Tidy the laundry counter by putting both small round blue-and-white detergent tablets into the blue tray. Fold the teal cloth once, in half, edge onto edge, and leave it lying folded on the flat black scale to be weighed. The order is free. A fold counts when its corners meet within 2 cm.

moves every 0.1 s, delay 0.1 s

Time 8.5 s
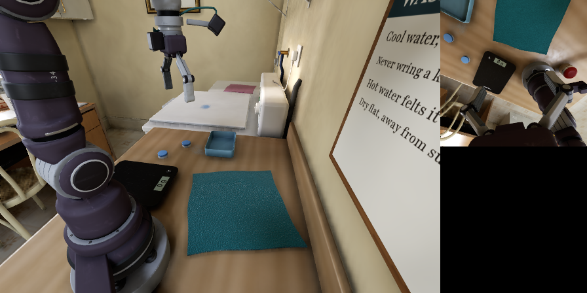C533 R478523341500600500556500417092e454487301

hold
R499502502500499500500
R496506506501497499495
R491514513503492499500
R485523522504487498493
R478533533506480497500
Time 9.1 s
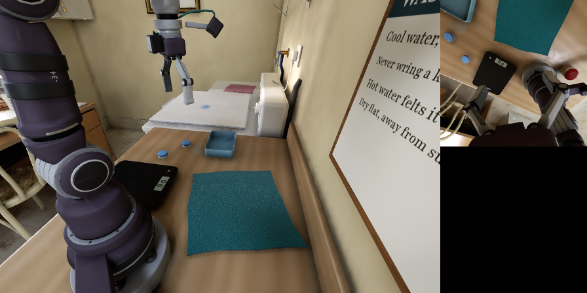C533 R477525342501600501559500419087e454487301

R472542542508475496492
R467549549510470496500
R464553553511468496491
R463555554511467496500e499509536
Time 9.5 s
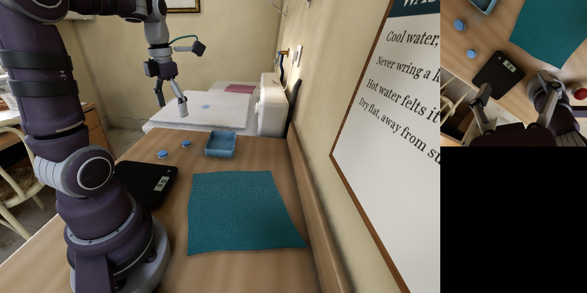C533 R470537354503600508576503436076e454487305

R462556554511467496492
R462556554511467495500
R462556555511467495494
R463556552511469495500
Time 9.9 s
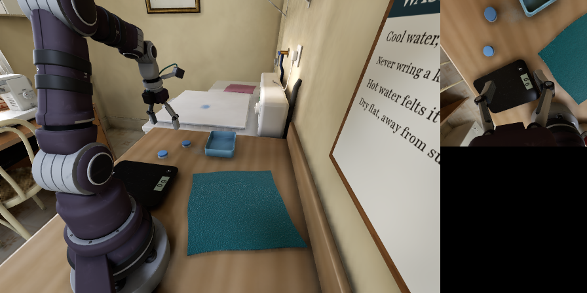C533 R458555371503598520594504467065e454491317

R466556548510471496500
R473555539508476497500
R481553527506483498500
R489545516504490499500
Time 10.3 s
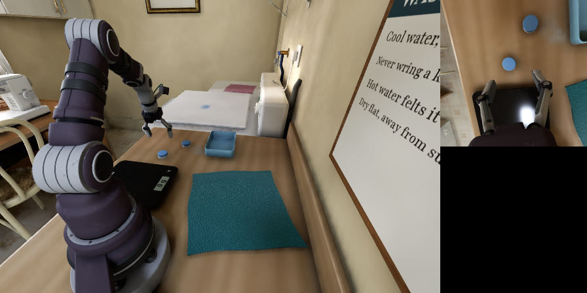C533 R448572387499595530600501498061e451502332

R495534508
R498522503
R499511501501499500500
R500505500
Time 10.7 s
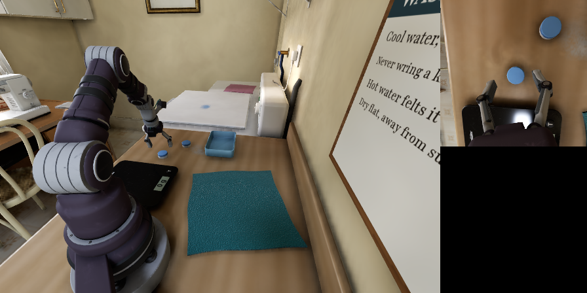C533 R445584391498594533600500507061e449510338

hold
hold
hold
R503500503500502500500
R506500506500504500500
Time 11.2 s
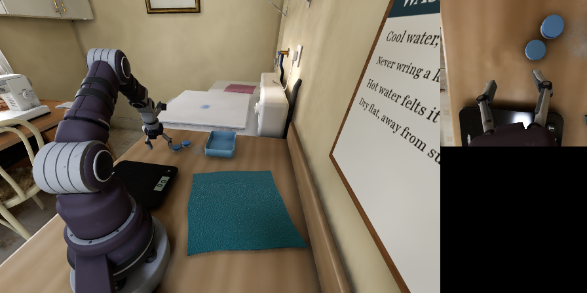C533 R445586391497594534600500507061e449510339

R513500513500509500500
R519500519500513500500
R524499523500515500500
R525500524500516500500
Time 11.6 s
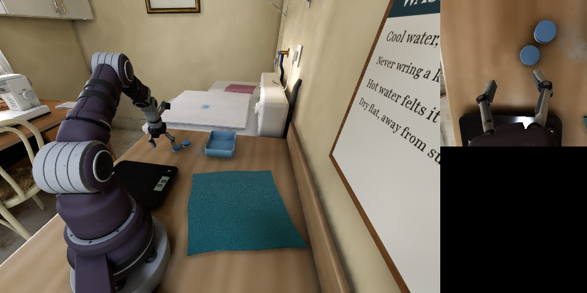C533 R448586394500594534600500500061e450512340

R521500520500514500500
R515500515501510500500
R509500508501506500500
hold
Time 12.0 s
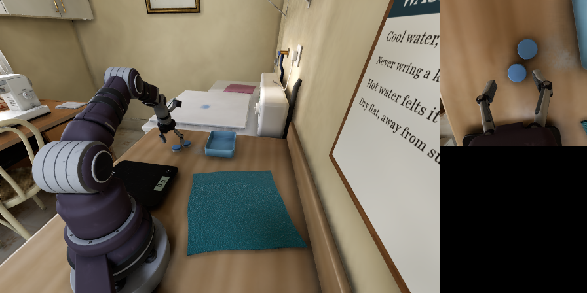C533 R455586401505594533599500485061e452519343

hold
hold
hold
R500506500
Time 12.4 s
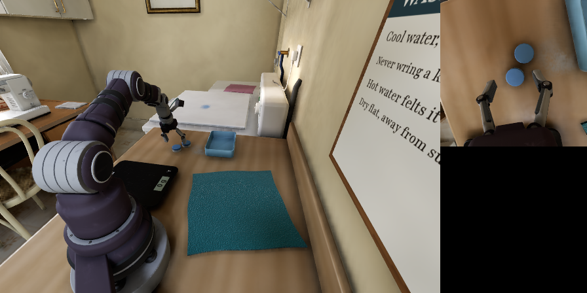C533 R456586402506594533598500482061e452520343

R500512501
R500518501
R500519500
R500514500
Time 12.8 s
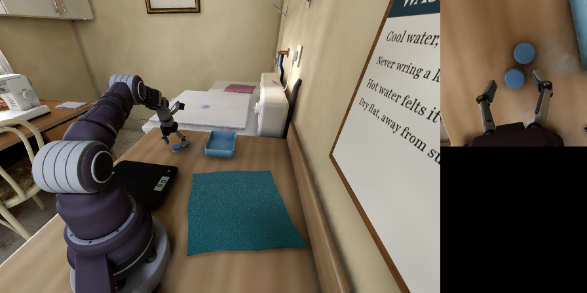C533 R456589402506594533598500482061e452522344

hold
hold
R500501500500500500460
R500500500499500500460
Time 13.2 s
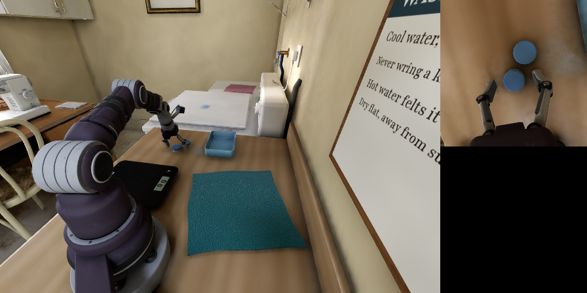C533 R456592402506594534598500482061e452524344

R500500500499500500460
hold
R500500500500500500463
hold
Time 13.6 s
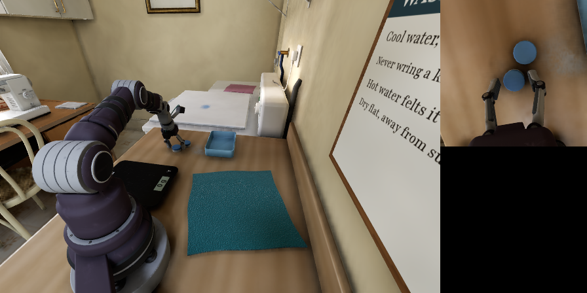C533 R456592402506594533598500482044e452525344

hold
hold
hold
hold
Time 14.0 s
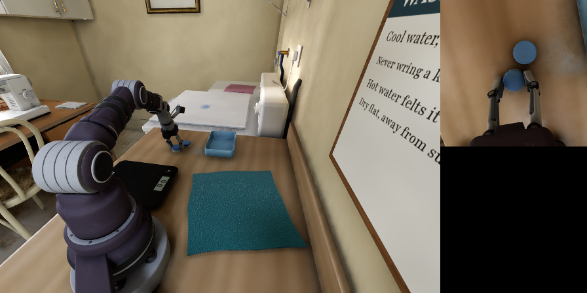C533 R456592402506594533598500482034e452525344

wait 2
R500495500
R501487500
R502474500
R505464500
R519461498500502500500
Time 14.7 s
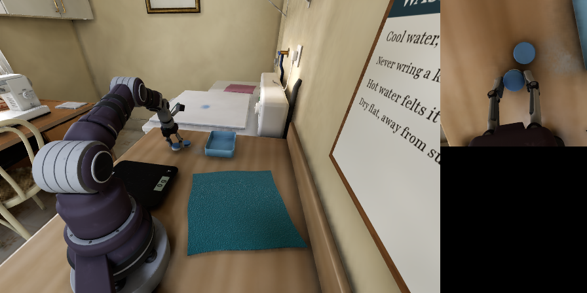C533 R456589402506594533598500482034e453522344

R537464495500503500500
R557475493500505500500
R571486491500507499500
R579493490500508499500
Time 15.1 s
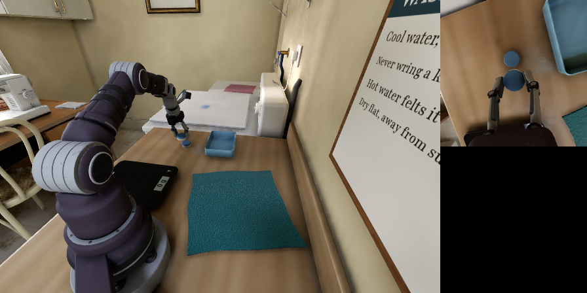C533 R465577401506594533598501480034e457515341

R580497490500508499500
R569503491500506499500
R555508493500505499500
R534513495
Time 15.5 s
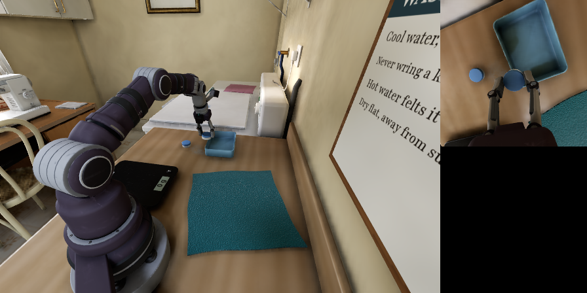C533 R490576398509594532596500472034e469519339

R518514497
R507511499
hold
hold
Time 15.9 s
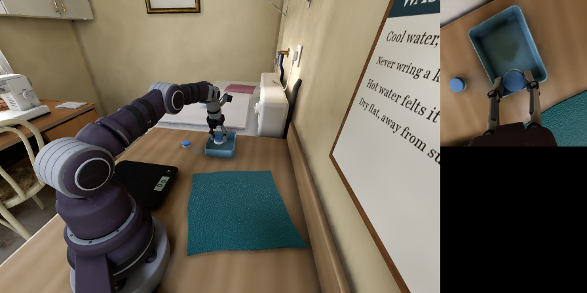C533 R498580396511594532595500469034e473525339

hold
hold
R499505500500498500500
R497510499500495500500
R497519499500494500500
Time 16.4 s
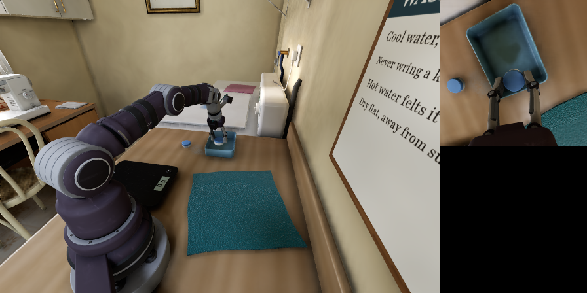C533 R498581397510594532595500470034e473526339

R497526499500495501500
R498526499
R499522500500498500510
R500513500500499500507
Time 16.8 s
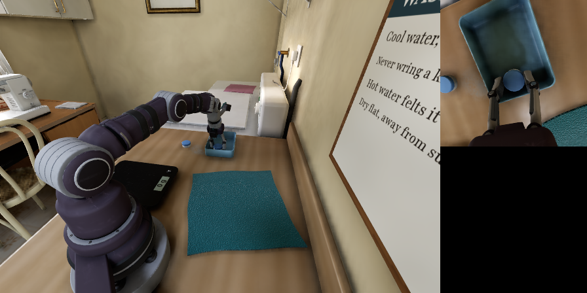C533 R497588396508594533597500475034e474529340

R500507500
hold
hold
hold
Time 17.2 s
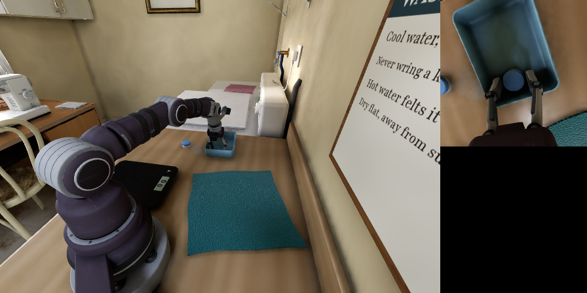C533 R497591396508594533597500476041e474532340

R500495500
R500487500
R500473500
R498461501501500500504
R486457506503498499500
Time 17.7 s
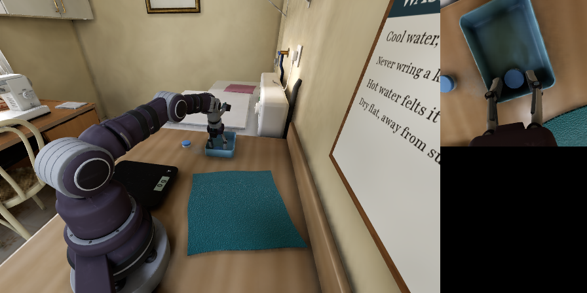C533 R497586396508594533597500476041e474529340

R469460511506496499511
R449473519511494498500
R435487524514493498512
R429501526516492497500
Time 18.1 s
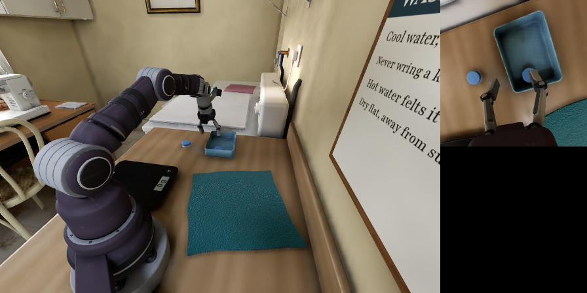C533 R487575400508591540598500480053e469518339

R431511525515492497505
R446521519512493498500
R463528513508495499500
R481528507
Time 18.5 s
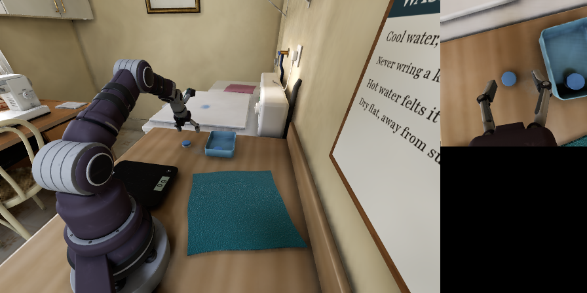C533 R467578408507584554599500487060e459515340

R491524503
R497515501
R499508500
R500503500
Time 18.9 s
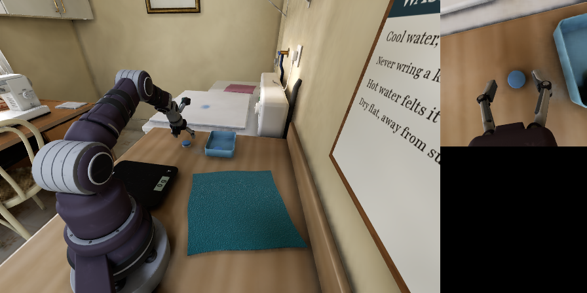C533 R464585409506583556599500489060e457520343

hold
hold
R501506501
R501513501
R501518502
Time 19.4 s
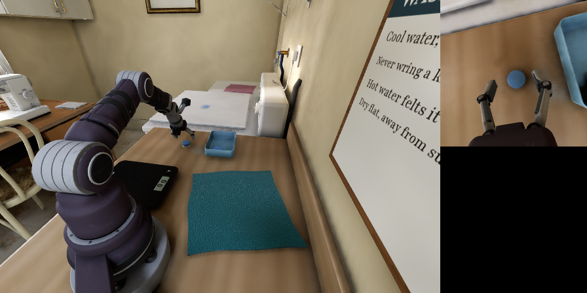C533 R464586409506583556599500489060e457520343

R501519502
R501514501
hold
hold
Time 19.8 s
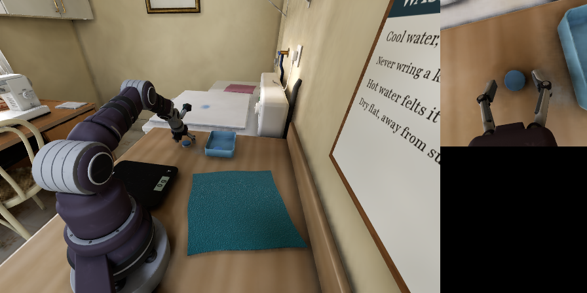C533 R464591410506583556599500489060e457525344

R500500500500500500460
R500500500500500500460
R500500500500500500460
R500500500500500500460
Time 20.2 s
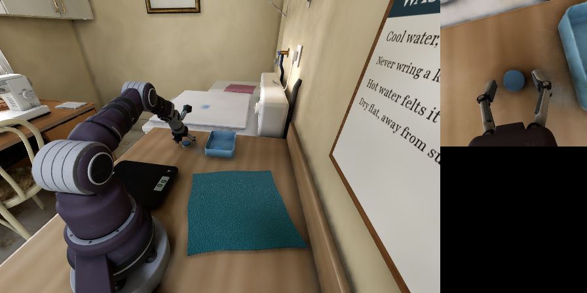C533 R464592409506583556599500489059e457525344

hold
hold
hold
hold
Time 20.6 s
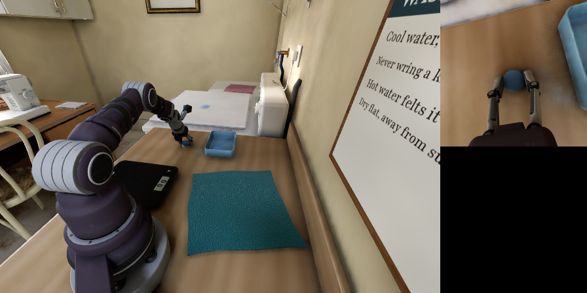C533 R464592409506583556599500489035e457525344

hold
hold
R500493500
R500485500
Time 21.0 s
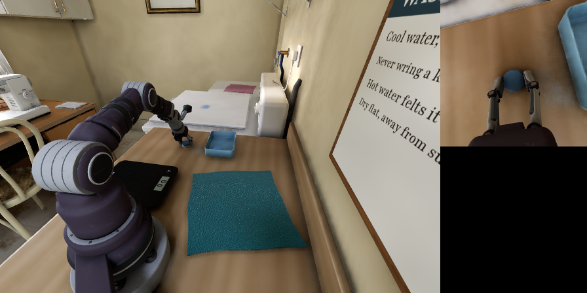C533 R464592409506583556599500489034e457525344

R502471500
R508460500500502500500
R528460499500507500500
R550466497500512500500
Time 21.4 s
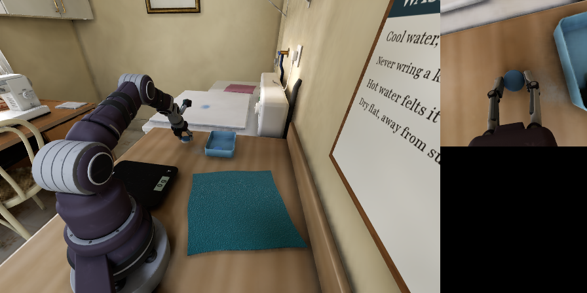C533 R465585409506583556599500489034e458520343

R571479495500518500500
R581489494500520500500
R577498494500520500500
R564505495500516499500
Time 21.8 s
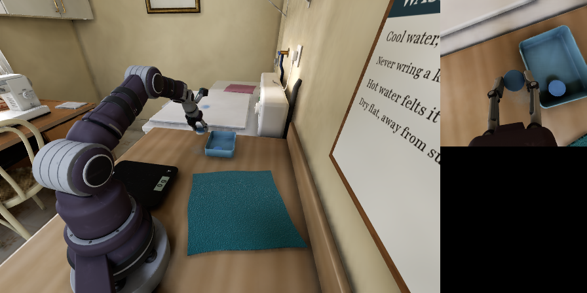C533 R483576408515583554596500473034e464518341

R543511497501511499500
R524515498
R510512499
R503507500500501500500
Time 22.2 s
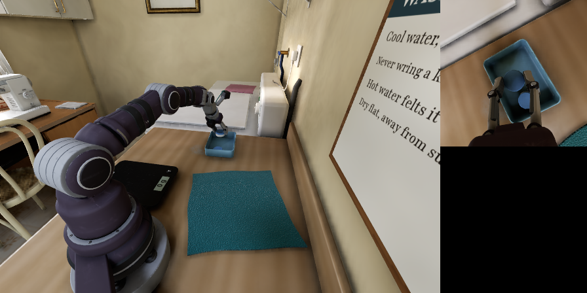C533 R500579407523582552592500460034e471526341

hold
hold
hold
hold
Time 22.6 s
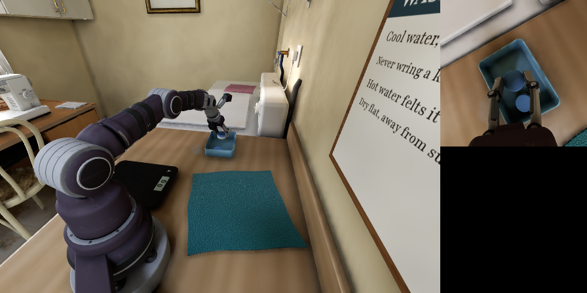C533 R501580407523582552591500459034e471528341

R499505499
R499511499
R498520498
R499525499500499500500
R499526499
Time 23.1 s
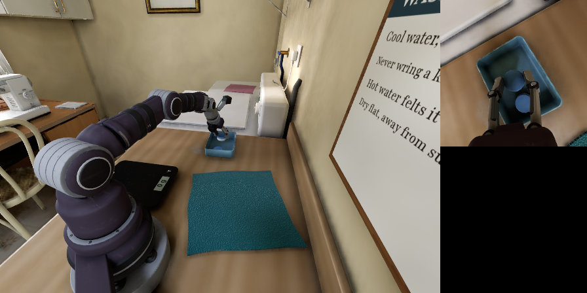C533 R500583407523582552591500459034e471529341

R500521499500499500510
R500514499500500500506
hold
hold
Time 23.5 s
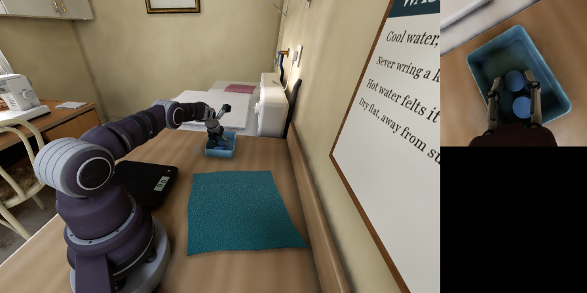C533 R500590407523582552592500460040e471534341

hold
hold
R500493501
R500485500
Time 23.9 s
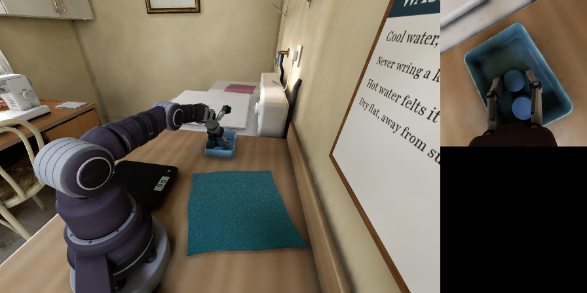C533 R500591406523582552591500460040e471535341

R500469500
R499457496498498498511
R499456484492491491500
R499464469486482483523
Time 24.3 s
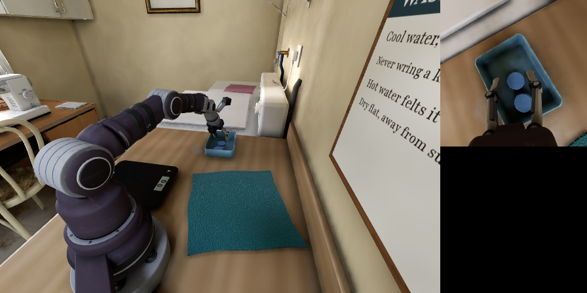C533 R500581406523583551592499460040e471528341

R499478456480475476500
R499490447476471471528
R499498442474469469500
R498502440472468468520
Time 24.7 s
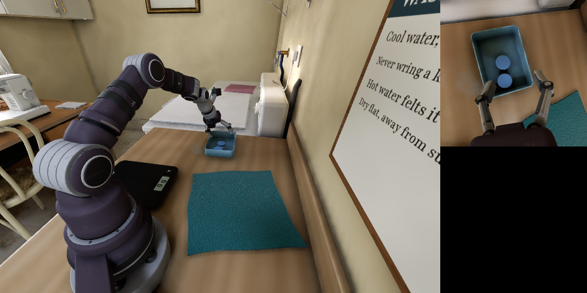C533 R500574393533585541594469489068e465512337

R497503440471467469500
R495503441469467470509
R493503442467467472500e477484488
R491503443466468473505e485487488
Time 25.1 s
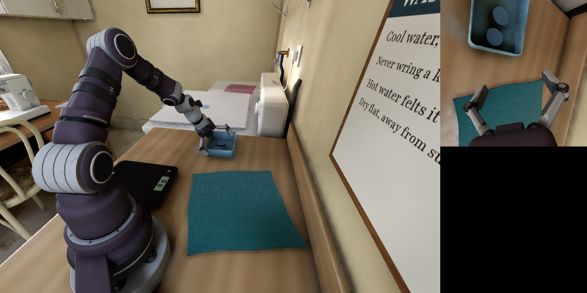C533 R498575374548582530575443533089e456503334

R489503444464469474500e492489490
R487502445462470475500e495494493
R485502446460471476500e495499499
R483502447459472476500e494505505
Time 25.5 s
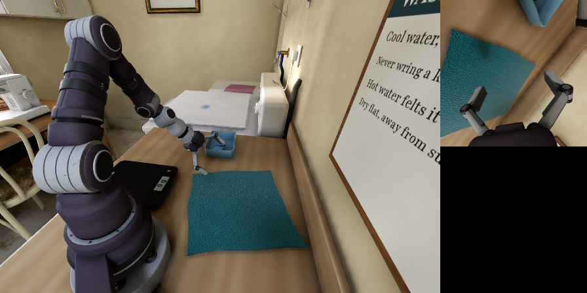C533 R495576357562576518541448575091e452499330

R482504448459472477500e492515514
R483508450461473478500e490527523
R486517459466477481500e489542531
R489526469474482486500e489554534
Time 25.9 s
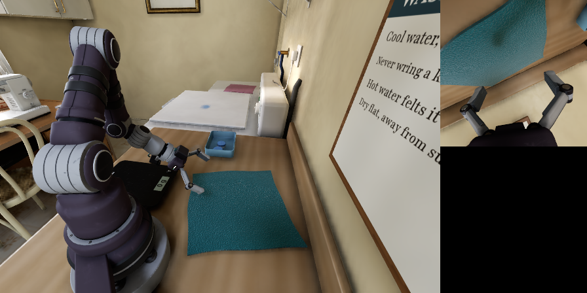C533 R489578340576564508506481598091e450503333

R493529481483489491500e491552527
R495526489491494496500
R498518495
hold
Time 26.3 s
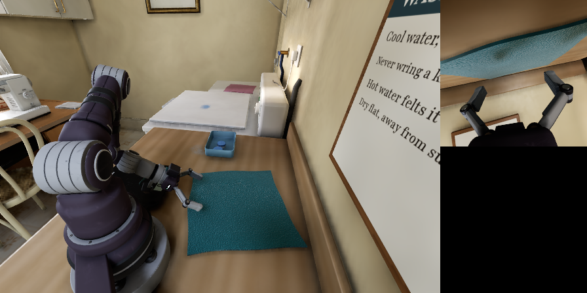C533 R487586334582557507492500600091e446518342

hold
hold
hold
R500503499
R499508499
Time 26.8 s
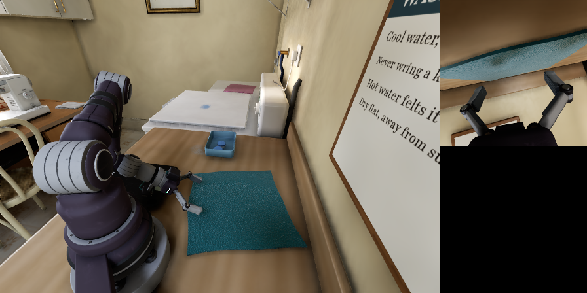C533 R487588334582557507491500600092e446521343

R499515498
R499520498
R499520498
R499516498500500500489
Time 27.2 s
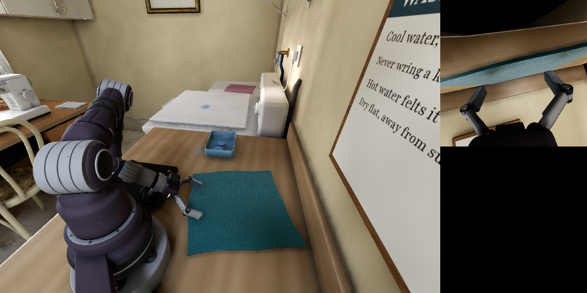C533 R487592333582557507492500600091e445525344

R498509499
R497503499500500500477
R496499500
R495497500500500500490
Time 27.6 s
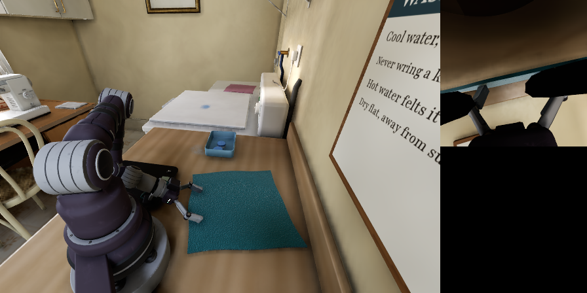C533 R486595333582557507492500600082e444529344

R494497500500500501490
R495498499500500501490
R495498499500500500490
R496498500501500500490
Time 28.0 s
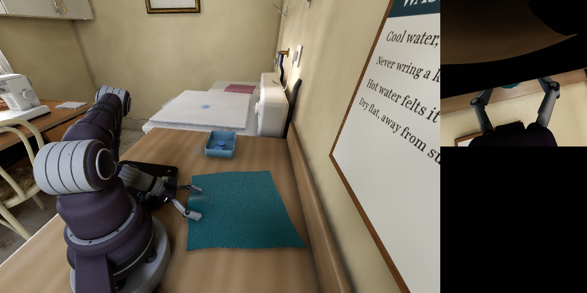C533 R484594333582558507491501600072e443528344

R496498500501500500490
R497498500500500500490
R498498500500500500490
R499499500500500500490
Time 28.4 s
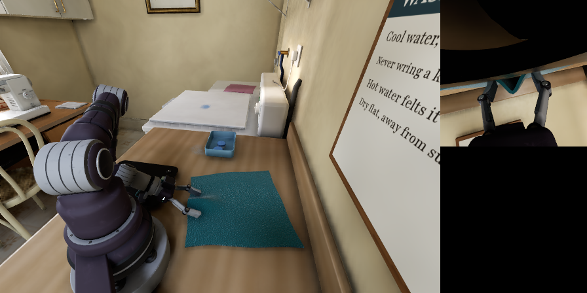C533 R483593332582557507491500600055e442528344

R499499500500500500490
R499500500500500500490
R500500500500500500490
R500500500500500500490
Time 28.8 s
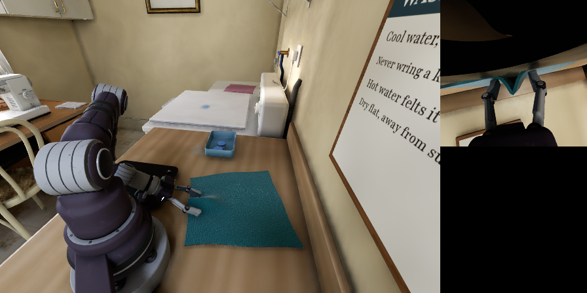C533 R483593332582557507491500600046e442527344

R500500500500500500490
R500500500500500500490
R500500500500500500490
R500500500500500500490
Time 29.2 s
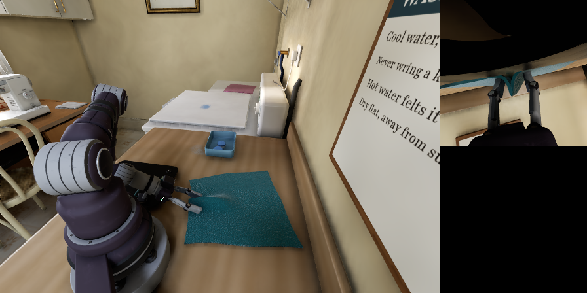C533 R483593333582557507491500600032e442527344

R500500500500500500490
R500500500500500500490
R500500500500500500490
R500500500500500500492
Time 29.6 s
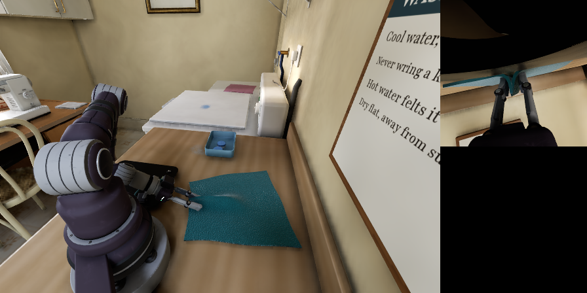C533 R483593333582557507491500600013e442527344

R500500500500500500495
hold
hold
hold
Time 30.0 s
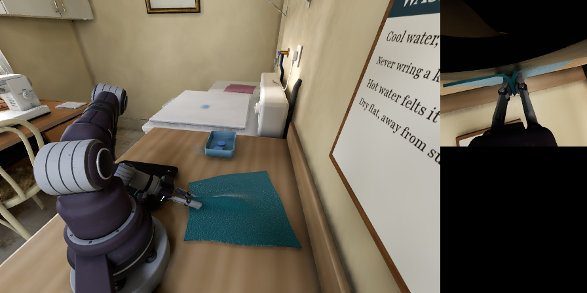C533 R483593333582557507491500600005e442527344

hold
R500501500500500500490
hold
hold
hold
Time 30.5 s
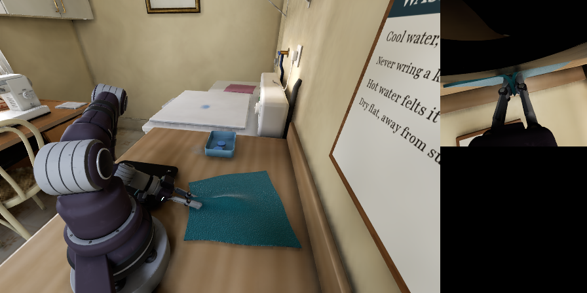C533 R483593333582557507491500600005e442527344

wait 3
R502496501499500506500
R504491503498500512500
R507484506498500519500
R510478507497500523500
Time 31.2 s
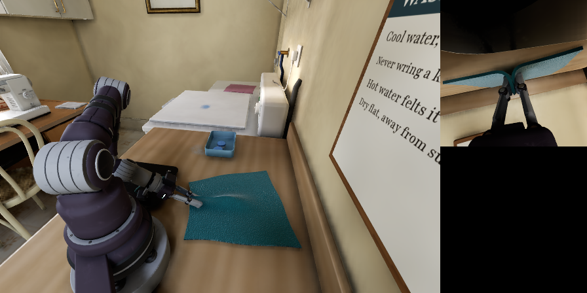C533 R484592333577563506491500600005e444524344

R511477506497500522500e526433462
R509478506499500519500e509442458
R506481506500500517500e501455459
R503481505500500517500
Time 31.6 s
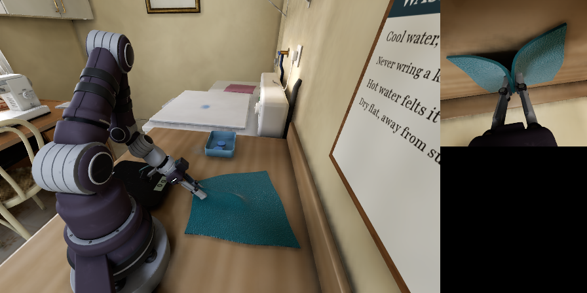C533 R487585335561579504492501600005e454504334

R505475505499500520500
R507467505498500524500
R509457504498500527500
R509451503498499528500
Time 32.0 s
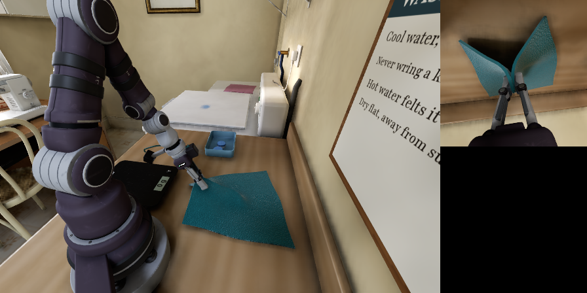C533 R488577336541591502493501600005e458492320

R509447502498498527500
R508446501498498525500
R508445501498499522500
R508446501498500520500
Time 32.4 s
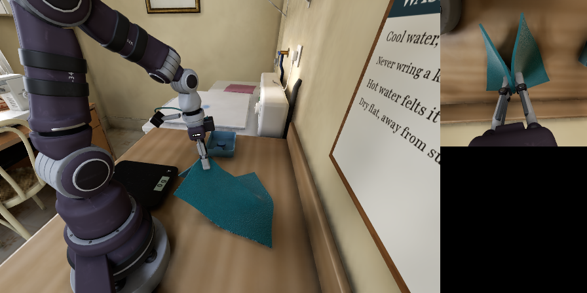C533 R491560337513599502492500600005e458488307

R507449501498500518500
R507453500498500517500
R506458499497500515500
R506463498497500513500
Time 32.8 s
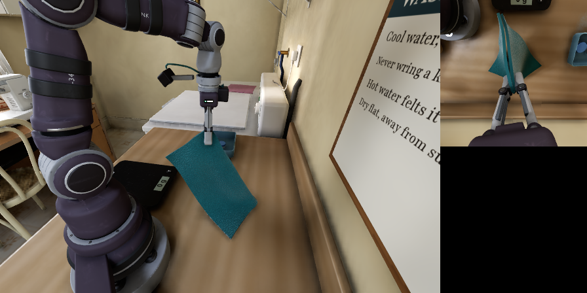C533 R493544338493600501491499600005e460488306

R507466498497500512500
R506469499499500510500
R505473500500501509500
R502480501500501507500
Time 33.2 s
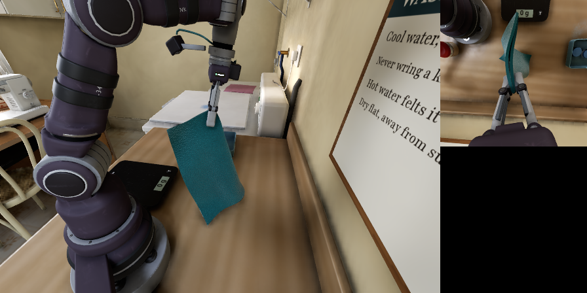C533 R495533337482598497490501600005e471492305

R500489501500501505500
hold
hold
R500500501
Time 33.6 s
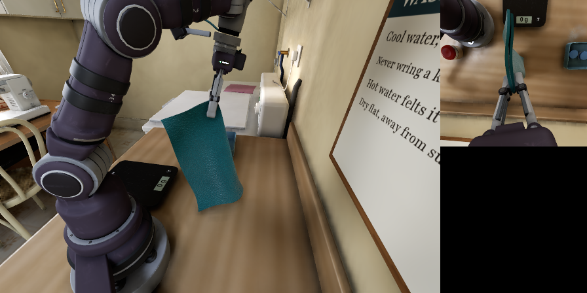C533 R495529337477597498491500600005e476494304

R500500501500500501500
hold
R500500500
hold
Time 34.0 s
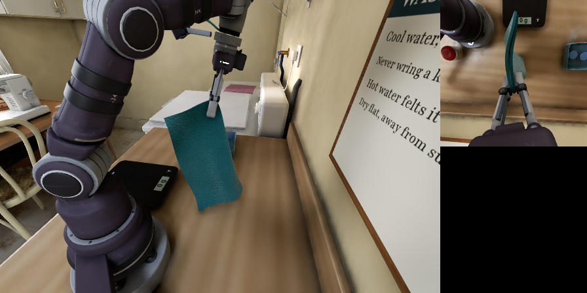C533 R495529337476597498491500600005e476494305

hold
hold
hold
hold
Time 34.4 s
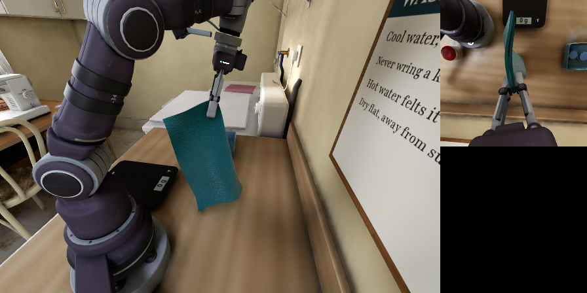C533 R495529337476597498491500600005e476494305

hold
hold
hold
hold
hold
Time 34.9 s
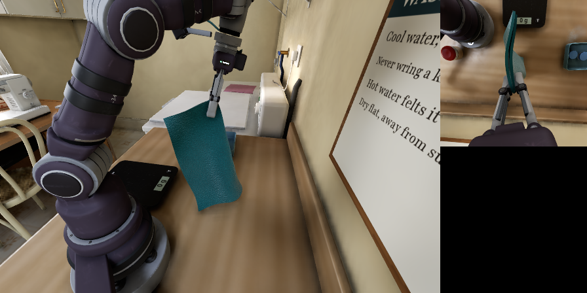C533 R495529337476597498491500600005e476494305

hold
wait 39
R495500504500503500500
R489500509499508501500
R476500519499516502500
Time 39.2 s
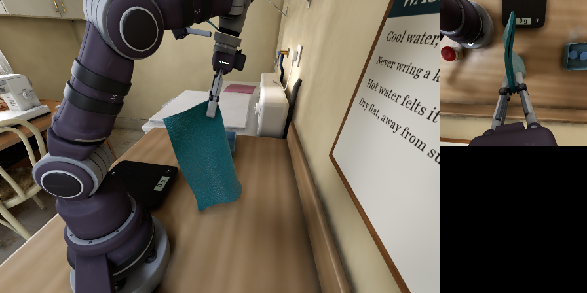C533 R495529338476597498493500600005e476494305

R465500528498524503500
R453500536498531503500
R445500540498536504500
R439500541497539505500
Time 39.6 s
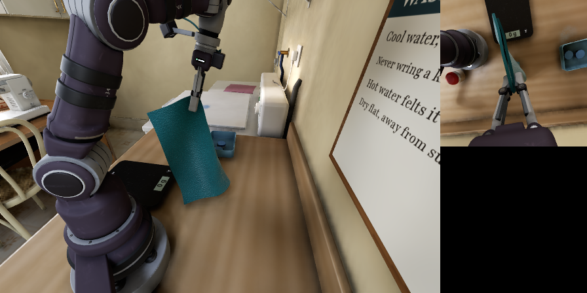C533 R484529347474596503518502598005e472492305

R435500539497540506500
R431499536497540507500
R428499532497540508500
R424499527496539509500
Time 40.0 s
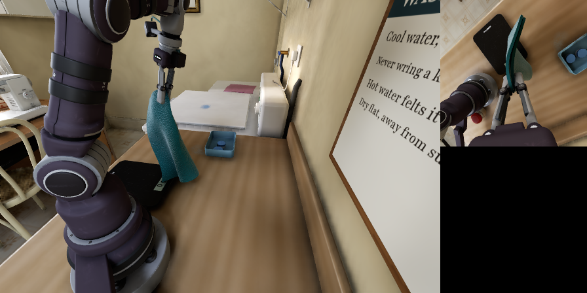C533 R463529359471595511557507582004e468490307

R421499521496539510500
R418498515497539510500e492502517
R416498509497538511500e487502519
R415497503497537511500e480502520
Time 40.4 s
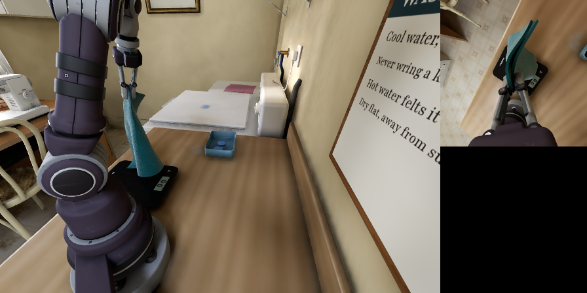C533 R438529366469593520584517551004e465490310

R416497499498535511500
R421497496498532510500
R430497496499528509500
R446497496499521507500
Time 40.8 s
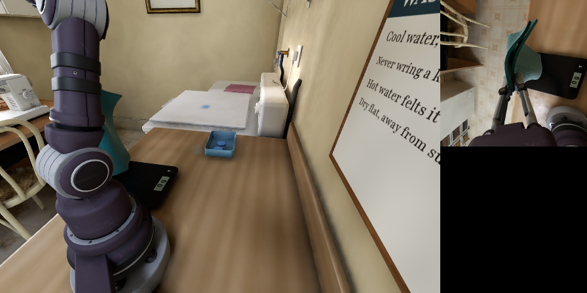C533 R413528365469590529595527517004e457491316

R462498498499515506500
R478498499499509504500
R489499500
hold
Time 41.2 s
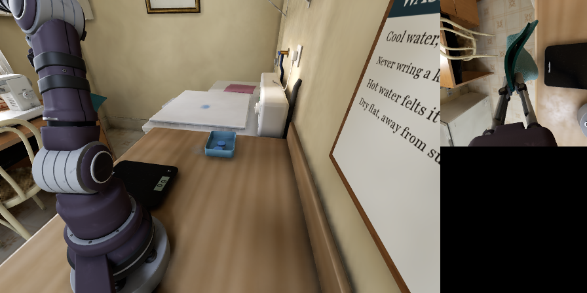C533 R401528365469589533595532501004e447492319

hold
hold
hold
hold
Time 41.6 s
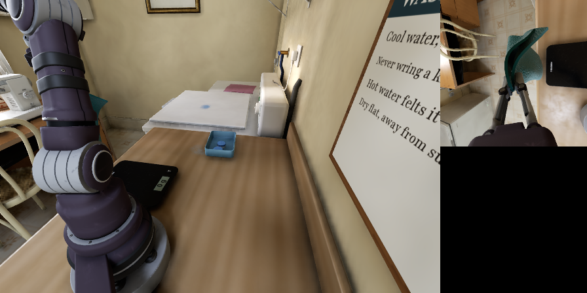C533 R400528365469589534594533501004e446492319

hold
hold
hold
R504504499500501500500
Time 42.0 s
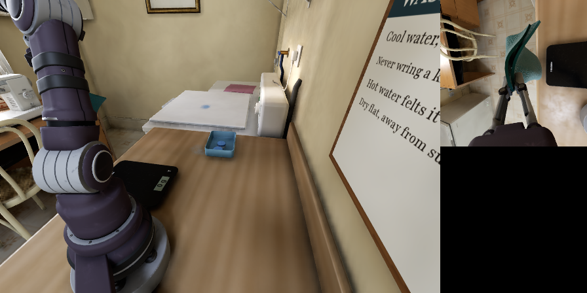C533 R400528365469589534594533501004e446492319

R510509498
R519517496
R527524494500501501500
R534528492
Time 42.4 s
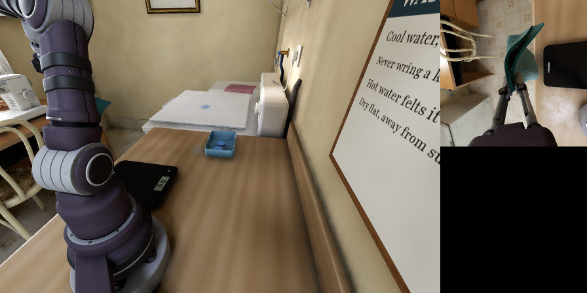C533 R404531364469589534594533500004e450492319

R537530491499502501500
R539529491498504500500e540508498
R540529491496506500500
R540528491495509499500
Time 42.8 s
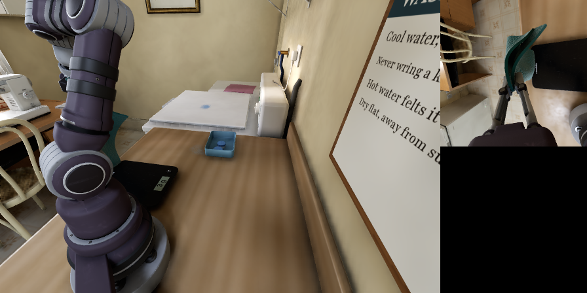C533 R415540361469589534594534498004e463493318

R541528491493511499500
R541528491490515500500
R541528490486518502500
R539528490482523504500
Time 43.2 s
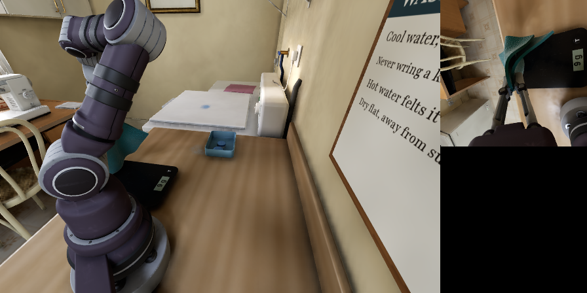C533 R428549359473591530593533484005e473496317

R537528490479526506500
R534527490478528509500
R532527490479529512500
R528527489481528516500
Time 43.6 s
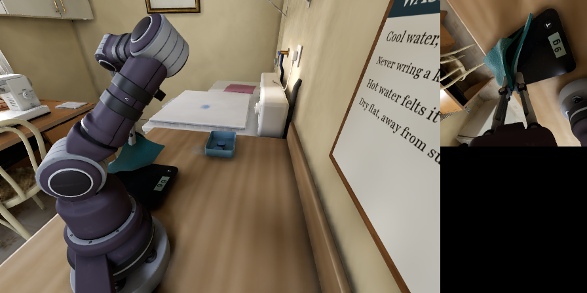C533 R440558356472594517582533452005e480501316

R526527489484528520500
R524528487487527523500
R523529485490525525500
R521531480496518526500
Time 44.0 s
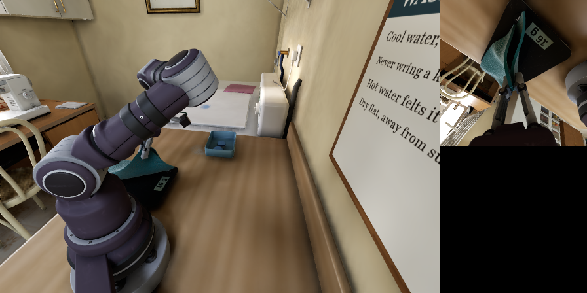C533 R448567352456589511555537425005e490509311

R519532476503512526500e523548450
R516533472509505523500e515547447
R512532472513501520500
R508527476512498514500
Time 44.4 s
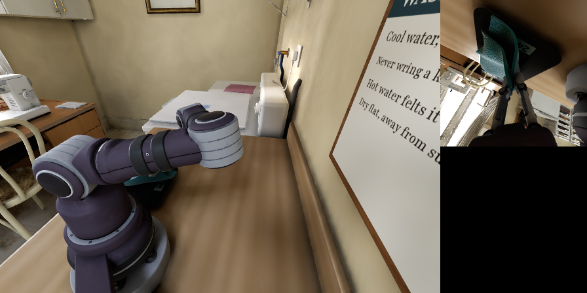C533 R454577345435573520533551420005e498524297

R505521481510498510500
R503513489
hold
hold
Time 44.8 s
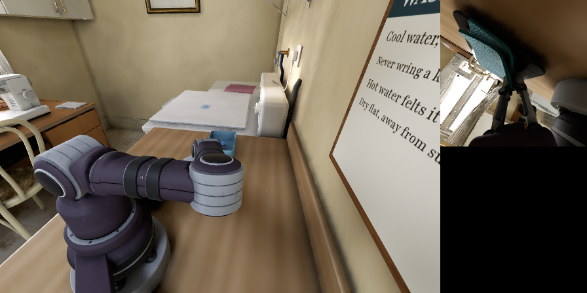C533 R456584339427563526528562427005e498532287

hold
hold
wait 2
R500500500501500500500e500495501
Re500484506
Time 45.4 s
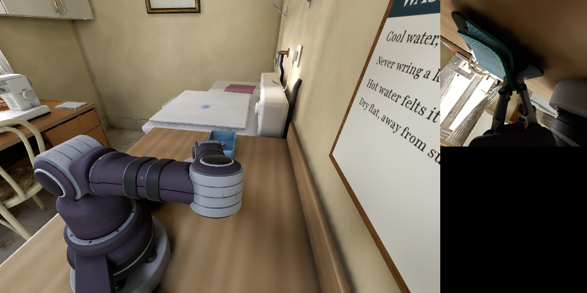C533 R456584339427563526528562427005e498533287

Re499474511
Re498469516
Re496469519
Re495471522
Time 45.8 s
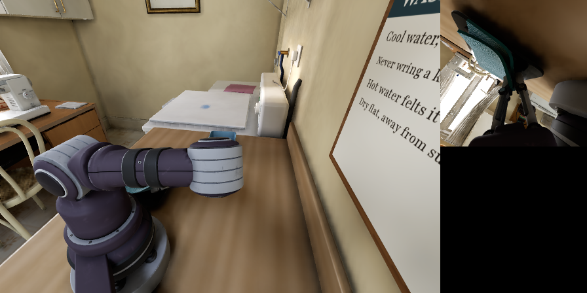C533 R456584339427563526528563427005e498526290

Re493473524
Re492476526
R500499500500500500500e491479526
R499494504498500499500e490480521
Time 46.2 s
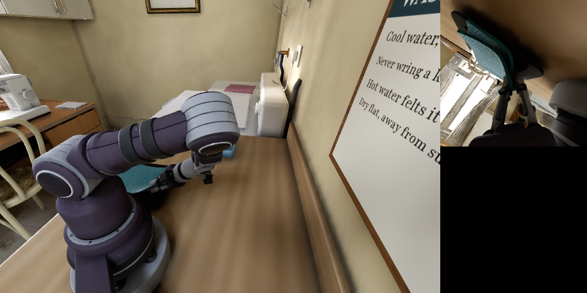C533 R456584339427563526528563427005e496517297

R498489509496501496500
R495480517492502492500
R491472524488503487500
R486467528487501481500
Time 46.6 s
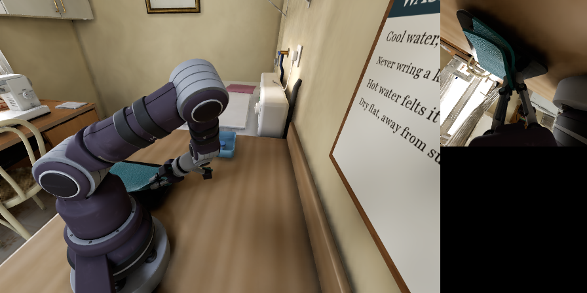C533 R456582341430567524530558425005e493510303

R482465529490497476500
R479466526497489473500
R477468521504482473500
R476469517510476474500
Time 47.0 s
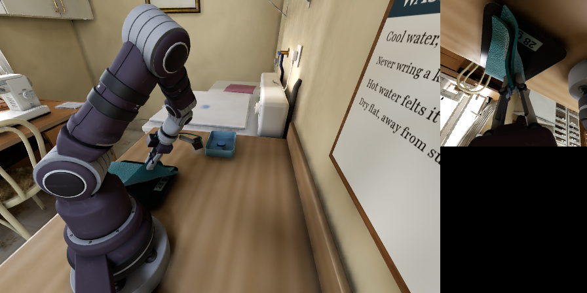C533 R451571350447584514544541420005e480498309

R474470514514473476500
R472471512517472479500
R469471511520471483500
R467470510522471486500
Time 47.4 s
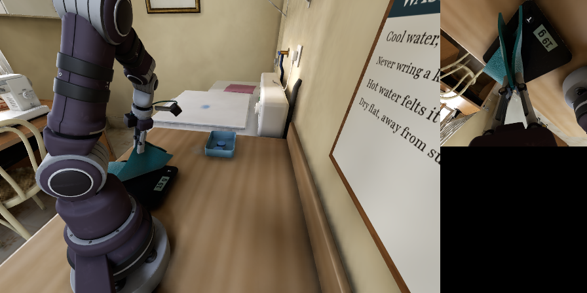C533 R443561355468594514573533440005e465490309

R466469510522472488500
R467466509520477490500
R469462508517483491500
R472458507514490493500
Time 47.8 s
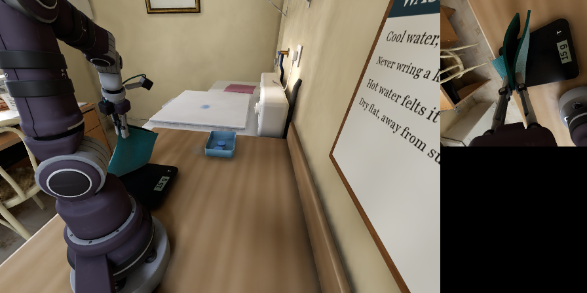C533 R433551358476593528591531473004e449487302

R474455507512495494500
R473456507510499495500
R470459508508500495500
R464467509505501495500
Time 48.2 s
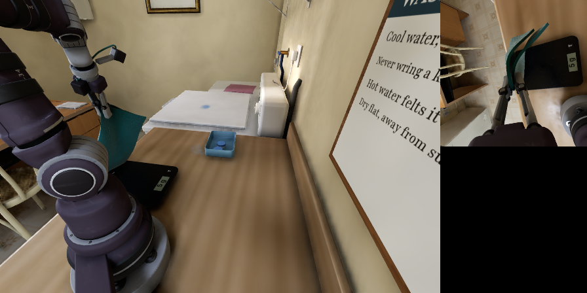C533 R424538360481590539595527485004e439488297

R458473510504501497500
R453480510502501498500
R452485509501500499500
R459490508500500499500
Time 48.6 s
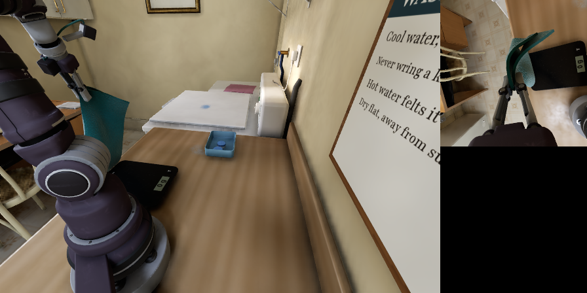C533 R412529363486589543596522485004e438489300

R469494506
R482497504
R491498502
hold
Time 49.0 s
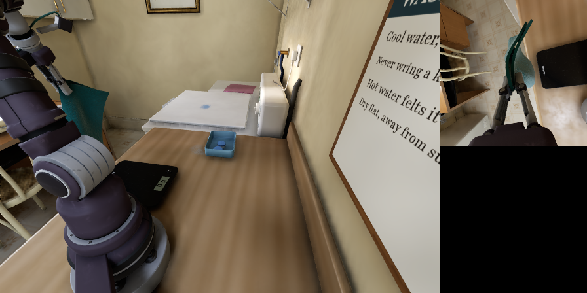C533 R401526365488589543597521485004e433492307

hold
hold
hold
hold
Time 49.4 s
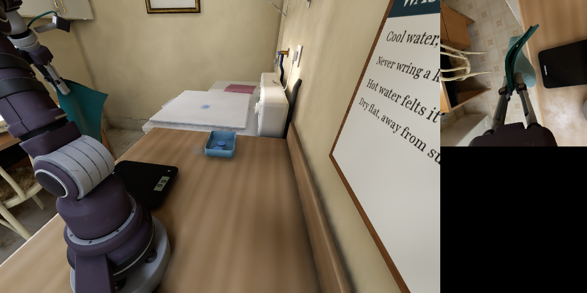C533 R400526365487589543596521485004e433492307

hold
hold
hold
hold
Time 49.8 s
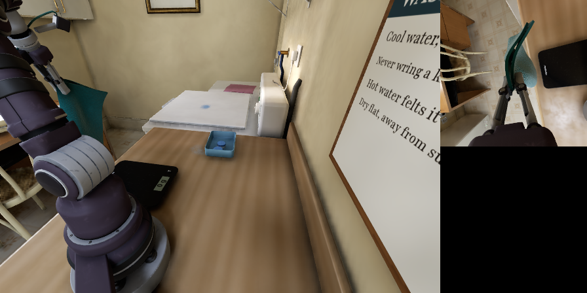C533 R400526365487589543596521485004e433492307

hold
hold
hold
hold
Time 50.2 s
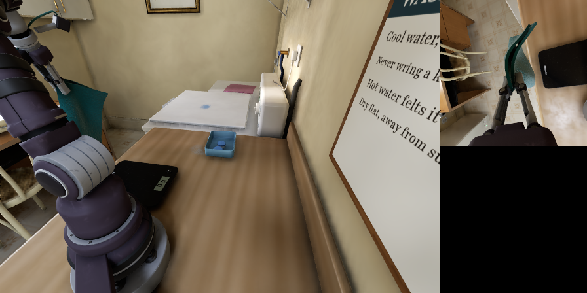C533 R400526365487589543596521485004e433492307

hold
hold
hold
hold
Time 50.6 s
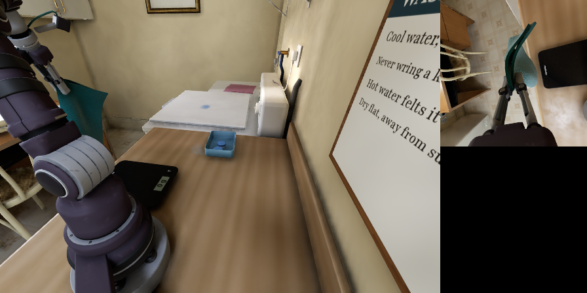C533 R400526365487589543596521485004e433492307

hold
hold
hold
hold
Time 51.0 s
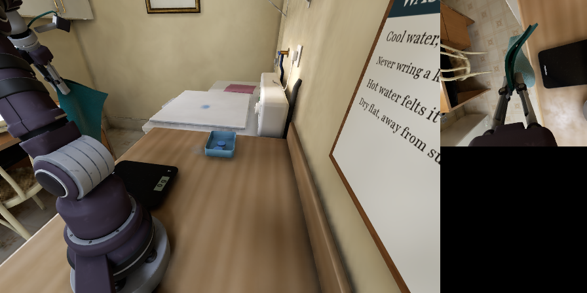C533 R400526365487589543596521485004e433492307

hold
hold
hold
hold
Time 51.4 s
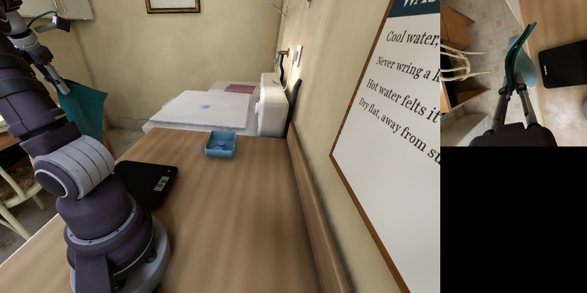C533 R400526365487589543596521485004e433492307

hold
hold
hold
hold
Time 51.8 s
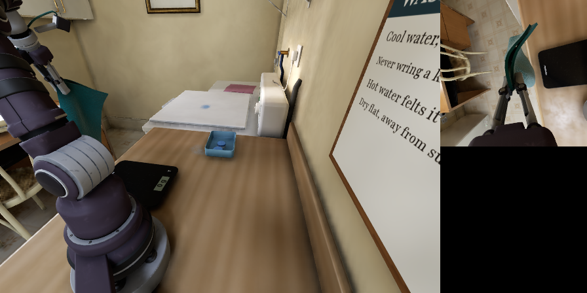C533 R400526365487589543596521485004e433492307

hold
hold
hold
hold
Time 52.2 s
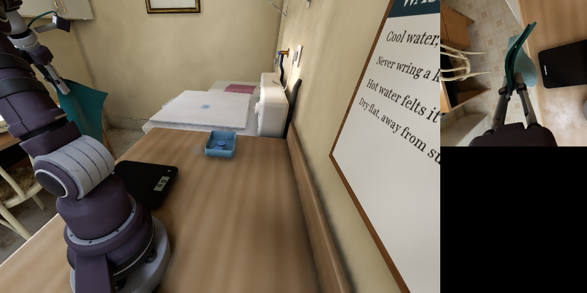C533 R400526365487589543596521485004e433492307

hold
hold
hold
hold
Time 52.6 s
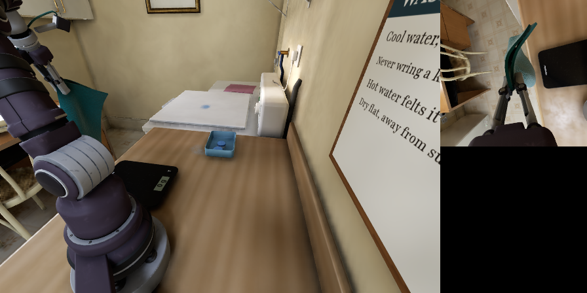C533 R400526365487589543596521485004e433492307

hold
hold
hold
hold
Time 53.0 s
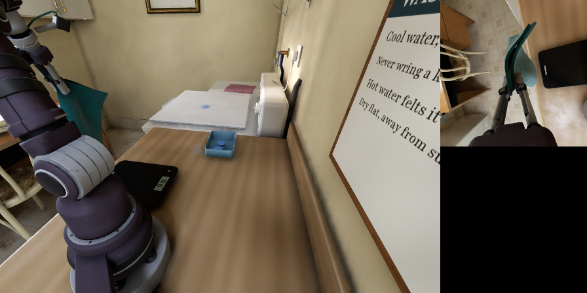C533 R400526365487589543596521485004e433492307

hold
hold
hold
R505504499
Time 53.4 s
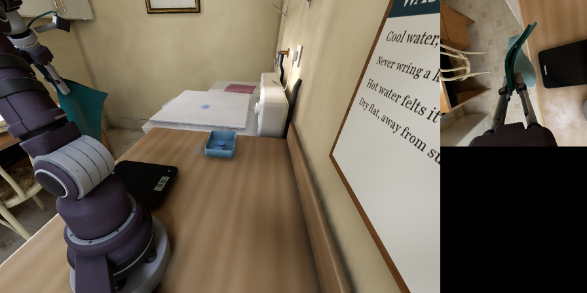C533 R400526365487589543596521485004e433492307

R510509498
R520518496500499500500
R528525495500500501500
R534530493500500502500e510494478
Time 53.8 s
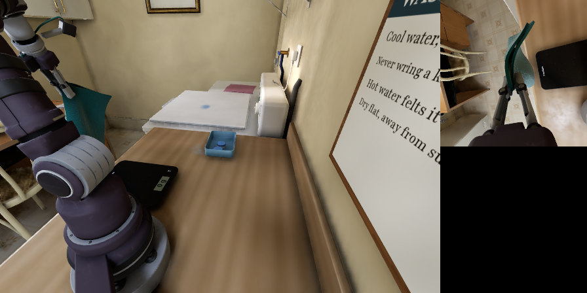C533 R403529365487589543596522485004e433491305

R538533492499500502500
R539533491
R540532491497500501500
R541531490496500501500
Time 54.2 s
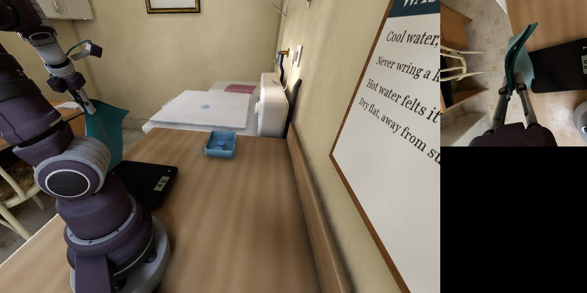C533 R415539362484589543596524486004e437489299

R541530490494501502500
R541530489490505503500
R540529489487510505500
R534526491485514506500
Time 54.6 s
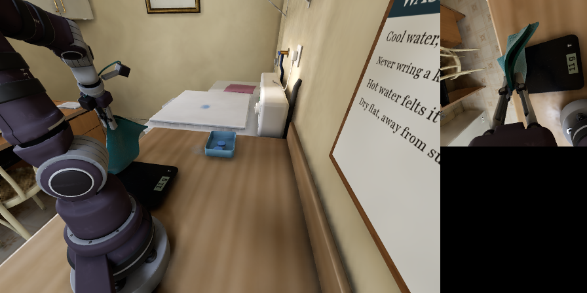C533 R428549359482591537595526482004e440488298

R528521493486516507500
R522517494486516507500
R521517493485518509500
R523521492483521512500
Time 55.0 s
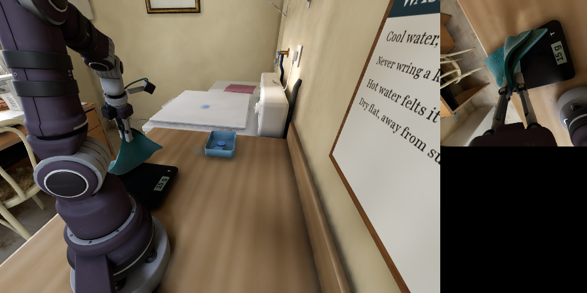C533 R437556357480595525588529462004e454487304

R524524490482524516500
R524526489482526520500
R523527488484527523500
R521527486487527525500
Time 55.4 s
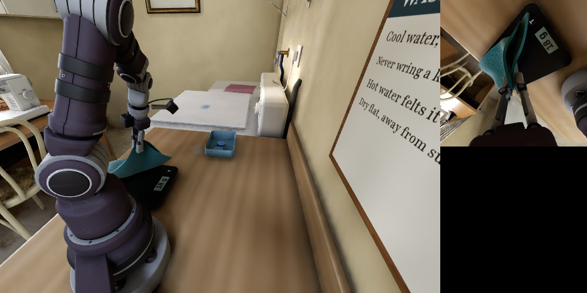C533 R444563354468594514569533436005e468491309

R521528483491525526500
R520530479498520527500
R519532474505515526500
R516534471511508523500
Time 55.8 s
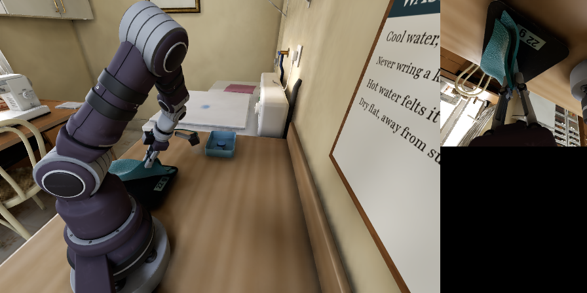C533 R451573348445582517540543419005e482499308

R512532472513504518500
R508527477512500513500
R504519483509499508500
hold
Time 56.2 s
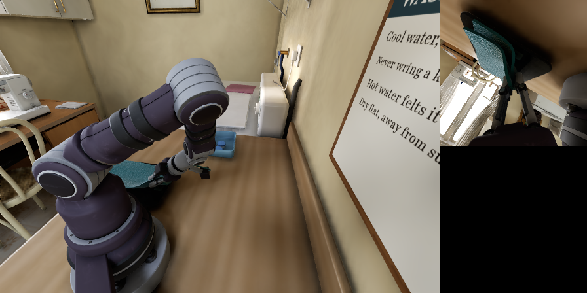C533 R455582340431566530525560424005e493511300

hold
hold
hold
hold
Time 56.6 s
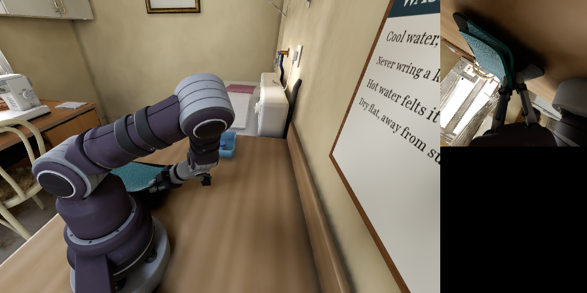C533 R455584338430564531524563426005e495514298

R502500497
R504500493
R505500490
R505500489
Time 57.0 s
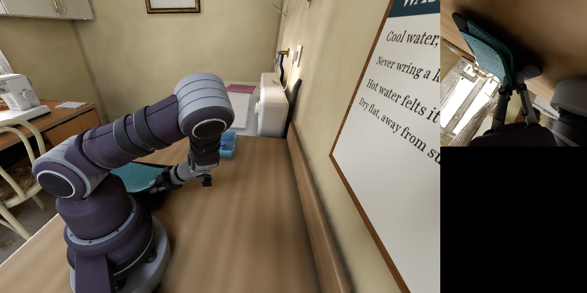C533 R456584337430564531525563426005e495514298

R504500492
R502500495
hold
hold
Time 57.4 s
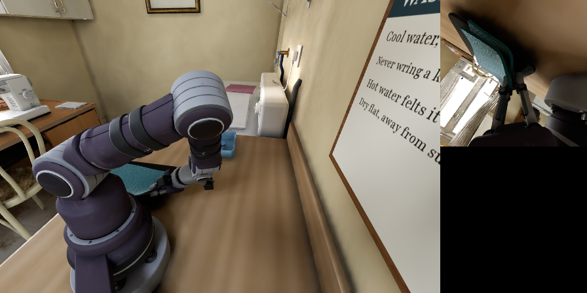C533 R457584335430564531525563426005e495513296

hold
R500500501500506501500
R501500503500512501500
R501500503501517501500
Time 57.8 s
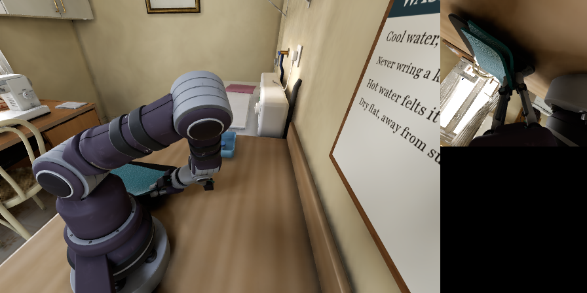C533 R457584335430564533523563425005e495513295

R501500503500518500500
R501500503500513500500
R500499502500508500500
hold
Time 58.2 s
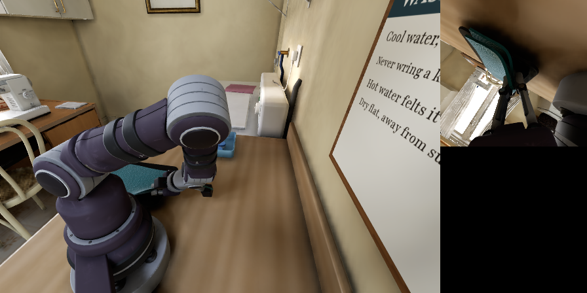C533 R457584336437564544510563423005e494513291

R500500500
hold
hold
R500501500503497502500
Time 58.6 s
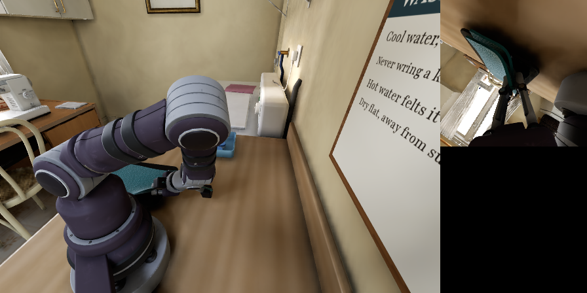C533 R458584336438564545508563423005e494513291

R499501499506494503500
R499502499510490506500
R499503499513487507500
R499504499515485509500
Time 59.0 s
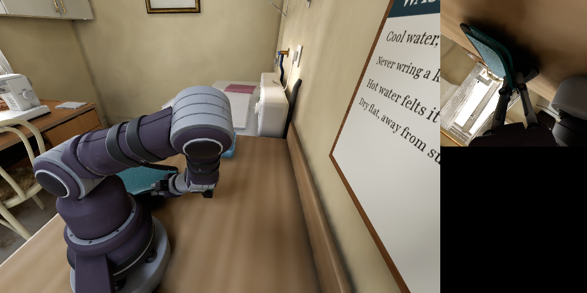C533 R457585336432558545511568428005e495516291

R499504498517484509500
R499504498517484509500
R499504498517484509500
R499504499515485508500
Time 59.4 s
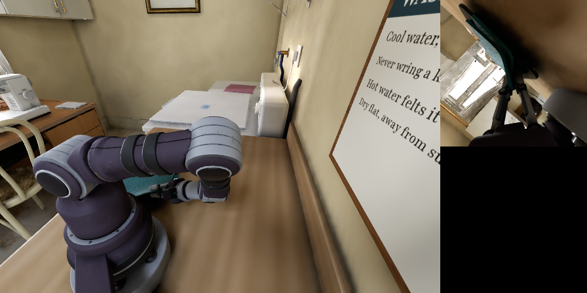C533 R457586335420543541515581443004e498524291

R499503499512488507500
R499502499
R500501499504496502500
hold
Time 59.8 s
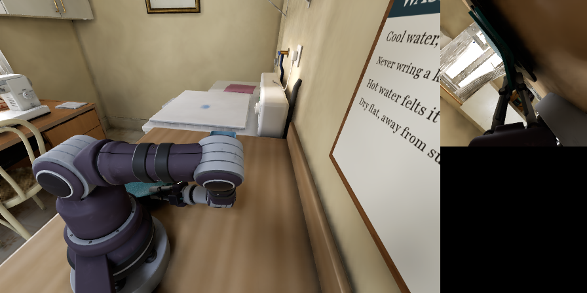C533 R457587335412532535515588456004e499530294

hold
hold
hold
R499496504494503496500
R497491508488506491500
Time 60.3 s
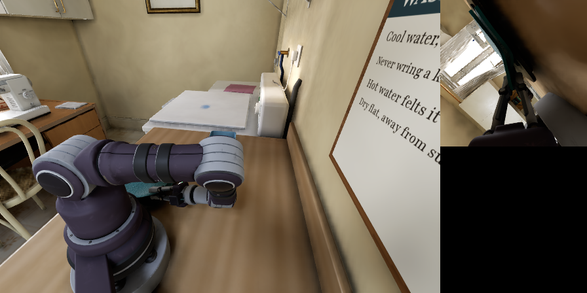C533 R457587335412532534515589456004e499531294

R496485513480509485500e492460503
R494481516475511481500
R493478519472512478500
R491476522471511476500
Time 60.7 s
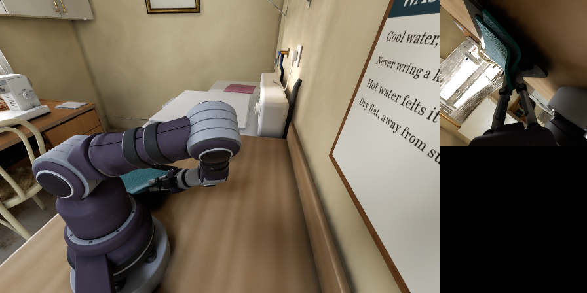C533 R456582339422553533523574437004e497521295

R488472527474506474500
R483468531480499472500
R479467530490491471500
R477468525499483471500
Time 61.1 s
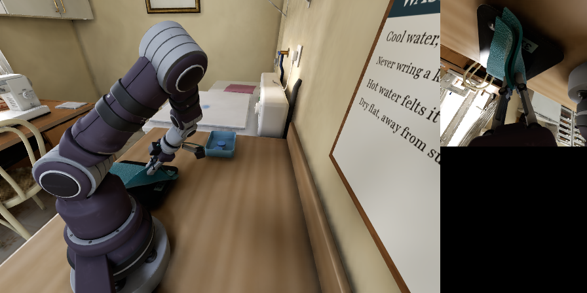C533 R452573347443580518538545419004e487503305

R477470519507478472500
R477471515511474473500
R476471513515473476500
R474471512518472478500
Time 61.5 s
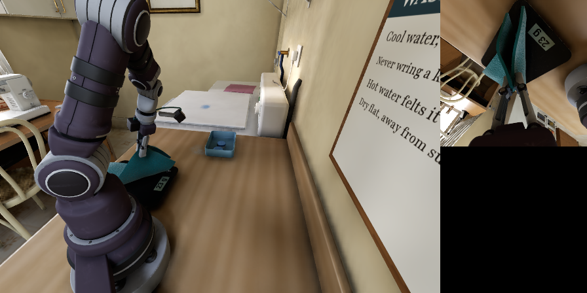C533 R445564354467594513567533434004e472493310

R475473509518475483500
R477478507516478487500e466491483
R480482506514482491500e483495486
R477479506514483492500e500499491
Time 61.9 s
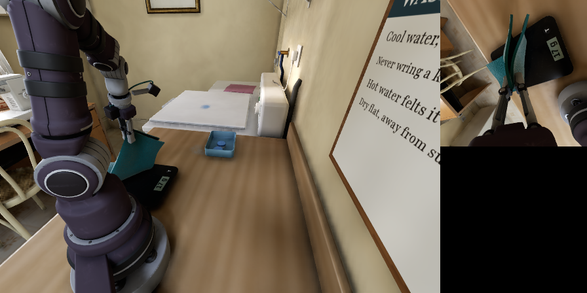C533 R437555357481595524588528461004e458488305

R472470508516483492500
R466460509516485493500
R462454509514490495500
R460453509510495497500
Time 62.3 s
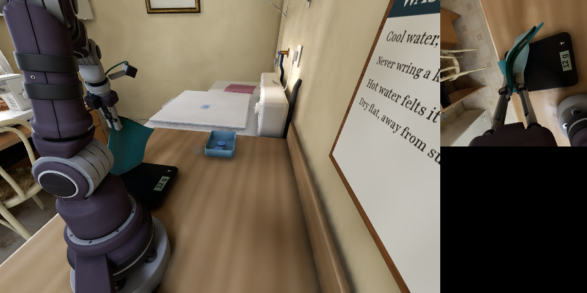C533 R429546359484592536595525481004e458487303

R458454509
R454458509504499500500
R451462510
R449470510
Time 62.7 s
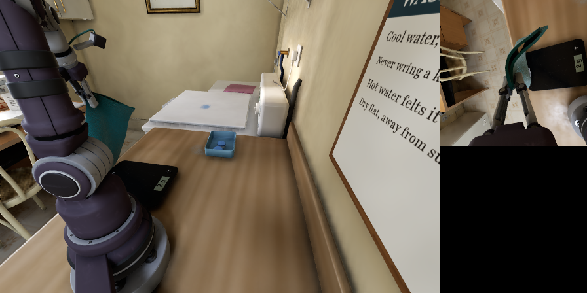C533 R415532362484589542596524484004e450487302

R451480510
R456491508
R465499507
R475502505500500500500
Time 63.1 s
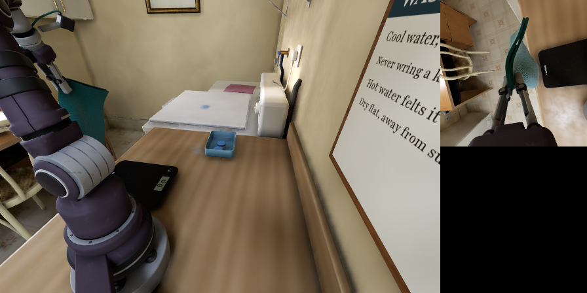C533 R400525365484589543596524485004e436490306

R486502503
hold
hold
hold
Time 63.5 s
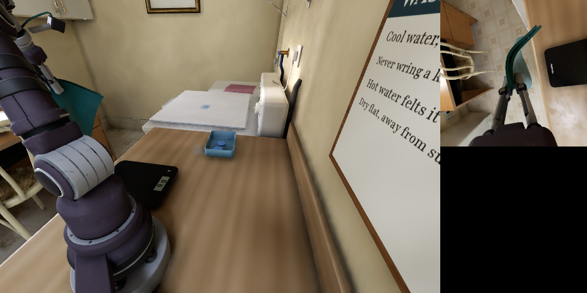C533 R395526366484589543596524485004e432493309

hold
hold
hold
hold
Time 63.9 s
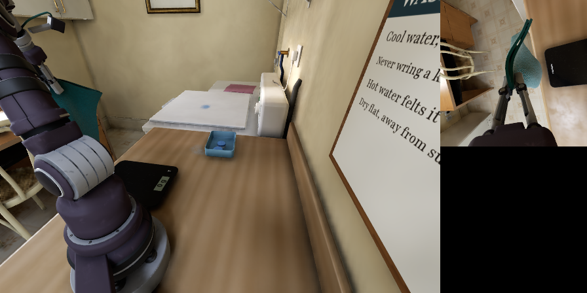C533 R395526366484589543596524485004e432493310

hold
hold
hold
hold
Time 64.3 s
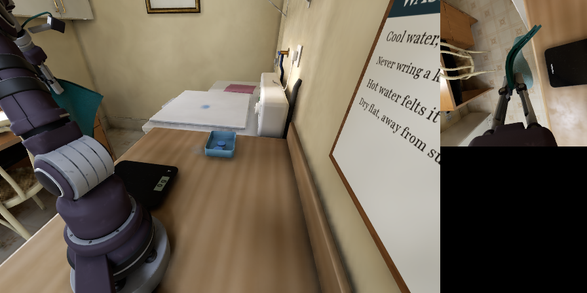C533 R395526366484589543596524485004e432493310

hold
hold
hold
hold
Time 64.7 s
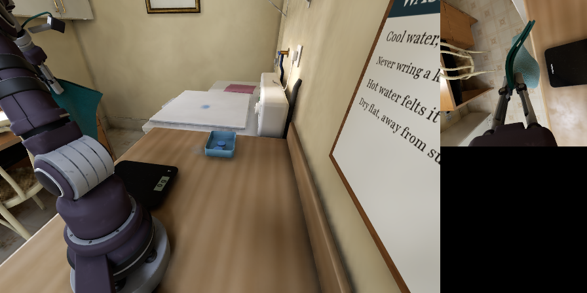C533 R395526366484589543596524485004e432493310

hold
hold
hold
hold
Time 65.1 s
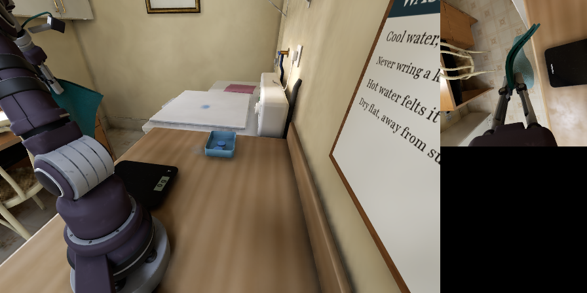C533 R395526366484589543596524485004e432493310

hold
hold
hold
hold
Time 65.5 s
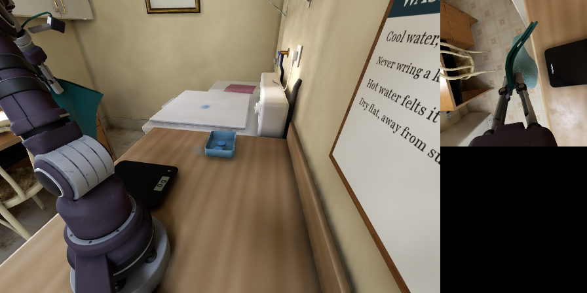C533 R395526366484589543596524485004e432493310

hold
hold
hold
hold
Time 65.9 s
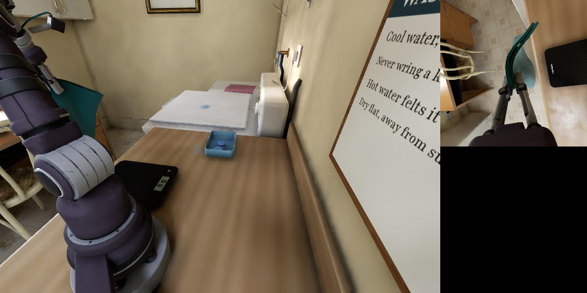C533 R395526366484589543596524485004e432493310

hold
hold
hold
hold
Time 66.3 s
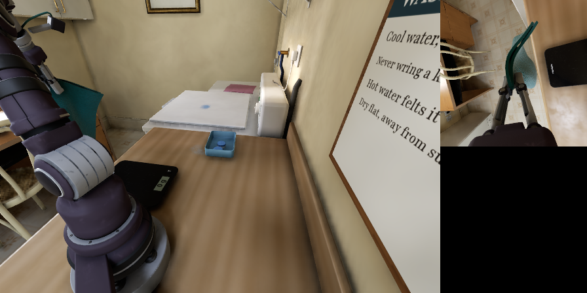C533 R395526366484589543596524485004e432493310

hold
R503505499501500501500
R507511499501500502500
R514520497501501505500e507493481
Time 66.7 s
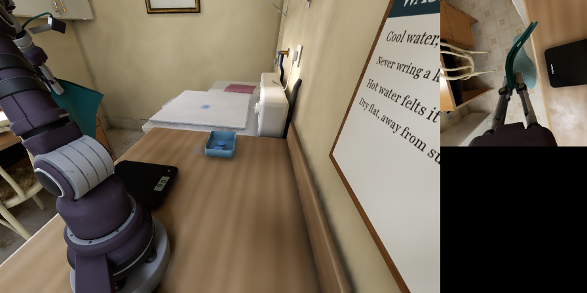C533 R395526366484589544596525485004e432493309

R521528496501502508500
R527534494501503510500
R530537493501504511500
R533537492501505510500
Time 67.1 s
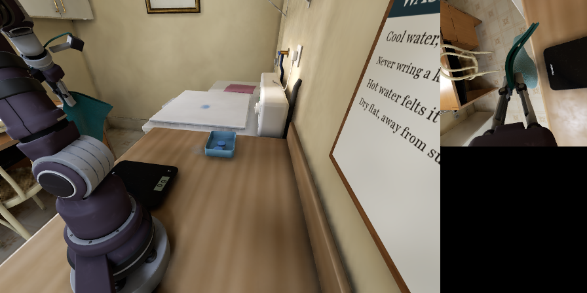C533 R402535365477586545593533483004e435490303

R535536491500505509500
R537534490499505507500
R538533490497506507500
R539532489495509507500
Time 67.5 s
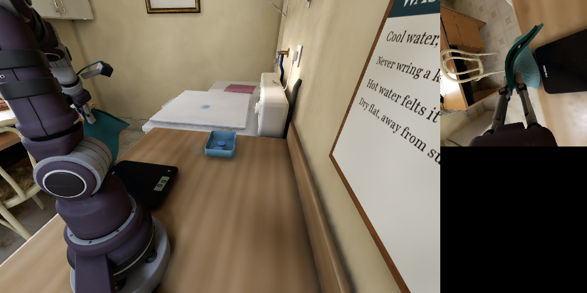C533 R413546362471583547588543479004e447487302

R539531489493512509500e530502505
R539530489490517510500e521502503
R538530489487520512500e516503504
R537530488484523515500e523506508
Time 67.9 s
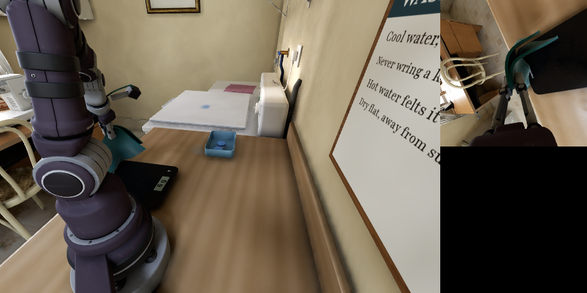C533 R425556359469584545579549464004e457487304

R537531487483524518500
R535531485482523521500
R533532483483521524500
R531533480485517526500
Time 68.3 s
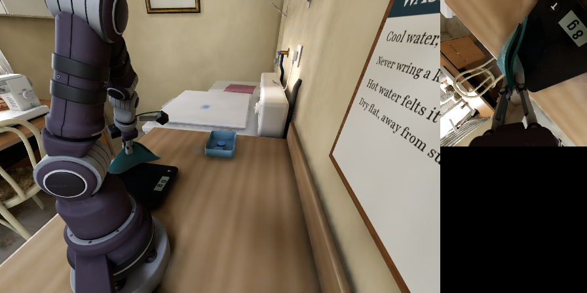C533 R437566355462584538556554437004e467490307

R529533478488513526500
R528531475492507524500
R528530473496502521500
R528527471499498518500
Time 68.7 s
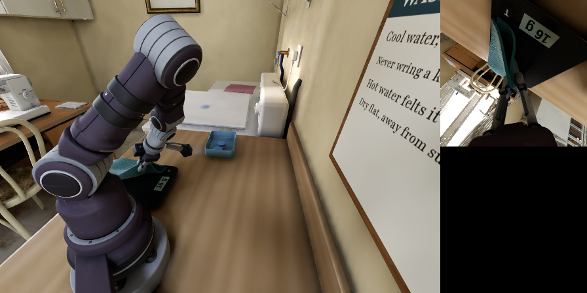C533 R446576348444575534532557424004e485502306

R528523471500496514500
R524518475501496510500
R519512481501496507500
R512507488
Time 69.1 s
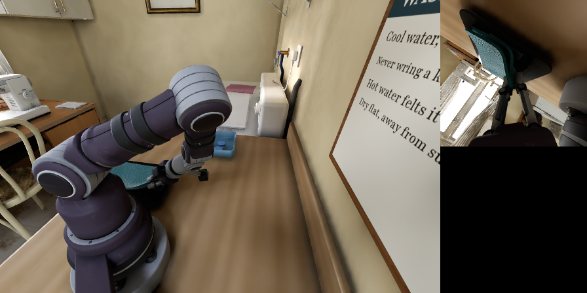C533 R455583339431565532525562426004e494512298

hold
hold
hold
hold
hold
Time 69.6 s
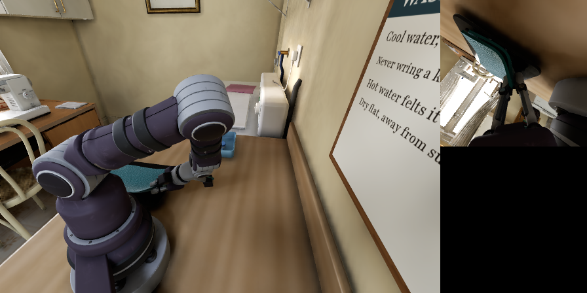C533 R457584337429564531525563426004e495514297

R503501500501500503500
R506501499503499505500
R509502497504499509500
R511502496505498510500
R511503496506498510500
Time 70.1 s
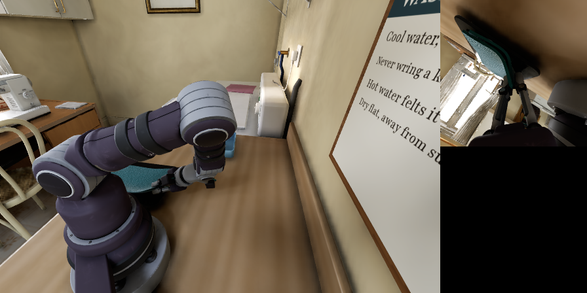C533 R458584337426560532522566428004e496516296

R510502497505498509500
R507502498
hold
R501500500501500501500
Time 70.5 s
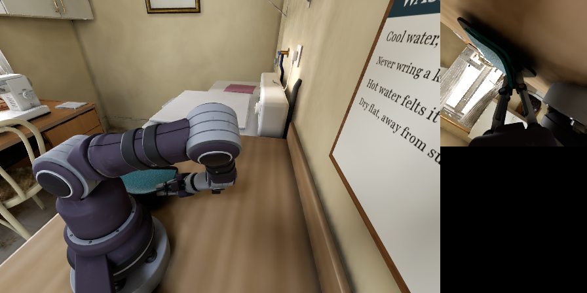C533 R461585336420550533517571432004e498521294

R500500500
hold
hold
hold
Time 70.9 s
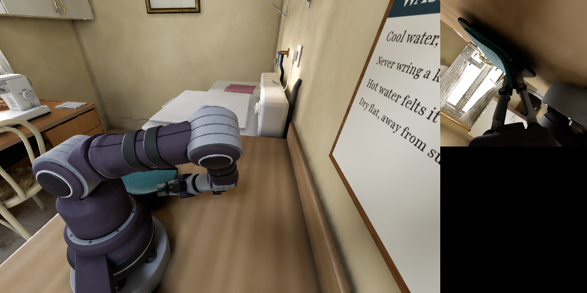C533 R462585336420550533517572433004e498522294

R500500500500500501517
hold
hold
R500500500500500500500
hold
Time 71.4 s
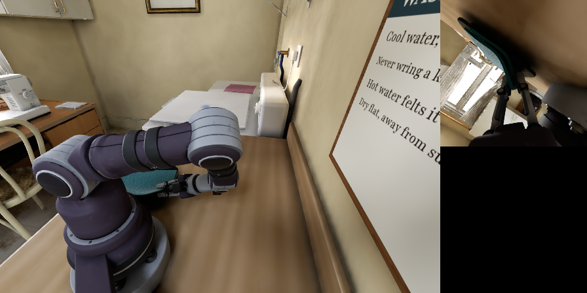C533 R462585336419549533516572433011e498522294

hold
R503498499
R508495497
R515489495499500500500
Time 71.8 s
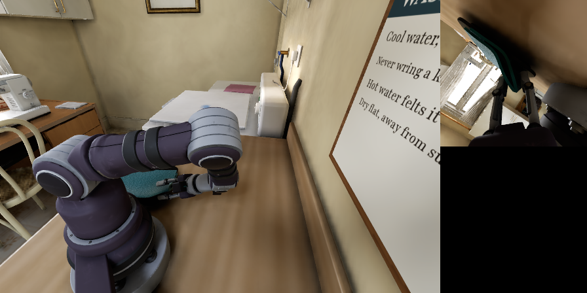C533 R462585336419549533516572433022e498522294

R521482493498501500500
R518472499491503500500
R507461511482507500500
R492451523472510499500
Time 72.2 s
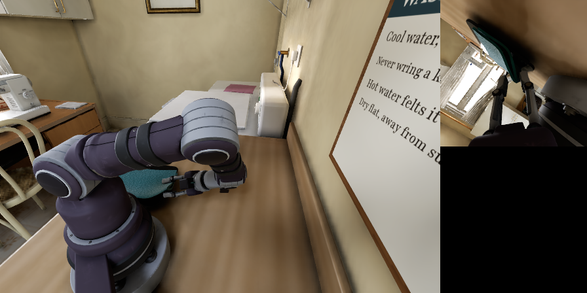C533 R467580334420550533516570431022e496518292

R480444532465512499500
R474443536463513499500
R473445535464513499500
R476453530469512499500
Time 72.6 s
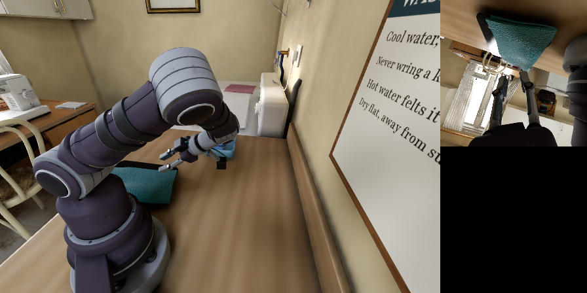C533 R464564343424561523508543410022e491507295

R481464523477509500500
R487477515485506500500
hold
hold
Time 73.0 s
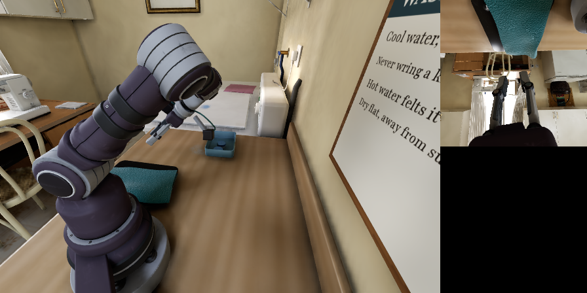C533 R457551351427567512498515401022e488504300

hold
hold
hold
R500496506503501496508
R499492512506503491528
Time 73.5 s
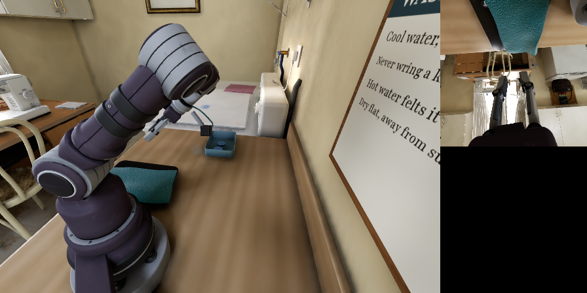C533 R457550352427567511497513401022e488504301

R499485523512505482500
R497480531516507475540
R495476538520508469538e464472500
R492474541522508467540
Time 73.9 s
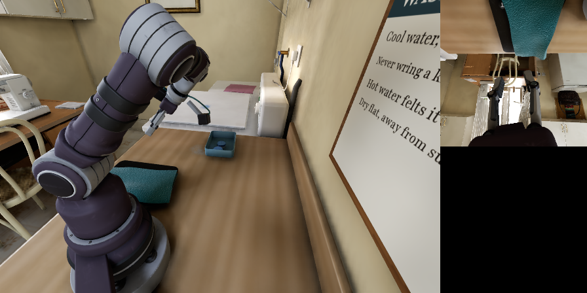C533 R456547357439576521495523403039e483499301

R486475542524507466536
R480477541524506467536
R475482534521503472500
R474487527517501477500
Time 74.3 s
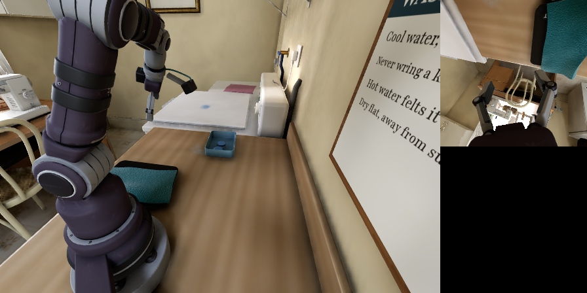C533 R453539370471585544501546411074e469490302

R473491521514500482500
R474493519513499484500
R471494518512498485500
R467495517512496486500
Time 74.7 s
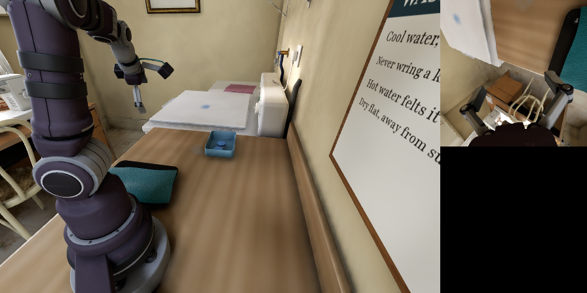C533 R445535378491581558512559420092e458488304

R462498516512495486500
R459500515511495486500
R453503515511493485500e485516543
R443509515512491483500e472524550
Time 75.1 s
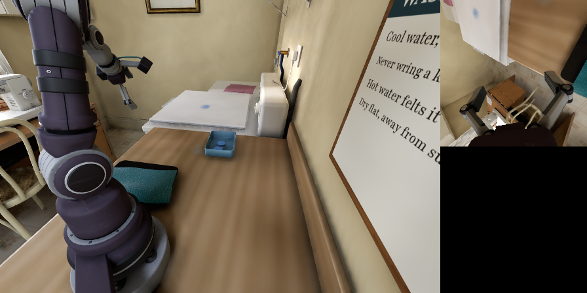C533 R434534384500573568525566429092e456489312

R436516513512489481500e459531548
R437522508510488482500e453533538
R442525504507488485500e457537532
R456523501504490490500e469538528
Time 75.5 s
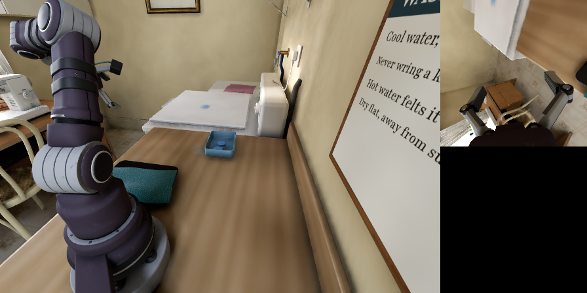C533 R416538388505563577544568441092e445497327

R473517500502493494500e483529520
Re493517511
hold
hold
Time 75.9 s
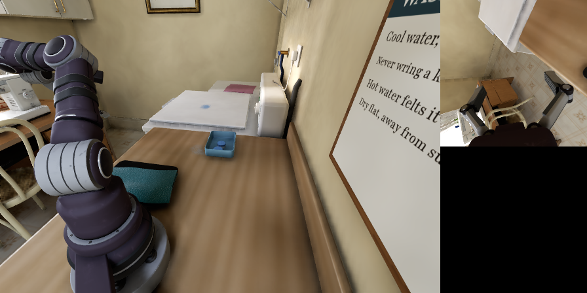C533 R405544389504560580555565448092e437507334

hold
hold
R497504500500498500500
R492510501500495499500
R484522502501490499500
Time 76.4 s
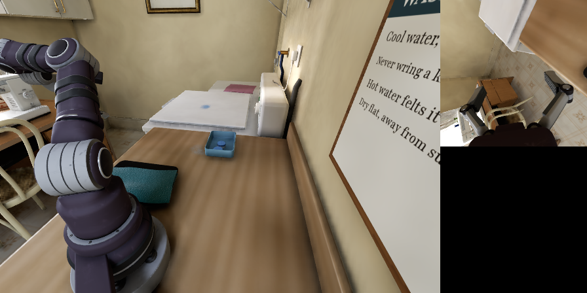C533 R404544389504560580556565448092e437507334

R477533502501485498500
R469545501501480498500
R464552498502477498500
R462557493502477500500e497534514
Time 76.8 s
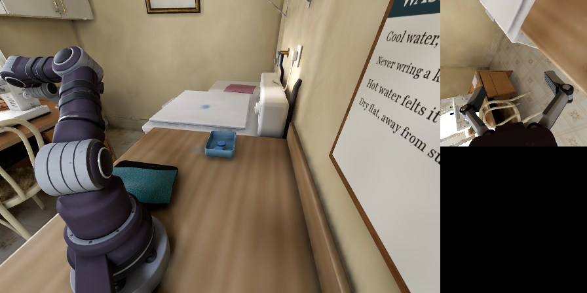C533 R398553389494559580563564457092e437512337

R463558487502478502500e498538514
R468555482502482504500e500540512
R473550479502485505500e500539509
R478545477502489506500e501537506
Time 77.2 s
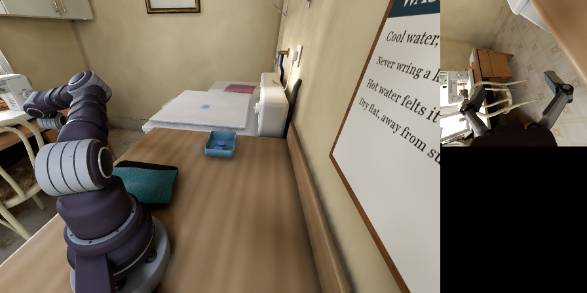C533 R387571387475557578571566475092e435523341

R482541477501492506500e501535504
R487533480500494506500e501529502
R491524485500496504500e502522501
R495514491
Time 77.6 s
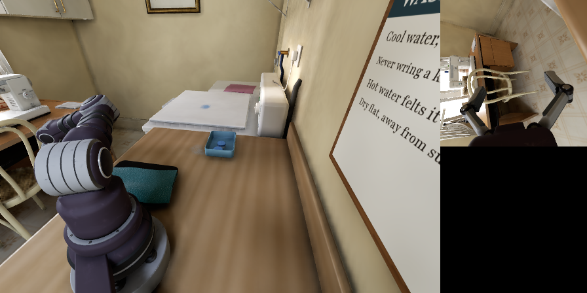C533 R380584380464554576569570483092e435534342

hold
R499502498
hold
hold
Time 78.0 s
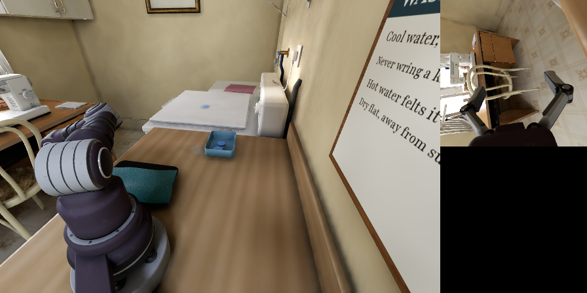C533 R379588377461553575568572485092e435537342

hold
R503494503500501500495
R506487507500503499480e508501503
R512473514499506497500e512501504
R519462519497510496462e511497504
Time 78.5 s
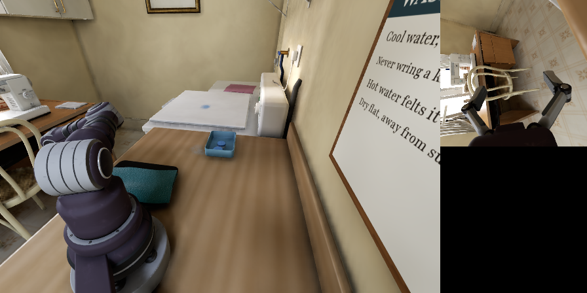C533 R380585378462553576568571484087e436537343

R527453517490515498500e509486503
R534450510483519502465e507471501
R537456496475522507500e509459499
R538466483470524511474e515452496
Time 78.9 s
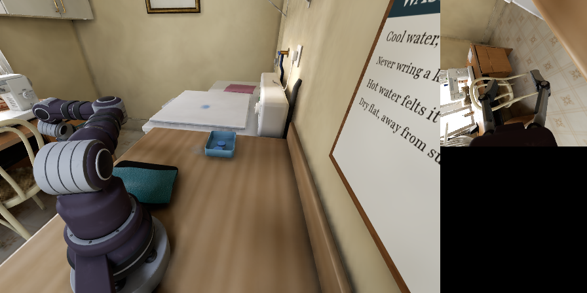C533 R388571383474562574565568466052e440534344

R535477472467524514500e522455494
R533484466465523516483e529462493
R531491463465523517500e533470492
R529497461464523517485e536476492
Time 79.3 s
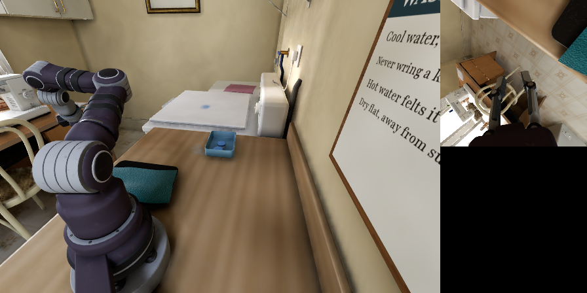C533 R399563375479581554542558430024e446520343

R526505458464523516500e537483491
R524513456464522515488e537490491
R521523454465522513500e535499493
R518529455467521511492e533510497
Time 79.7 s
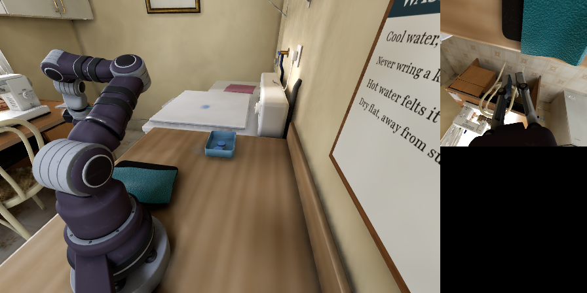C533 R407565362472592527514531406005e458514340

R514528462472518509500e526516500
R509523472479513506500
R505514483487508504500
hold
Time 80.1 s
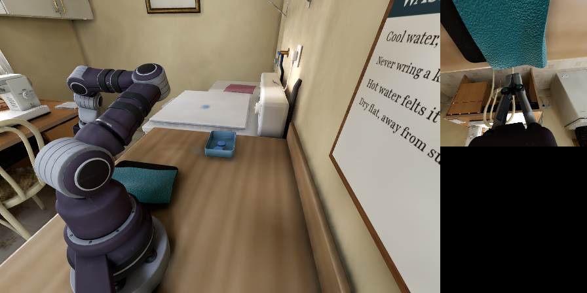C533 R412573351467594506494504400000e467517339

hold
hold
hold
R499506500
R497513500
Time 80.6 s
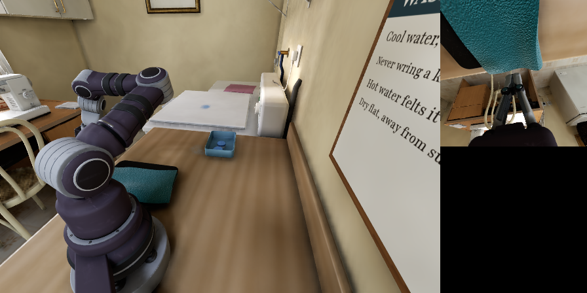C533 R412574350466594503491500400000e468519340

R495524501
R493531500
R493529495
R494521488
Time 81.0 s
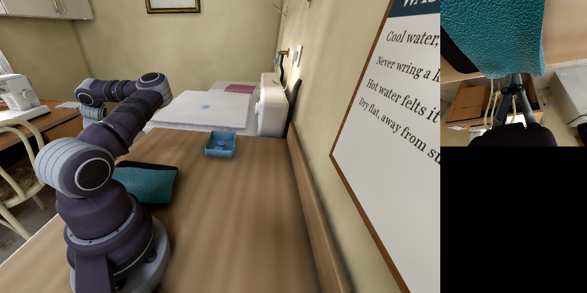C533 R411580350466594503491500400000e467522341

R495511483
R496505480
R497501480
R497500482
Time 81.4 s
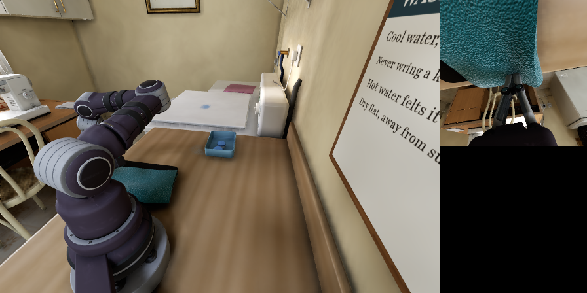C533 R409585346466594503491500400000e465525343

R498500488
hold
hold
hold
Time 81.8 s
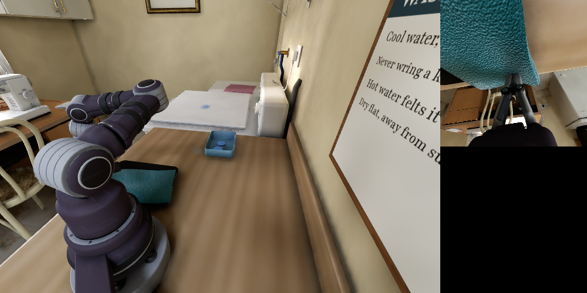C533 R408586341466594503491500400000e464525343

hold
hold
R500496501500500500510
R500492501501500499526
R501486499503500497500
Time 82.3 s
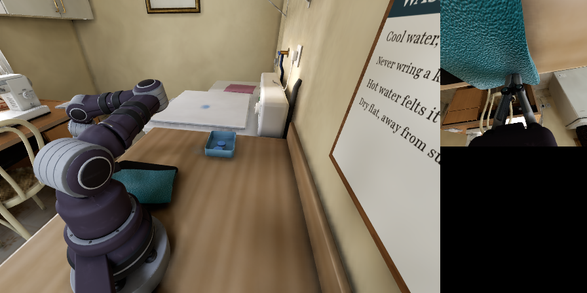C533 R408585341466594503492500400000e464525343

R501483496507499493540
R502486490511498488540
R502491486515498484540e457469494
R502496485515498483540e451469489
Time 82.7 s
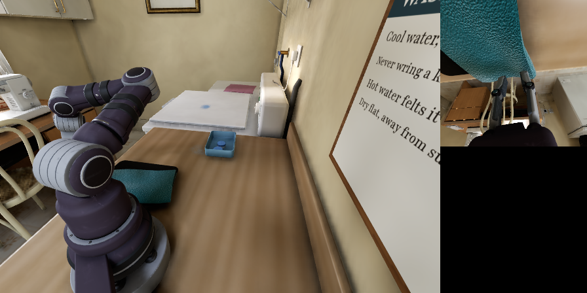C533 R409580339473596510493508401028e461519342

R501498487514499486500e454472486
R501499491510500491500
R500499495505500495500
hold
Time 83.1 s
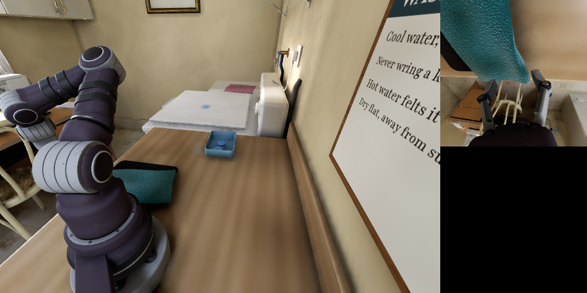C533 R409580335487596524496523403063e447510339

hold
R500500500
hold
R500502500500499500500
R500505500499498500500
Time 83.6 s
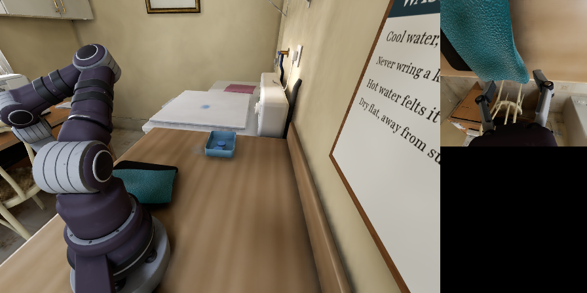C533 R409580335489596524497524403064e445510338

R501511500497496500500
R501517500494493500500
R501519500493492500500
R501518500494493500500
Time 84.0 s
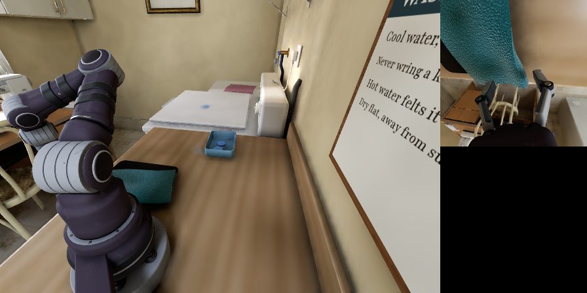C533 R409583335488597520502520402064e446512339

R500512500496495500489
R500506500
R500501500499499500477
R501498500
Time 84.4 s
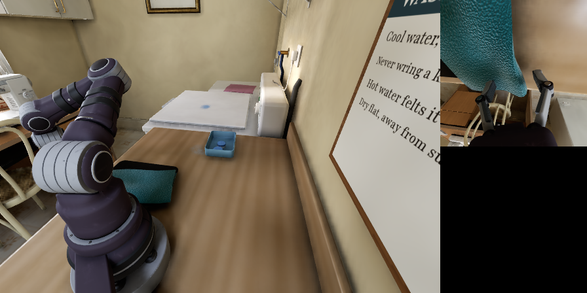C533 R409587335487598515507516402061e447515341

R501497500500500500470
R501497499
hold
hold
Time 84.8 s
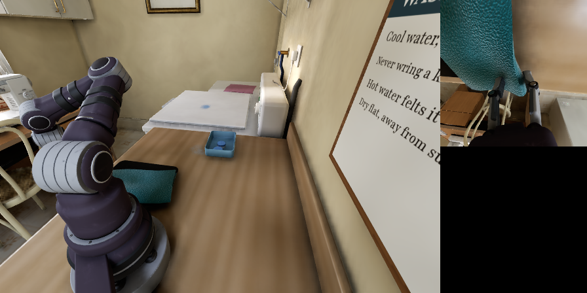C533 R409586335487598515507516401029e447515341

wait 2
R500500500500500500490
R500499500500500500490
R500499500500500500490
hold
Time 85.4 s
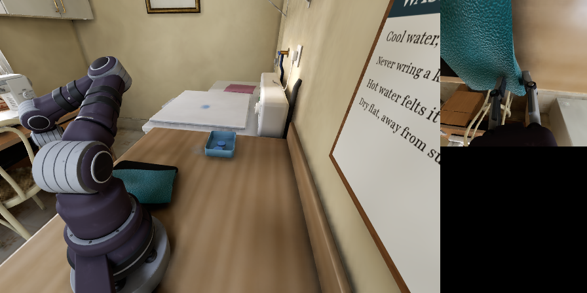C533 R410586335487598515507516402028e447515341

R500500500500500500490
hold
hold
hold
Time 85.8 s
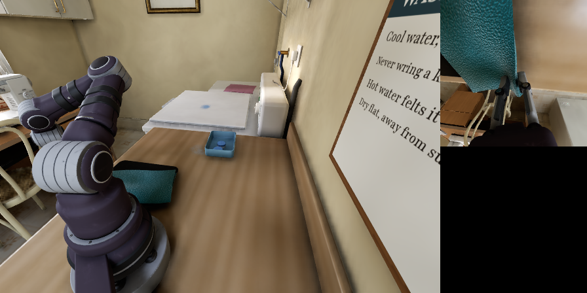C533 R410586335487598515507516402014e448515341

hold
hold
hold
hold
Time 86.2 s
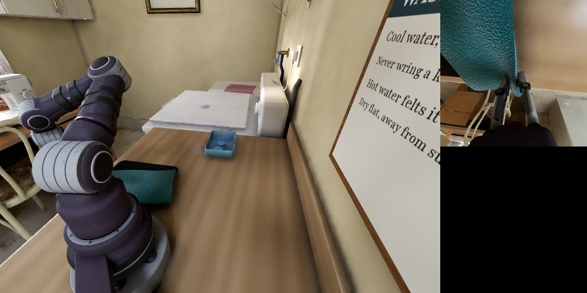C533 R410586335487598515507516402014e447515341

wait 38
R500500500500500500493
R500500500500500500493
R500500500500500500493
R500500500500500500495
hold
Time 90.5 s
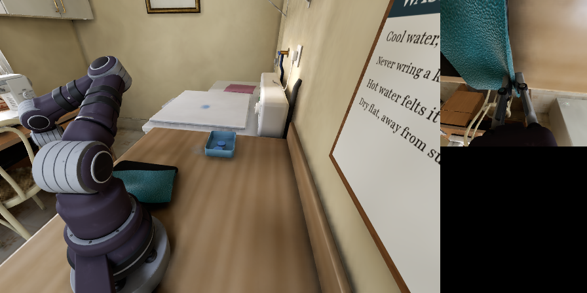C533 R410586335487598515507516402006e447515341

hold
hold
R500500500500500500490
hold
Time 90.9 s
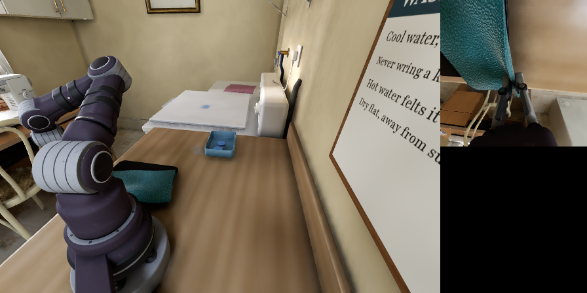C533 R410586335487598515507516402005e448515341

hold
hold
hold
hold
hold
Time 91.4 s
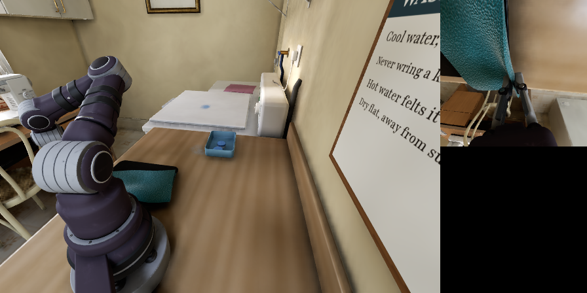C533 R410586335487598515507516402005e448515341

R501496503500501502500
R503491507500502505500
R506483513500504509500
R509476518500506512500
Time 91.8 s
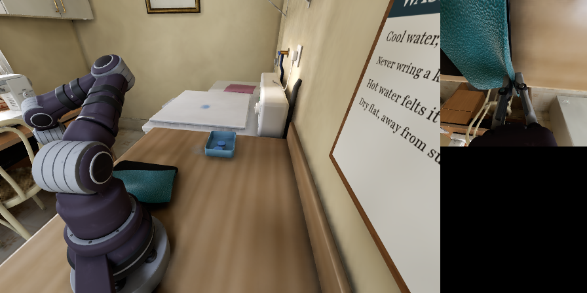C533 R410584336484598515506516401005e449514341

R512472523500508515500
R514471526500509516500e556497483
R517472527500509517500
R519473528501509518500
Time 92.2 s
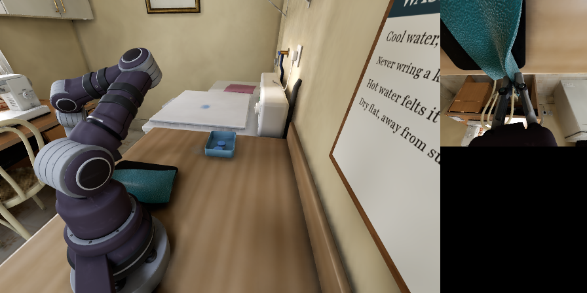C533 R414576343470594516495515401005e464511337

R521474529501509518500
R521476528501509517500
R518480523501507514500
R514486517501505511500
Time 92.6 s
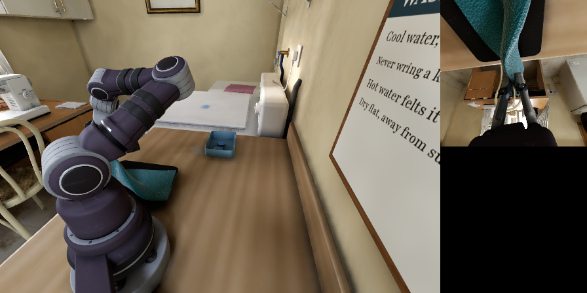C533 R420568352454587520483513402005e480513330

R508491510
R504496506
R501498502500501501500
hold
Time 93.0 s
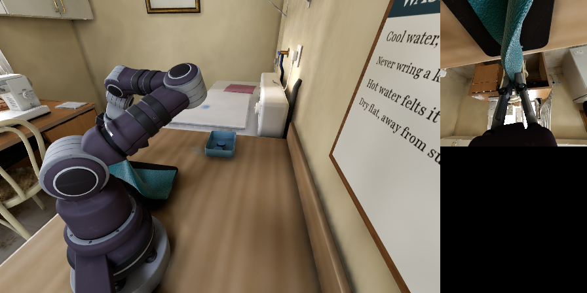C533 R423565355448583522479513403005e486515325

R500500500500501500500
hold
hold
hold
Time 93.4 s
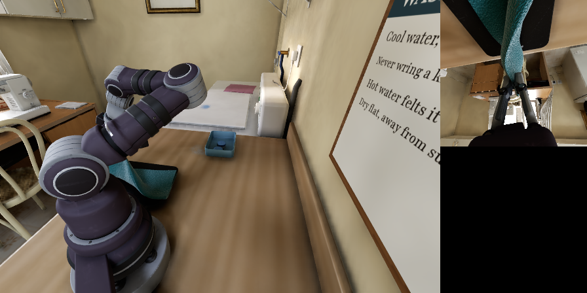C533 R423565355449583522479513403005e486515325

hold
hold
hold
R500500500501501500500
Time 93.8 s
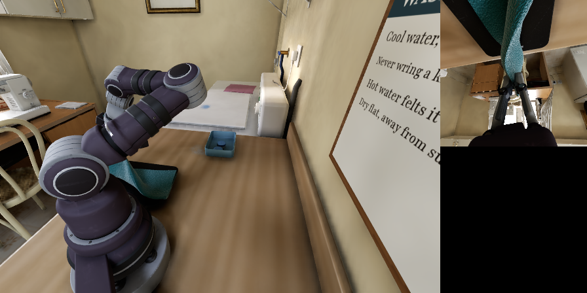C533 R423565355449583522479513403005e486515325

R499502503507504497500
R497505504513506492500
R492510500515506487500
R488515492514504483500e458480522
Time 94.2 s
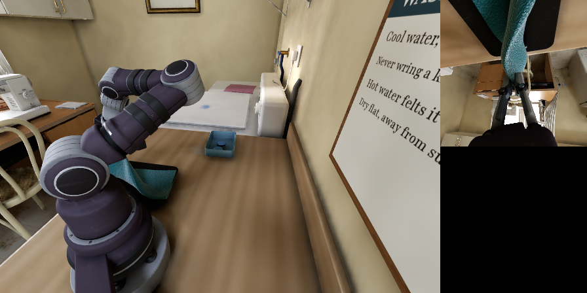C533 R422566356454583530476521405005e485514326

R484520483510501481500
R481524477505498481500
R480527474502497481500
R479528473499496483500
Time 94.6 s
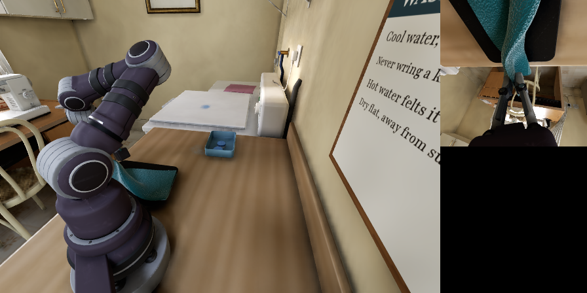C533 R417573351471587539481535408005e470508333

R480529472499496484500
R481529472499496486500
R484526475500497489500
R487521481501498492500e458521502
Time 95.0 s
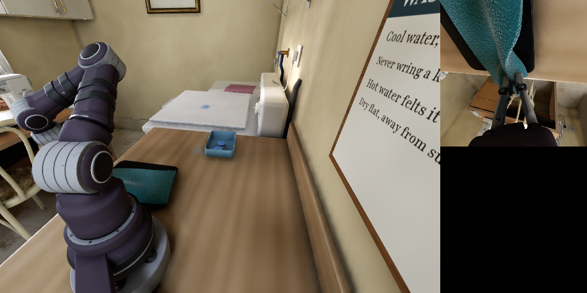C533 R411582342485592538490536407005e447509338

R492513488501498495500
hold
hold
hold
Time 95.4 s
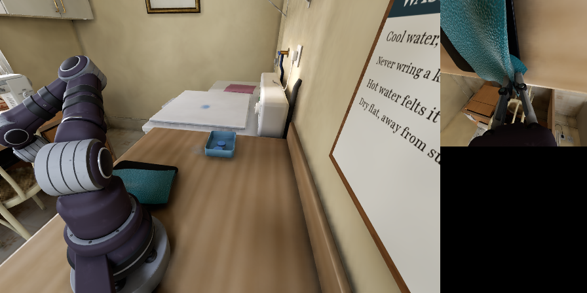C533 R408586338490592539494538408005e437514338

R500501499499500500500
hold
hold
hold
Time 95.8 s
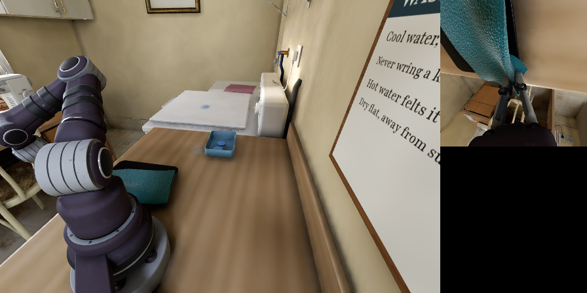C533 R408586338490592538493538408005e436514338

R501496502499501502500
R503489504499503504500e514487498
R507478508499506508500e527476494
R510469512500509511500
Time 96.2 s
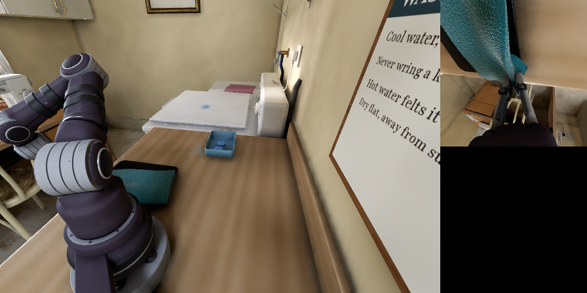C533 R409584339489592538491537407005e438513338

R514464518501512512500
R517463523503515513500
R520466528506517512500
R521470531509519511500
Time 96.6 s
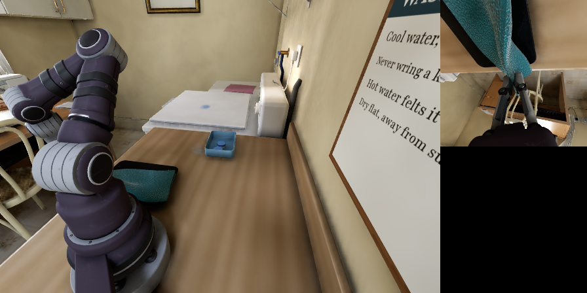C533 R413573344482590540474535410005e451504335

R522477533511520508500
R521482533513519506500
R519487529512517504500
R515491522510513503500
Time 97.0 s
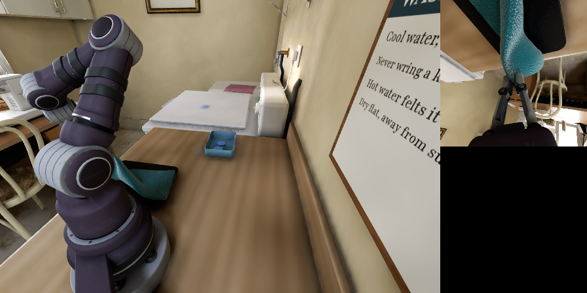C533 R419566354483583554453541422005e460500330

R510495514
R505498507503504501500
hold
R500500501501501500500
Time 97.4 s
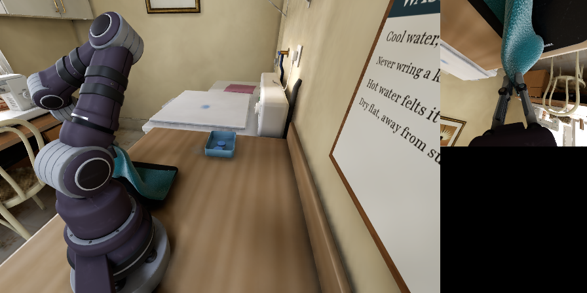C533 R423564359487578561446545429005e461499329

R500500500
hold
hold
hold
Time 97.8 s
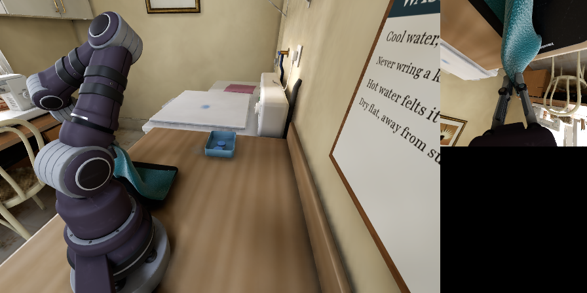C533 R423564359487578561445546430005e461499329

hold
hold
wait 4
R496499501501501504500
R492499501503502507500
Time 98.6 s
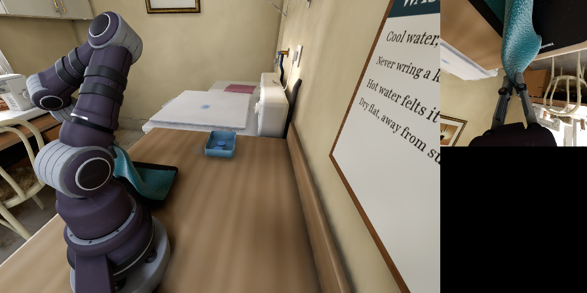C533 R423564359487578561445546430005e461499329

R489499502504503510500e497505506
R489499502505503511500
R492499502
R495500501502501505500
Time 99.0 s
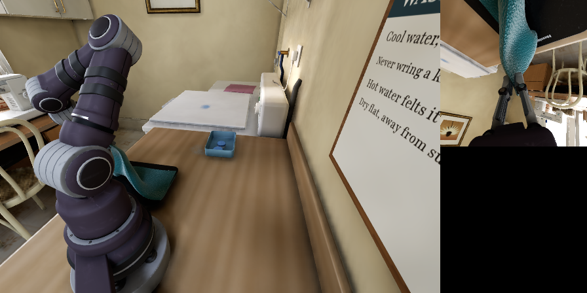C533 R420564360482575564440543433005e460500330

hold
hold
R500500500
hold
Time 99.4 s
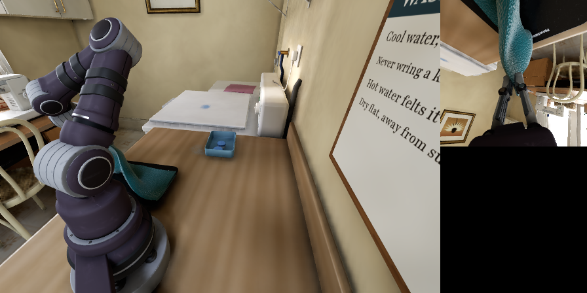C533 R419564360479573565438542434005e459501331

hold
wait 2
R497501495497496500500
R494502489494491500500
R489504482491485499500
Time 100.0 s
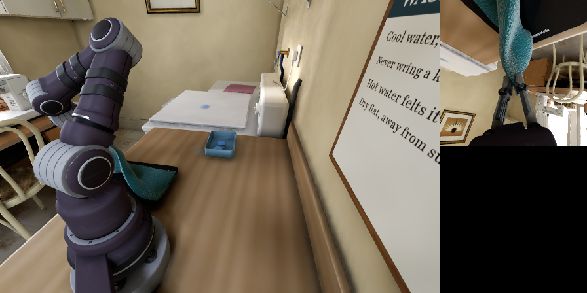C533 R419564360479573565438542433005e460501331

R486506478490481498500
R484509475490480496500
R484511474491481493500
R486512476494484492500
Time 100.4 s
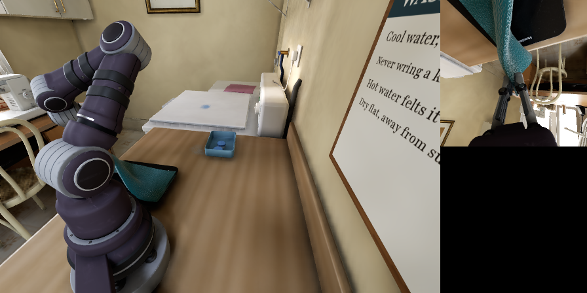C533 R415566353470579553452536420005e463502331

R489511480496488492500
R493508487
R496505493499496497500
hold
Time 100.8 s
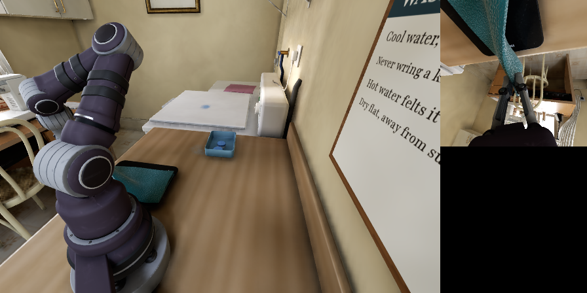C533 R411569347470584544467534412005e458502332

hold
R500500500
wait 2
R498504496499498497500
R496508492499496495500
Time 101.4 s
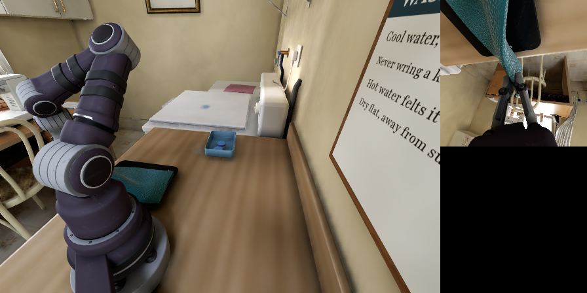C533 R411570346470585544469534411005e458503333

R494514487499494492500
R493518483499492490500
R493521482499492488500
R494523482499492488500
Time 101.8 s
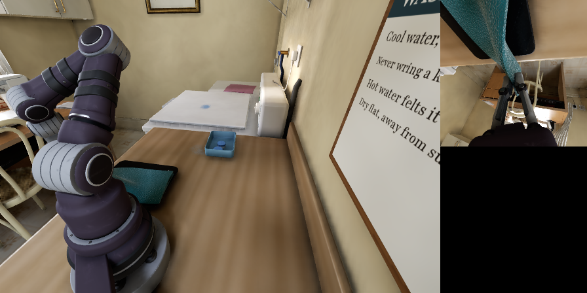C533 R409573343474587541475535410005e451503334

R494524483498493488500e464518506
R495524484498493489500e468525508
R496521487498494490500e475533513
R498516490498495493500e484537515
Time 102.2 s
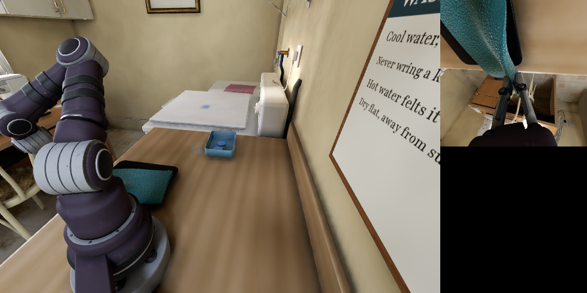C533 R407581337482591538488536408005e440508336

Re492529512
hold
R500501499500500499500
hold
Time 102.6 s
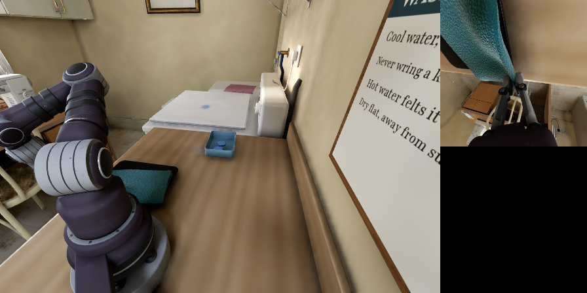C533 R406585335486592536494536407005e436517339

hold
hold
R502501503
R504501505500502499500
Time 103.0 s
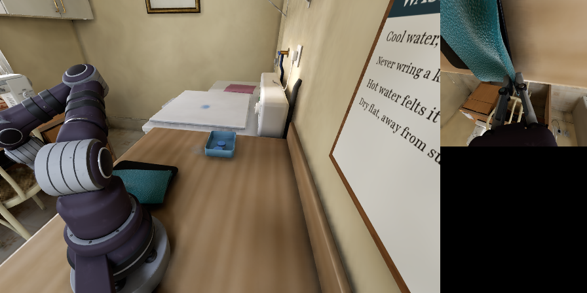C533 R407585335487592536493536407005e436518339

R507502507499503499500e507496501
R508502508499504498500e508494500
R509502509499503498500e509493500
R509502509499504498500e509494500
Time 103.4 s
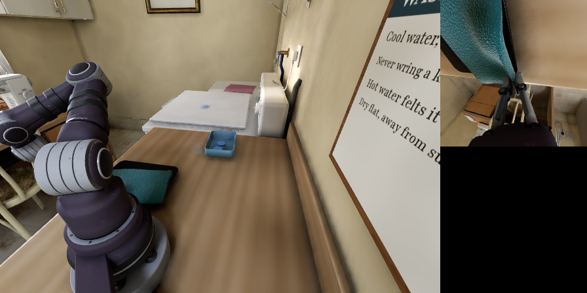C533 R409585337489593536491535407005e438517340

R508502509e508494500
R507502508499503499500e507495500
R505502506e505496499
R503501503e502498500
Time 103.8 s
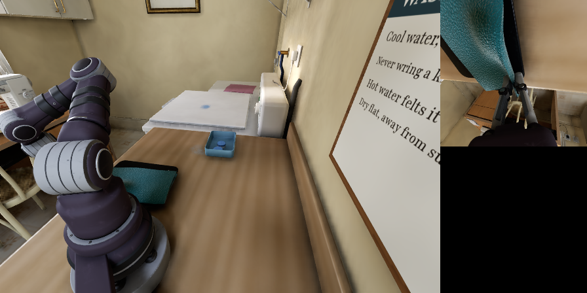C533 R411586340492593536488535407005e440515340

R502500501500501500500
R501500500
hold
hold
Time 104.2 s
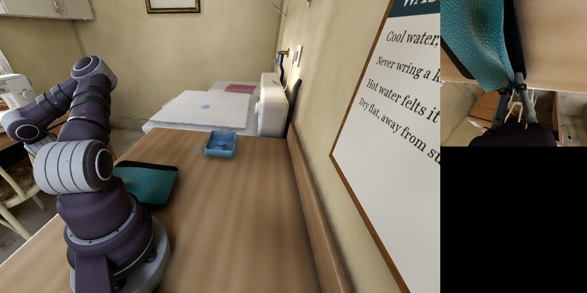C533 R412586340492593536487535407005e441514340

R500500500500500500525
hold
hold
hold
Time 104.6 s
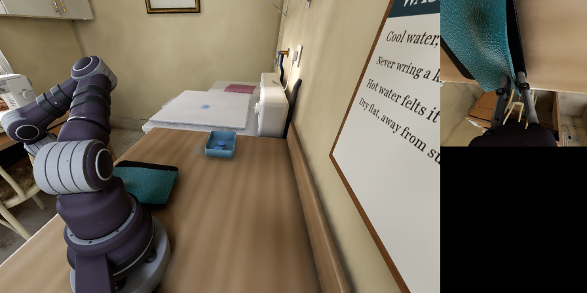C533 R412586340492593536487535407015e441514340

hold
hold
R500497499
R499492498499499500500
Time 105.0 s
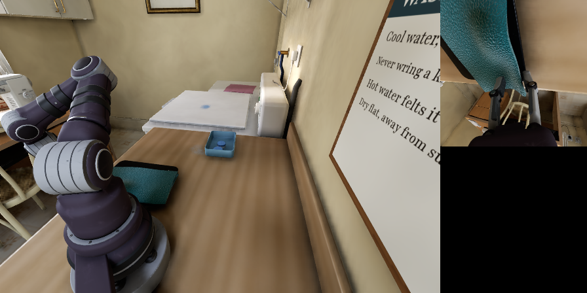C533 R412586340492593536487535407030e441514340

R499484497498499500500e506482491
R498476496497498500500e511474487
R494473500497495498500
R486477509497491496500
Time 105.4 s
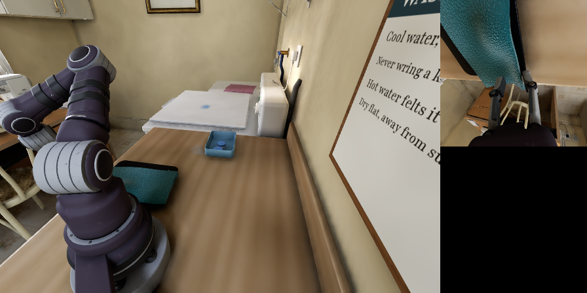C533 R411581339492594534488533406030e443510338

R478485519498487494500
R471493528498485492500
R472499529499485492500
R477501525499488494500
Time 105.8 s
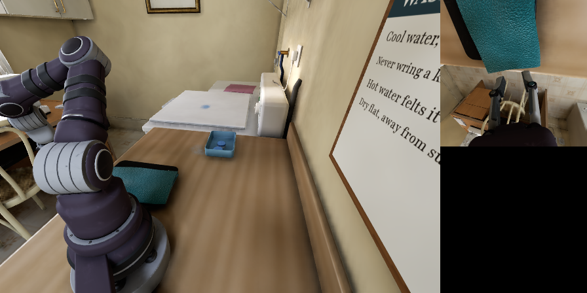C533 R404576345494595530503530405030e442507335

R485501518500491496500
R492501510
hold
hold
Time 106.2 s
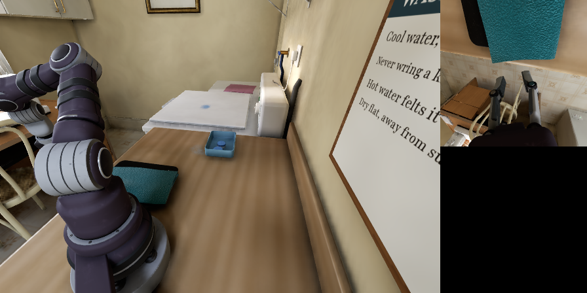C533 R400576351496596529514529405030e437509335

hold
hold
R504497503498504501500
R508494507495508502500
R514490511491513504500
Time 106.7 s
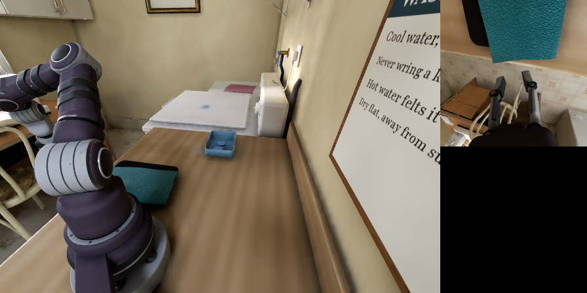C533 R400576351496596528512529405030e437509335

R518488514489517505500
R521487516488519505500
R522486517487520505500
R523485518487521505500
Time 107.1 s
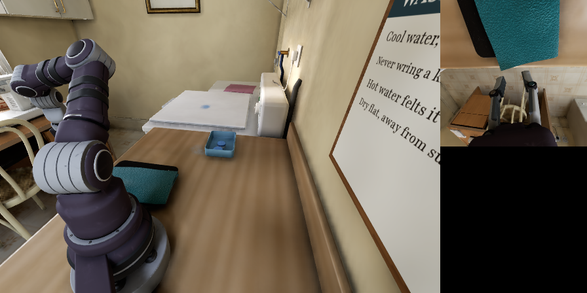C533 R405572355495598518494517402030e443508336

R523485518487521506500
R523485517487521506500
R523485517487520506500
R523486517487520505500
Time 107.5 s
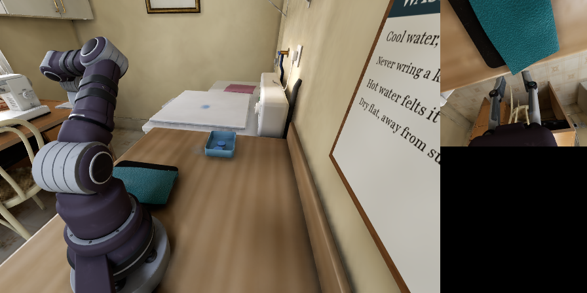C533 R413568361491599505471502404030e449507337

R522486517487520505500
R519487516489518505500e497498499
R515489513491515504500
R510492509
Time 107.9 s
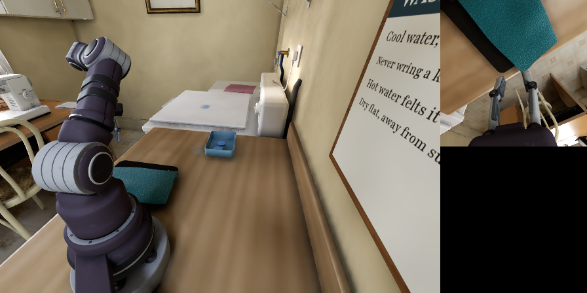C533 R419563366485599493452487414030e451507337

R505496505497505501500
R502498502
hold
hold
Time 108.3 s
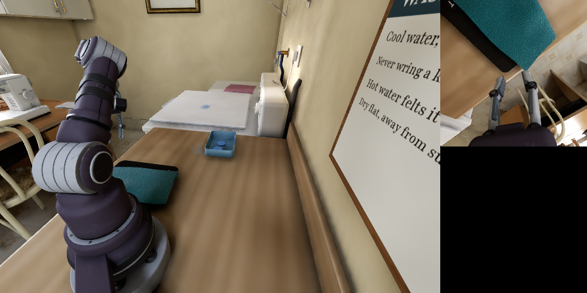C533 R421562368483598491447483417030e449507337

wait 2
R501497501501500501500
R502491503503501502500
R503483506505502504500
R504475509507502506500
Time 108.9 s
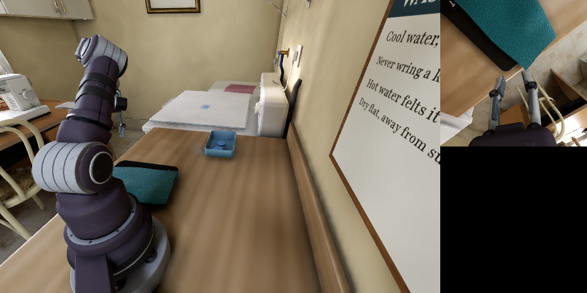C533 R422560368482598492446484417030e450507336

R506467511509502507500e513484486
R509459511512502508500e515480481
R512452510514502508500e516477476
R514446507516502507500e515476472
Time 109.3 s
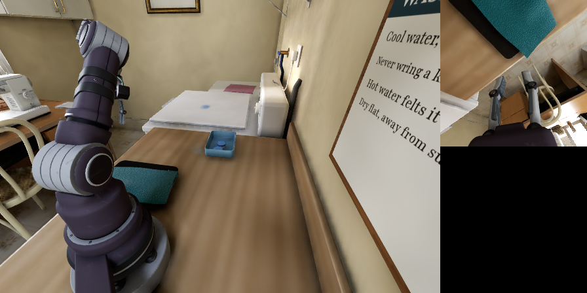C533 R424550372474597503445488417030e454502333

R515442503518501504500e512476467
R516440497519500501500e508476462
R515442491519500497500e502476458
R514446485518499492500e495479455
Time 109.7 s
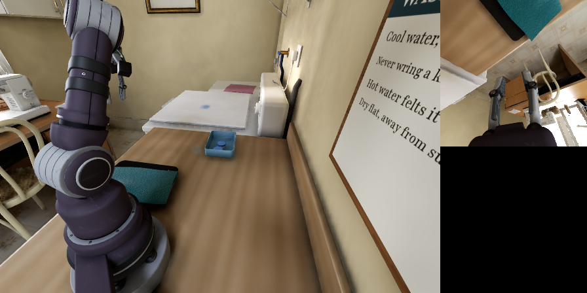C533 R429531373470593522445501417030e458494323

R511454480516499487500e486482454
R508464476513499481500e476486456
R501475475511498475500
R489482479512496471500
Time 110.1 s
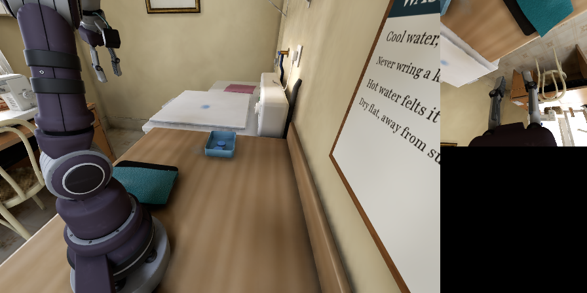C533 R432516366483591538447524418030e455488309

R473487484515491467500
R456492490519486465500
R443502494520481464500
R436513496518478464500e447523485
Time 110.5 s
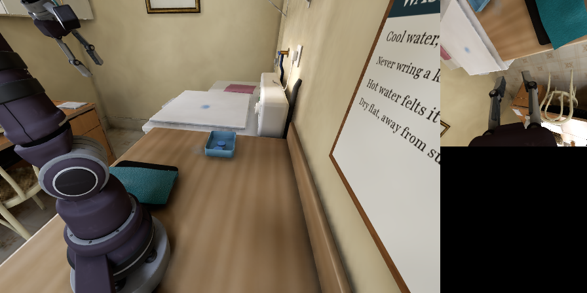C533 R424512361510584553469553421030e441488297

R435526497515477464500
R438539498511477464500
R445551498507478465500
R453562499503480466500
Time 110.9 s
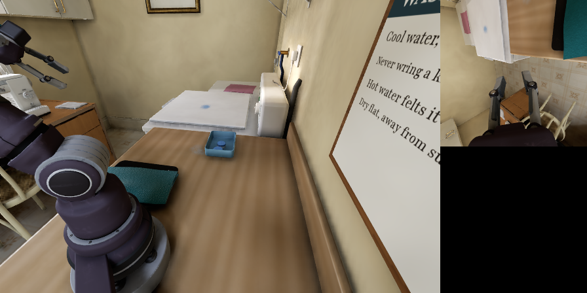C533 R404520361525567570513570429030e424496293

R463569499499481468500
R472573499496483471500
R482574498494485474500
R490572498493488476500e482535507
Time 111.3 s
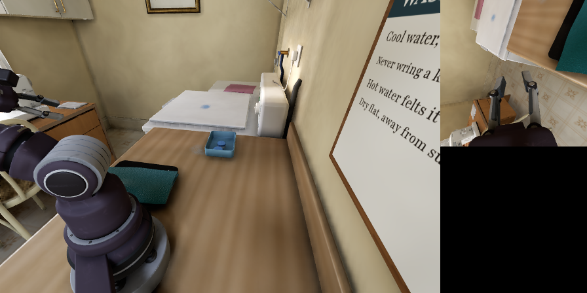C533 R392542360533556576550558436030e412509292

R497567497492490479500
R502561497491492482500
R506552497492493485500
R507543497493495488500
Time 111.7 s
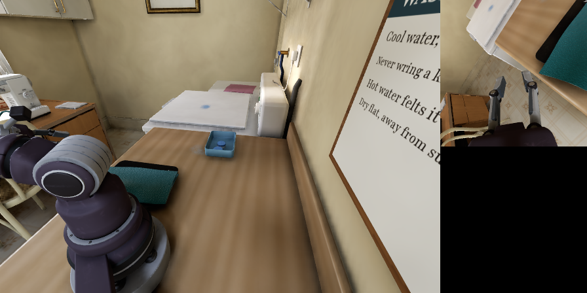C533 R391563360538554575568539438030e406520294

R507533497494496491500
R505523498496498494500
R503513499
hold
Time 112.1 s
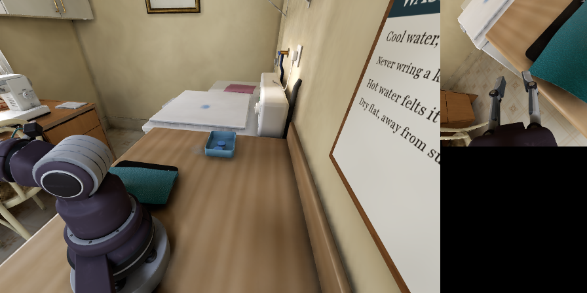C533 R393573359540554574574528439030e405526295

hold
hold
R500494499499500500506
R500487497499500500522
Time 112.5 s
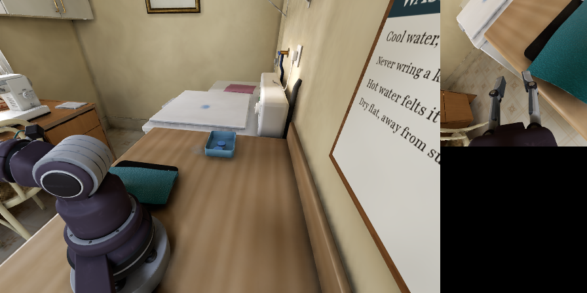C533 R393574359540555573574528439030e405527295

R500475494
R500464492500500500538
R500455491
R501453490500500500532
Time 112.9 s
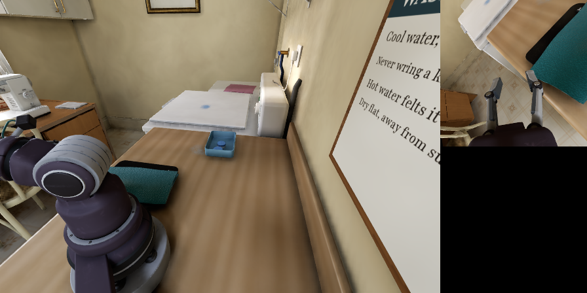C533 R393566357540555573574527439046e406523293

R501461492
R501471494
R500483497
hold
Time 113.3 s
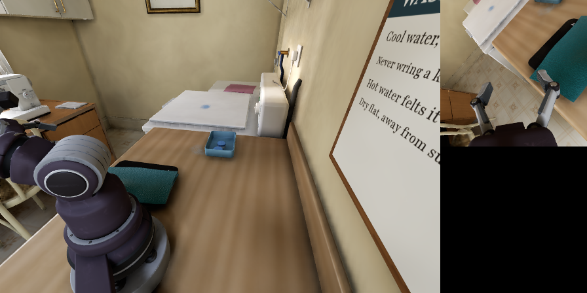C533 R393554355540556573574527439074e408516290

hold
hold
hold
hold
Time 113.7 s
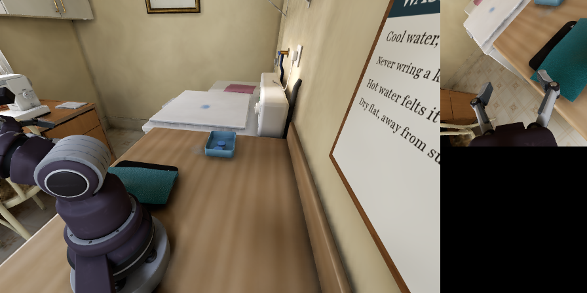C533 R393553354540555573574527439074e409515290

hold
hold
hold
hold
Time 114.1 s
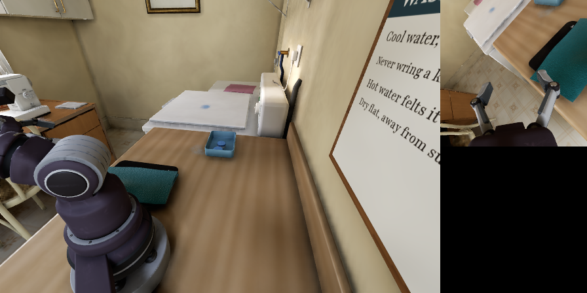C533 R393553354540555573574527439074e409515290

hold
hold
hold
hold
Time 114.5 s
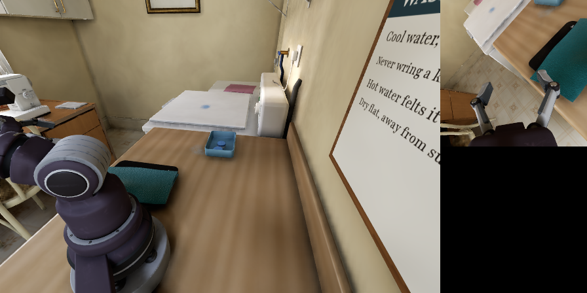C533 R393553354540555573574527439074e409515290

done
